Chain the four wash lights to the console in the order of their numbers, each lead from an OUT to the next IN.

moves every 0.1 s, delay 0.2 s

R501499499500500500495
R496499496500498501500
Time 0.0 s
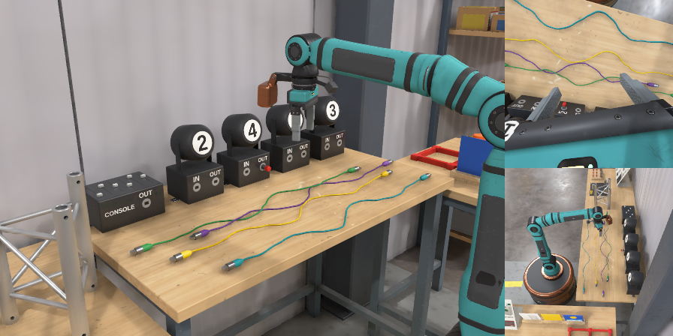C519 R535598593500600500459500409110

R488499492501496502486
R474500484502492505500
R460503476503488507487
R450506470503485509500
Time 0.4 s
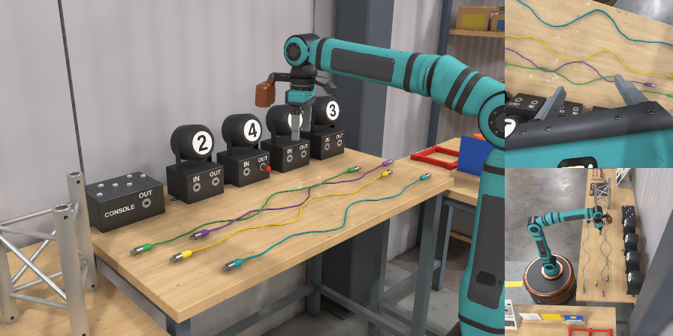C519 R531598591498600501464500407091

R446509467503483511486
R445510466502482512500
R444510465501482512486
R444511466501482512500
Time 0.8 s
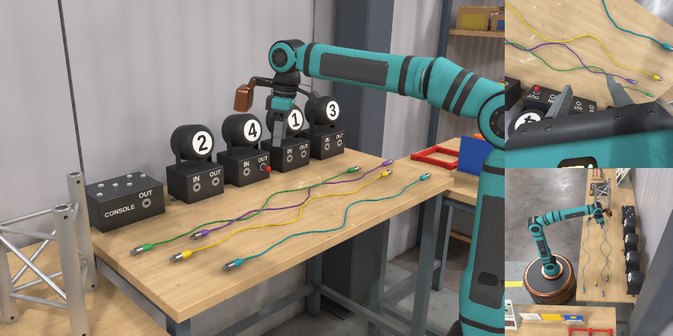C519 R513601580486599503483501401064

R443512467500482512487
R444513468500482512500
R444514468499482512500
R444515467498482512500
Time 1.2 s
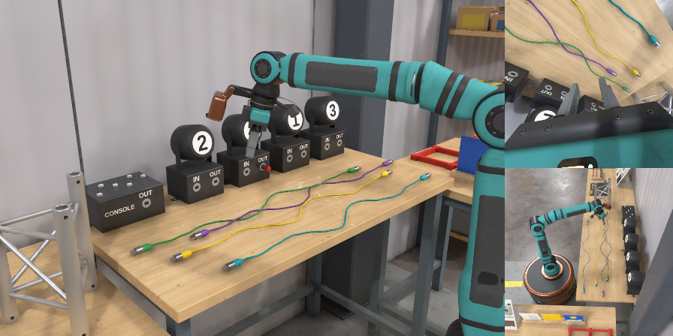C519 R492606568472596499505501400037

R443515466497482512500
R444515466497482512500
R444515466496482511500
R445516466496482511500
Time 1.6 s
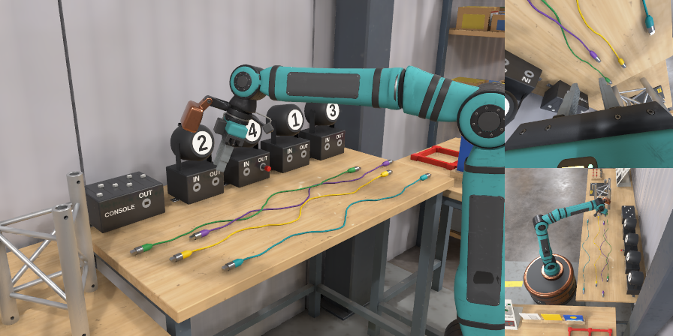C519 R472611556461591489527500404037

R446517467495482511500
R447519468494482511500
R448521469494482511500
R451525472494483510500
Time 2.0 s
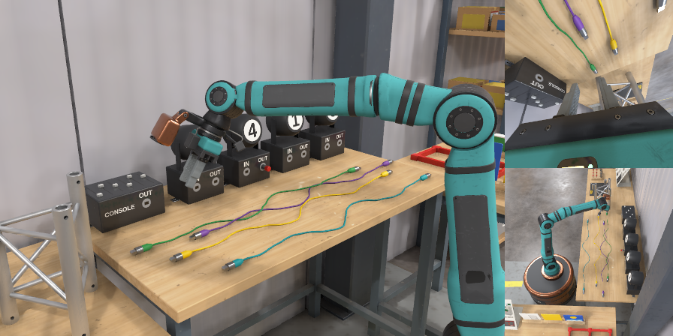C519 R453618544453585475548500412037

R455527475494484509500
R466525482495488506500
R479521488496493504500
R491513494
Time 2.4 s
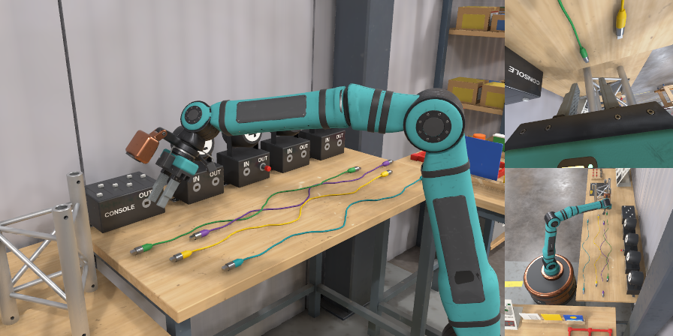C519 R436627535452578460564501423037

hold
hold
R500499500
hold
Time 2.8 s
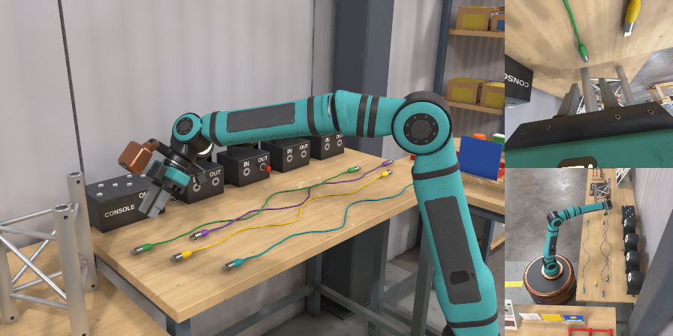C519 R434631534451576458566500424037

hold
hold
R502498500
R502497500
R502497500
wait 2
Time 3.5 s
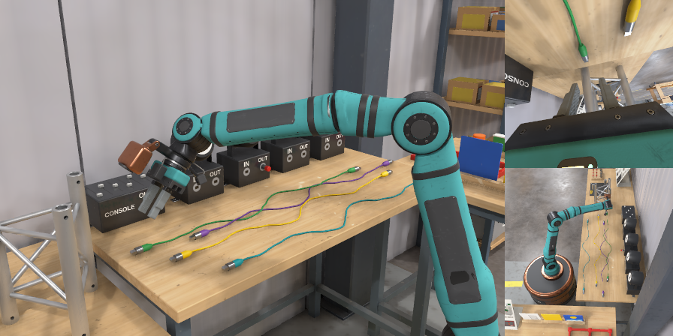C519 R434631534451576458565500424037

R496507497499500502500
R492518494496500505500
R490534494493500508500
R492543496492500509500
R496544498493500508500
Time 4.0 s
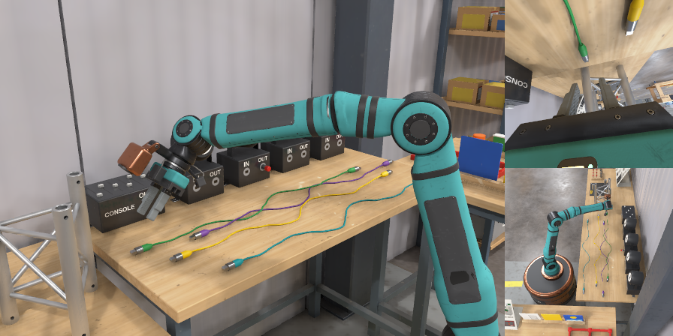C519 R432635532449574456566500424037

R499539499495500506500
R501527499497500504500
R501516499
R501507499
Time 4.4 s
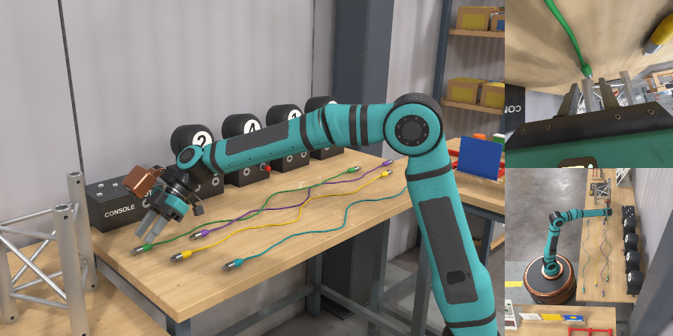C519 R430650532442565450566500425037

R501502500
hold
R501498500500500500463
hold
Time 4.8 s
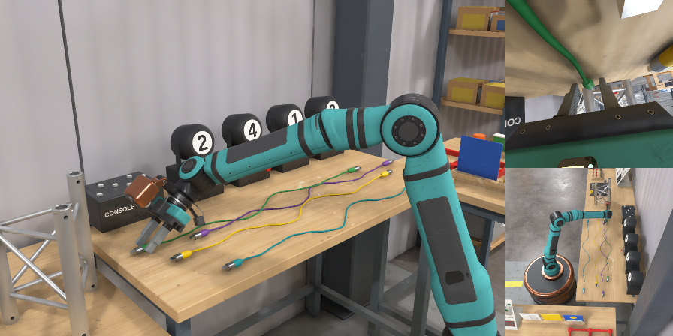C519 R430653531442564450566500425037

R501499500
hold
hold
hold
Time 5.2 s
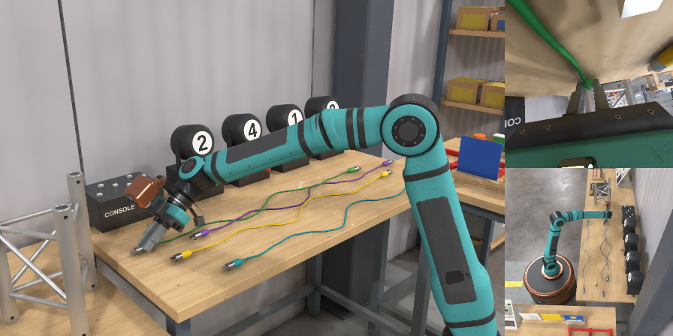C519 R430653531442564450566500425017

R501491500500501500500
R501484501500503500500
R502478501500510500500
R503477502500516500500
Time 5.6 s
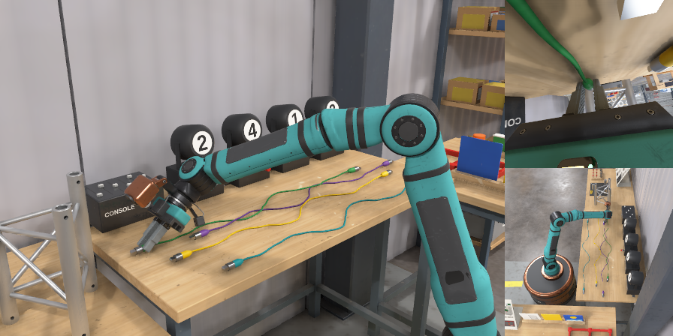C519 R430652532442564450565500424017

R504476502499521500500
R505476504499523500500
R506478506500523500500
R508479509500523500500
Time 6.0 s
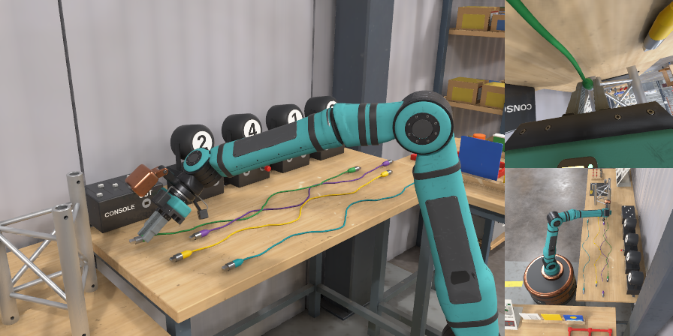C519 R431645532433564462549499413017

R509482511500523500500
R510483513500523500500
R509485515500523500500
R510487517500523500500
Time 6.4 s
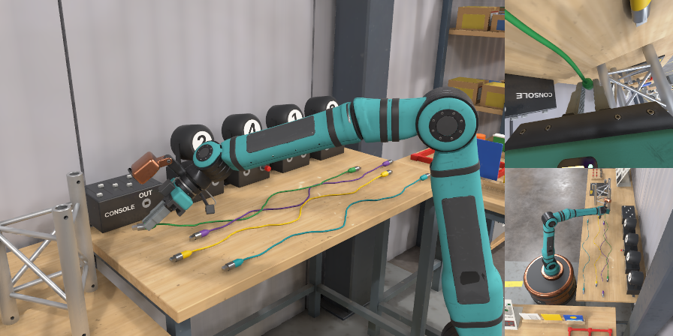C519 R433638536425564481523498403017

R509490518499523500500
R510492519500523500500
R508496520500523500500
R508499520500523500500
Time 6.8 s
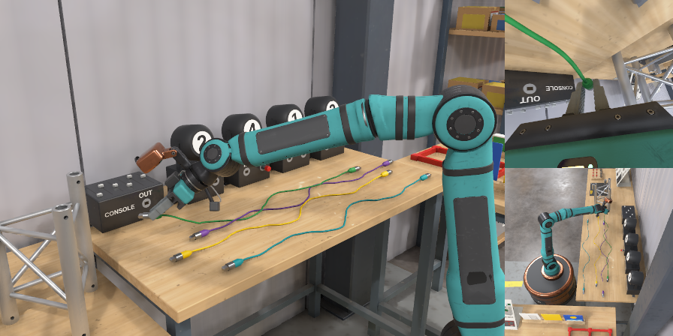C519 R436634542423564502494497400017

R507502520500523500500
R506504520500523500500
R504506520500524500500
R501508520500524500500
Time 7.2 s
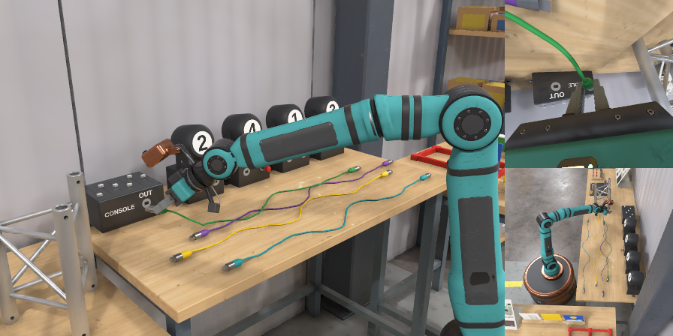C519 R438634549427564523467496406017

R499510520500524500500
R498512519500523500500
R497512517500522501500
R496512515500520501500
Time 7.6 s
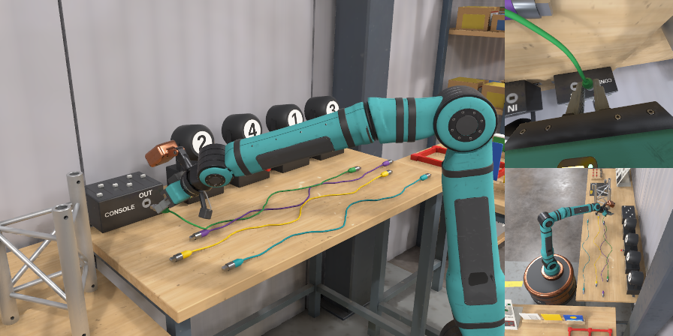C519 R438637555436564542441495419017

R495513513500514500500
R495512512
R497508508
hold
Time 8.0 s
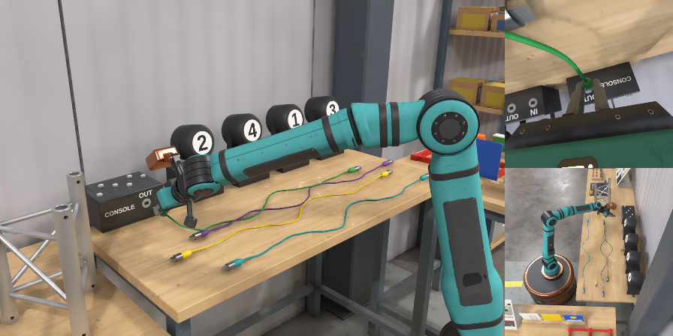C519 R437642561446564555425494434017

hold
hold
hold
hold
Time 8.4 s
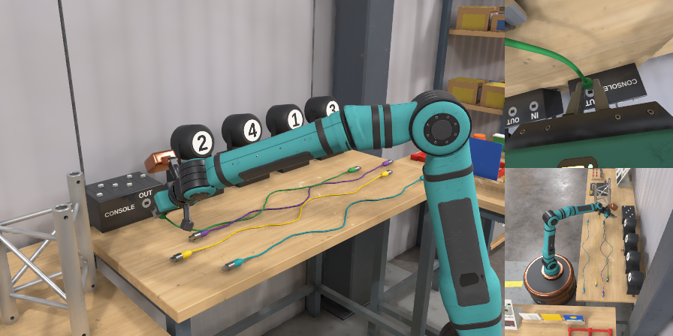C519 R436644562447564556425495434017

hold
hold
R497498510
R493497518
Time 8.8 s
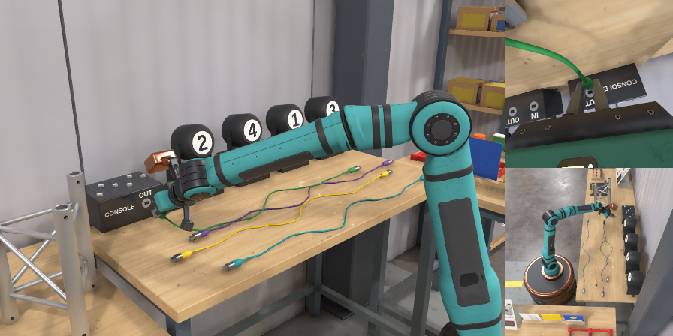C519 R436644562447564555425495434017

R488497525500501500500
R488497524
R489497519
R492497513
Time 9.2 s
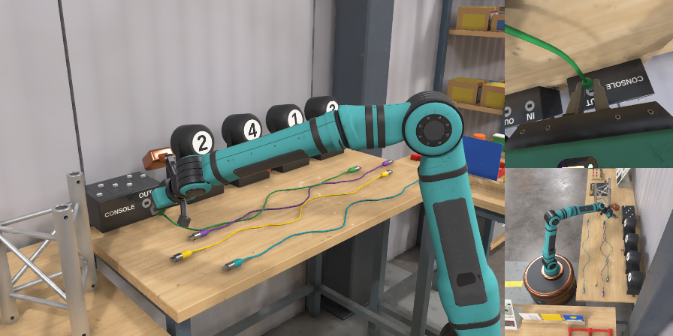C519 R432644569447564556424495435017

R493497509
R494497508500500501500
R494498509
R494498509
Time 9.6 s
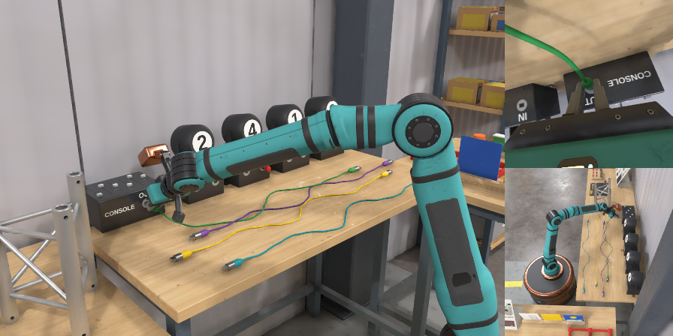C519 R429643573447564556424495435017

R493498509
R494498508
R495499507
hold
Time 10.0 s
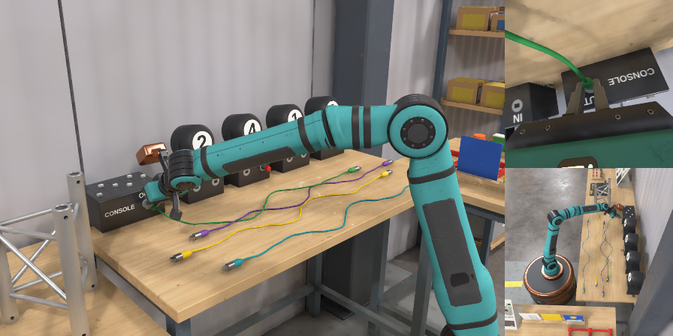C519 R427643576448565555424494435017

hold
R499499502
R501499500501500501520
hold
R502499500
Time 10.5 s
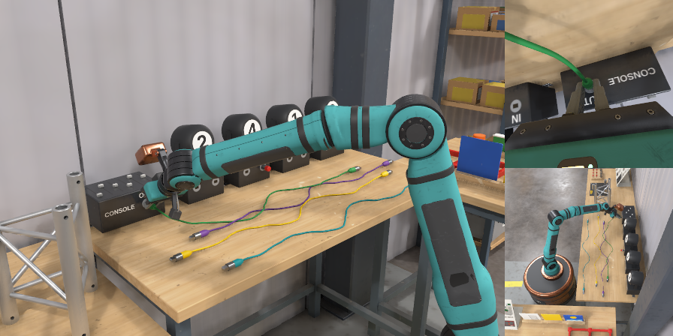C519 R427643576447565556424494435022

R502498499
hold
hold
hold
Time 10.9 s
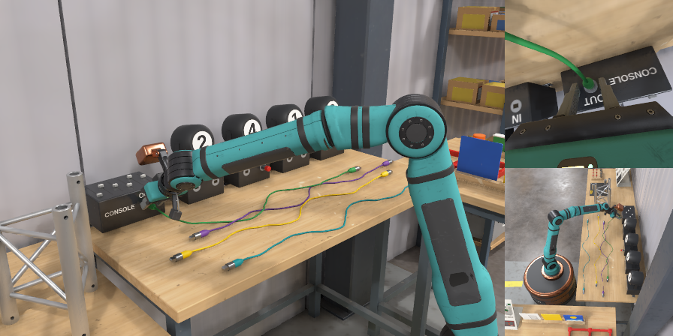C519 R427643576447564556424494435037

R506492496
R514484493
R531475497500503500500
R546471505499506499500
R558474516498512498500
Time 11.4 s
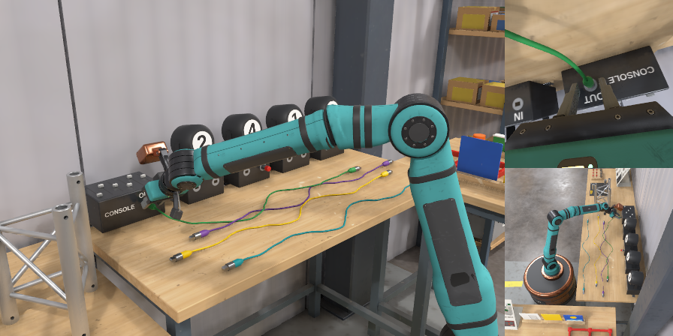C519 R430640574447564556424495435037

R563479524497516498500
R564486530497519498500
R564490533497519497500
R564492535497519497500
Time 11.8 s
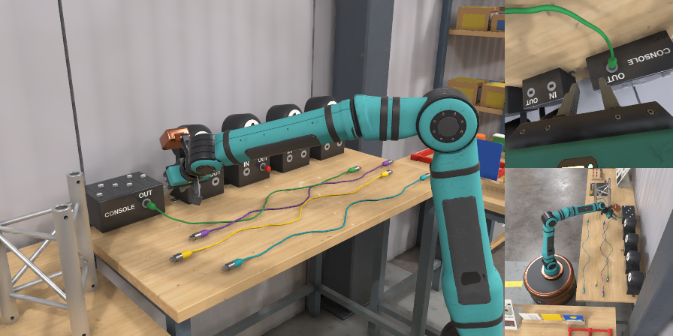C519 R450632580457566561416494447037

R565493537496520497500
R564494538496520498500
R563493538496520498500
R562495538497519498500
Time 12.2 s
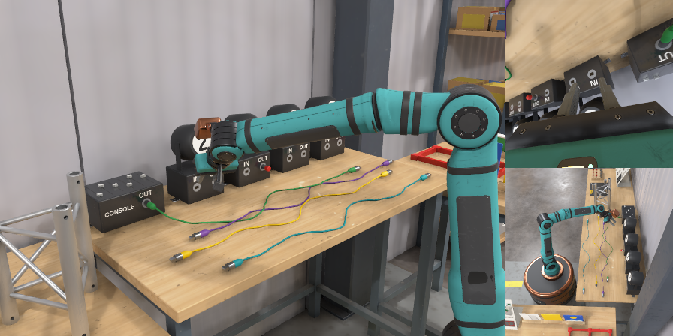C519 R472629592474570566405495468037

R562496538496520498500
R562497539496520498500
R561496539496520498500
R560496539497519499500
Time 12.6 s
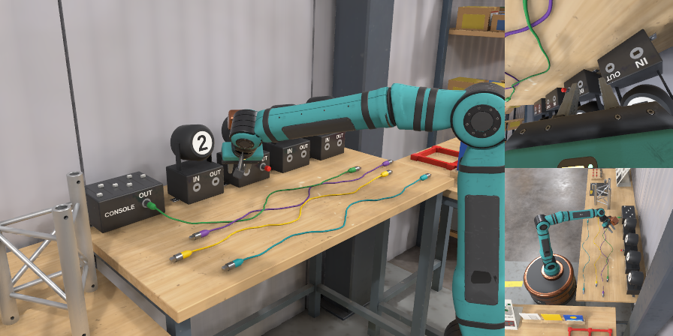C519 R494628606490574567401495491037

R560497539497519499500
R559500539496519499500
R559501539496519499500
R558501539496519500500
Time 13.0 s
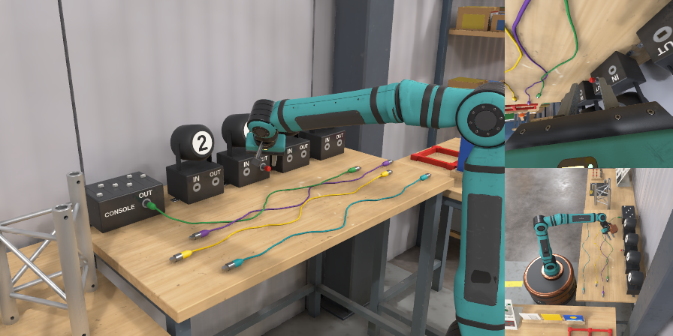C519 R515627620506577564401496514037

R558501539497519500500
R557501539496519500500
R557501539497519500500
R558501538497519500500
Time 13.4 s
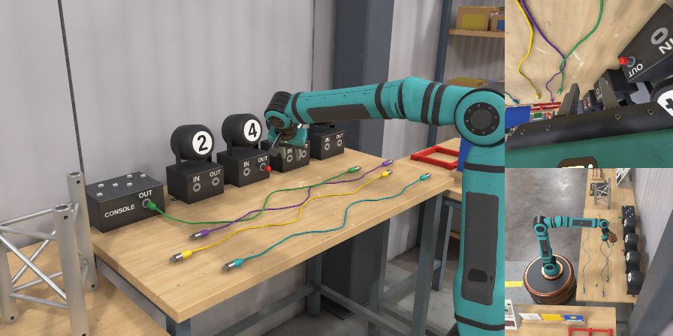C519 R535628634520580556407497537037

R558501537497519501500
R558502537496519501500
R556503538496519501500
R556504539497519501500
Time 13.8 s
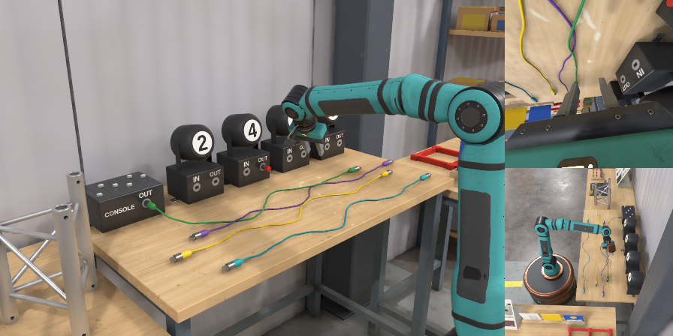C519 R556629647530583547418498557037

R555506539497518501500
R554508537498516501500
R550511534498514501500
R539511526499509501500
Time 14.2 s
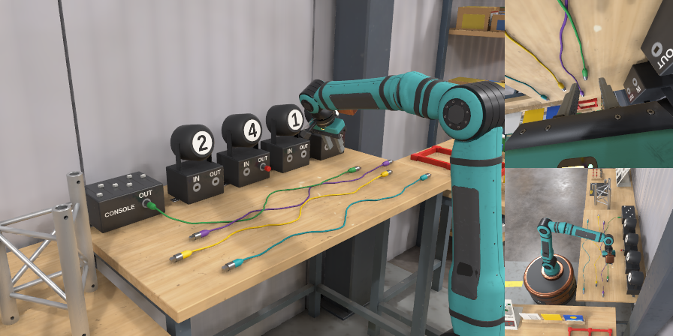C519 R575631661538586535433499574037

R526510517
R513506508
hold
hold
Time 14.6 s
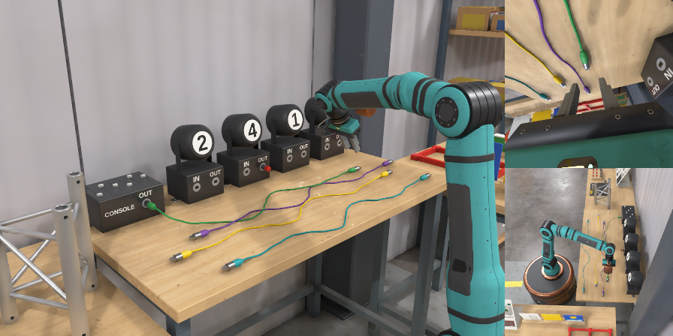C519 R588635670540587529441500581037

hold
hold
hold
R500499498
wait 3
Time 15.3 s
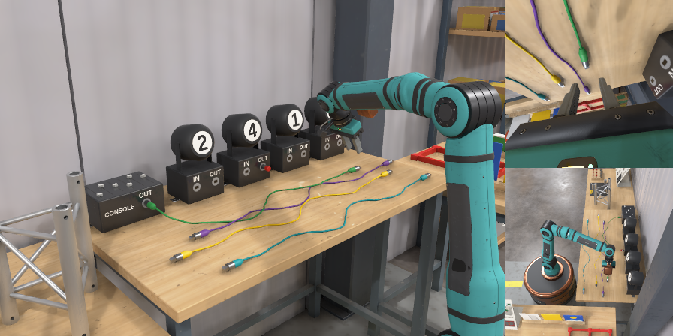C519 R588636671540587530441500580037

R501503498502501497500
R501508498504501494500
R501516498507501489500
R502520499510501486500
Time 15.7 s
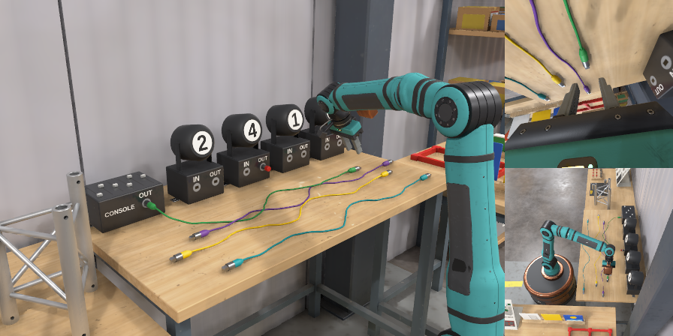C519 R589637670543585531441500581037

R502523499511501484500
R501522498511501485500
R500521498509500487500
R500520498507500490500
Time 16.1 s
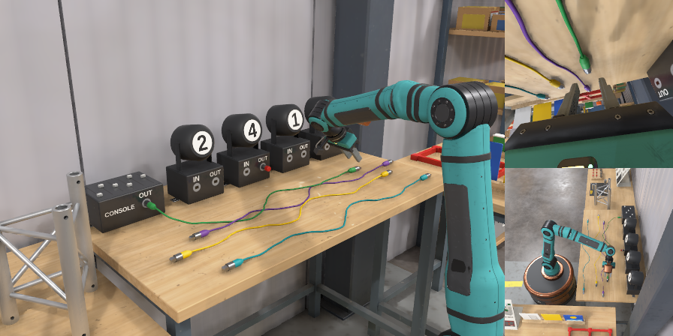C519 R589645670557571540442500582037

R501517498
R501513499
R501506499
hold
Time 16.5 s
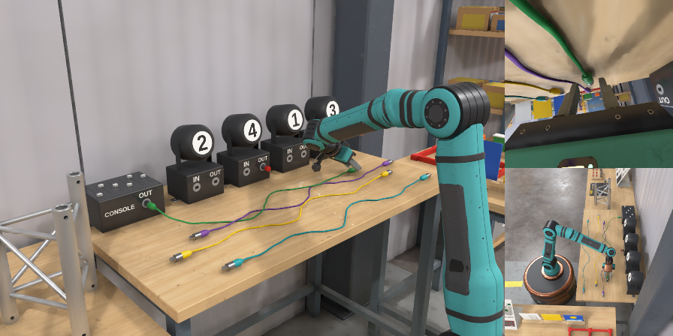C519 R589652670563563544442500582037

hold
R500499499500500500463
hold
hold
hold
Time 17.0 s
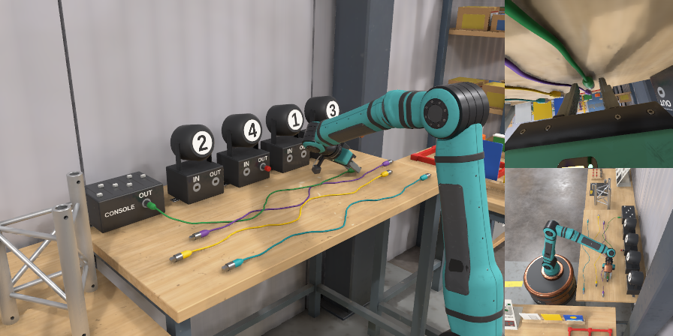C519 R589653670563564544442500582027

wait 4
R500490498
R500482498501498500500
R498476496501491501500
R496475494501484501500
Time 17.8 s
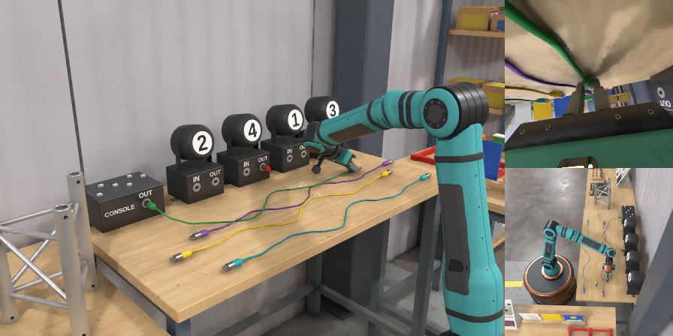C519 R589652670563563544442501582017

R492476492501479501500
R489477491502478501500
R486479490502477502500
R484480489501477502500
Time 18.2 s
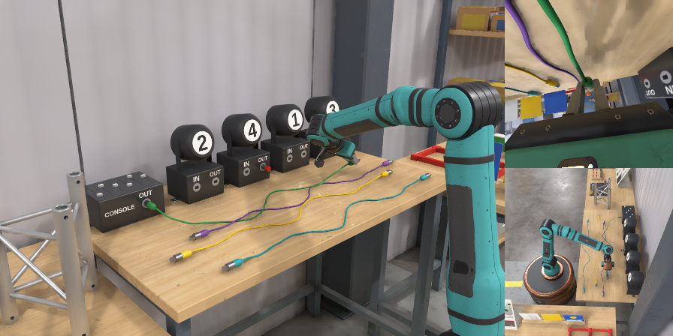C519 R587643669553563556428500569017

R482483488501477502500
R481485488501477502500
R480488487501477502500
R480489487501477503500
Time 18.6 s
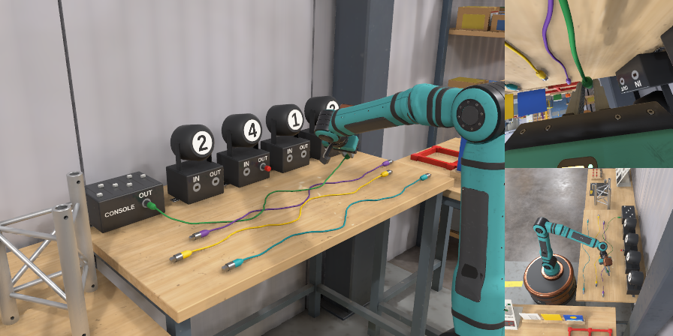C519 R581637665535563569412498547017

R479492487500477503500
R478494487500477503500
R477495488500477502500
R477498489501477502500
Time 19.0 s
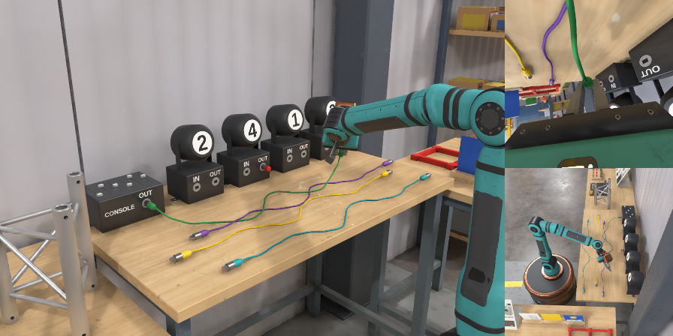C519 R573634661512564576402495520017

R477499490500477502500
R477501490500477503500
R477502491499477503500
R477503492500478503500
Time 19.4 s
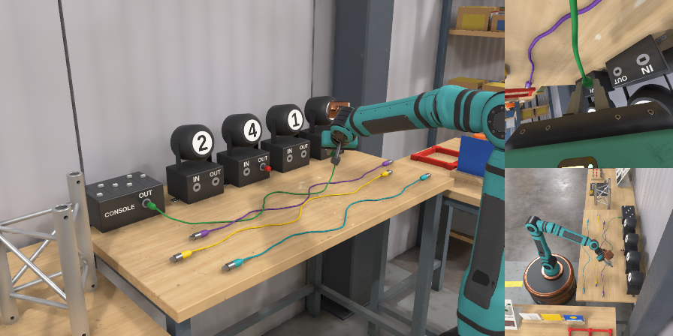C519 R565633657490563577401493492017

R478504494500479502500
R478506496500480502500
R480508498499480502500
R480509499499480502500
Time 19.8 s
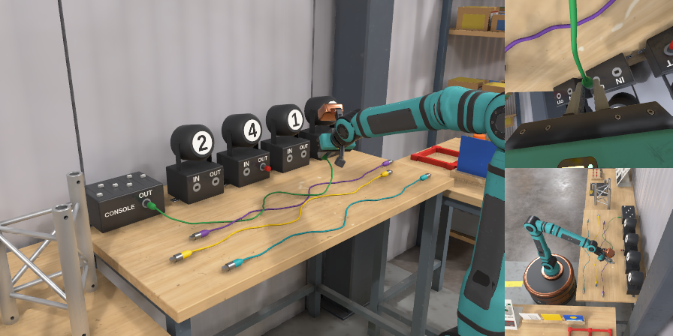C519 R557635655468563571406491466017

R480510501499480502500
R481511503499481502500
R482512506499483502500
R484512507
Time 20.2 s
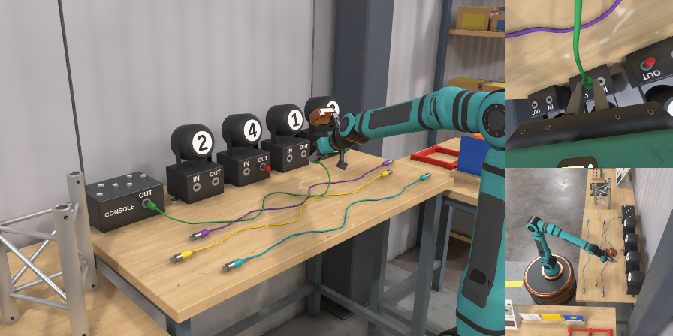C519 R549639655451563560417489445017

R488510507
R494506504
hold
hold
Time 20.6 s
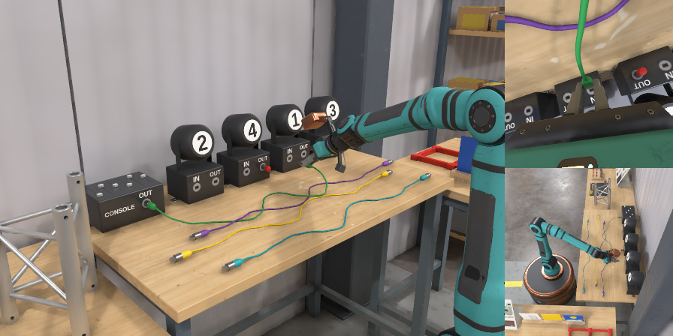C519 R544644658444563553425488435017

hold
R496497505501499500500
R492495512
R489495518
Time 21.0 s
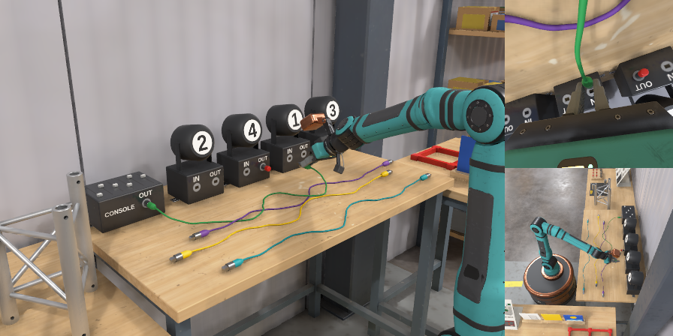C519 R544644658443563553425488435017

R488495518
R490496514
R491497510
R493498508
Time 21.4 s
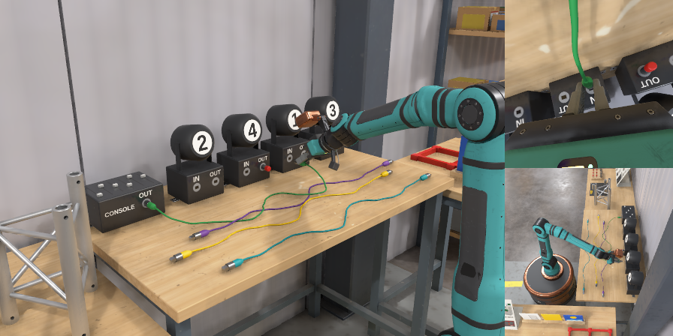C519 R539643665443563553425488434017

R493498507
R493498507
R493499506
R493498506
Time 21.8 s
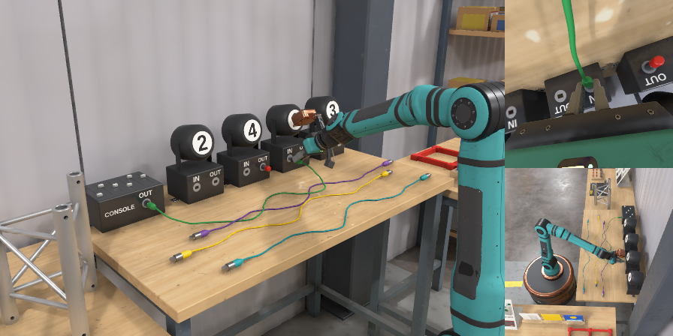C519 R537643668443563553425488435017

R493498506
hold
hold
hold
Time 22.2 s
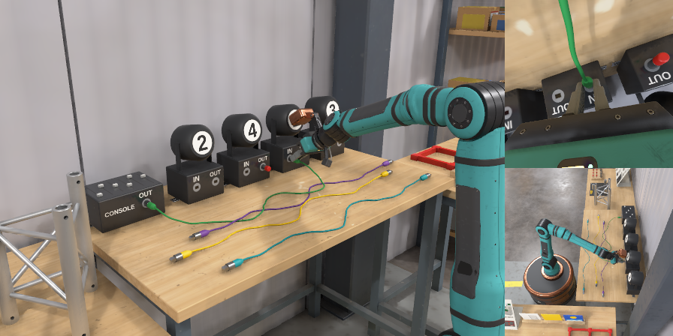C519 R535643670444564553425488435017

hold
R497498502
hold
R497498503
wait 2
R499499500
R501499497501500501520
hold
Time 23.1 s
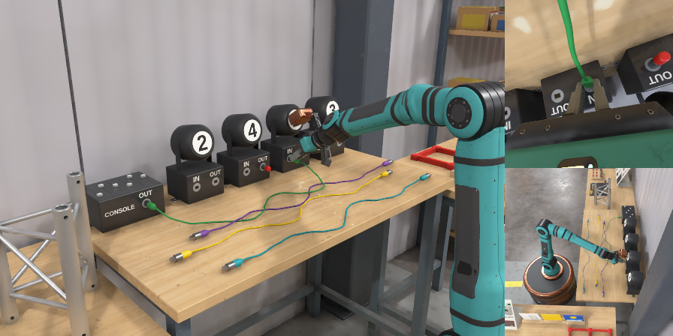C519 R535642670444564553425488435017

hold
R502497498501500500500
hold
R501498498
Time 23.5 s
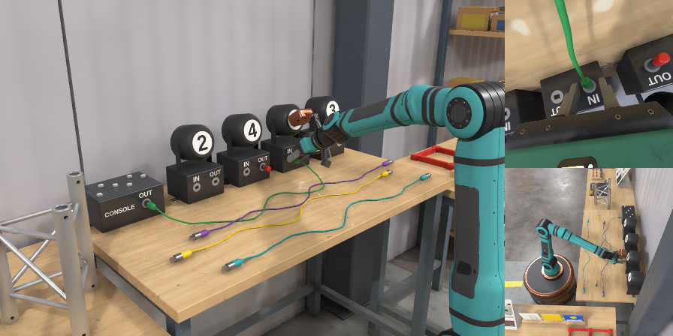C519 R535643670443563553425488434037

hold
hold
R505492495
R510485491500501500500
R521476485499505499500
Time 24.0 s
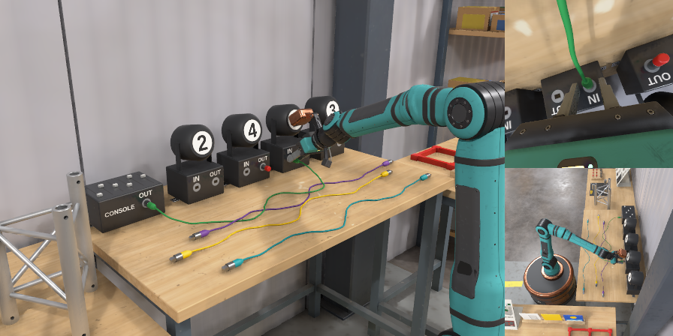C519 R535643669444563553425489434037

R530473482498511498500
R539474482498516497500
R544478484497520497500
R547484487496521496500
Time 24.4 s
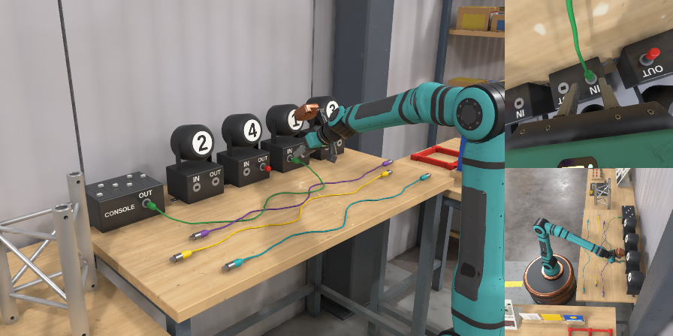C519 R543635665449565557420489441037

R550487489496522496500
R551490491496522496500
R552491492496522497500
R552494492496522497500
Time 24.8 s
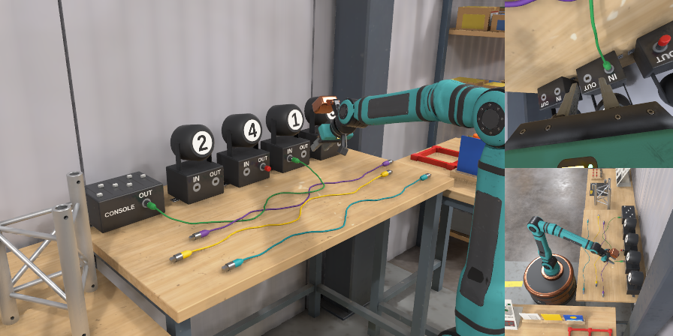C519 R560630660467569564408490463037

R552496492495522497500
R552497492495522497500
R553497493495522497500
R553497493495522498500
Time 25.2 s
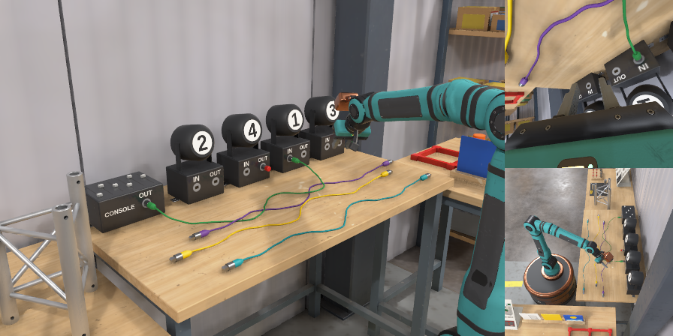C519 R578628658486573567401491489037

R552498493495522498500
R553499493494522498500
R553501493494521498500
R554501493494521499500
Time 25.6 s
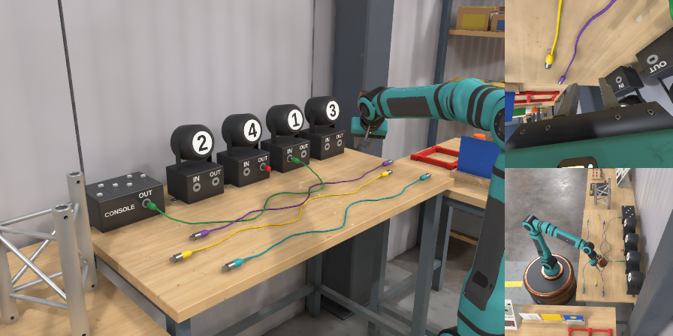C519 R596627656505577563402493516037

R553501492494522499500
R553501493494522500500
R553503494494522500500
R553505494495522500500
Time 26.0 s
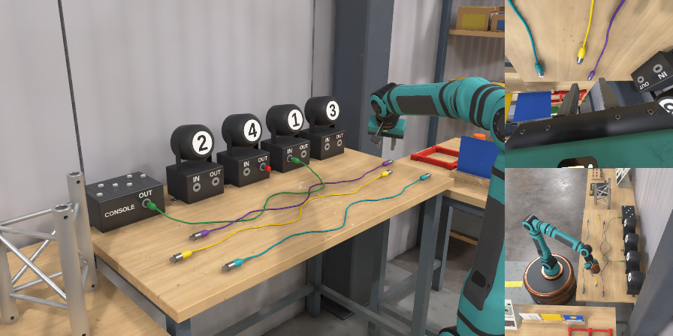C519 R615628653521582554409496542037

R553507494495522500500
R550509494495520500500
R545511496495518501500
R533513497496512501500
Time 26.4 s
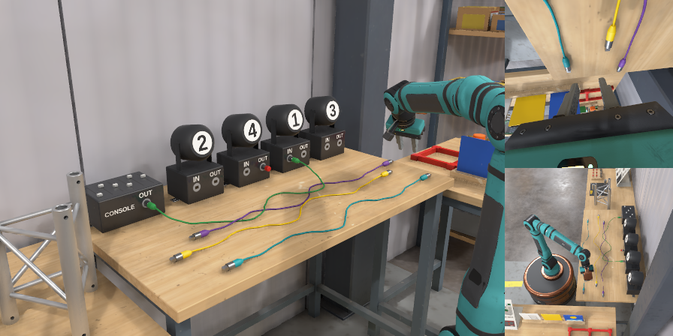C519 R634630652533585542424498564037

R521512498498506500500
R510508498
hold
hold
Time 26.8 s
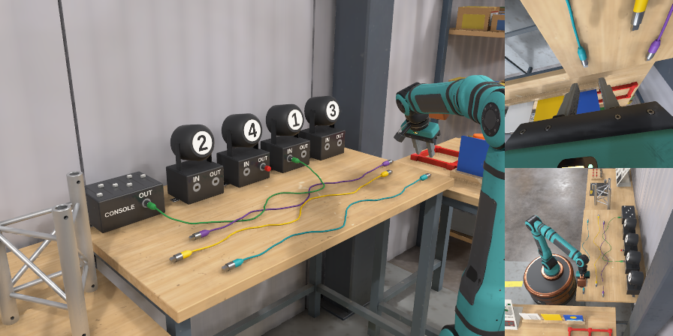C519 R645634651537587533433500574037

hold
R501505499502501497500
R501511499505501494500
R501519499509500490500
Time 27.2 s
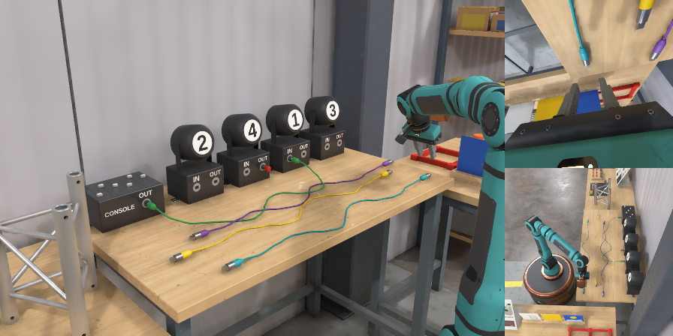C519 R645635651538586534433500574037

R500523499511500488500
R500526499512500486500
R499526498512500487500
R499524498511500489500
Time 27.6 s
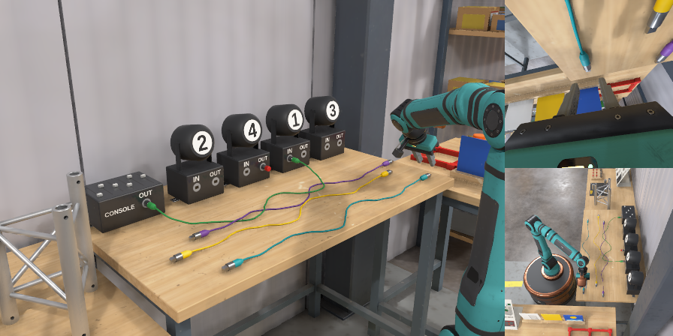C519 R645643651549576543434501575037

R499522498508500492500
R500518499505500495500
R501513499
R501507498
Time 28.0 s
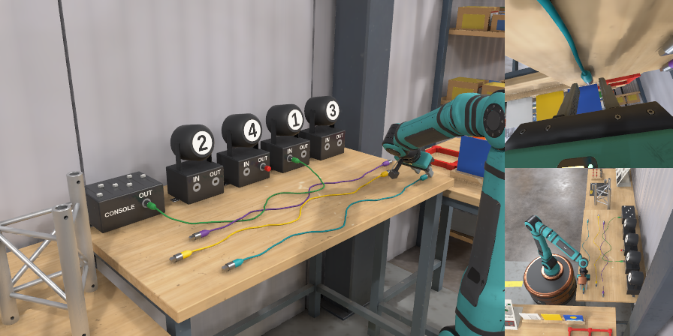C519 R645652651558564551434500575037

hold
hold
R501499499500500500463
hold
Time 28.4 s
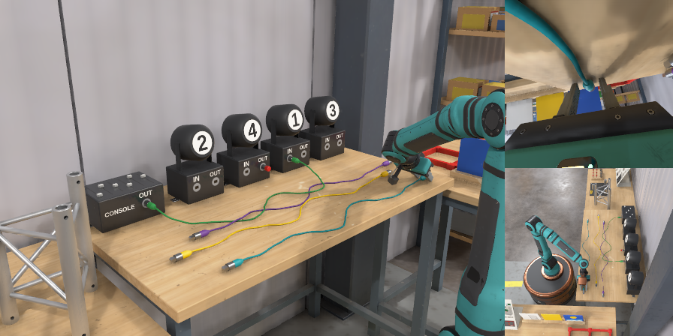C519 R645654651558564551434500575037

hold
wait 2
R500499499
hold
hold
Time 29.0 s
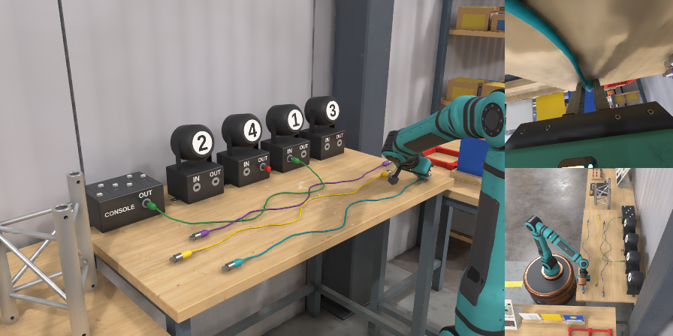C519 R645654651558564551434500575017

R498491499
R495481500500499500500
R488471501500494500500
R479467501500488500500
R471470501500482500500
R465474502500479500500
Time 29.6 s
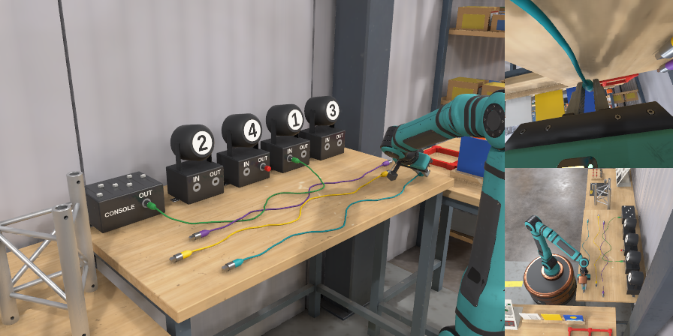C519 R642648651556564553431501572017

R462480503500478501500
R461483503500478501500
R460486503500477501500
R459489504501477500500
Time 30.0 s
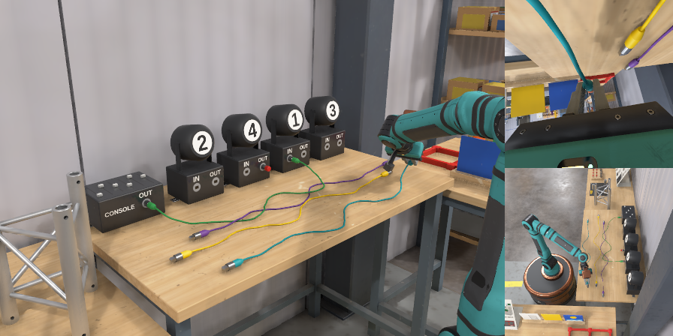C519 R630639652542564565415501553017

R459491505501477501500
R459493505500477501500
R458494505500477501500
R458496505500478500500
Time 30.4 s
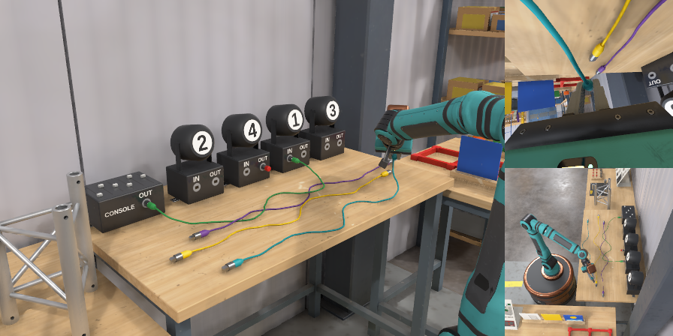C519 R615635654522564574404501528017

R458497506500478500500
R458498506500477501500
R458499507500477501500
R459500507500477501500
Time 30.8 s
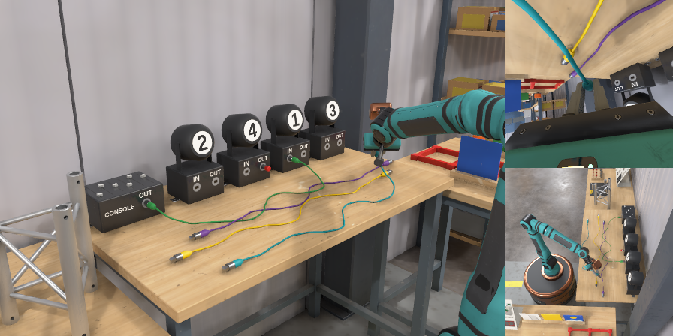C519 R600634656502564577400502501017

R458503508500478501500
R458505509500477501500
R457506509500477501500
R458505509501477501500
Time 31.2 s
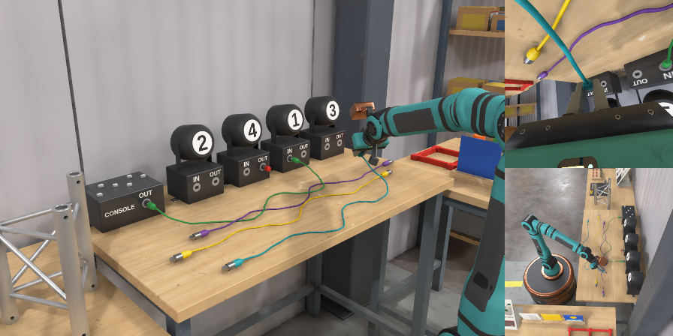C519 R585635659481565574404502474017

R459507510501478501500
R461510512500478501500
R463514514500481500500
R465516516500485500500
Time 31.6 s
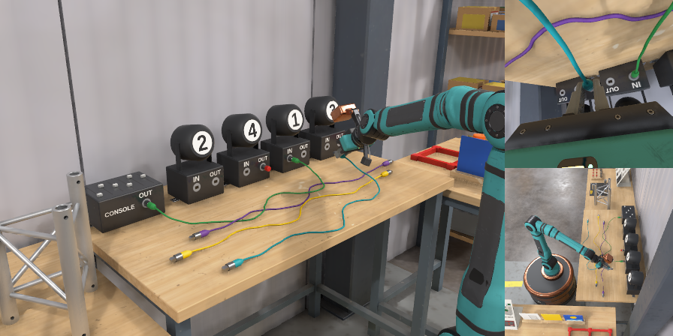C519 R570638663462564566414502448017

R472516514500491501500
R481513511
R491507505
hold
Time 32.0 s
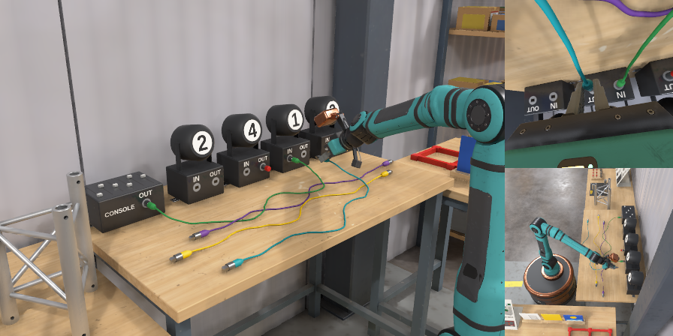C519 R559644669451564559424502435017

hold
hold
hold
hold
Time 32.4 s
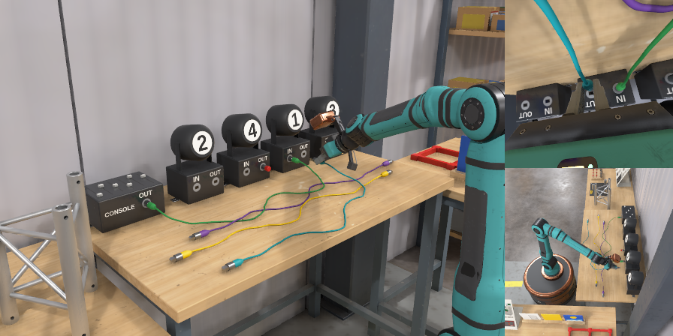C519 R557645670450564558424501434017

R497497506
R493495514
R490494519
R489495519501500500500
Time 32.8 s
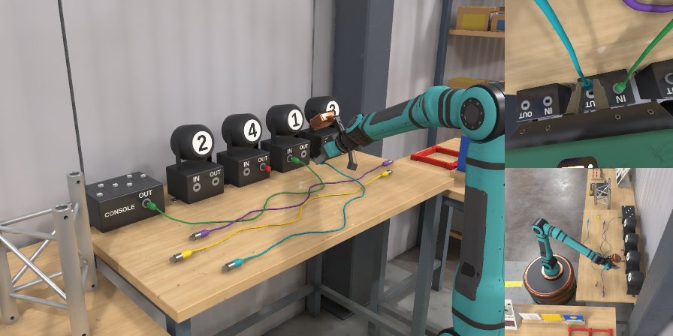C519 R557645671450564559424501435017

R490495514
R491497511
R493498508
R494498507
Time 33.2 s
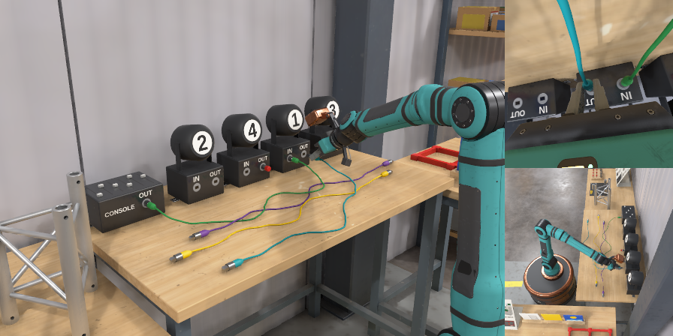C519 R553644677450564559424502434017

R494498507
R493498507
R493499508
R494499507
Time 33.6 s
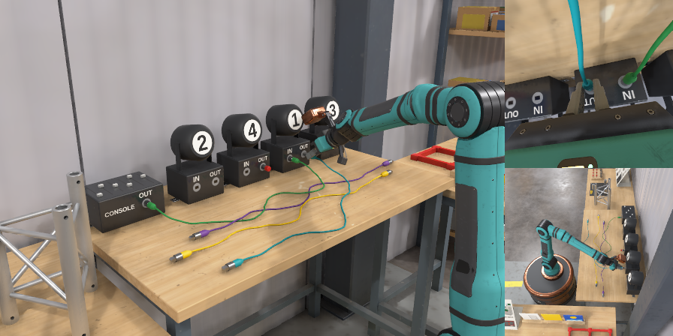C519 R550644680450564559425502434017

R495499506
R497499504501500500500
hold
hold
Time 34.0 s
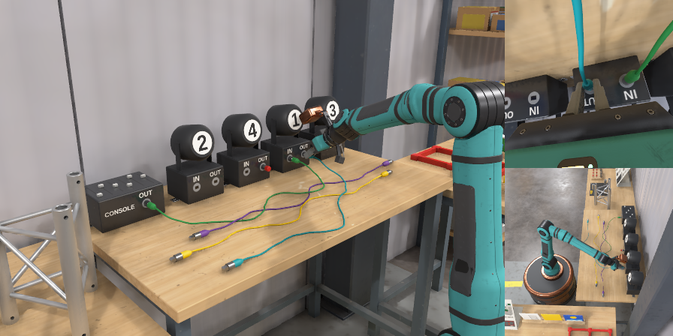C519 R549644682450564558425502434017

R499499500
R501499498501500500520
R502499497
hold
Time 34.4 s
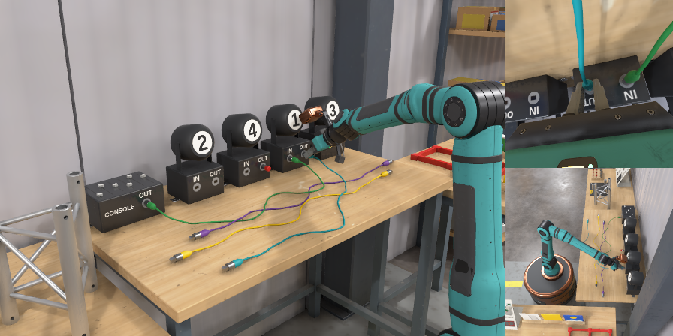C519 R549644682450564558425502434018

hold
hold
hold
R500498499
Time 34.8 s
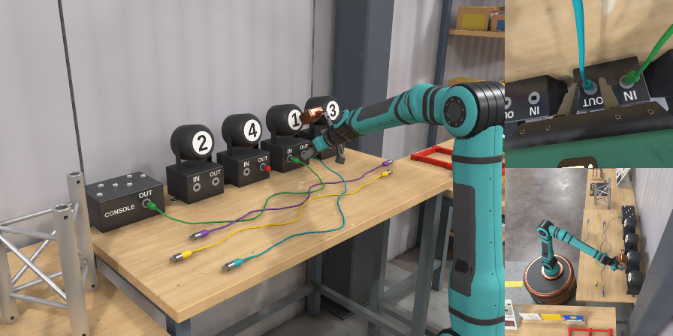C519 R549644681450564559425502434037

hold
R503495496
R509491491
R516483480
R521474467
R522469454
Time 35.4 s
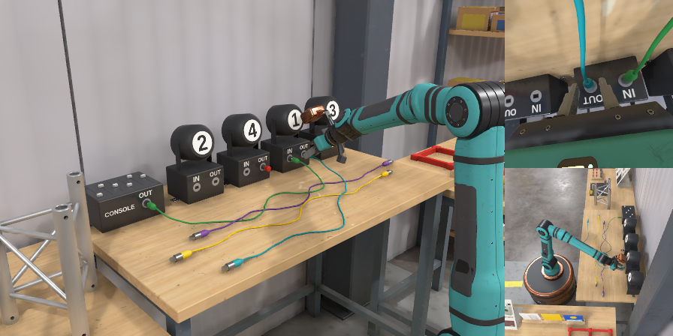C519 R551641679450564559425502434037

R519469447
R512472442
R505476439
R499479436
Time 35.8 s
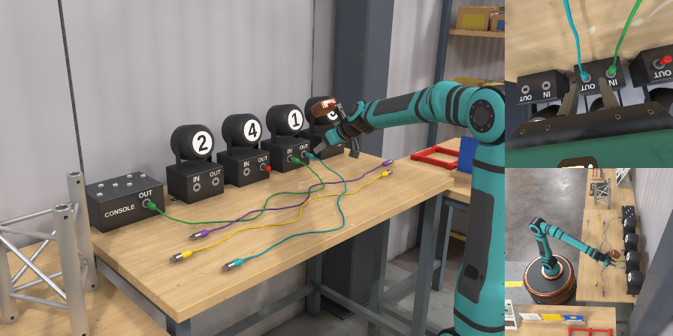C519 R558631661450564559425502434037

R493482435
R487484436499497500500
R482487438498491499500
R479489439497485498500
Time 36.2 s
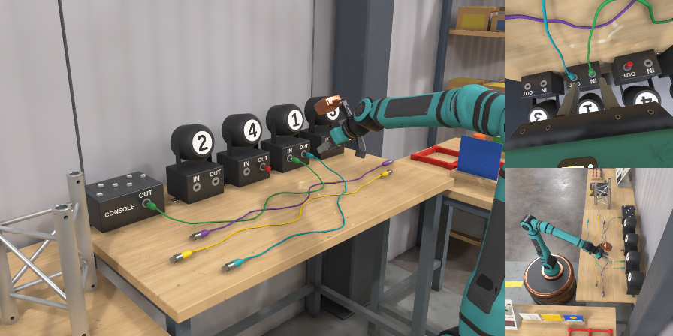C519 R556625639450564559425502434037

R477492440496481497500
R475494440496478496500
R473496440496477496500
R472497440497477496500
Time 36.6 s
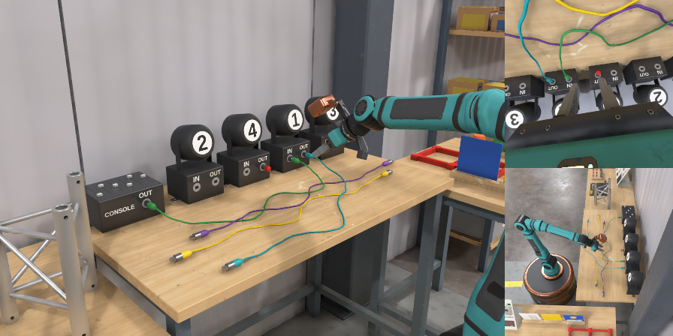C519 R548622617442568546440502420037

R471498439497477497500
R470498439497477496500
R469500440497477496500
R469500441498477496500
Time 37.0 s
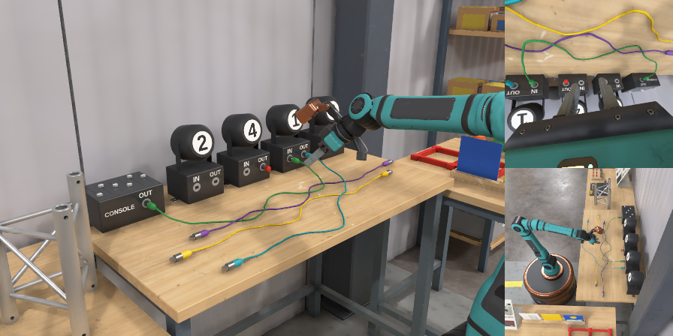C519 R538621596436572527464503407037

R469501440498477496500
R468501440498477496500
R466503441498477495500
R465504442499477495500
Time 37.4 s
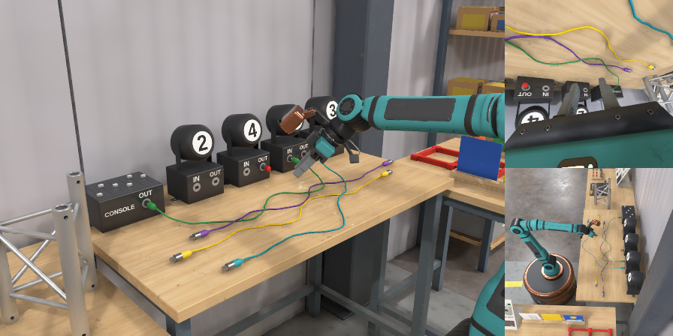C519 R527622575436576508491502400037

R464504442499477496500
R465505441499477496500
R465506441499477496500
R465507442500477496500
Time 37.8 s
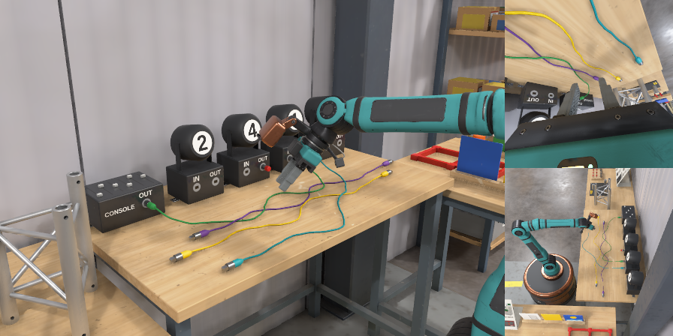C519 R515624554441580491518502402037

R465508444500477496500
R464510445501477496500
R464512444501477496500
R464512446501478496500
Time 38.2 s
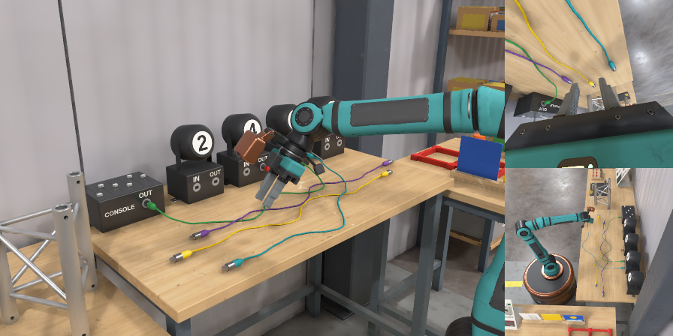C519 R502627534451584477544501410037

R466513449501481497500
R472513459500486498500
R481512471500492499500
R489509484
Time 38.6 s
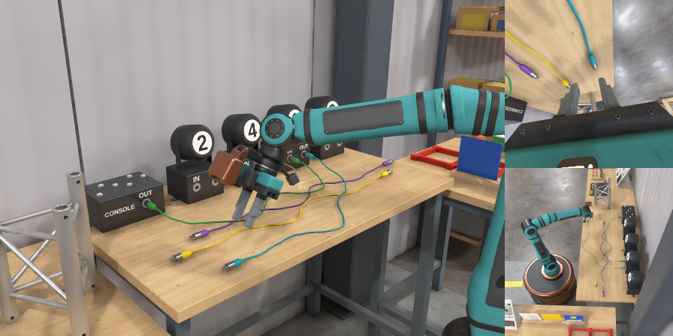C519 R490632516461587469564501423037

hold
hold
hold
hold
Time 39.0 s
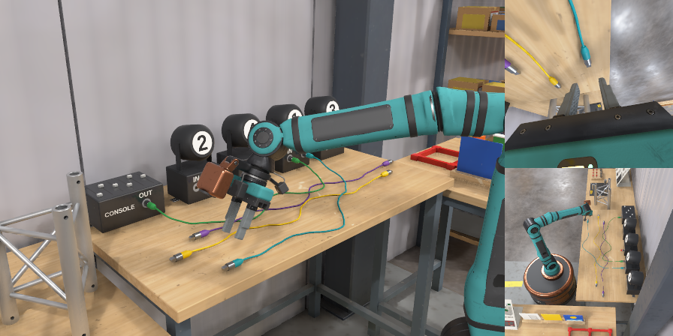C519 R487635512462587467566500425037

hold
hold
R501500501
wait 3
R502504499498500503500
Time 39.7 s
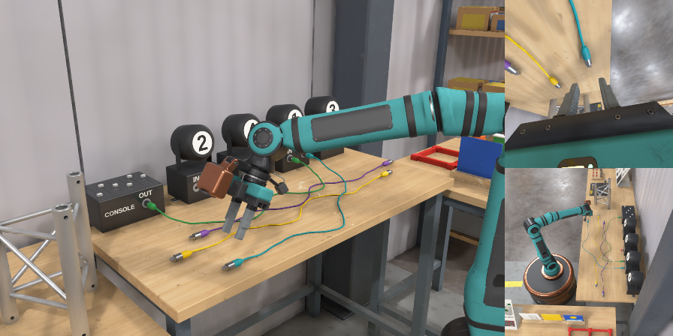C519 R487635512462587467566500425037

R502509499495500506500
R504517498491500510500
R503521499489500512500
R503524499488500514500
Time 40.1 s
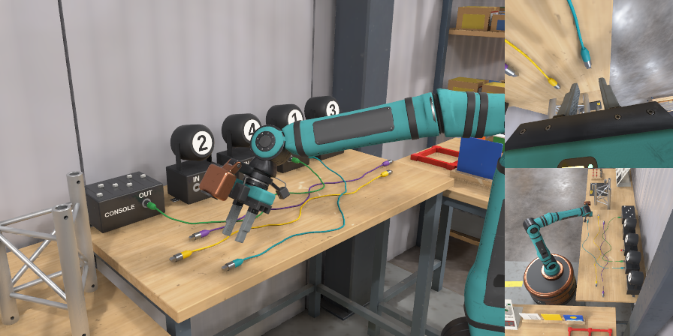C519 R488638512457582463566500425037

R502524500488500514500
R502523500490500512500
R502521500492500509500
R501517500
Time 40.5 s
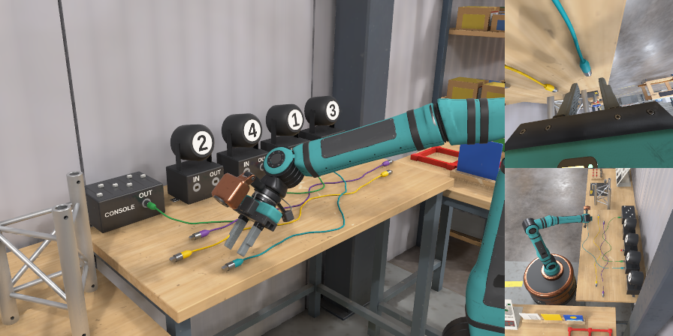C519 R488647512445568451566500425037

R500513500
hold
R501503499
hold
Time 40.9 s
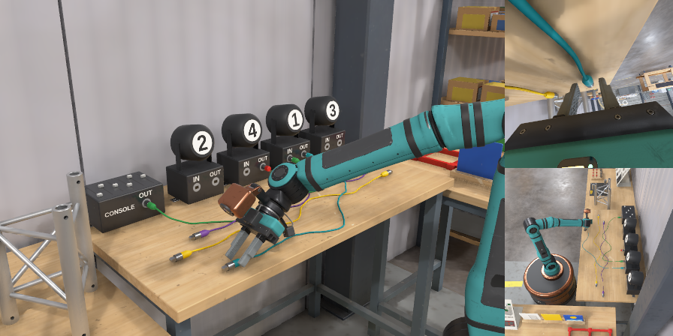C519 R488653512442564449566500425037

R501499499500500500463
hold
hold
hold
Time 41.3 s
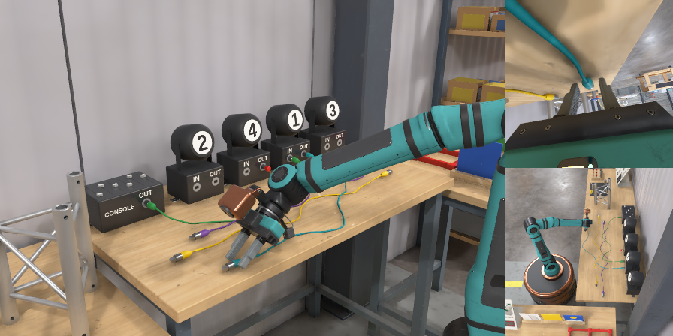C519 R488653512442564449566500425017

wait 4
R501490502
R501481504500501501500
R500471511500507501500
R500469518501513501500
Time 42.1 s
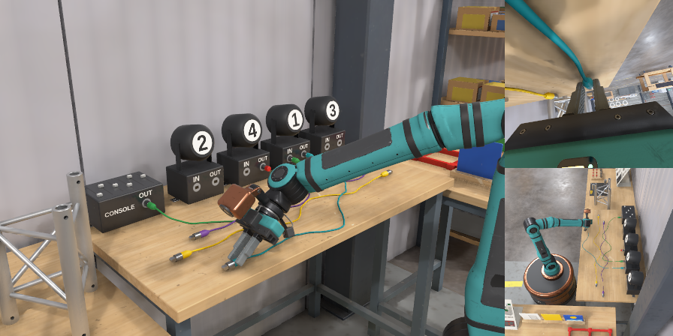C519 R488650512442564449566500425017

R498470525501519500500
R497474529501521501500
R496479533501522501500
R496483535501522501500
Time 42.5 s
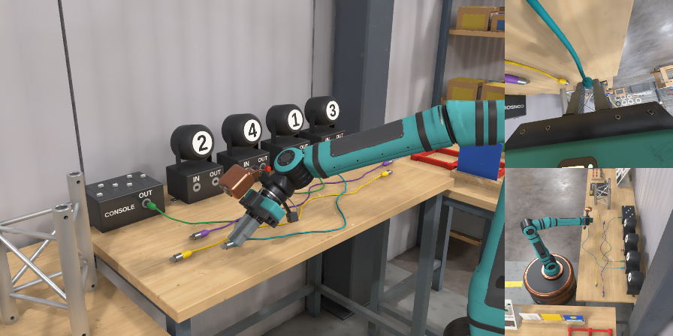C519 R487640520433564461550500414017

R495487537501523500500
R494489538501523500500
R493491539502523500500
R494492539502523501500
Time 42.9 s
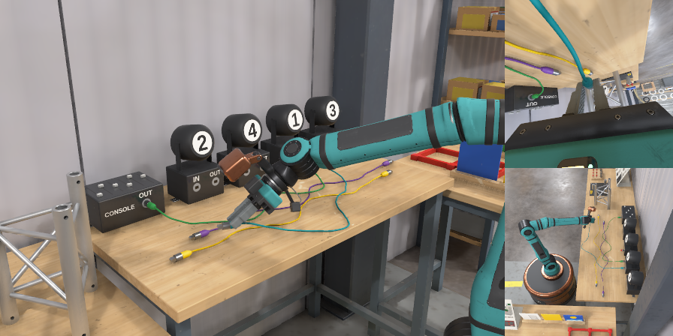C519 R485635533425564481525501403017

R494495538502522501500
R494496538501522501500
R493498539501523500500
R492499539501523500500
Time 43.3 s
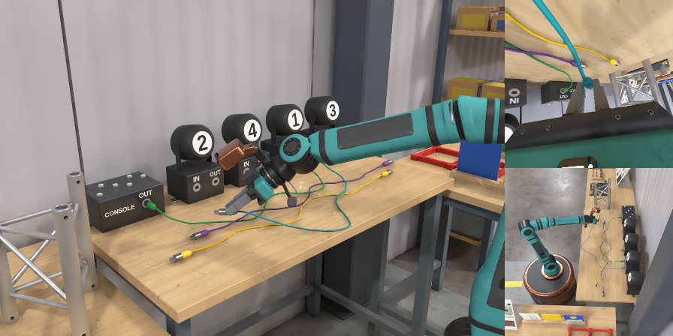C519 R483633547423563503498502400017

R492499539502523500500
R492500539502522500500
R492501538502523499500
R491504537501523499500
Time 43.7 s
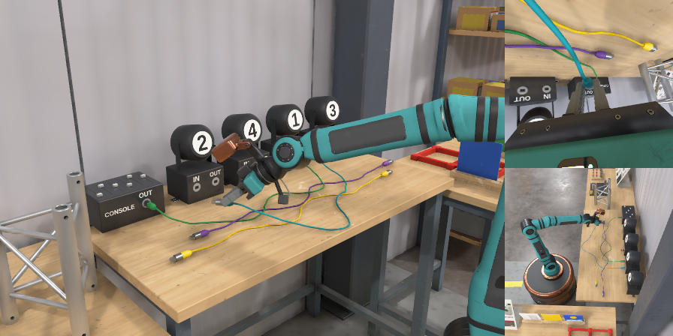C519 R480633561427564524471503404017

R490505538501523500500
R489508538502523500500
R489509538502523499500
R488511536502522499500
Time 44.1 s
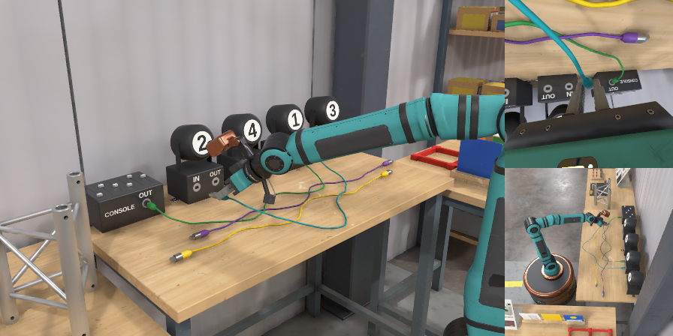C519 R476635574437564544446504416017

R487513535501519499500
R487516533501515500500
R488516527501510500500
R492513519
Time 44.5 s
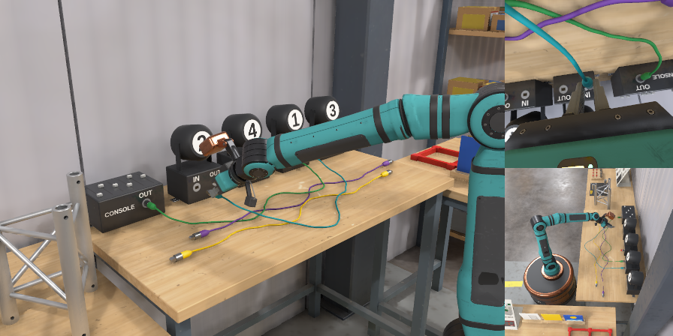C519 R471640587450564558428505431017

R496506510
R499502504500500500500
R500499500
hold
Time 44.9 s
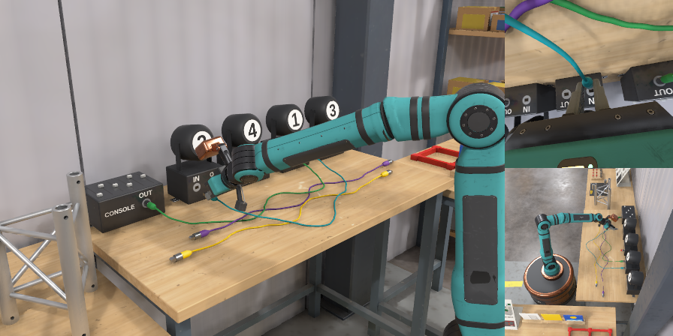C519 R469644592452564560425505435017

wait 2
R497497507
R492496514
R489496520500501499500
R488497520
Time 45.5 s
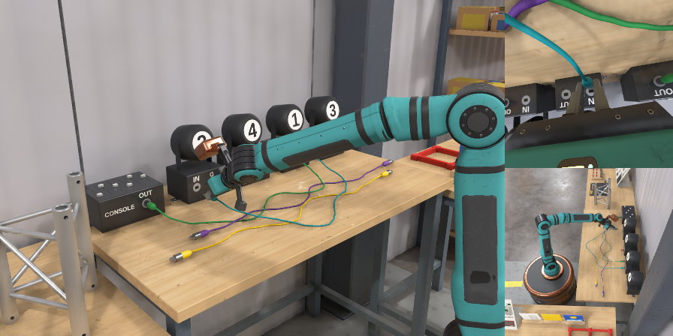C519 R468643593452564560425505434017

R490497516
R492497511
R494498508
R494499507
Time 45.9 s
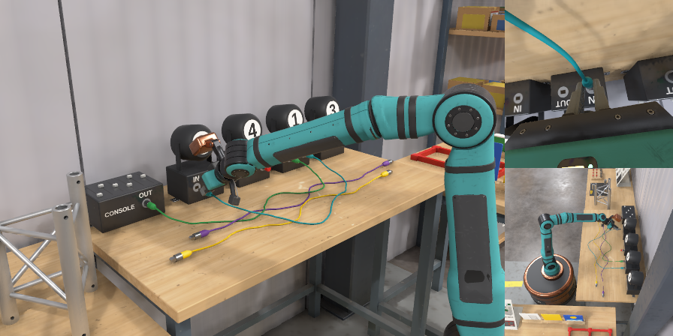C519 R464643600453564561424506435017

R494499508
R494499508
R494499508
R494499508
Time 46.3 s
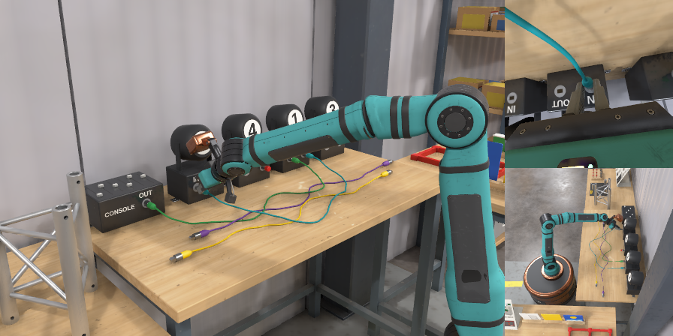C519 R461643602453564561424506435017

R495499507
R496499505
hold
hold
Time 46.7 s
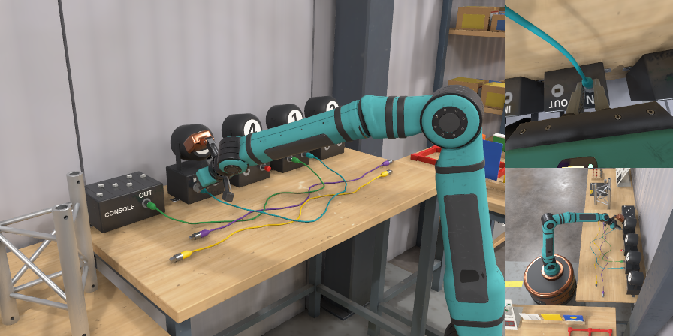C519 R460643604454565560424506435017

R500499501
R501499499501499502520
R502499498
R502499498501500501500
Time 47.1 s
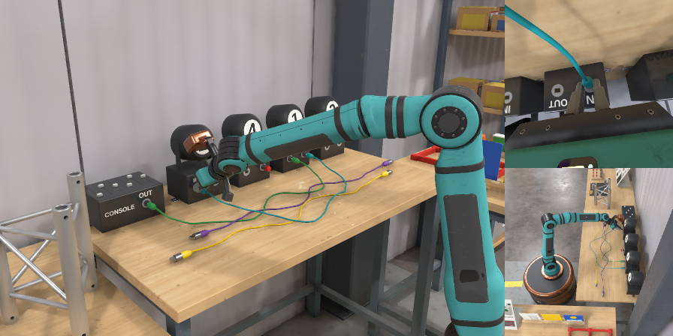C519 R460643604453565560424506435025

hold
hold
hold
hold
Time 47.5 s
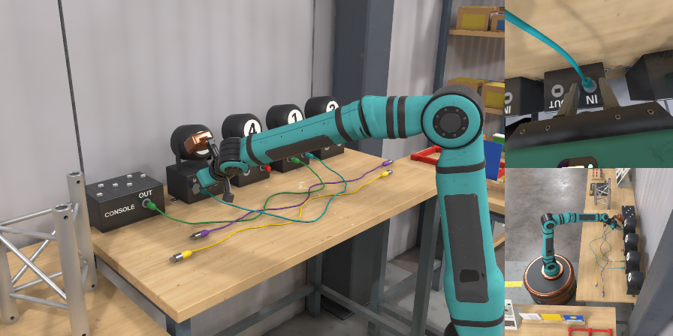C519 R460643604453564561424506435037

hold
hold
R501498499
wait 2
R505492494
R508484488500499500500
R511477480499492499500
R510475474497485498500
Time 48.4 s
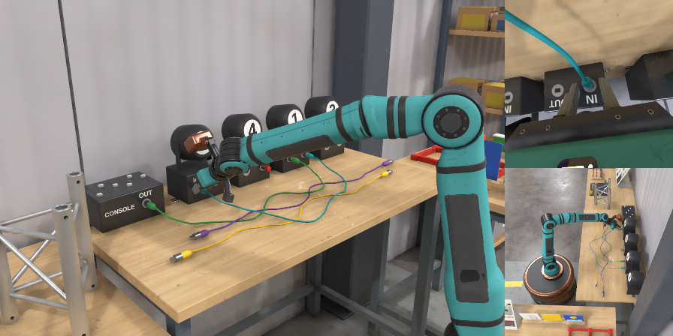C519 R461642602453564561424506435037

R509477469496479497500
R507479465496477497500
R504484462496477496500
R501487461496477496500
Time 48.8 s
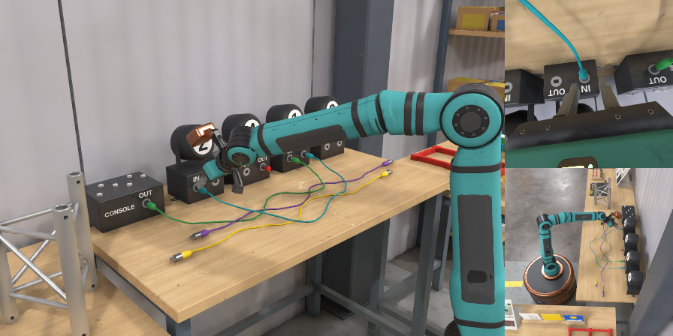C519 R464634593445567549438506422037

R499490460497477496500
R498491460497476496500
R498492459497476496500
R497493458497476495500
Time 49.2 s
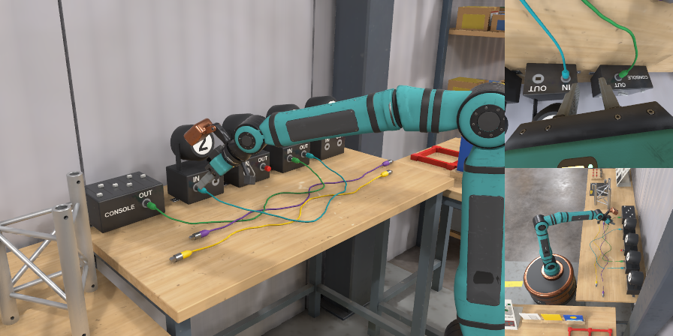C519 R464629579437572530462506408037

R496494458497477495500
R495495457498477495500
R495497458498477495500
R495498458499476495500
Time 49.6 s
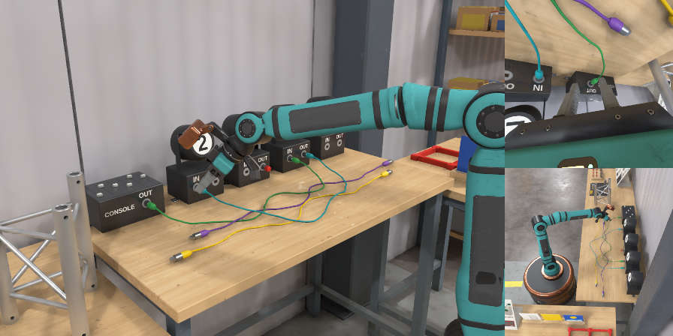C519 R463627565436576510490504401037

R495500458499476495500
R494502458499477494500
R494503458499477494500
R493504458500477494500
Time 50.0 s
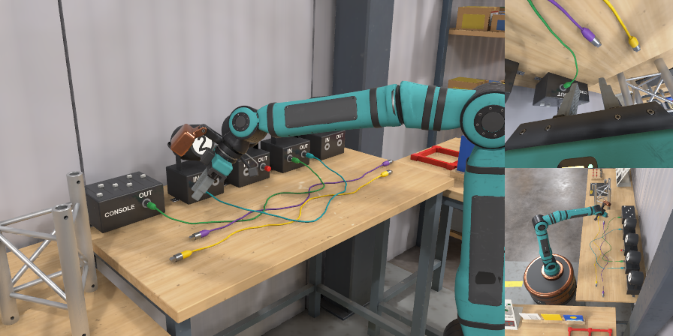C519 R461627550440580492519504402037

R493505458500477495500
R492508458501477495500
R493510461501478495500
R494512465501479495500
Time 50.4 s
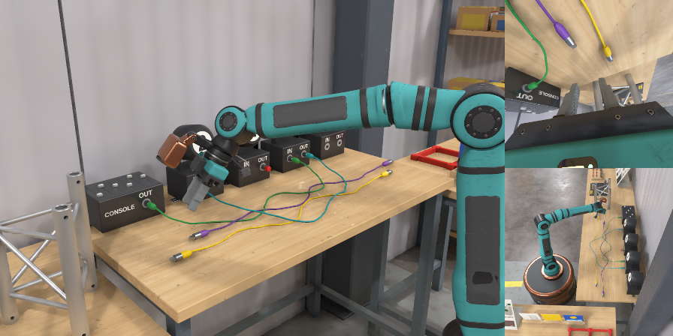C519 R458629535450584477546502411037

R496514474500485496500
R497514484
R499509492500497499500
hold
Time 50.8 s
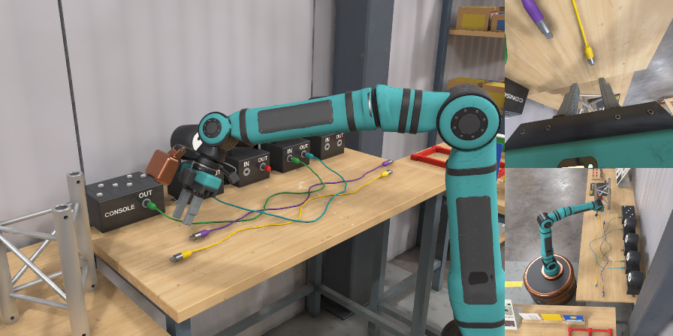C519 R456633524461586468565501424037

hold
hold
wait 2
R501499501
hold
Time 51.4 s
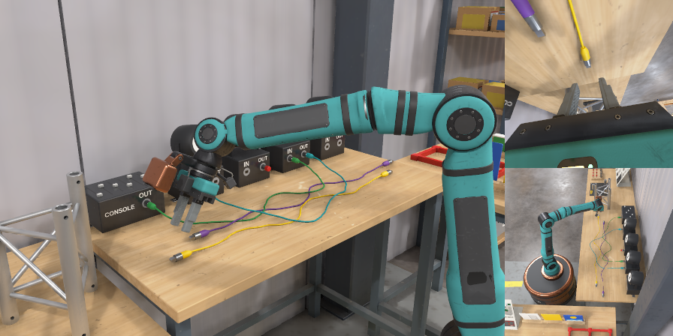C519 R456635522462587468566500425037

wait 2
R502504499497500503500
R502509499495500506500
R502517499491500510500
R502523499489500512500
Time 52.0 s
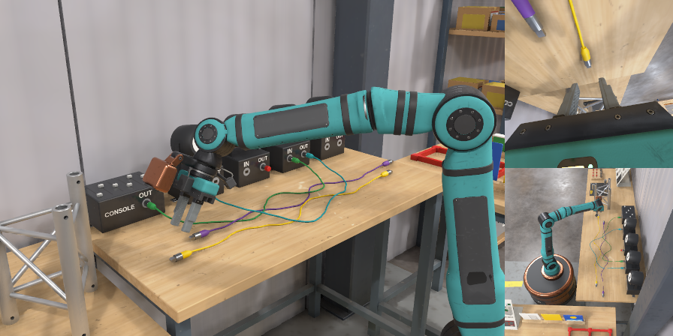C519 R456636523461585466566500425037

R502527500487500514500
R502527500488501514500
R502524500490501512500
R502522500493501509500
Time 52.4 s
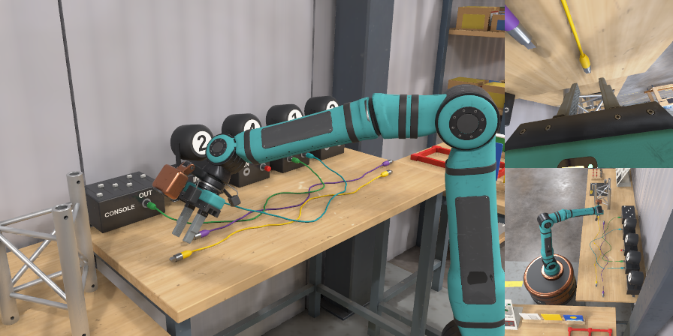C519 R456645522449573455566500425037

R502517500496500505500
R502513500
R501507500
hold
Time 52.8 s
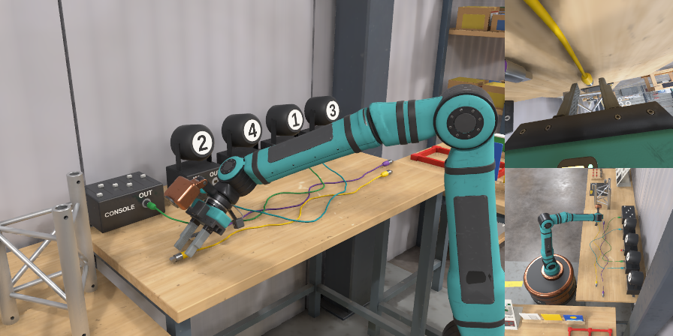C519 R456652522442564450565500424037

hold
R501499500500500500463
hold
hold
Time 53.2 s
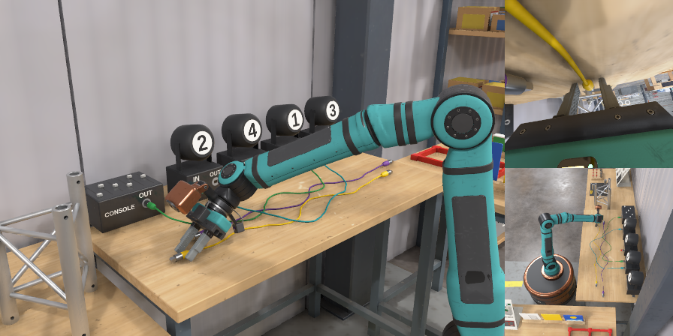C519 R456654522442564450565500424037

R501499499
hold
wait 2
R502490501
R503481504500501500500
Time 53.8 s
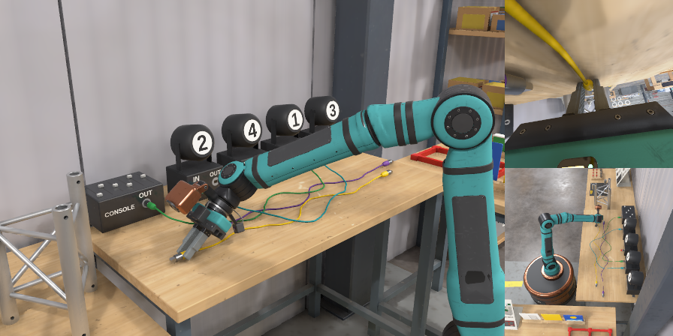C519 R456654522442564450565500424017

R507472511500506501500
R512470519500513501500
R515471526500518501500
R517474530500521500500
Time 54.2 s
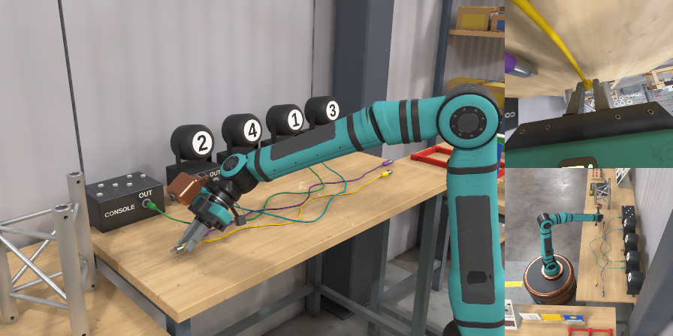C519 R458646526438563453560500420017

R516480532501522500500
R517483534501523500500
R517487534501523500500
R517489535501523500500
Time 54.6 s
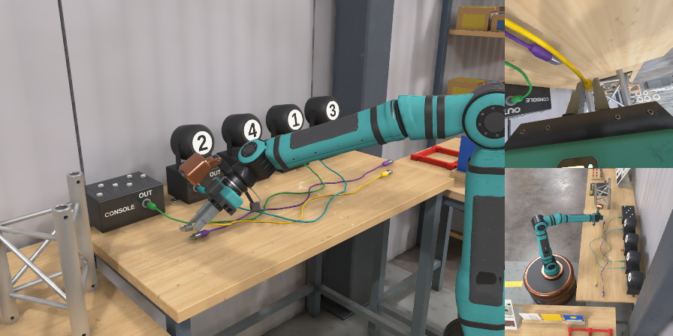C519 R464639537428563471537500407017

R516492537501522500500
R516493538501522500500
R517495538501522500500
R517496538501523499500
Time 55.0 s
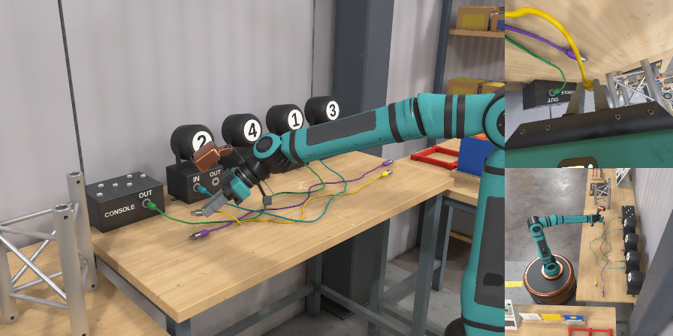C519 R469636550423563491511500401017

R517497539501523499500
R517498539501523500500
R516498539501522500500
R516499538501522500500
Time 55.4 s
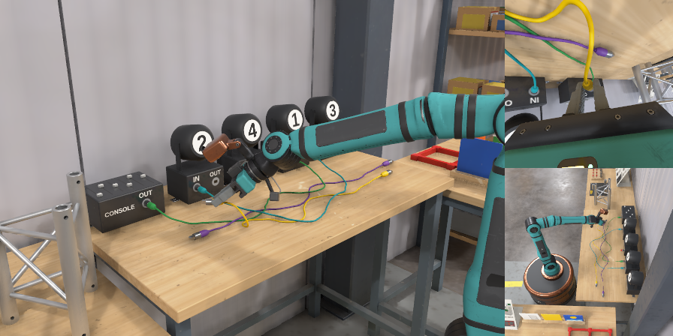C519 R475635564424564513483500401017

R514501538501523499500
R513503538501523499500
R512505539501523499500
R511506539501522500500
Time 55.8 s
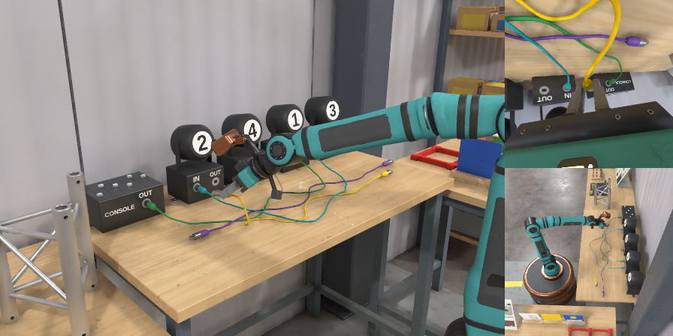C519 R480635577431564533457500410017

R509508540501523500500
R507510540501522500500
R503515540501519499500
R500517537501515499500
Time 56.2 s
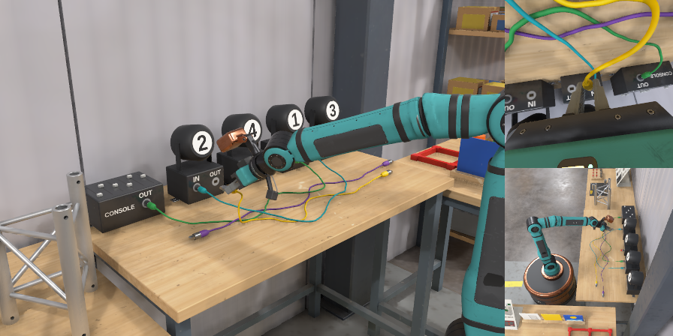C519 R483639591442564550434500425017

R497518529501509499500
R496514520
R497507510
hold
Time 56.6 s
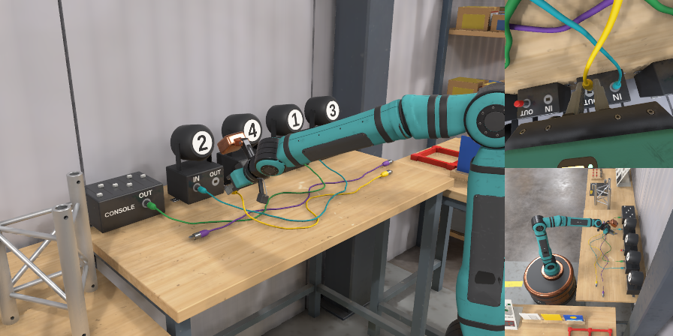C519 R482645603450565558425501434017

hold
hold
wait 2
R500499499
hold
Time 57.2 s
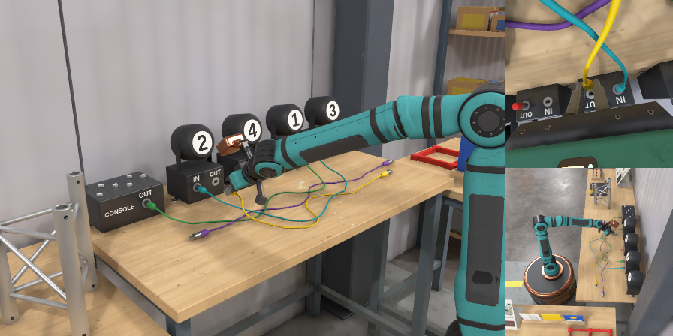C519 R482646604450564558425502434017

hold
R501499499
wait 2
R497496507500501500500
R493494515
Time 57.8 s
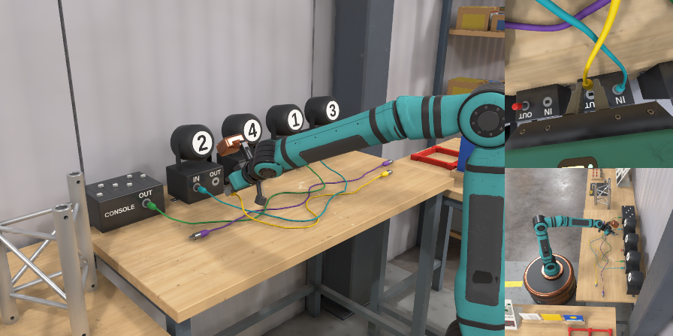C519 R482646603450564558425502434017

R489493521
R489494520501500501500
R491495516
R493497512
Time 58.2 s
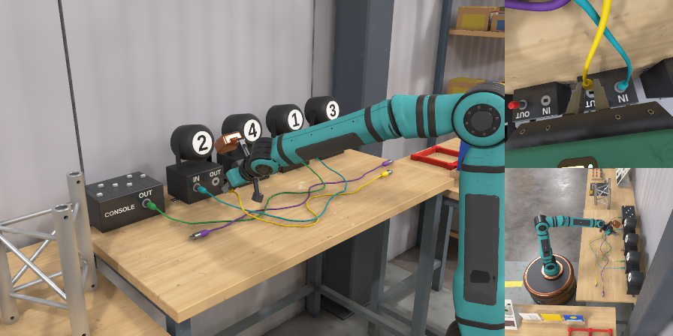C519 R479644609451565558424502435017

R494498509
R494498508
R493499507
R493498507
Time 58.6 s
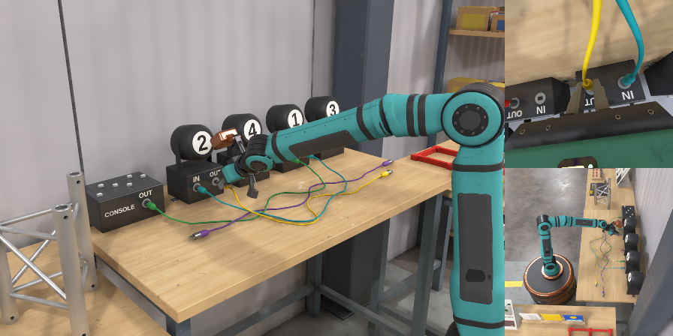C519 R476644613450564559424501435017

R493498507
R494498508
hold
R497498504
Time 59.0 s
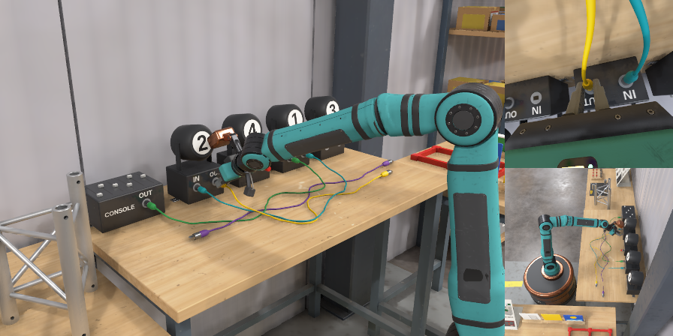C519 R474644615451564559424502435017

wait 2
R500498501
R501499499501500501520
R502499499
hold
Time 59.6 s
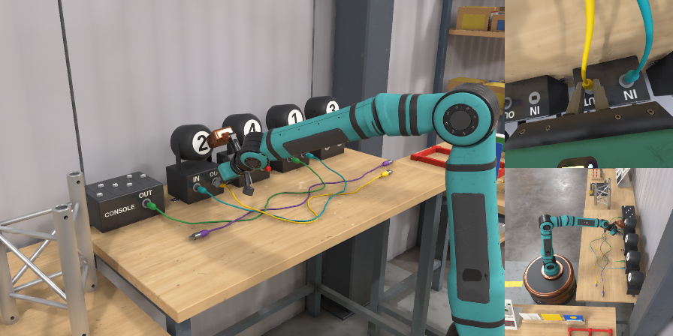C519 R474644616451564559424501435018

hold
hold
hold
hold
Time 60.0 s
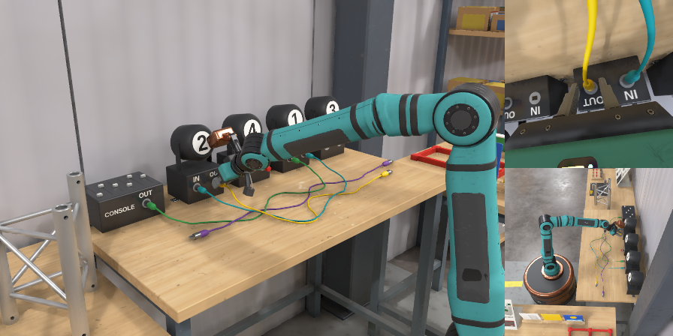C519 R474644616451564559424501435037

hold
R506493493
R513486487
R525475477
R535468470500501500500
R545465469500503499500
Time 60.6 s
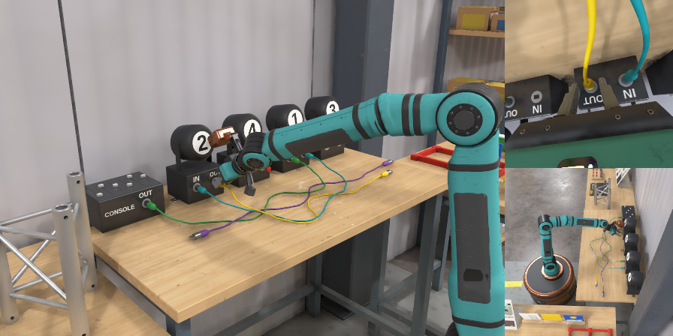C519 R477641613451564559424501435037

R552466474499506499500
R558471485497512498500
R562476495496518498500
R566481505496522497500
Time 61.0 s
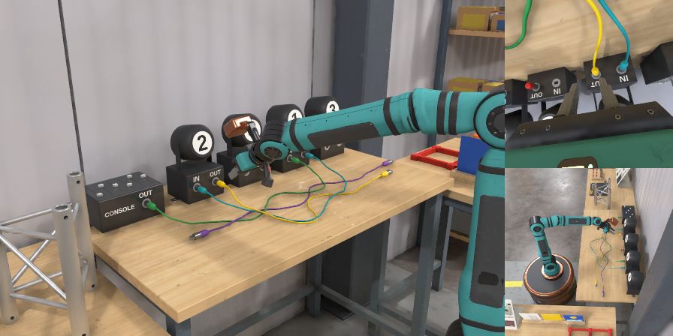C519 R493629603454564561421502438037

R568485512496523497500
R569489518495523497500
R568492523495524498500
R566494526495524498500
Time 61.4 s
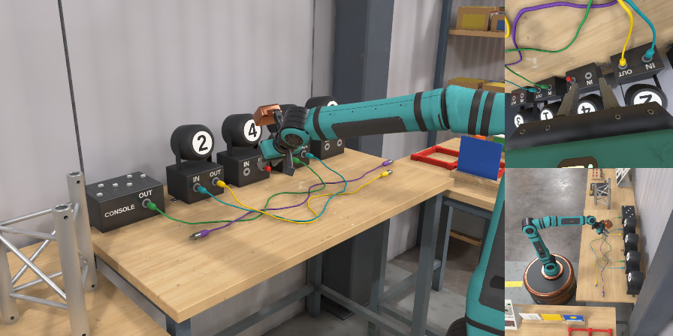C519 R516623605472569567408501460037

R564496527495524498500
R564498528495523498500
R565500529495523499500
R565501531495524500500
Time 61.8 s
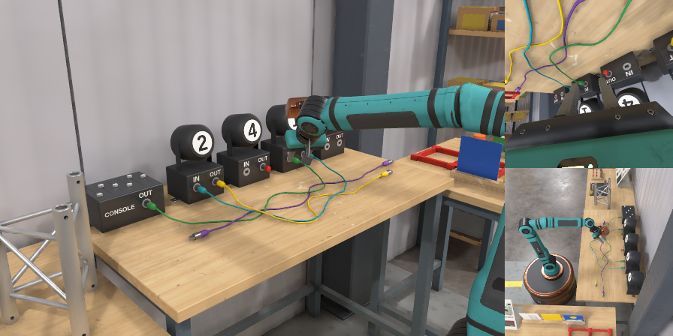C519 R539621614492574567401501487037

R564501532495524500500
R562501533495524500500
R561502534496523500500
R560504535496523501500
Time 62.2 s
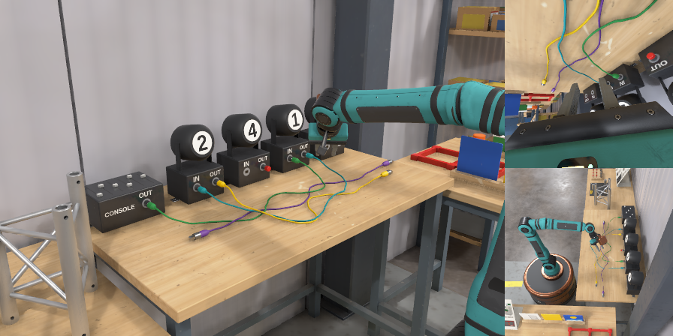C519 R561622625510578562401500516037

R559507537496523501500
R559508536496523501500
R557510536496523501500
R557511535496523502500
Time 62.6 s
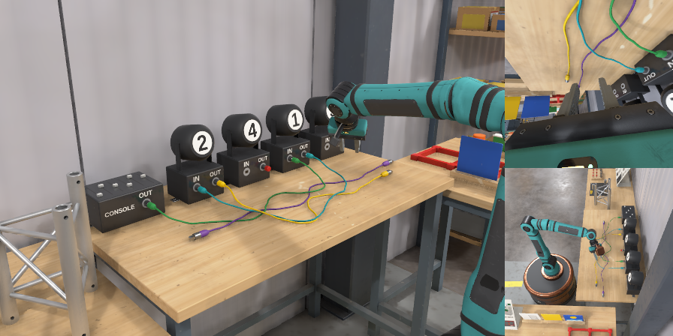C519 R582624637524582552409500542037

R556513536496523502500
R554515535497521502500
R549516533497519502500
R537516525
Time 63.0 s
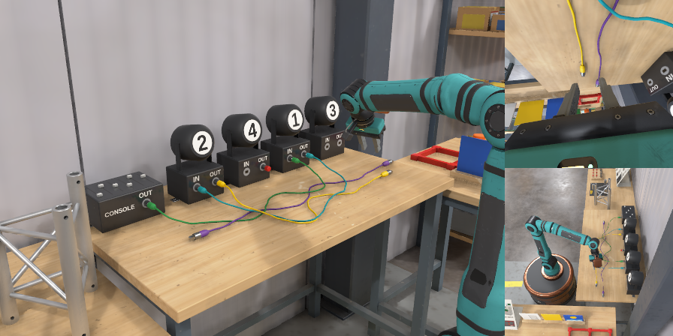C519 R602628650534585540424500566037

R524514517500506500500
R512509508
hold
R502500500500500500500
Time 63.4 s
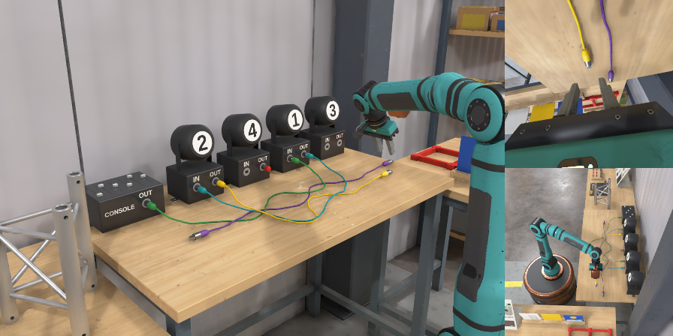C519 R614634659538587533434500575037

hold
hold
R500504499502500497500
R500510500505500494500
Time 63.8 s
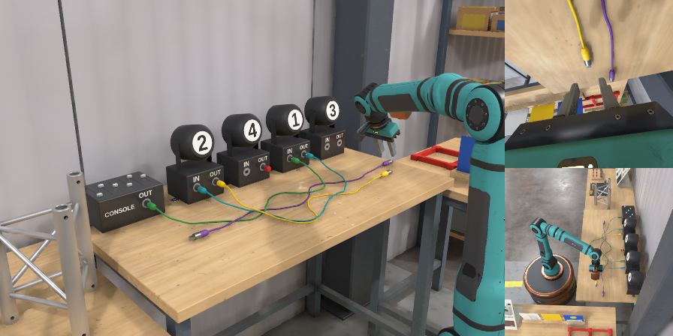C519 R615635659538587533434500575037

R500519500509501490500
R501523501511501488500
R500527500512500486500
R500526500512500486500
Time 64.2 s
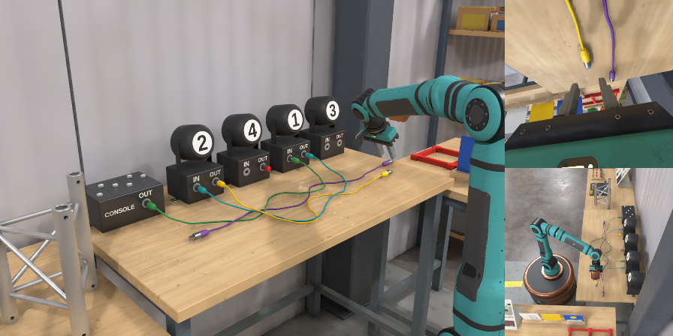C519 R615639659545581538435500576037

R499525499510500489500
R499522499508500492500
R499518499
R500513499502500498500
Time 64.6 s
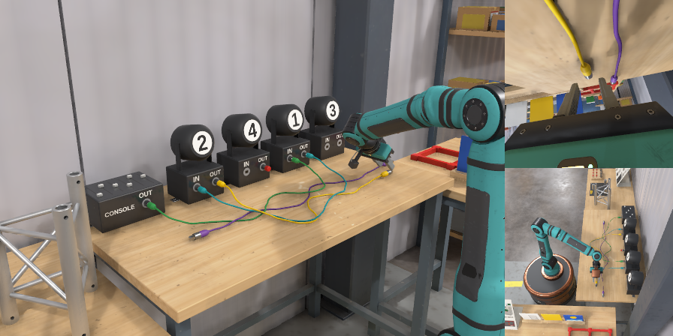C519 R615649660557567548435500576037

hold
R501502499
hold
R500499499500500500463
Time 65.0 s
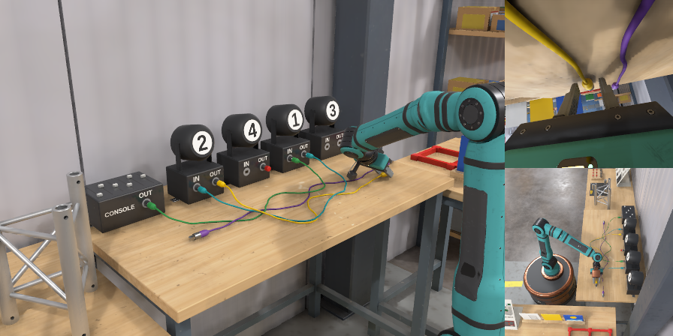C519 R614654660559564550435500576037

hold
hold
hold
hold
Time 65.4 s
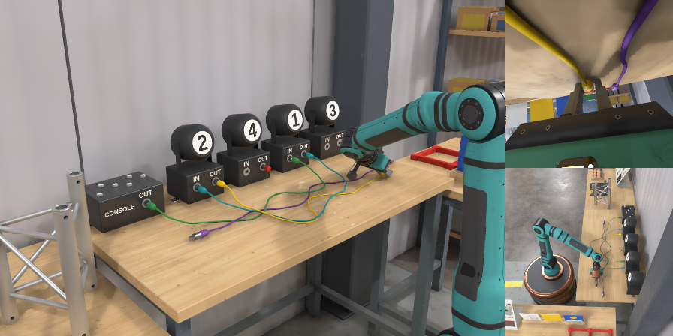C519 R614654660559564550435500576017

hold
R501491499500499500500
R501483500500497500500
R499475501500491500500
R497473502501484500500
R494473503501479500500
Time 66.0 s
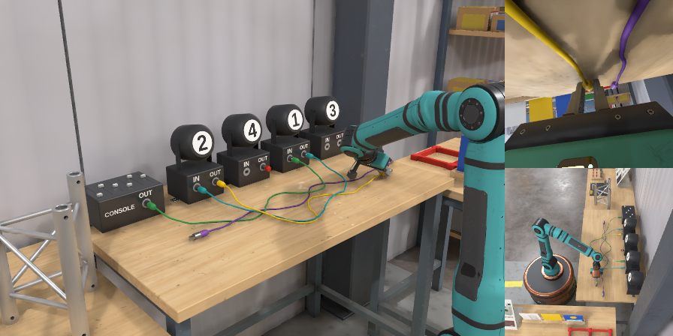C519 R614651660558564551433501574017

R492475505501477501500
R489477507500476501500
R487479510500476501500
R485482511501476500500
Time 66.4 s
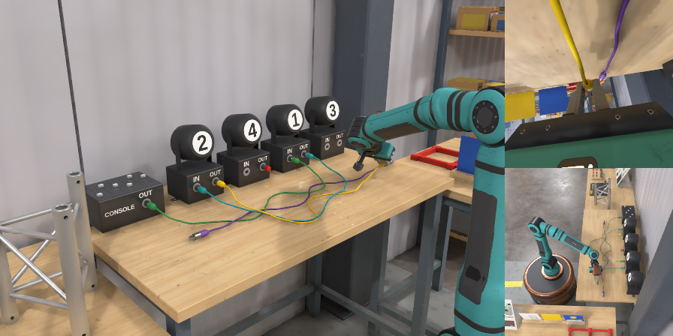C519 R612642662543564564417500556017

R484485513501476501500
R482488514501476501500
R481489515500477501500
R480493516500477501500
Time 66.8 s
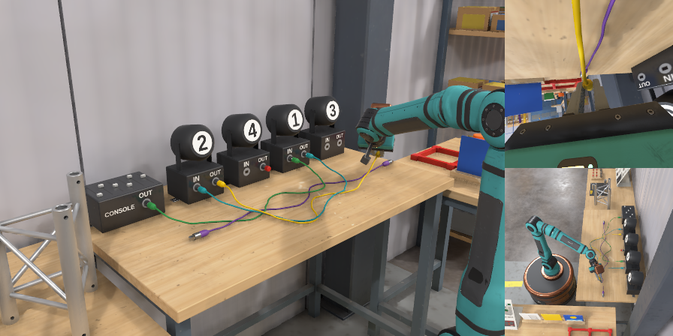C519 R606636666523564573404500529017

R480496516500477501500
R482499516500477501500
R483499515501477500500
R484501515501478500500
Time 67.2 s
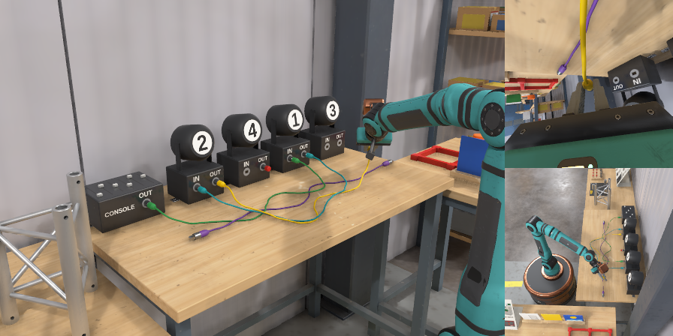C519 R599634672501565576400500502017

R484503514500479501500
R484505514500479501500
R484505515500479501500
R484507516500478500500
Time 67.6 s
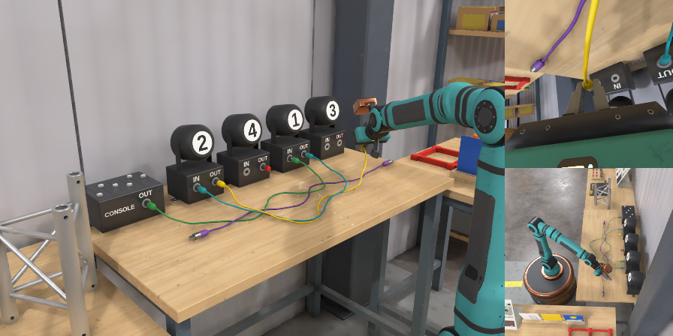C519 R593636678481565574403500475017

R484509516500477501500
R484510516500477501500
R485511515501478501500
R487513514500482500500
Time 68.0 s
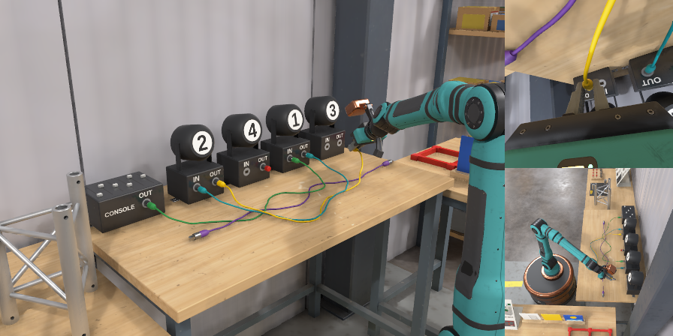C519 R588639684462565566413500450017

R488513511
R491511508
hold
R499501501
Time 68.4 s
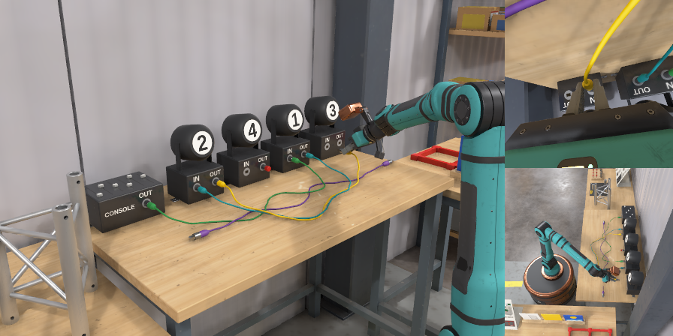C519 R583644689450565557424499435017

hold
hold
R496497507501499501500
R491495514
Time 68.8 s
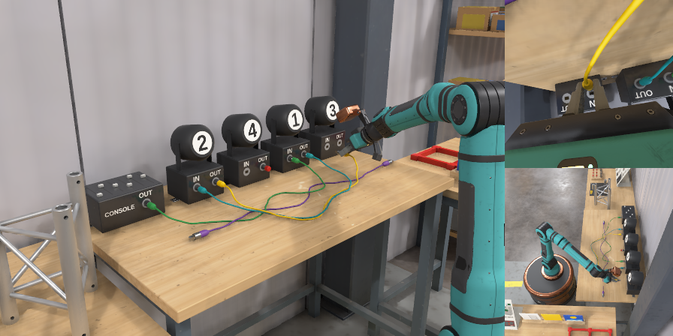C519 R582645690450565557424499435017

R487494520
R486495520
R488495516501500501500
R491497512
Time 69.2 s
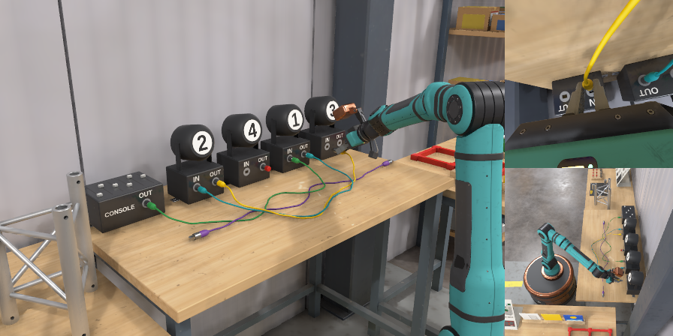C519 R578644696449564557425499434017

R494498508
R494498507
R494498507
R493499507
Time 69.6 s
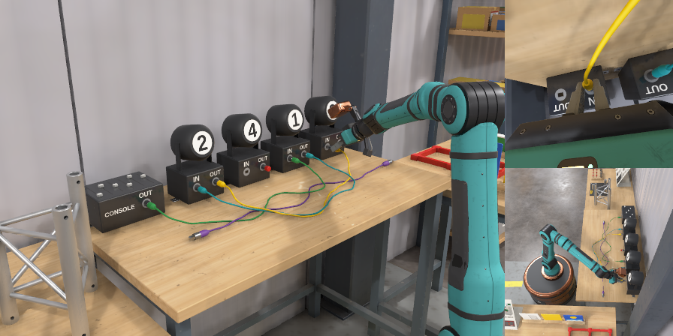C519 R575643700448563558425499434017

R493498507
R493498507
R494499506
hold
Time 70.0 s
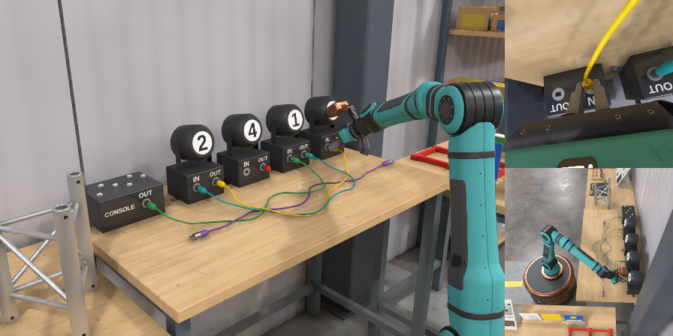C519 R573643703449564557425499434017

hold
R499499501
R501499499501500501520
R501499498
hold
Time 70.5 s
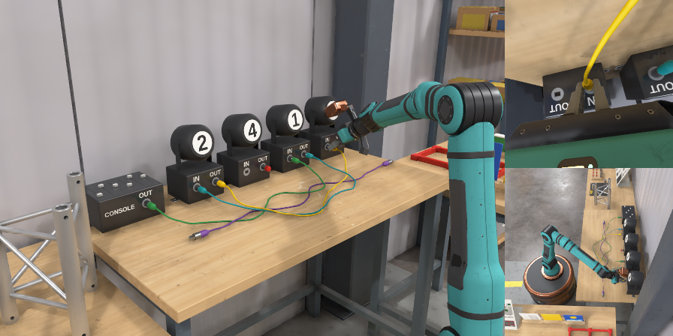C519 R573644703449564557425499434017

hold
hold
hold
hold
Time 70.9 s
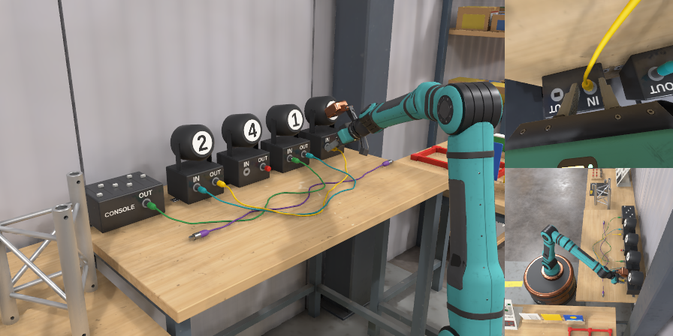C519 R573644703448563557425499434037

hold
hold
R501498498
hold
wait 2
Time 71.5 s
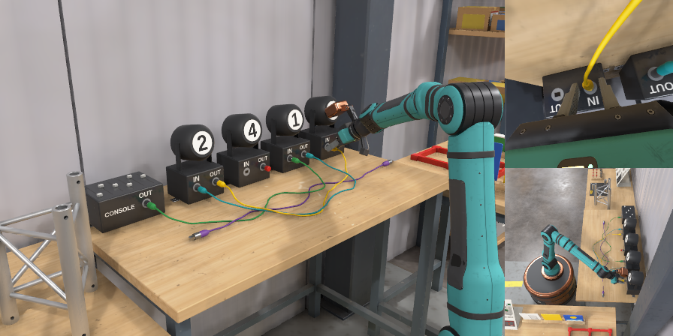C519 R573644702448563558425499434037

R504493494500501499500
R509487490499503499500
R513482486498509499500
R516483486497516498500
R517484486497521497500
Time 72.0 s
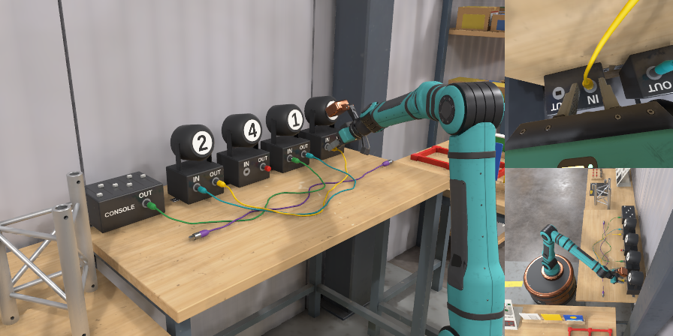C519 R575641700450564558424499435037

R518484487496523497500
R520484487496523497500
R521485486495523497500
R522485487496523498500
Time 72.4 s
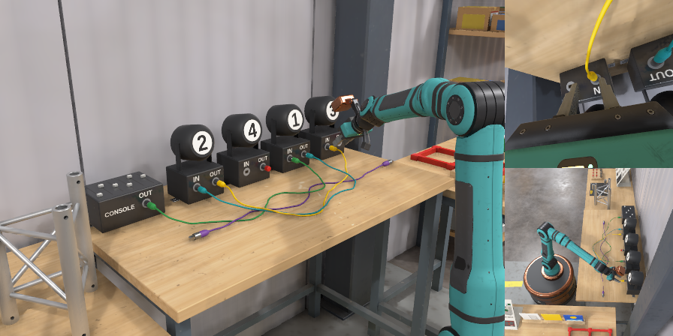C519 R581636696467568565410499456037

R524486488495523498500
R525488490495523498500
R525488490495523499500
R526489490495523499500
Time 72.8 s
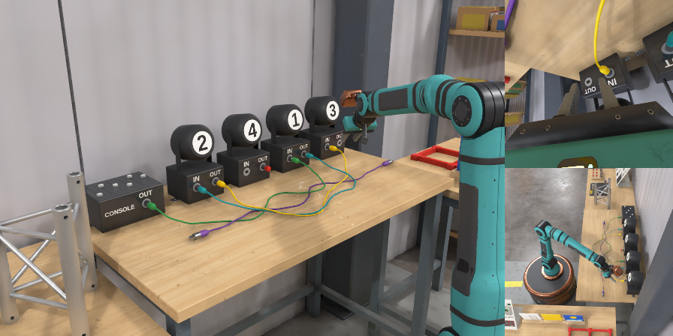C519 R589632692488573567401499483037

R527490491495523499500
R528492492495523500500
R529493493495523500500
R530495493494523501500
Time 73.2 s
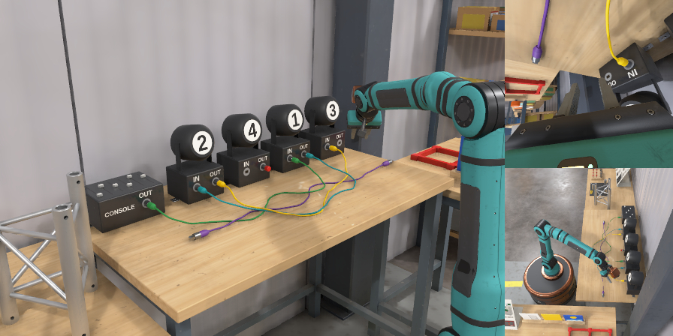C519 R598628689507577564401500511037

R529497494494522501500
R529499495494522501500
R528502496495522501500
R528505498495523502500
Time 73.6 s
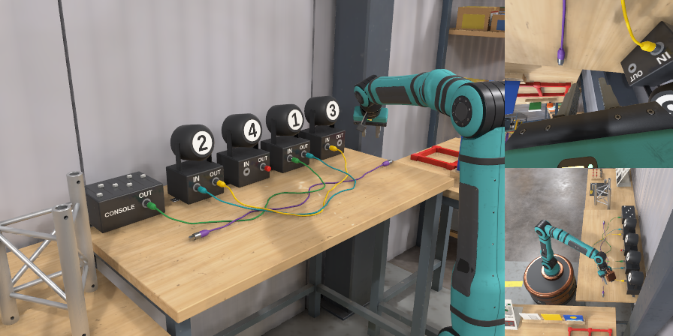C519 R608627687522581555407499538037

R527508499495523502500
R524510500495522502500
R519512500496520502500
R512514500497514502500
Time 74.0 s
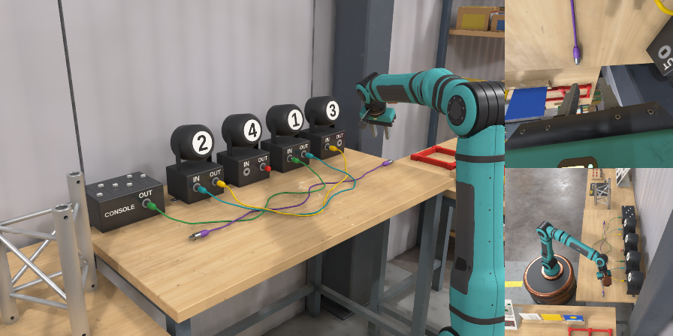C519 R618629687533585542422500562037

R507512499499509501500
R503507499
R502503499
R501500499
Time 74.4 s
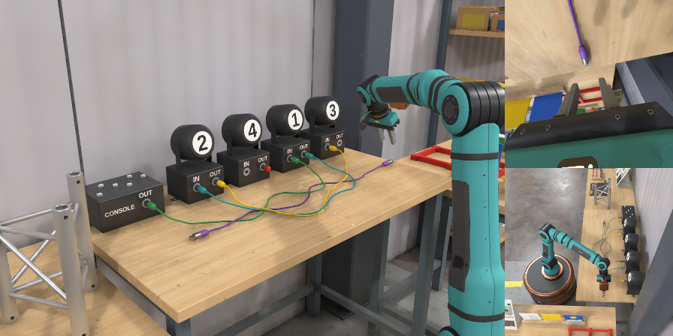C519 R622634687538586533433500574037

hold
hold
R500504498502500498500
R500511498505500495500
R500519498508500491500
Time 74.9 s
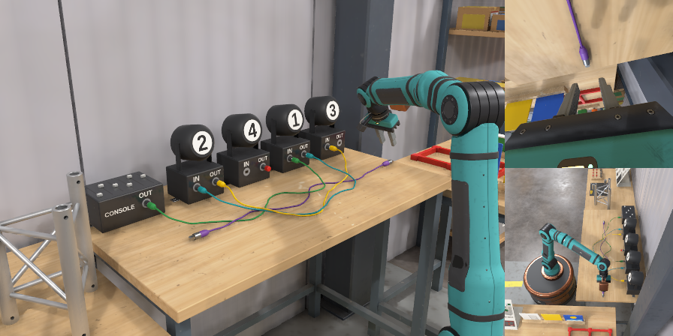C519 R622635687538586533434501575037

R499523498511500488500
R499525498512500486500
R500526498513500486500
R500524498511500489500
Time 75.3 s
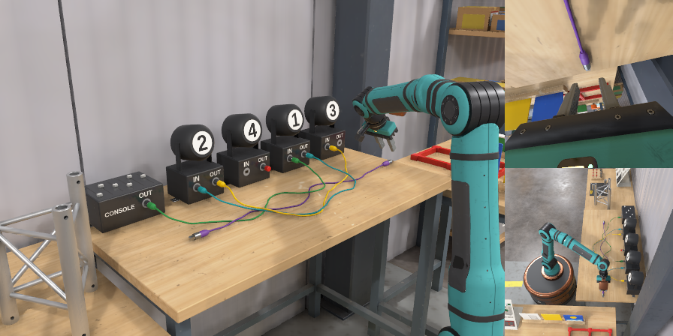C519 R622642687548578541434501575037

R500522498508500492500
R500517499
R501514499
R502508499500500499500
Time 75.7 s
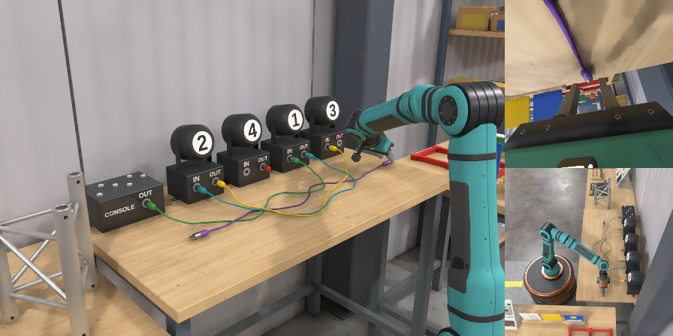C519 R622651686557565550434500575037

hold
hold
R501498499500500500463
hold
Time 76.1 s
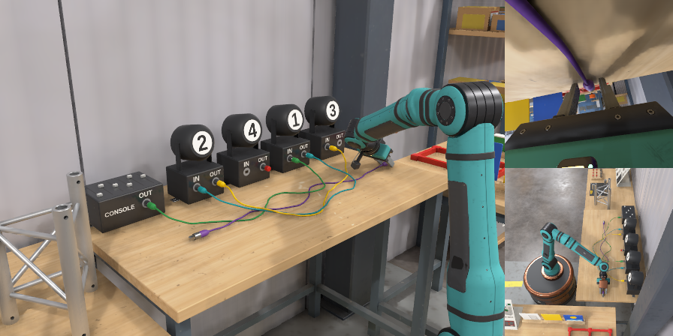C519 R622654686558564551434501575037

hold
R500498499
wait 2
R500491499501499500500
R500484499501497500500
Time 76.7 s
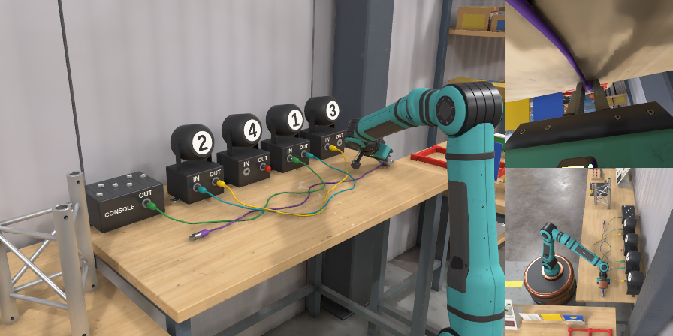C519 R622654687558564550434501575017

R499478499500490500500
R499477499500484500500
R498478499500479500500
R497478499501477501500
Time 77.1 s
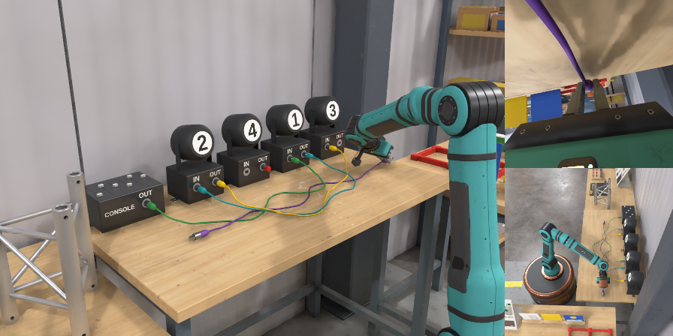C519 R622649687555564554429501570017

R495478500501477501500
R493478501501477501500
R490479502501477500500
R488481504500477500500
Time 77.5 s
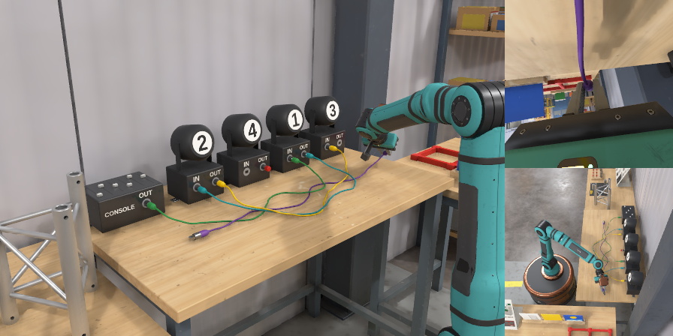C519 R620642687537564567412501548017

R486484505500477500500
R484487507500477500500
R483492507501477501500
R483495508501477501500
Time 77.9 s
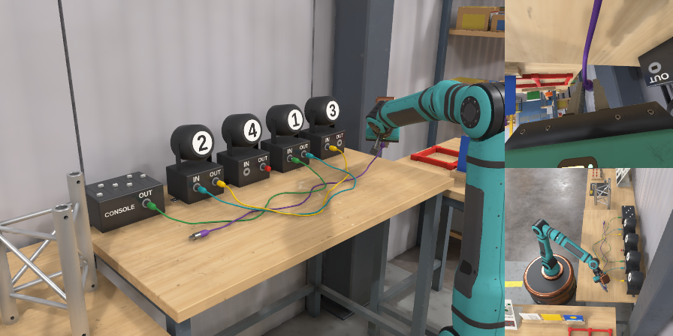C519 R616636689517564575402501522017

R483498508500478501500
R484500508500478500500
R484502508500479500500
R485503508501479501500
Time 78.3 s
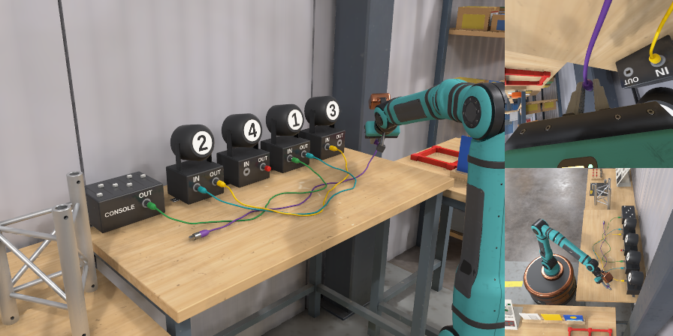C519 R610634692496564577400501494017

R485505509500479501500
R485507509500478501500
R485509510500477500500
R486510510501476501500
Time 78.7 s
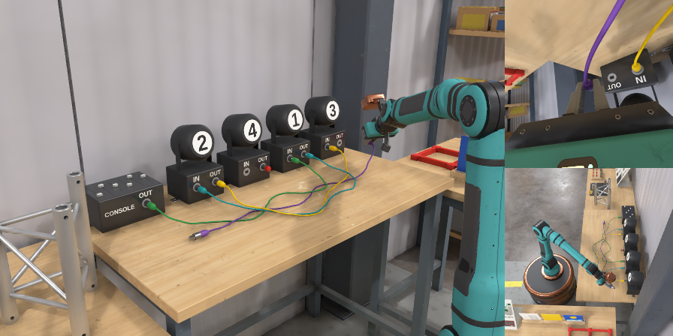C519 R604636695477564573405501469017

R487509509501477501500
R489510509500478501500
R490511508500483500500
R491512509
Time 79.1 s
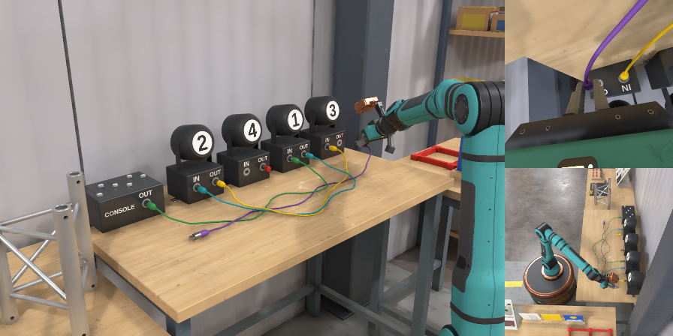C519 R599640699457563565417501444017

R492510506
hold
hold
hold
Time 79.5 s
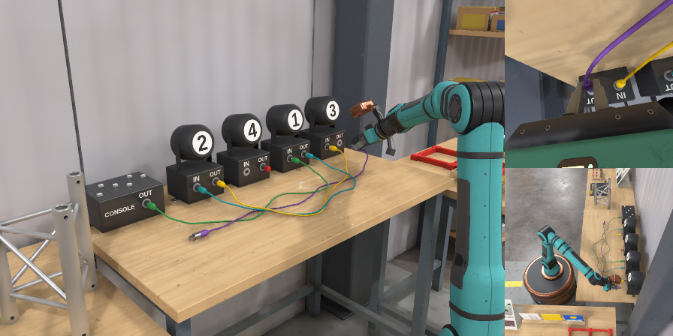C519 R596644703450563559424501435017

R496497506499500500500
R492497513
R488497518499499499500
R487497517
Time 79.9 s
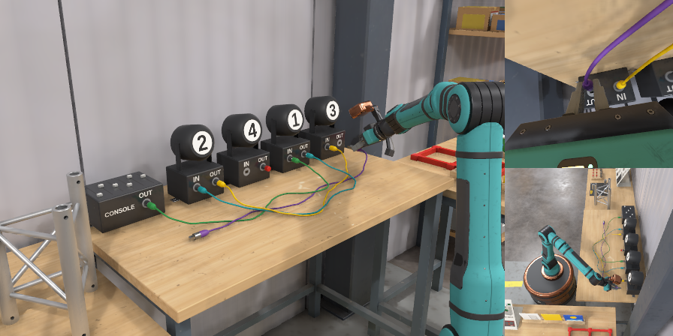C519 R595644704450564559424501435017

R489496513
R491497510
R493497508
R493497507
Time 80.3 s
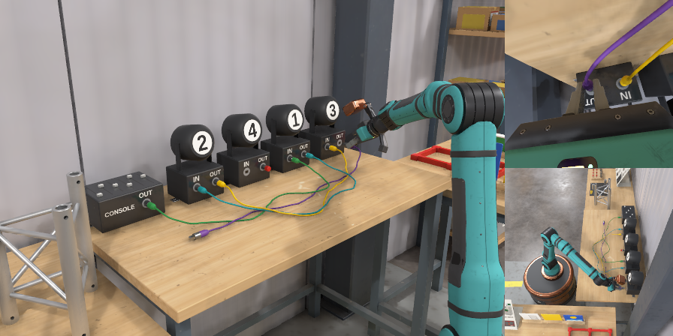C519 R590644710450565558425501434017

R493498506
R494498506
R494498507
R493498507
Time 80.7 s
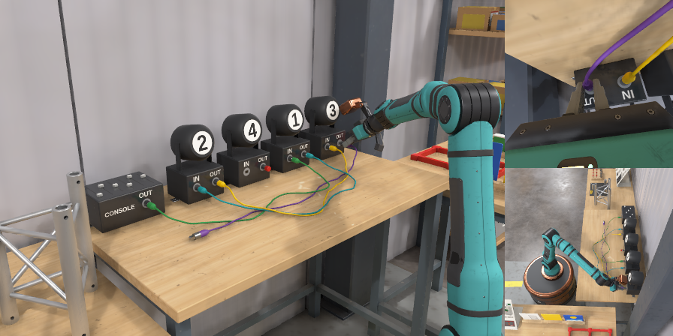C519 R588643713450565558425501434017

hold
R496498504
hold
hold
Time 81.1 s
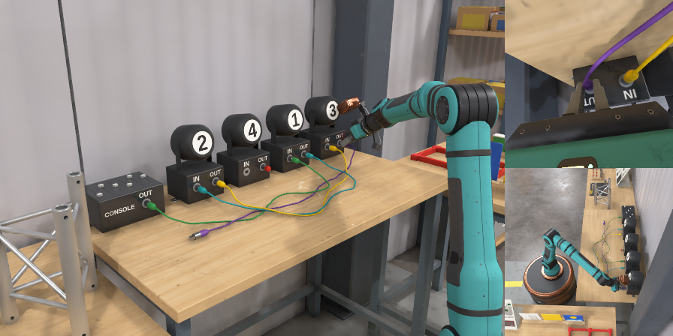C519 R587643714450565557425501434017

R500498500
R501499497501500501520
hold
R501498497
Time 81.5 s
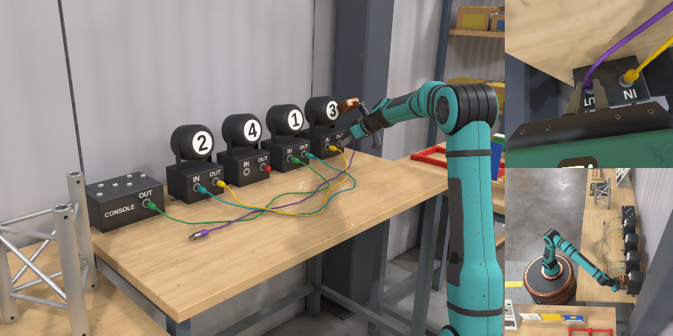C519 R587643714450565558425501434018

hold
hold
hold
hold
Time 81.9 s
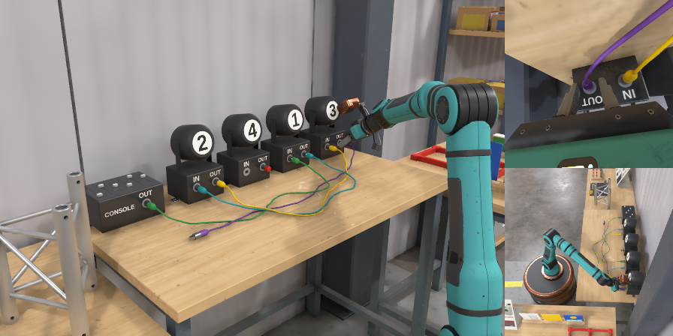C519 R587643714450564558425501434037

R505493493
R509486485
R511476469500498500500
R508469454499496499500
R497469444498491498500
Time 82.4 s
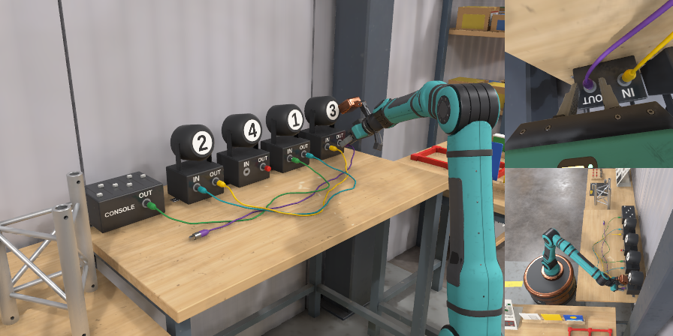C519 R589641711450564558425501434037

R485474440498487498500
R474481440497484498500
R467485440497483498500
R463487441497483497500
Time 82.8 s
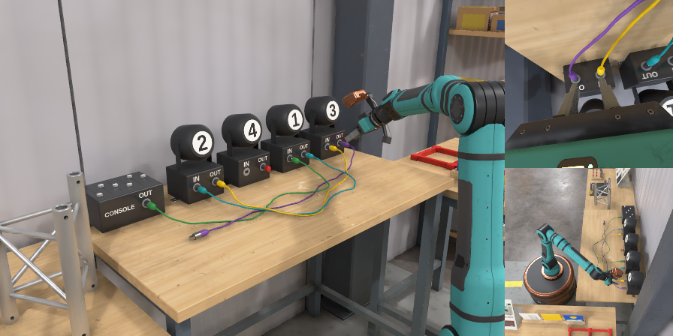C519 R587631692445566551433501426037

R461490442498483497500
R459491443498483497500
R458493443498483497500
R457495444497483497500
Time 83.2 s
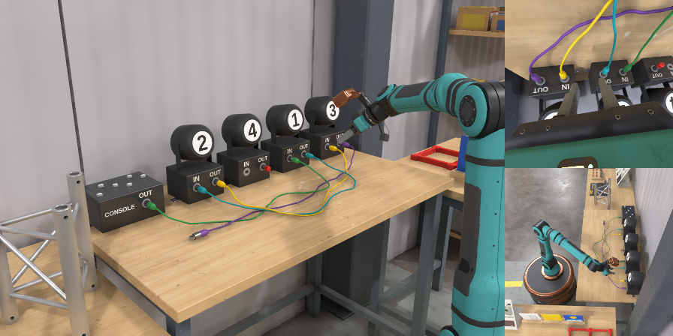C519 R574627671439569537449501414037

R456497445498483497500
R455498445498483497500
R455497445498484497500
R455496445498484497500
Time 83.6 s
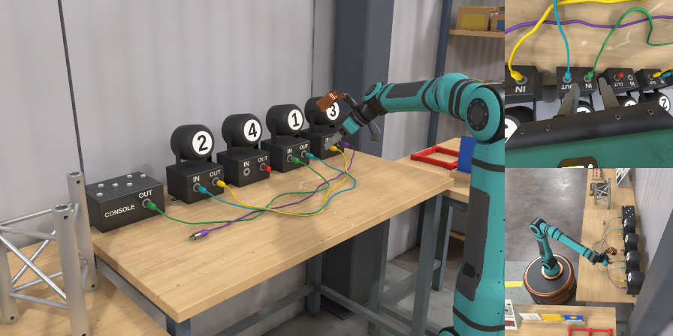C519 R558626652435573523467501405037

R454497446499483497500
R454497446499483497500
R454497446499483497500
R455499445499483497500
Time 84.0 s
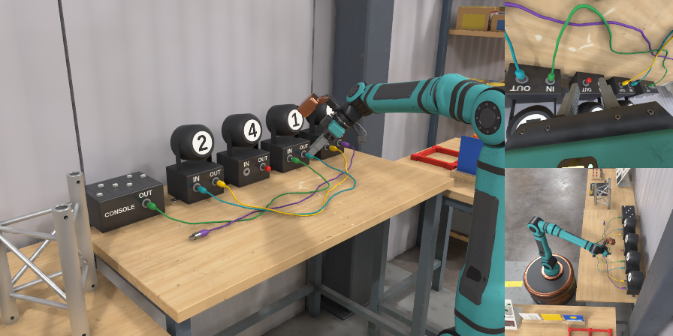C519 R542625633436576509487501401037

R454501446499483497500
R453502447500483497500
R452502449500484497500
R452502450500484497500
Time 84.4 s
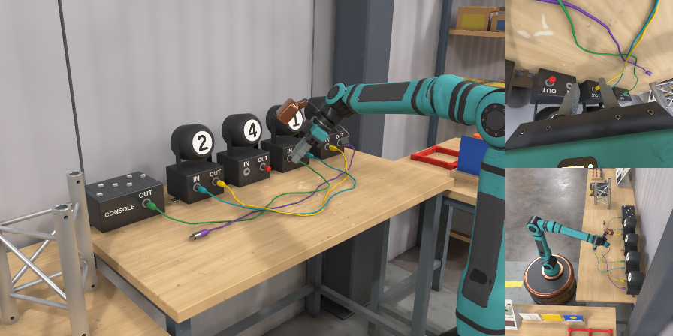C519 R526625614438579496507500400037

R452503450500484497500
R452504450500483497500
R452504450500483497500
R453503450500484497500
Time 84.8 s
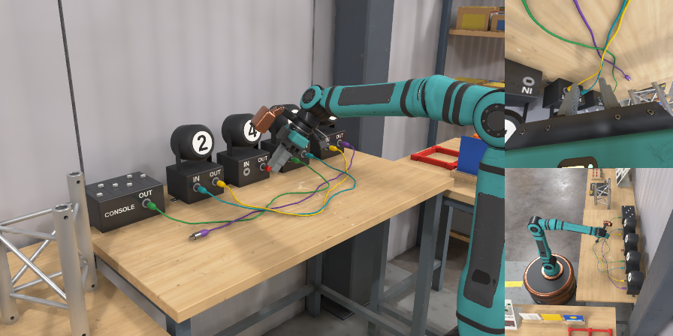C519 R509627596444581485526500403037

R453503449501484498500
R452504450501484498500
R452505450501484498500
R451506451501484497500
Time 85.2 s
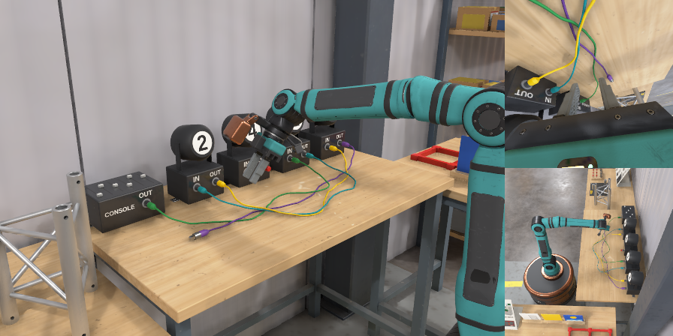C519 R493628579451584476545500411037

R452506451501484498500
R455508453501486498500
R459509458501488499500
R469511468
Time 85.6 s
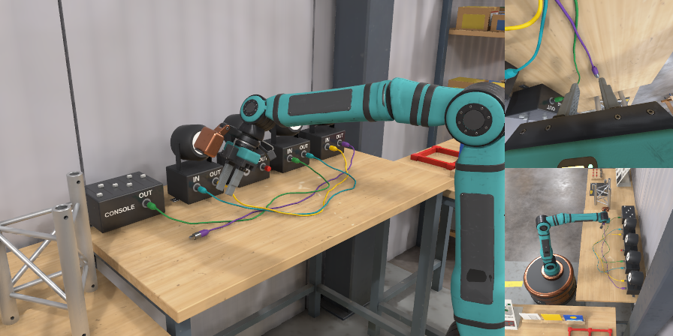C519 R476631562460586469561500421037

R480510480500496500500
R491507490
hold
hold
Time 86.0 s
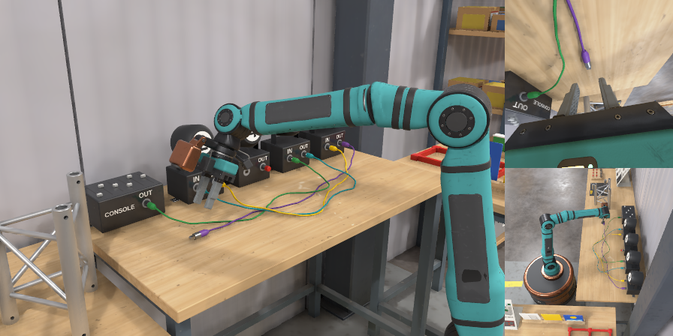C519 R465635551464587466568500426037

hold
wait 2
R501500501
hold
hold
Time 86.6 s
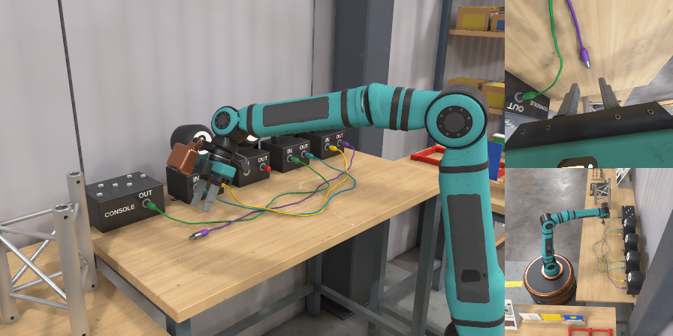C519 R465635551463587466568500427037

hold
R500503499498500503500
R500509499495500506500
R500517499491500510500
R500522498489501512500
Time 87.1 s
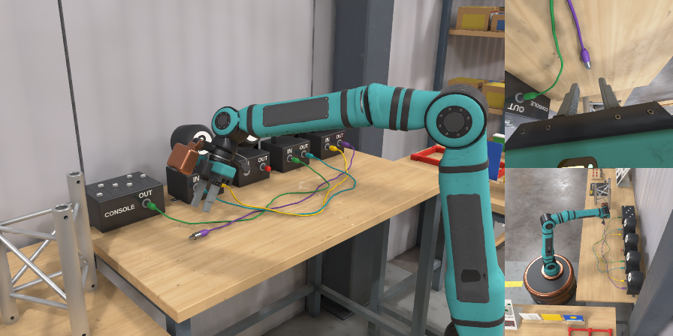C519 R465636551462586465568500427037

R501526498488501513500
R502526497488501514500
R501524498490501512500
R501521499492501509500
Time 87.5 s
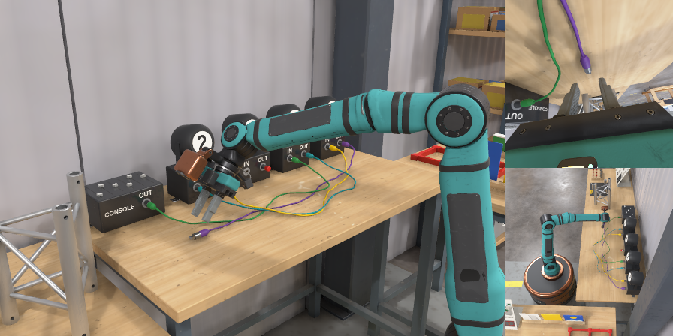C519 R464645550450574454567500426037

R500517499496500505500
R500513500
R500507500
hold
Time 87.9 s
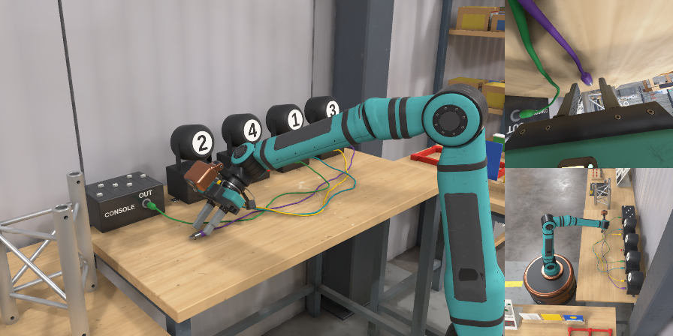C519 R464652550443564449567500426037

hold
R501499499500500500463
hold
hold
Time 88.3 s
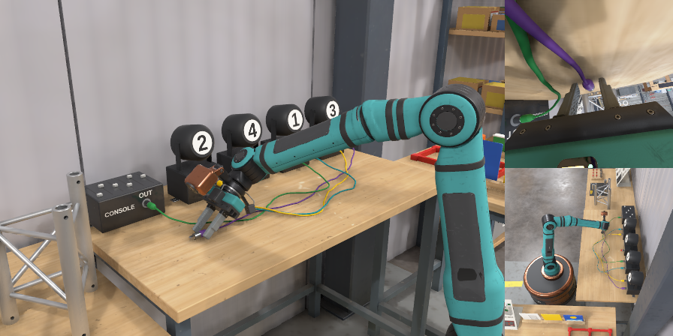C519 R464654550443564449567500426037

hold
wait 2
R502490501
R504482503500501500500
R510473509500507500500
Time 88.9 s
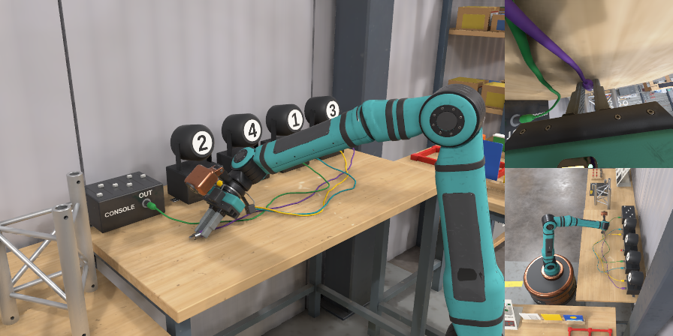C519 R464654550443564448567500426017

R516470516501513501500
R521471523501519501500
R522475527502521501500
R523481530502523501500
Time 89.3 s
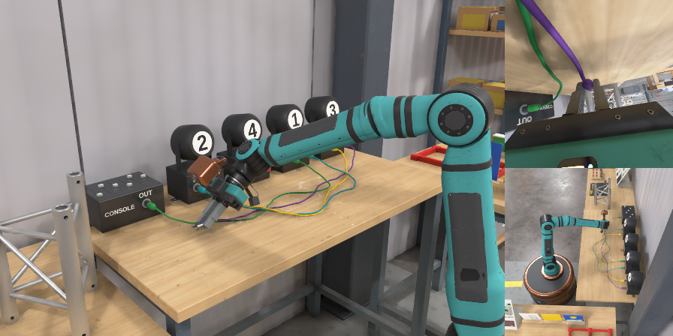C519 R468645554438564454560501420017

R523484531502523501500
R525487532502523501500
R525489533502523500500
R526491533503522500500
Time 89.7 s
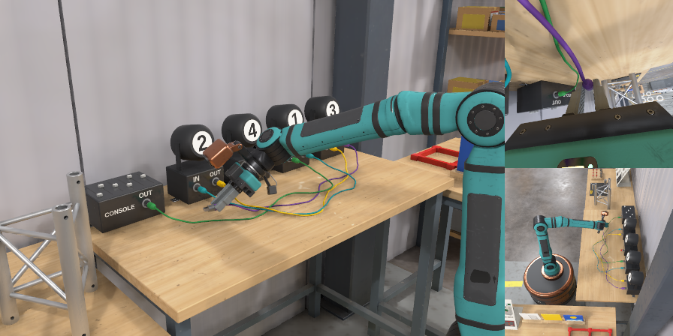C519 R476638565427563474535502407017

R526493533502523500500
R525493534502523500500
R524495534502523500500
R523496535503523499500
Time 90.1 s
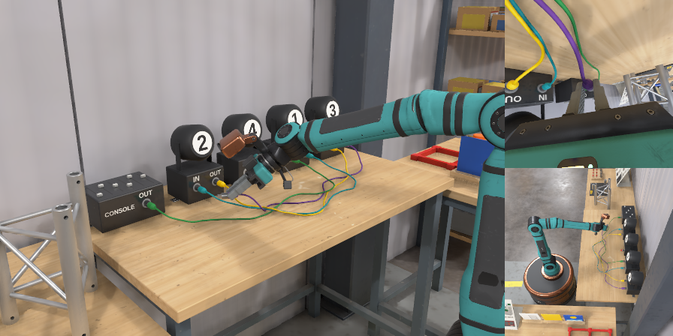C519 R485636577423563496509504400017

R522497534503523499500
R522497534503523499500
R522499534502523500500
R522501535502522500500
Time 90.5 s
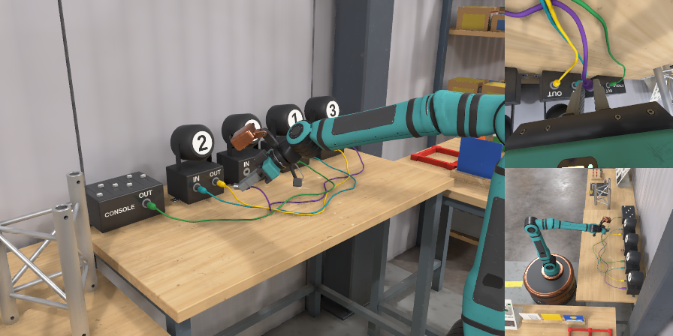C519 R493634589425564519481506402017

R521504536502522499500
R521505536502523499500
R520506536502523499500
R518508535502523499500
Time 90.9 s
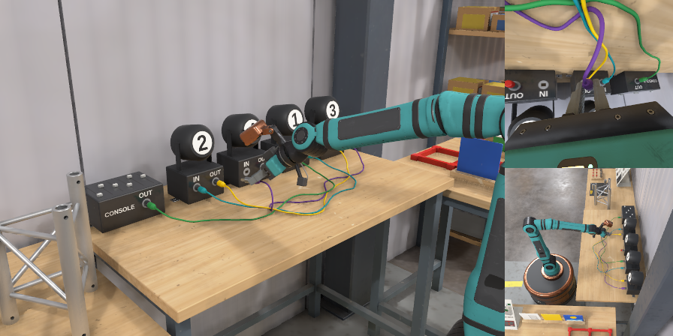C519 R500635602434564539455508411017

R516510535502522498500
R511514535502519498500
R507516535502515499500
R501516529502510499500
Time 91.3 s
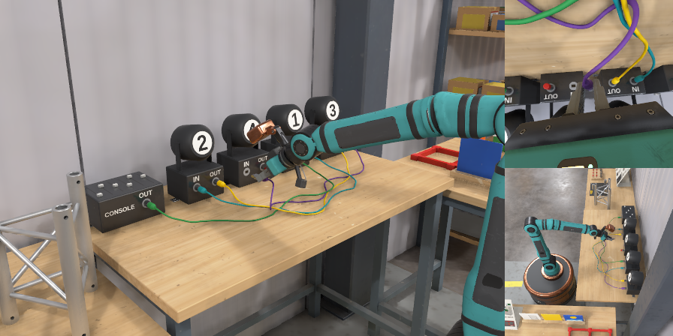C519 R506639614448564556433510427017

R497514521
R497508510
hold
R501499500
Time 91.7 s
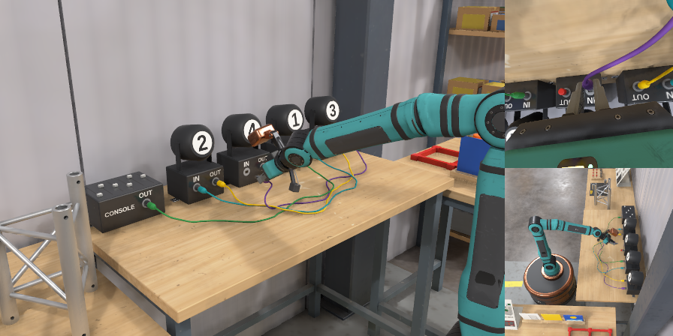C519 R507644624455563563425512435017

hold
hold
R496497506
R491496514
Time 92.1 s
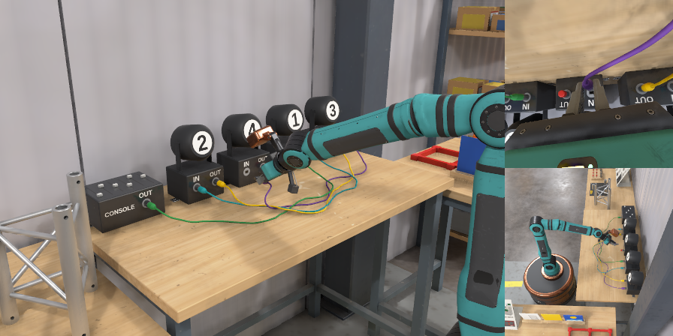C519 R506645625455563563425512435017

R487495520
R486496521
R489496516500500501500
R491496512
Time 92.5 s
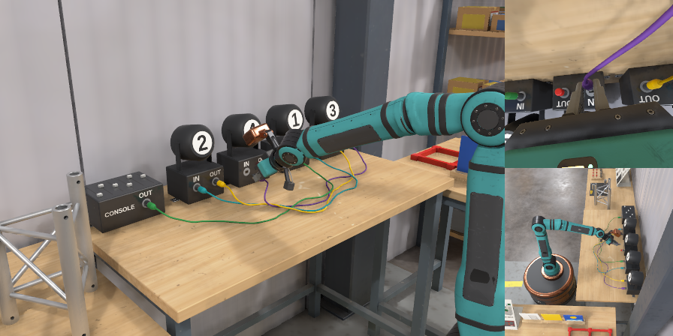C519 R502644631455564563425512435017

R493497508
R494497507
R493499508
R493500508
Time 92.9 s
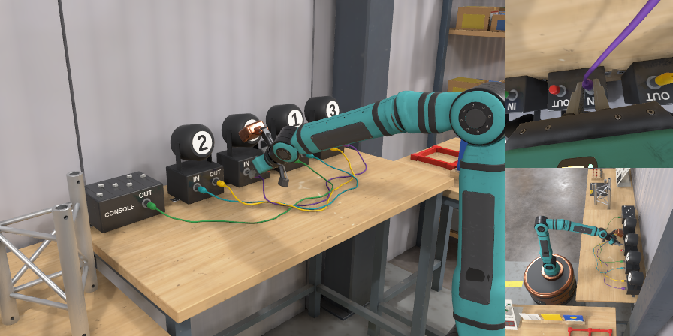C519 R499643635455563563425511435017

R493500508
R494500508
hold
R496500505
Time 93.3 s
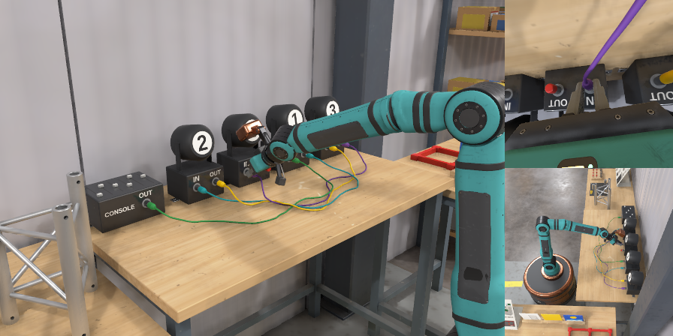C519 R497643637455563563425511435017

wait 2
R499500501
R501500499501500501520
R502500498
hold
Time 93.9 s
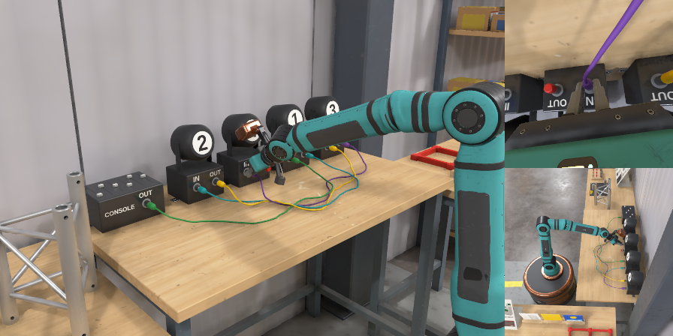C519 R497643637455564563425511435017

hold
R502497498500500500500
hold
hold
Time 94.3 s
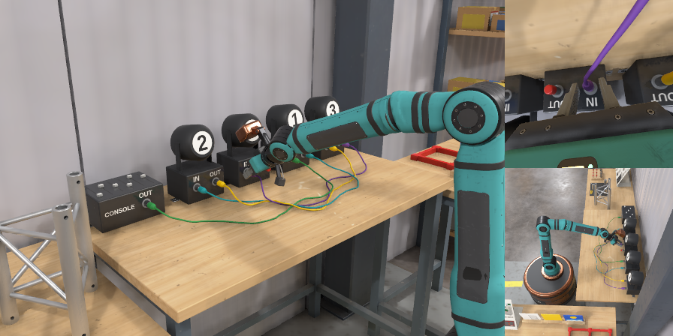C519 R498644637455563563425511435037

hold
hold
hold
R500498498
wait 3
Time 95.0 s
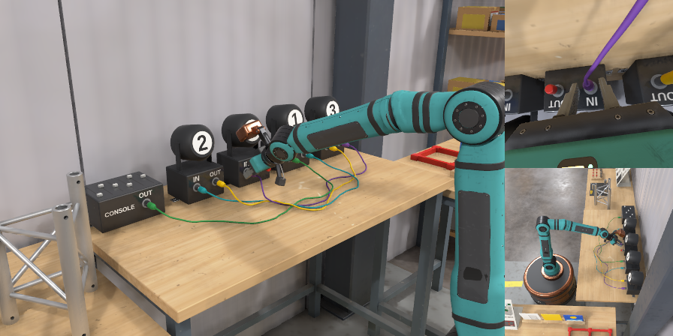C519 R498644637455563563425511435037

R503491496
R507482492
R514468483
R520460476500500500520
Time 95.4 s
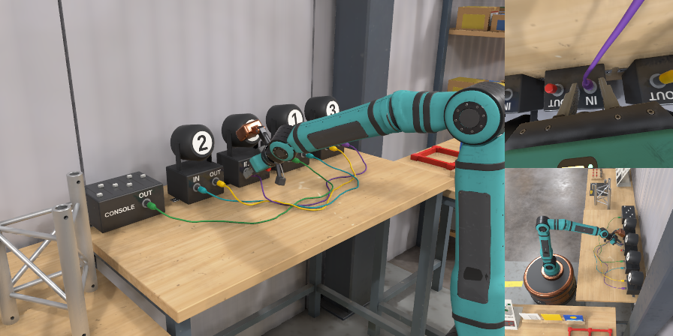C519 R498641636455563563425511435037

R526455469499500501500
R529456466498500502533
R531459464497500503500
R531462463497500504525
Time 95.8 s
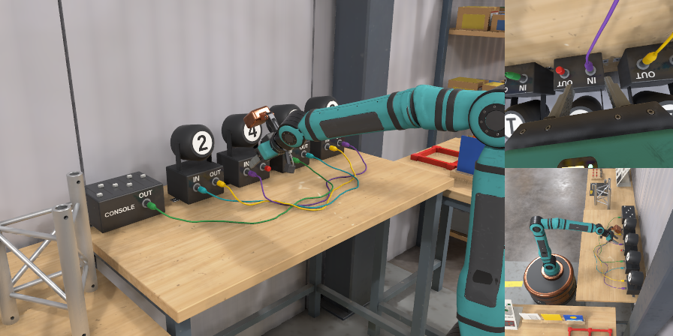C519 R507627626454563562425510435078

R531466464496499504500
R529470467496499504508
R524478474497500503500
R516485481498500503500
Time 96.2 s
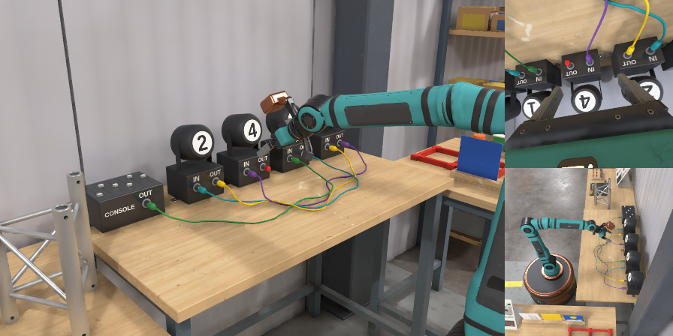C519 R518615614451564559425503434110

R509493490
R504496496
hold
hold
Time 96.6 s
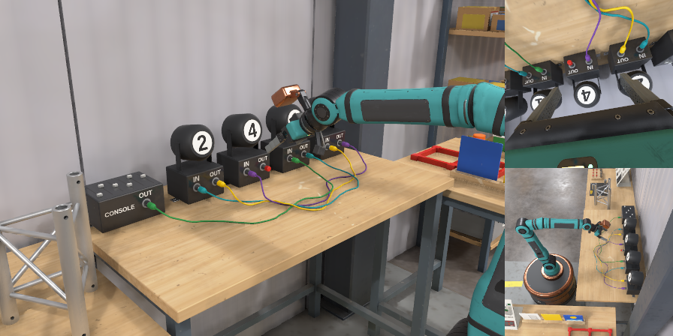C519 R522611609449563558425500434110

hold
hold
hold
hold
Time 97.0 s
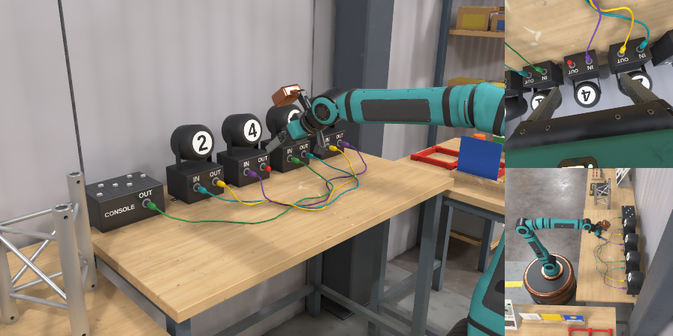C519 R522611609449564558425500434110

hold
hold
hold
hold
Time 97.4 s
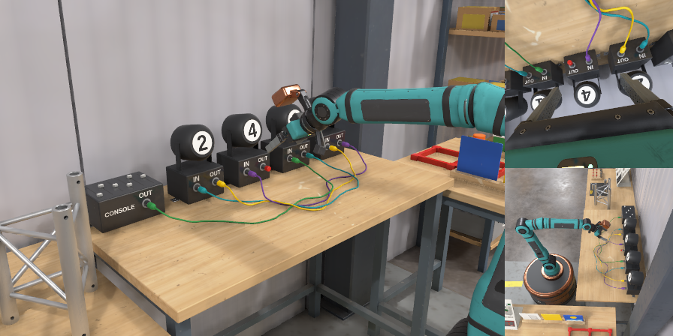C519 R522611609449564558425500434110

done
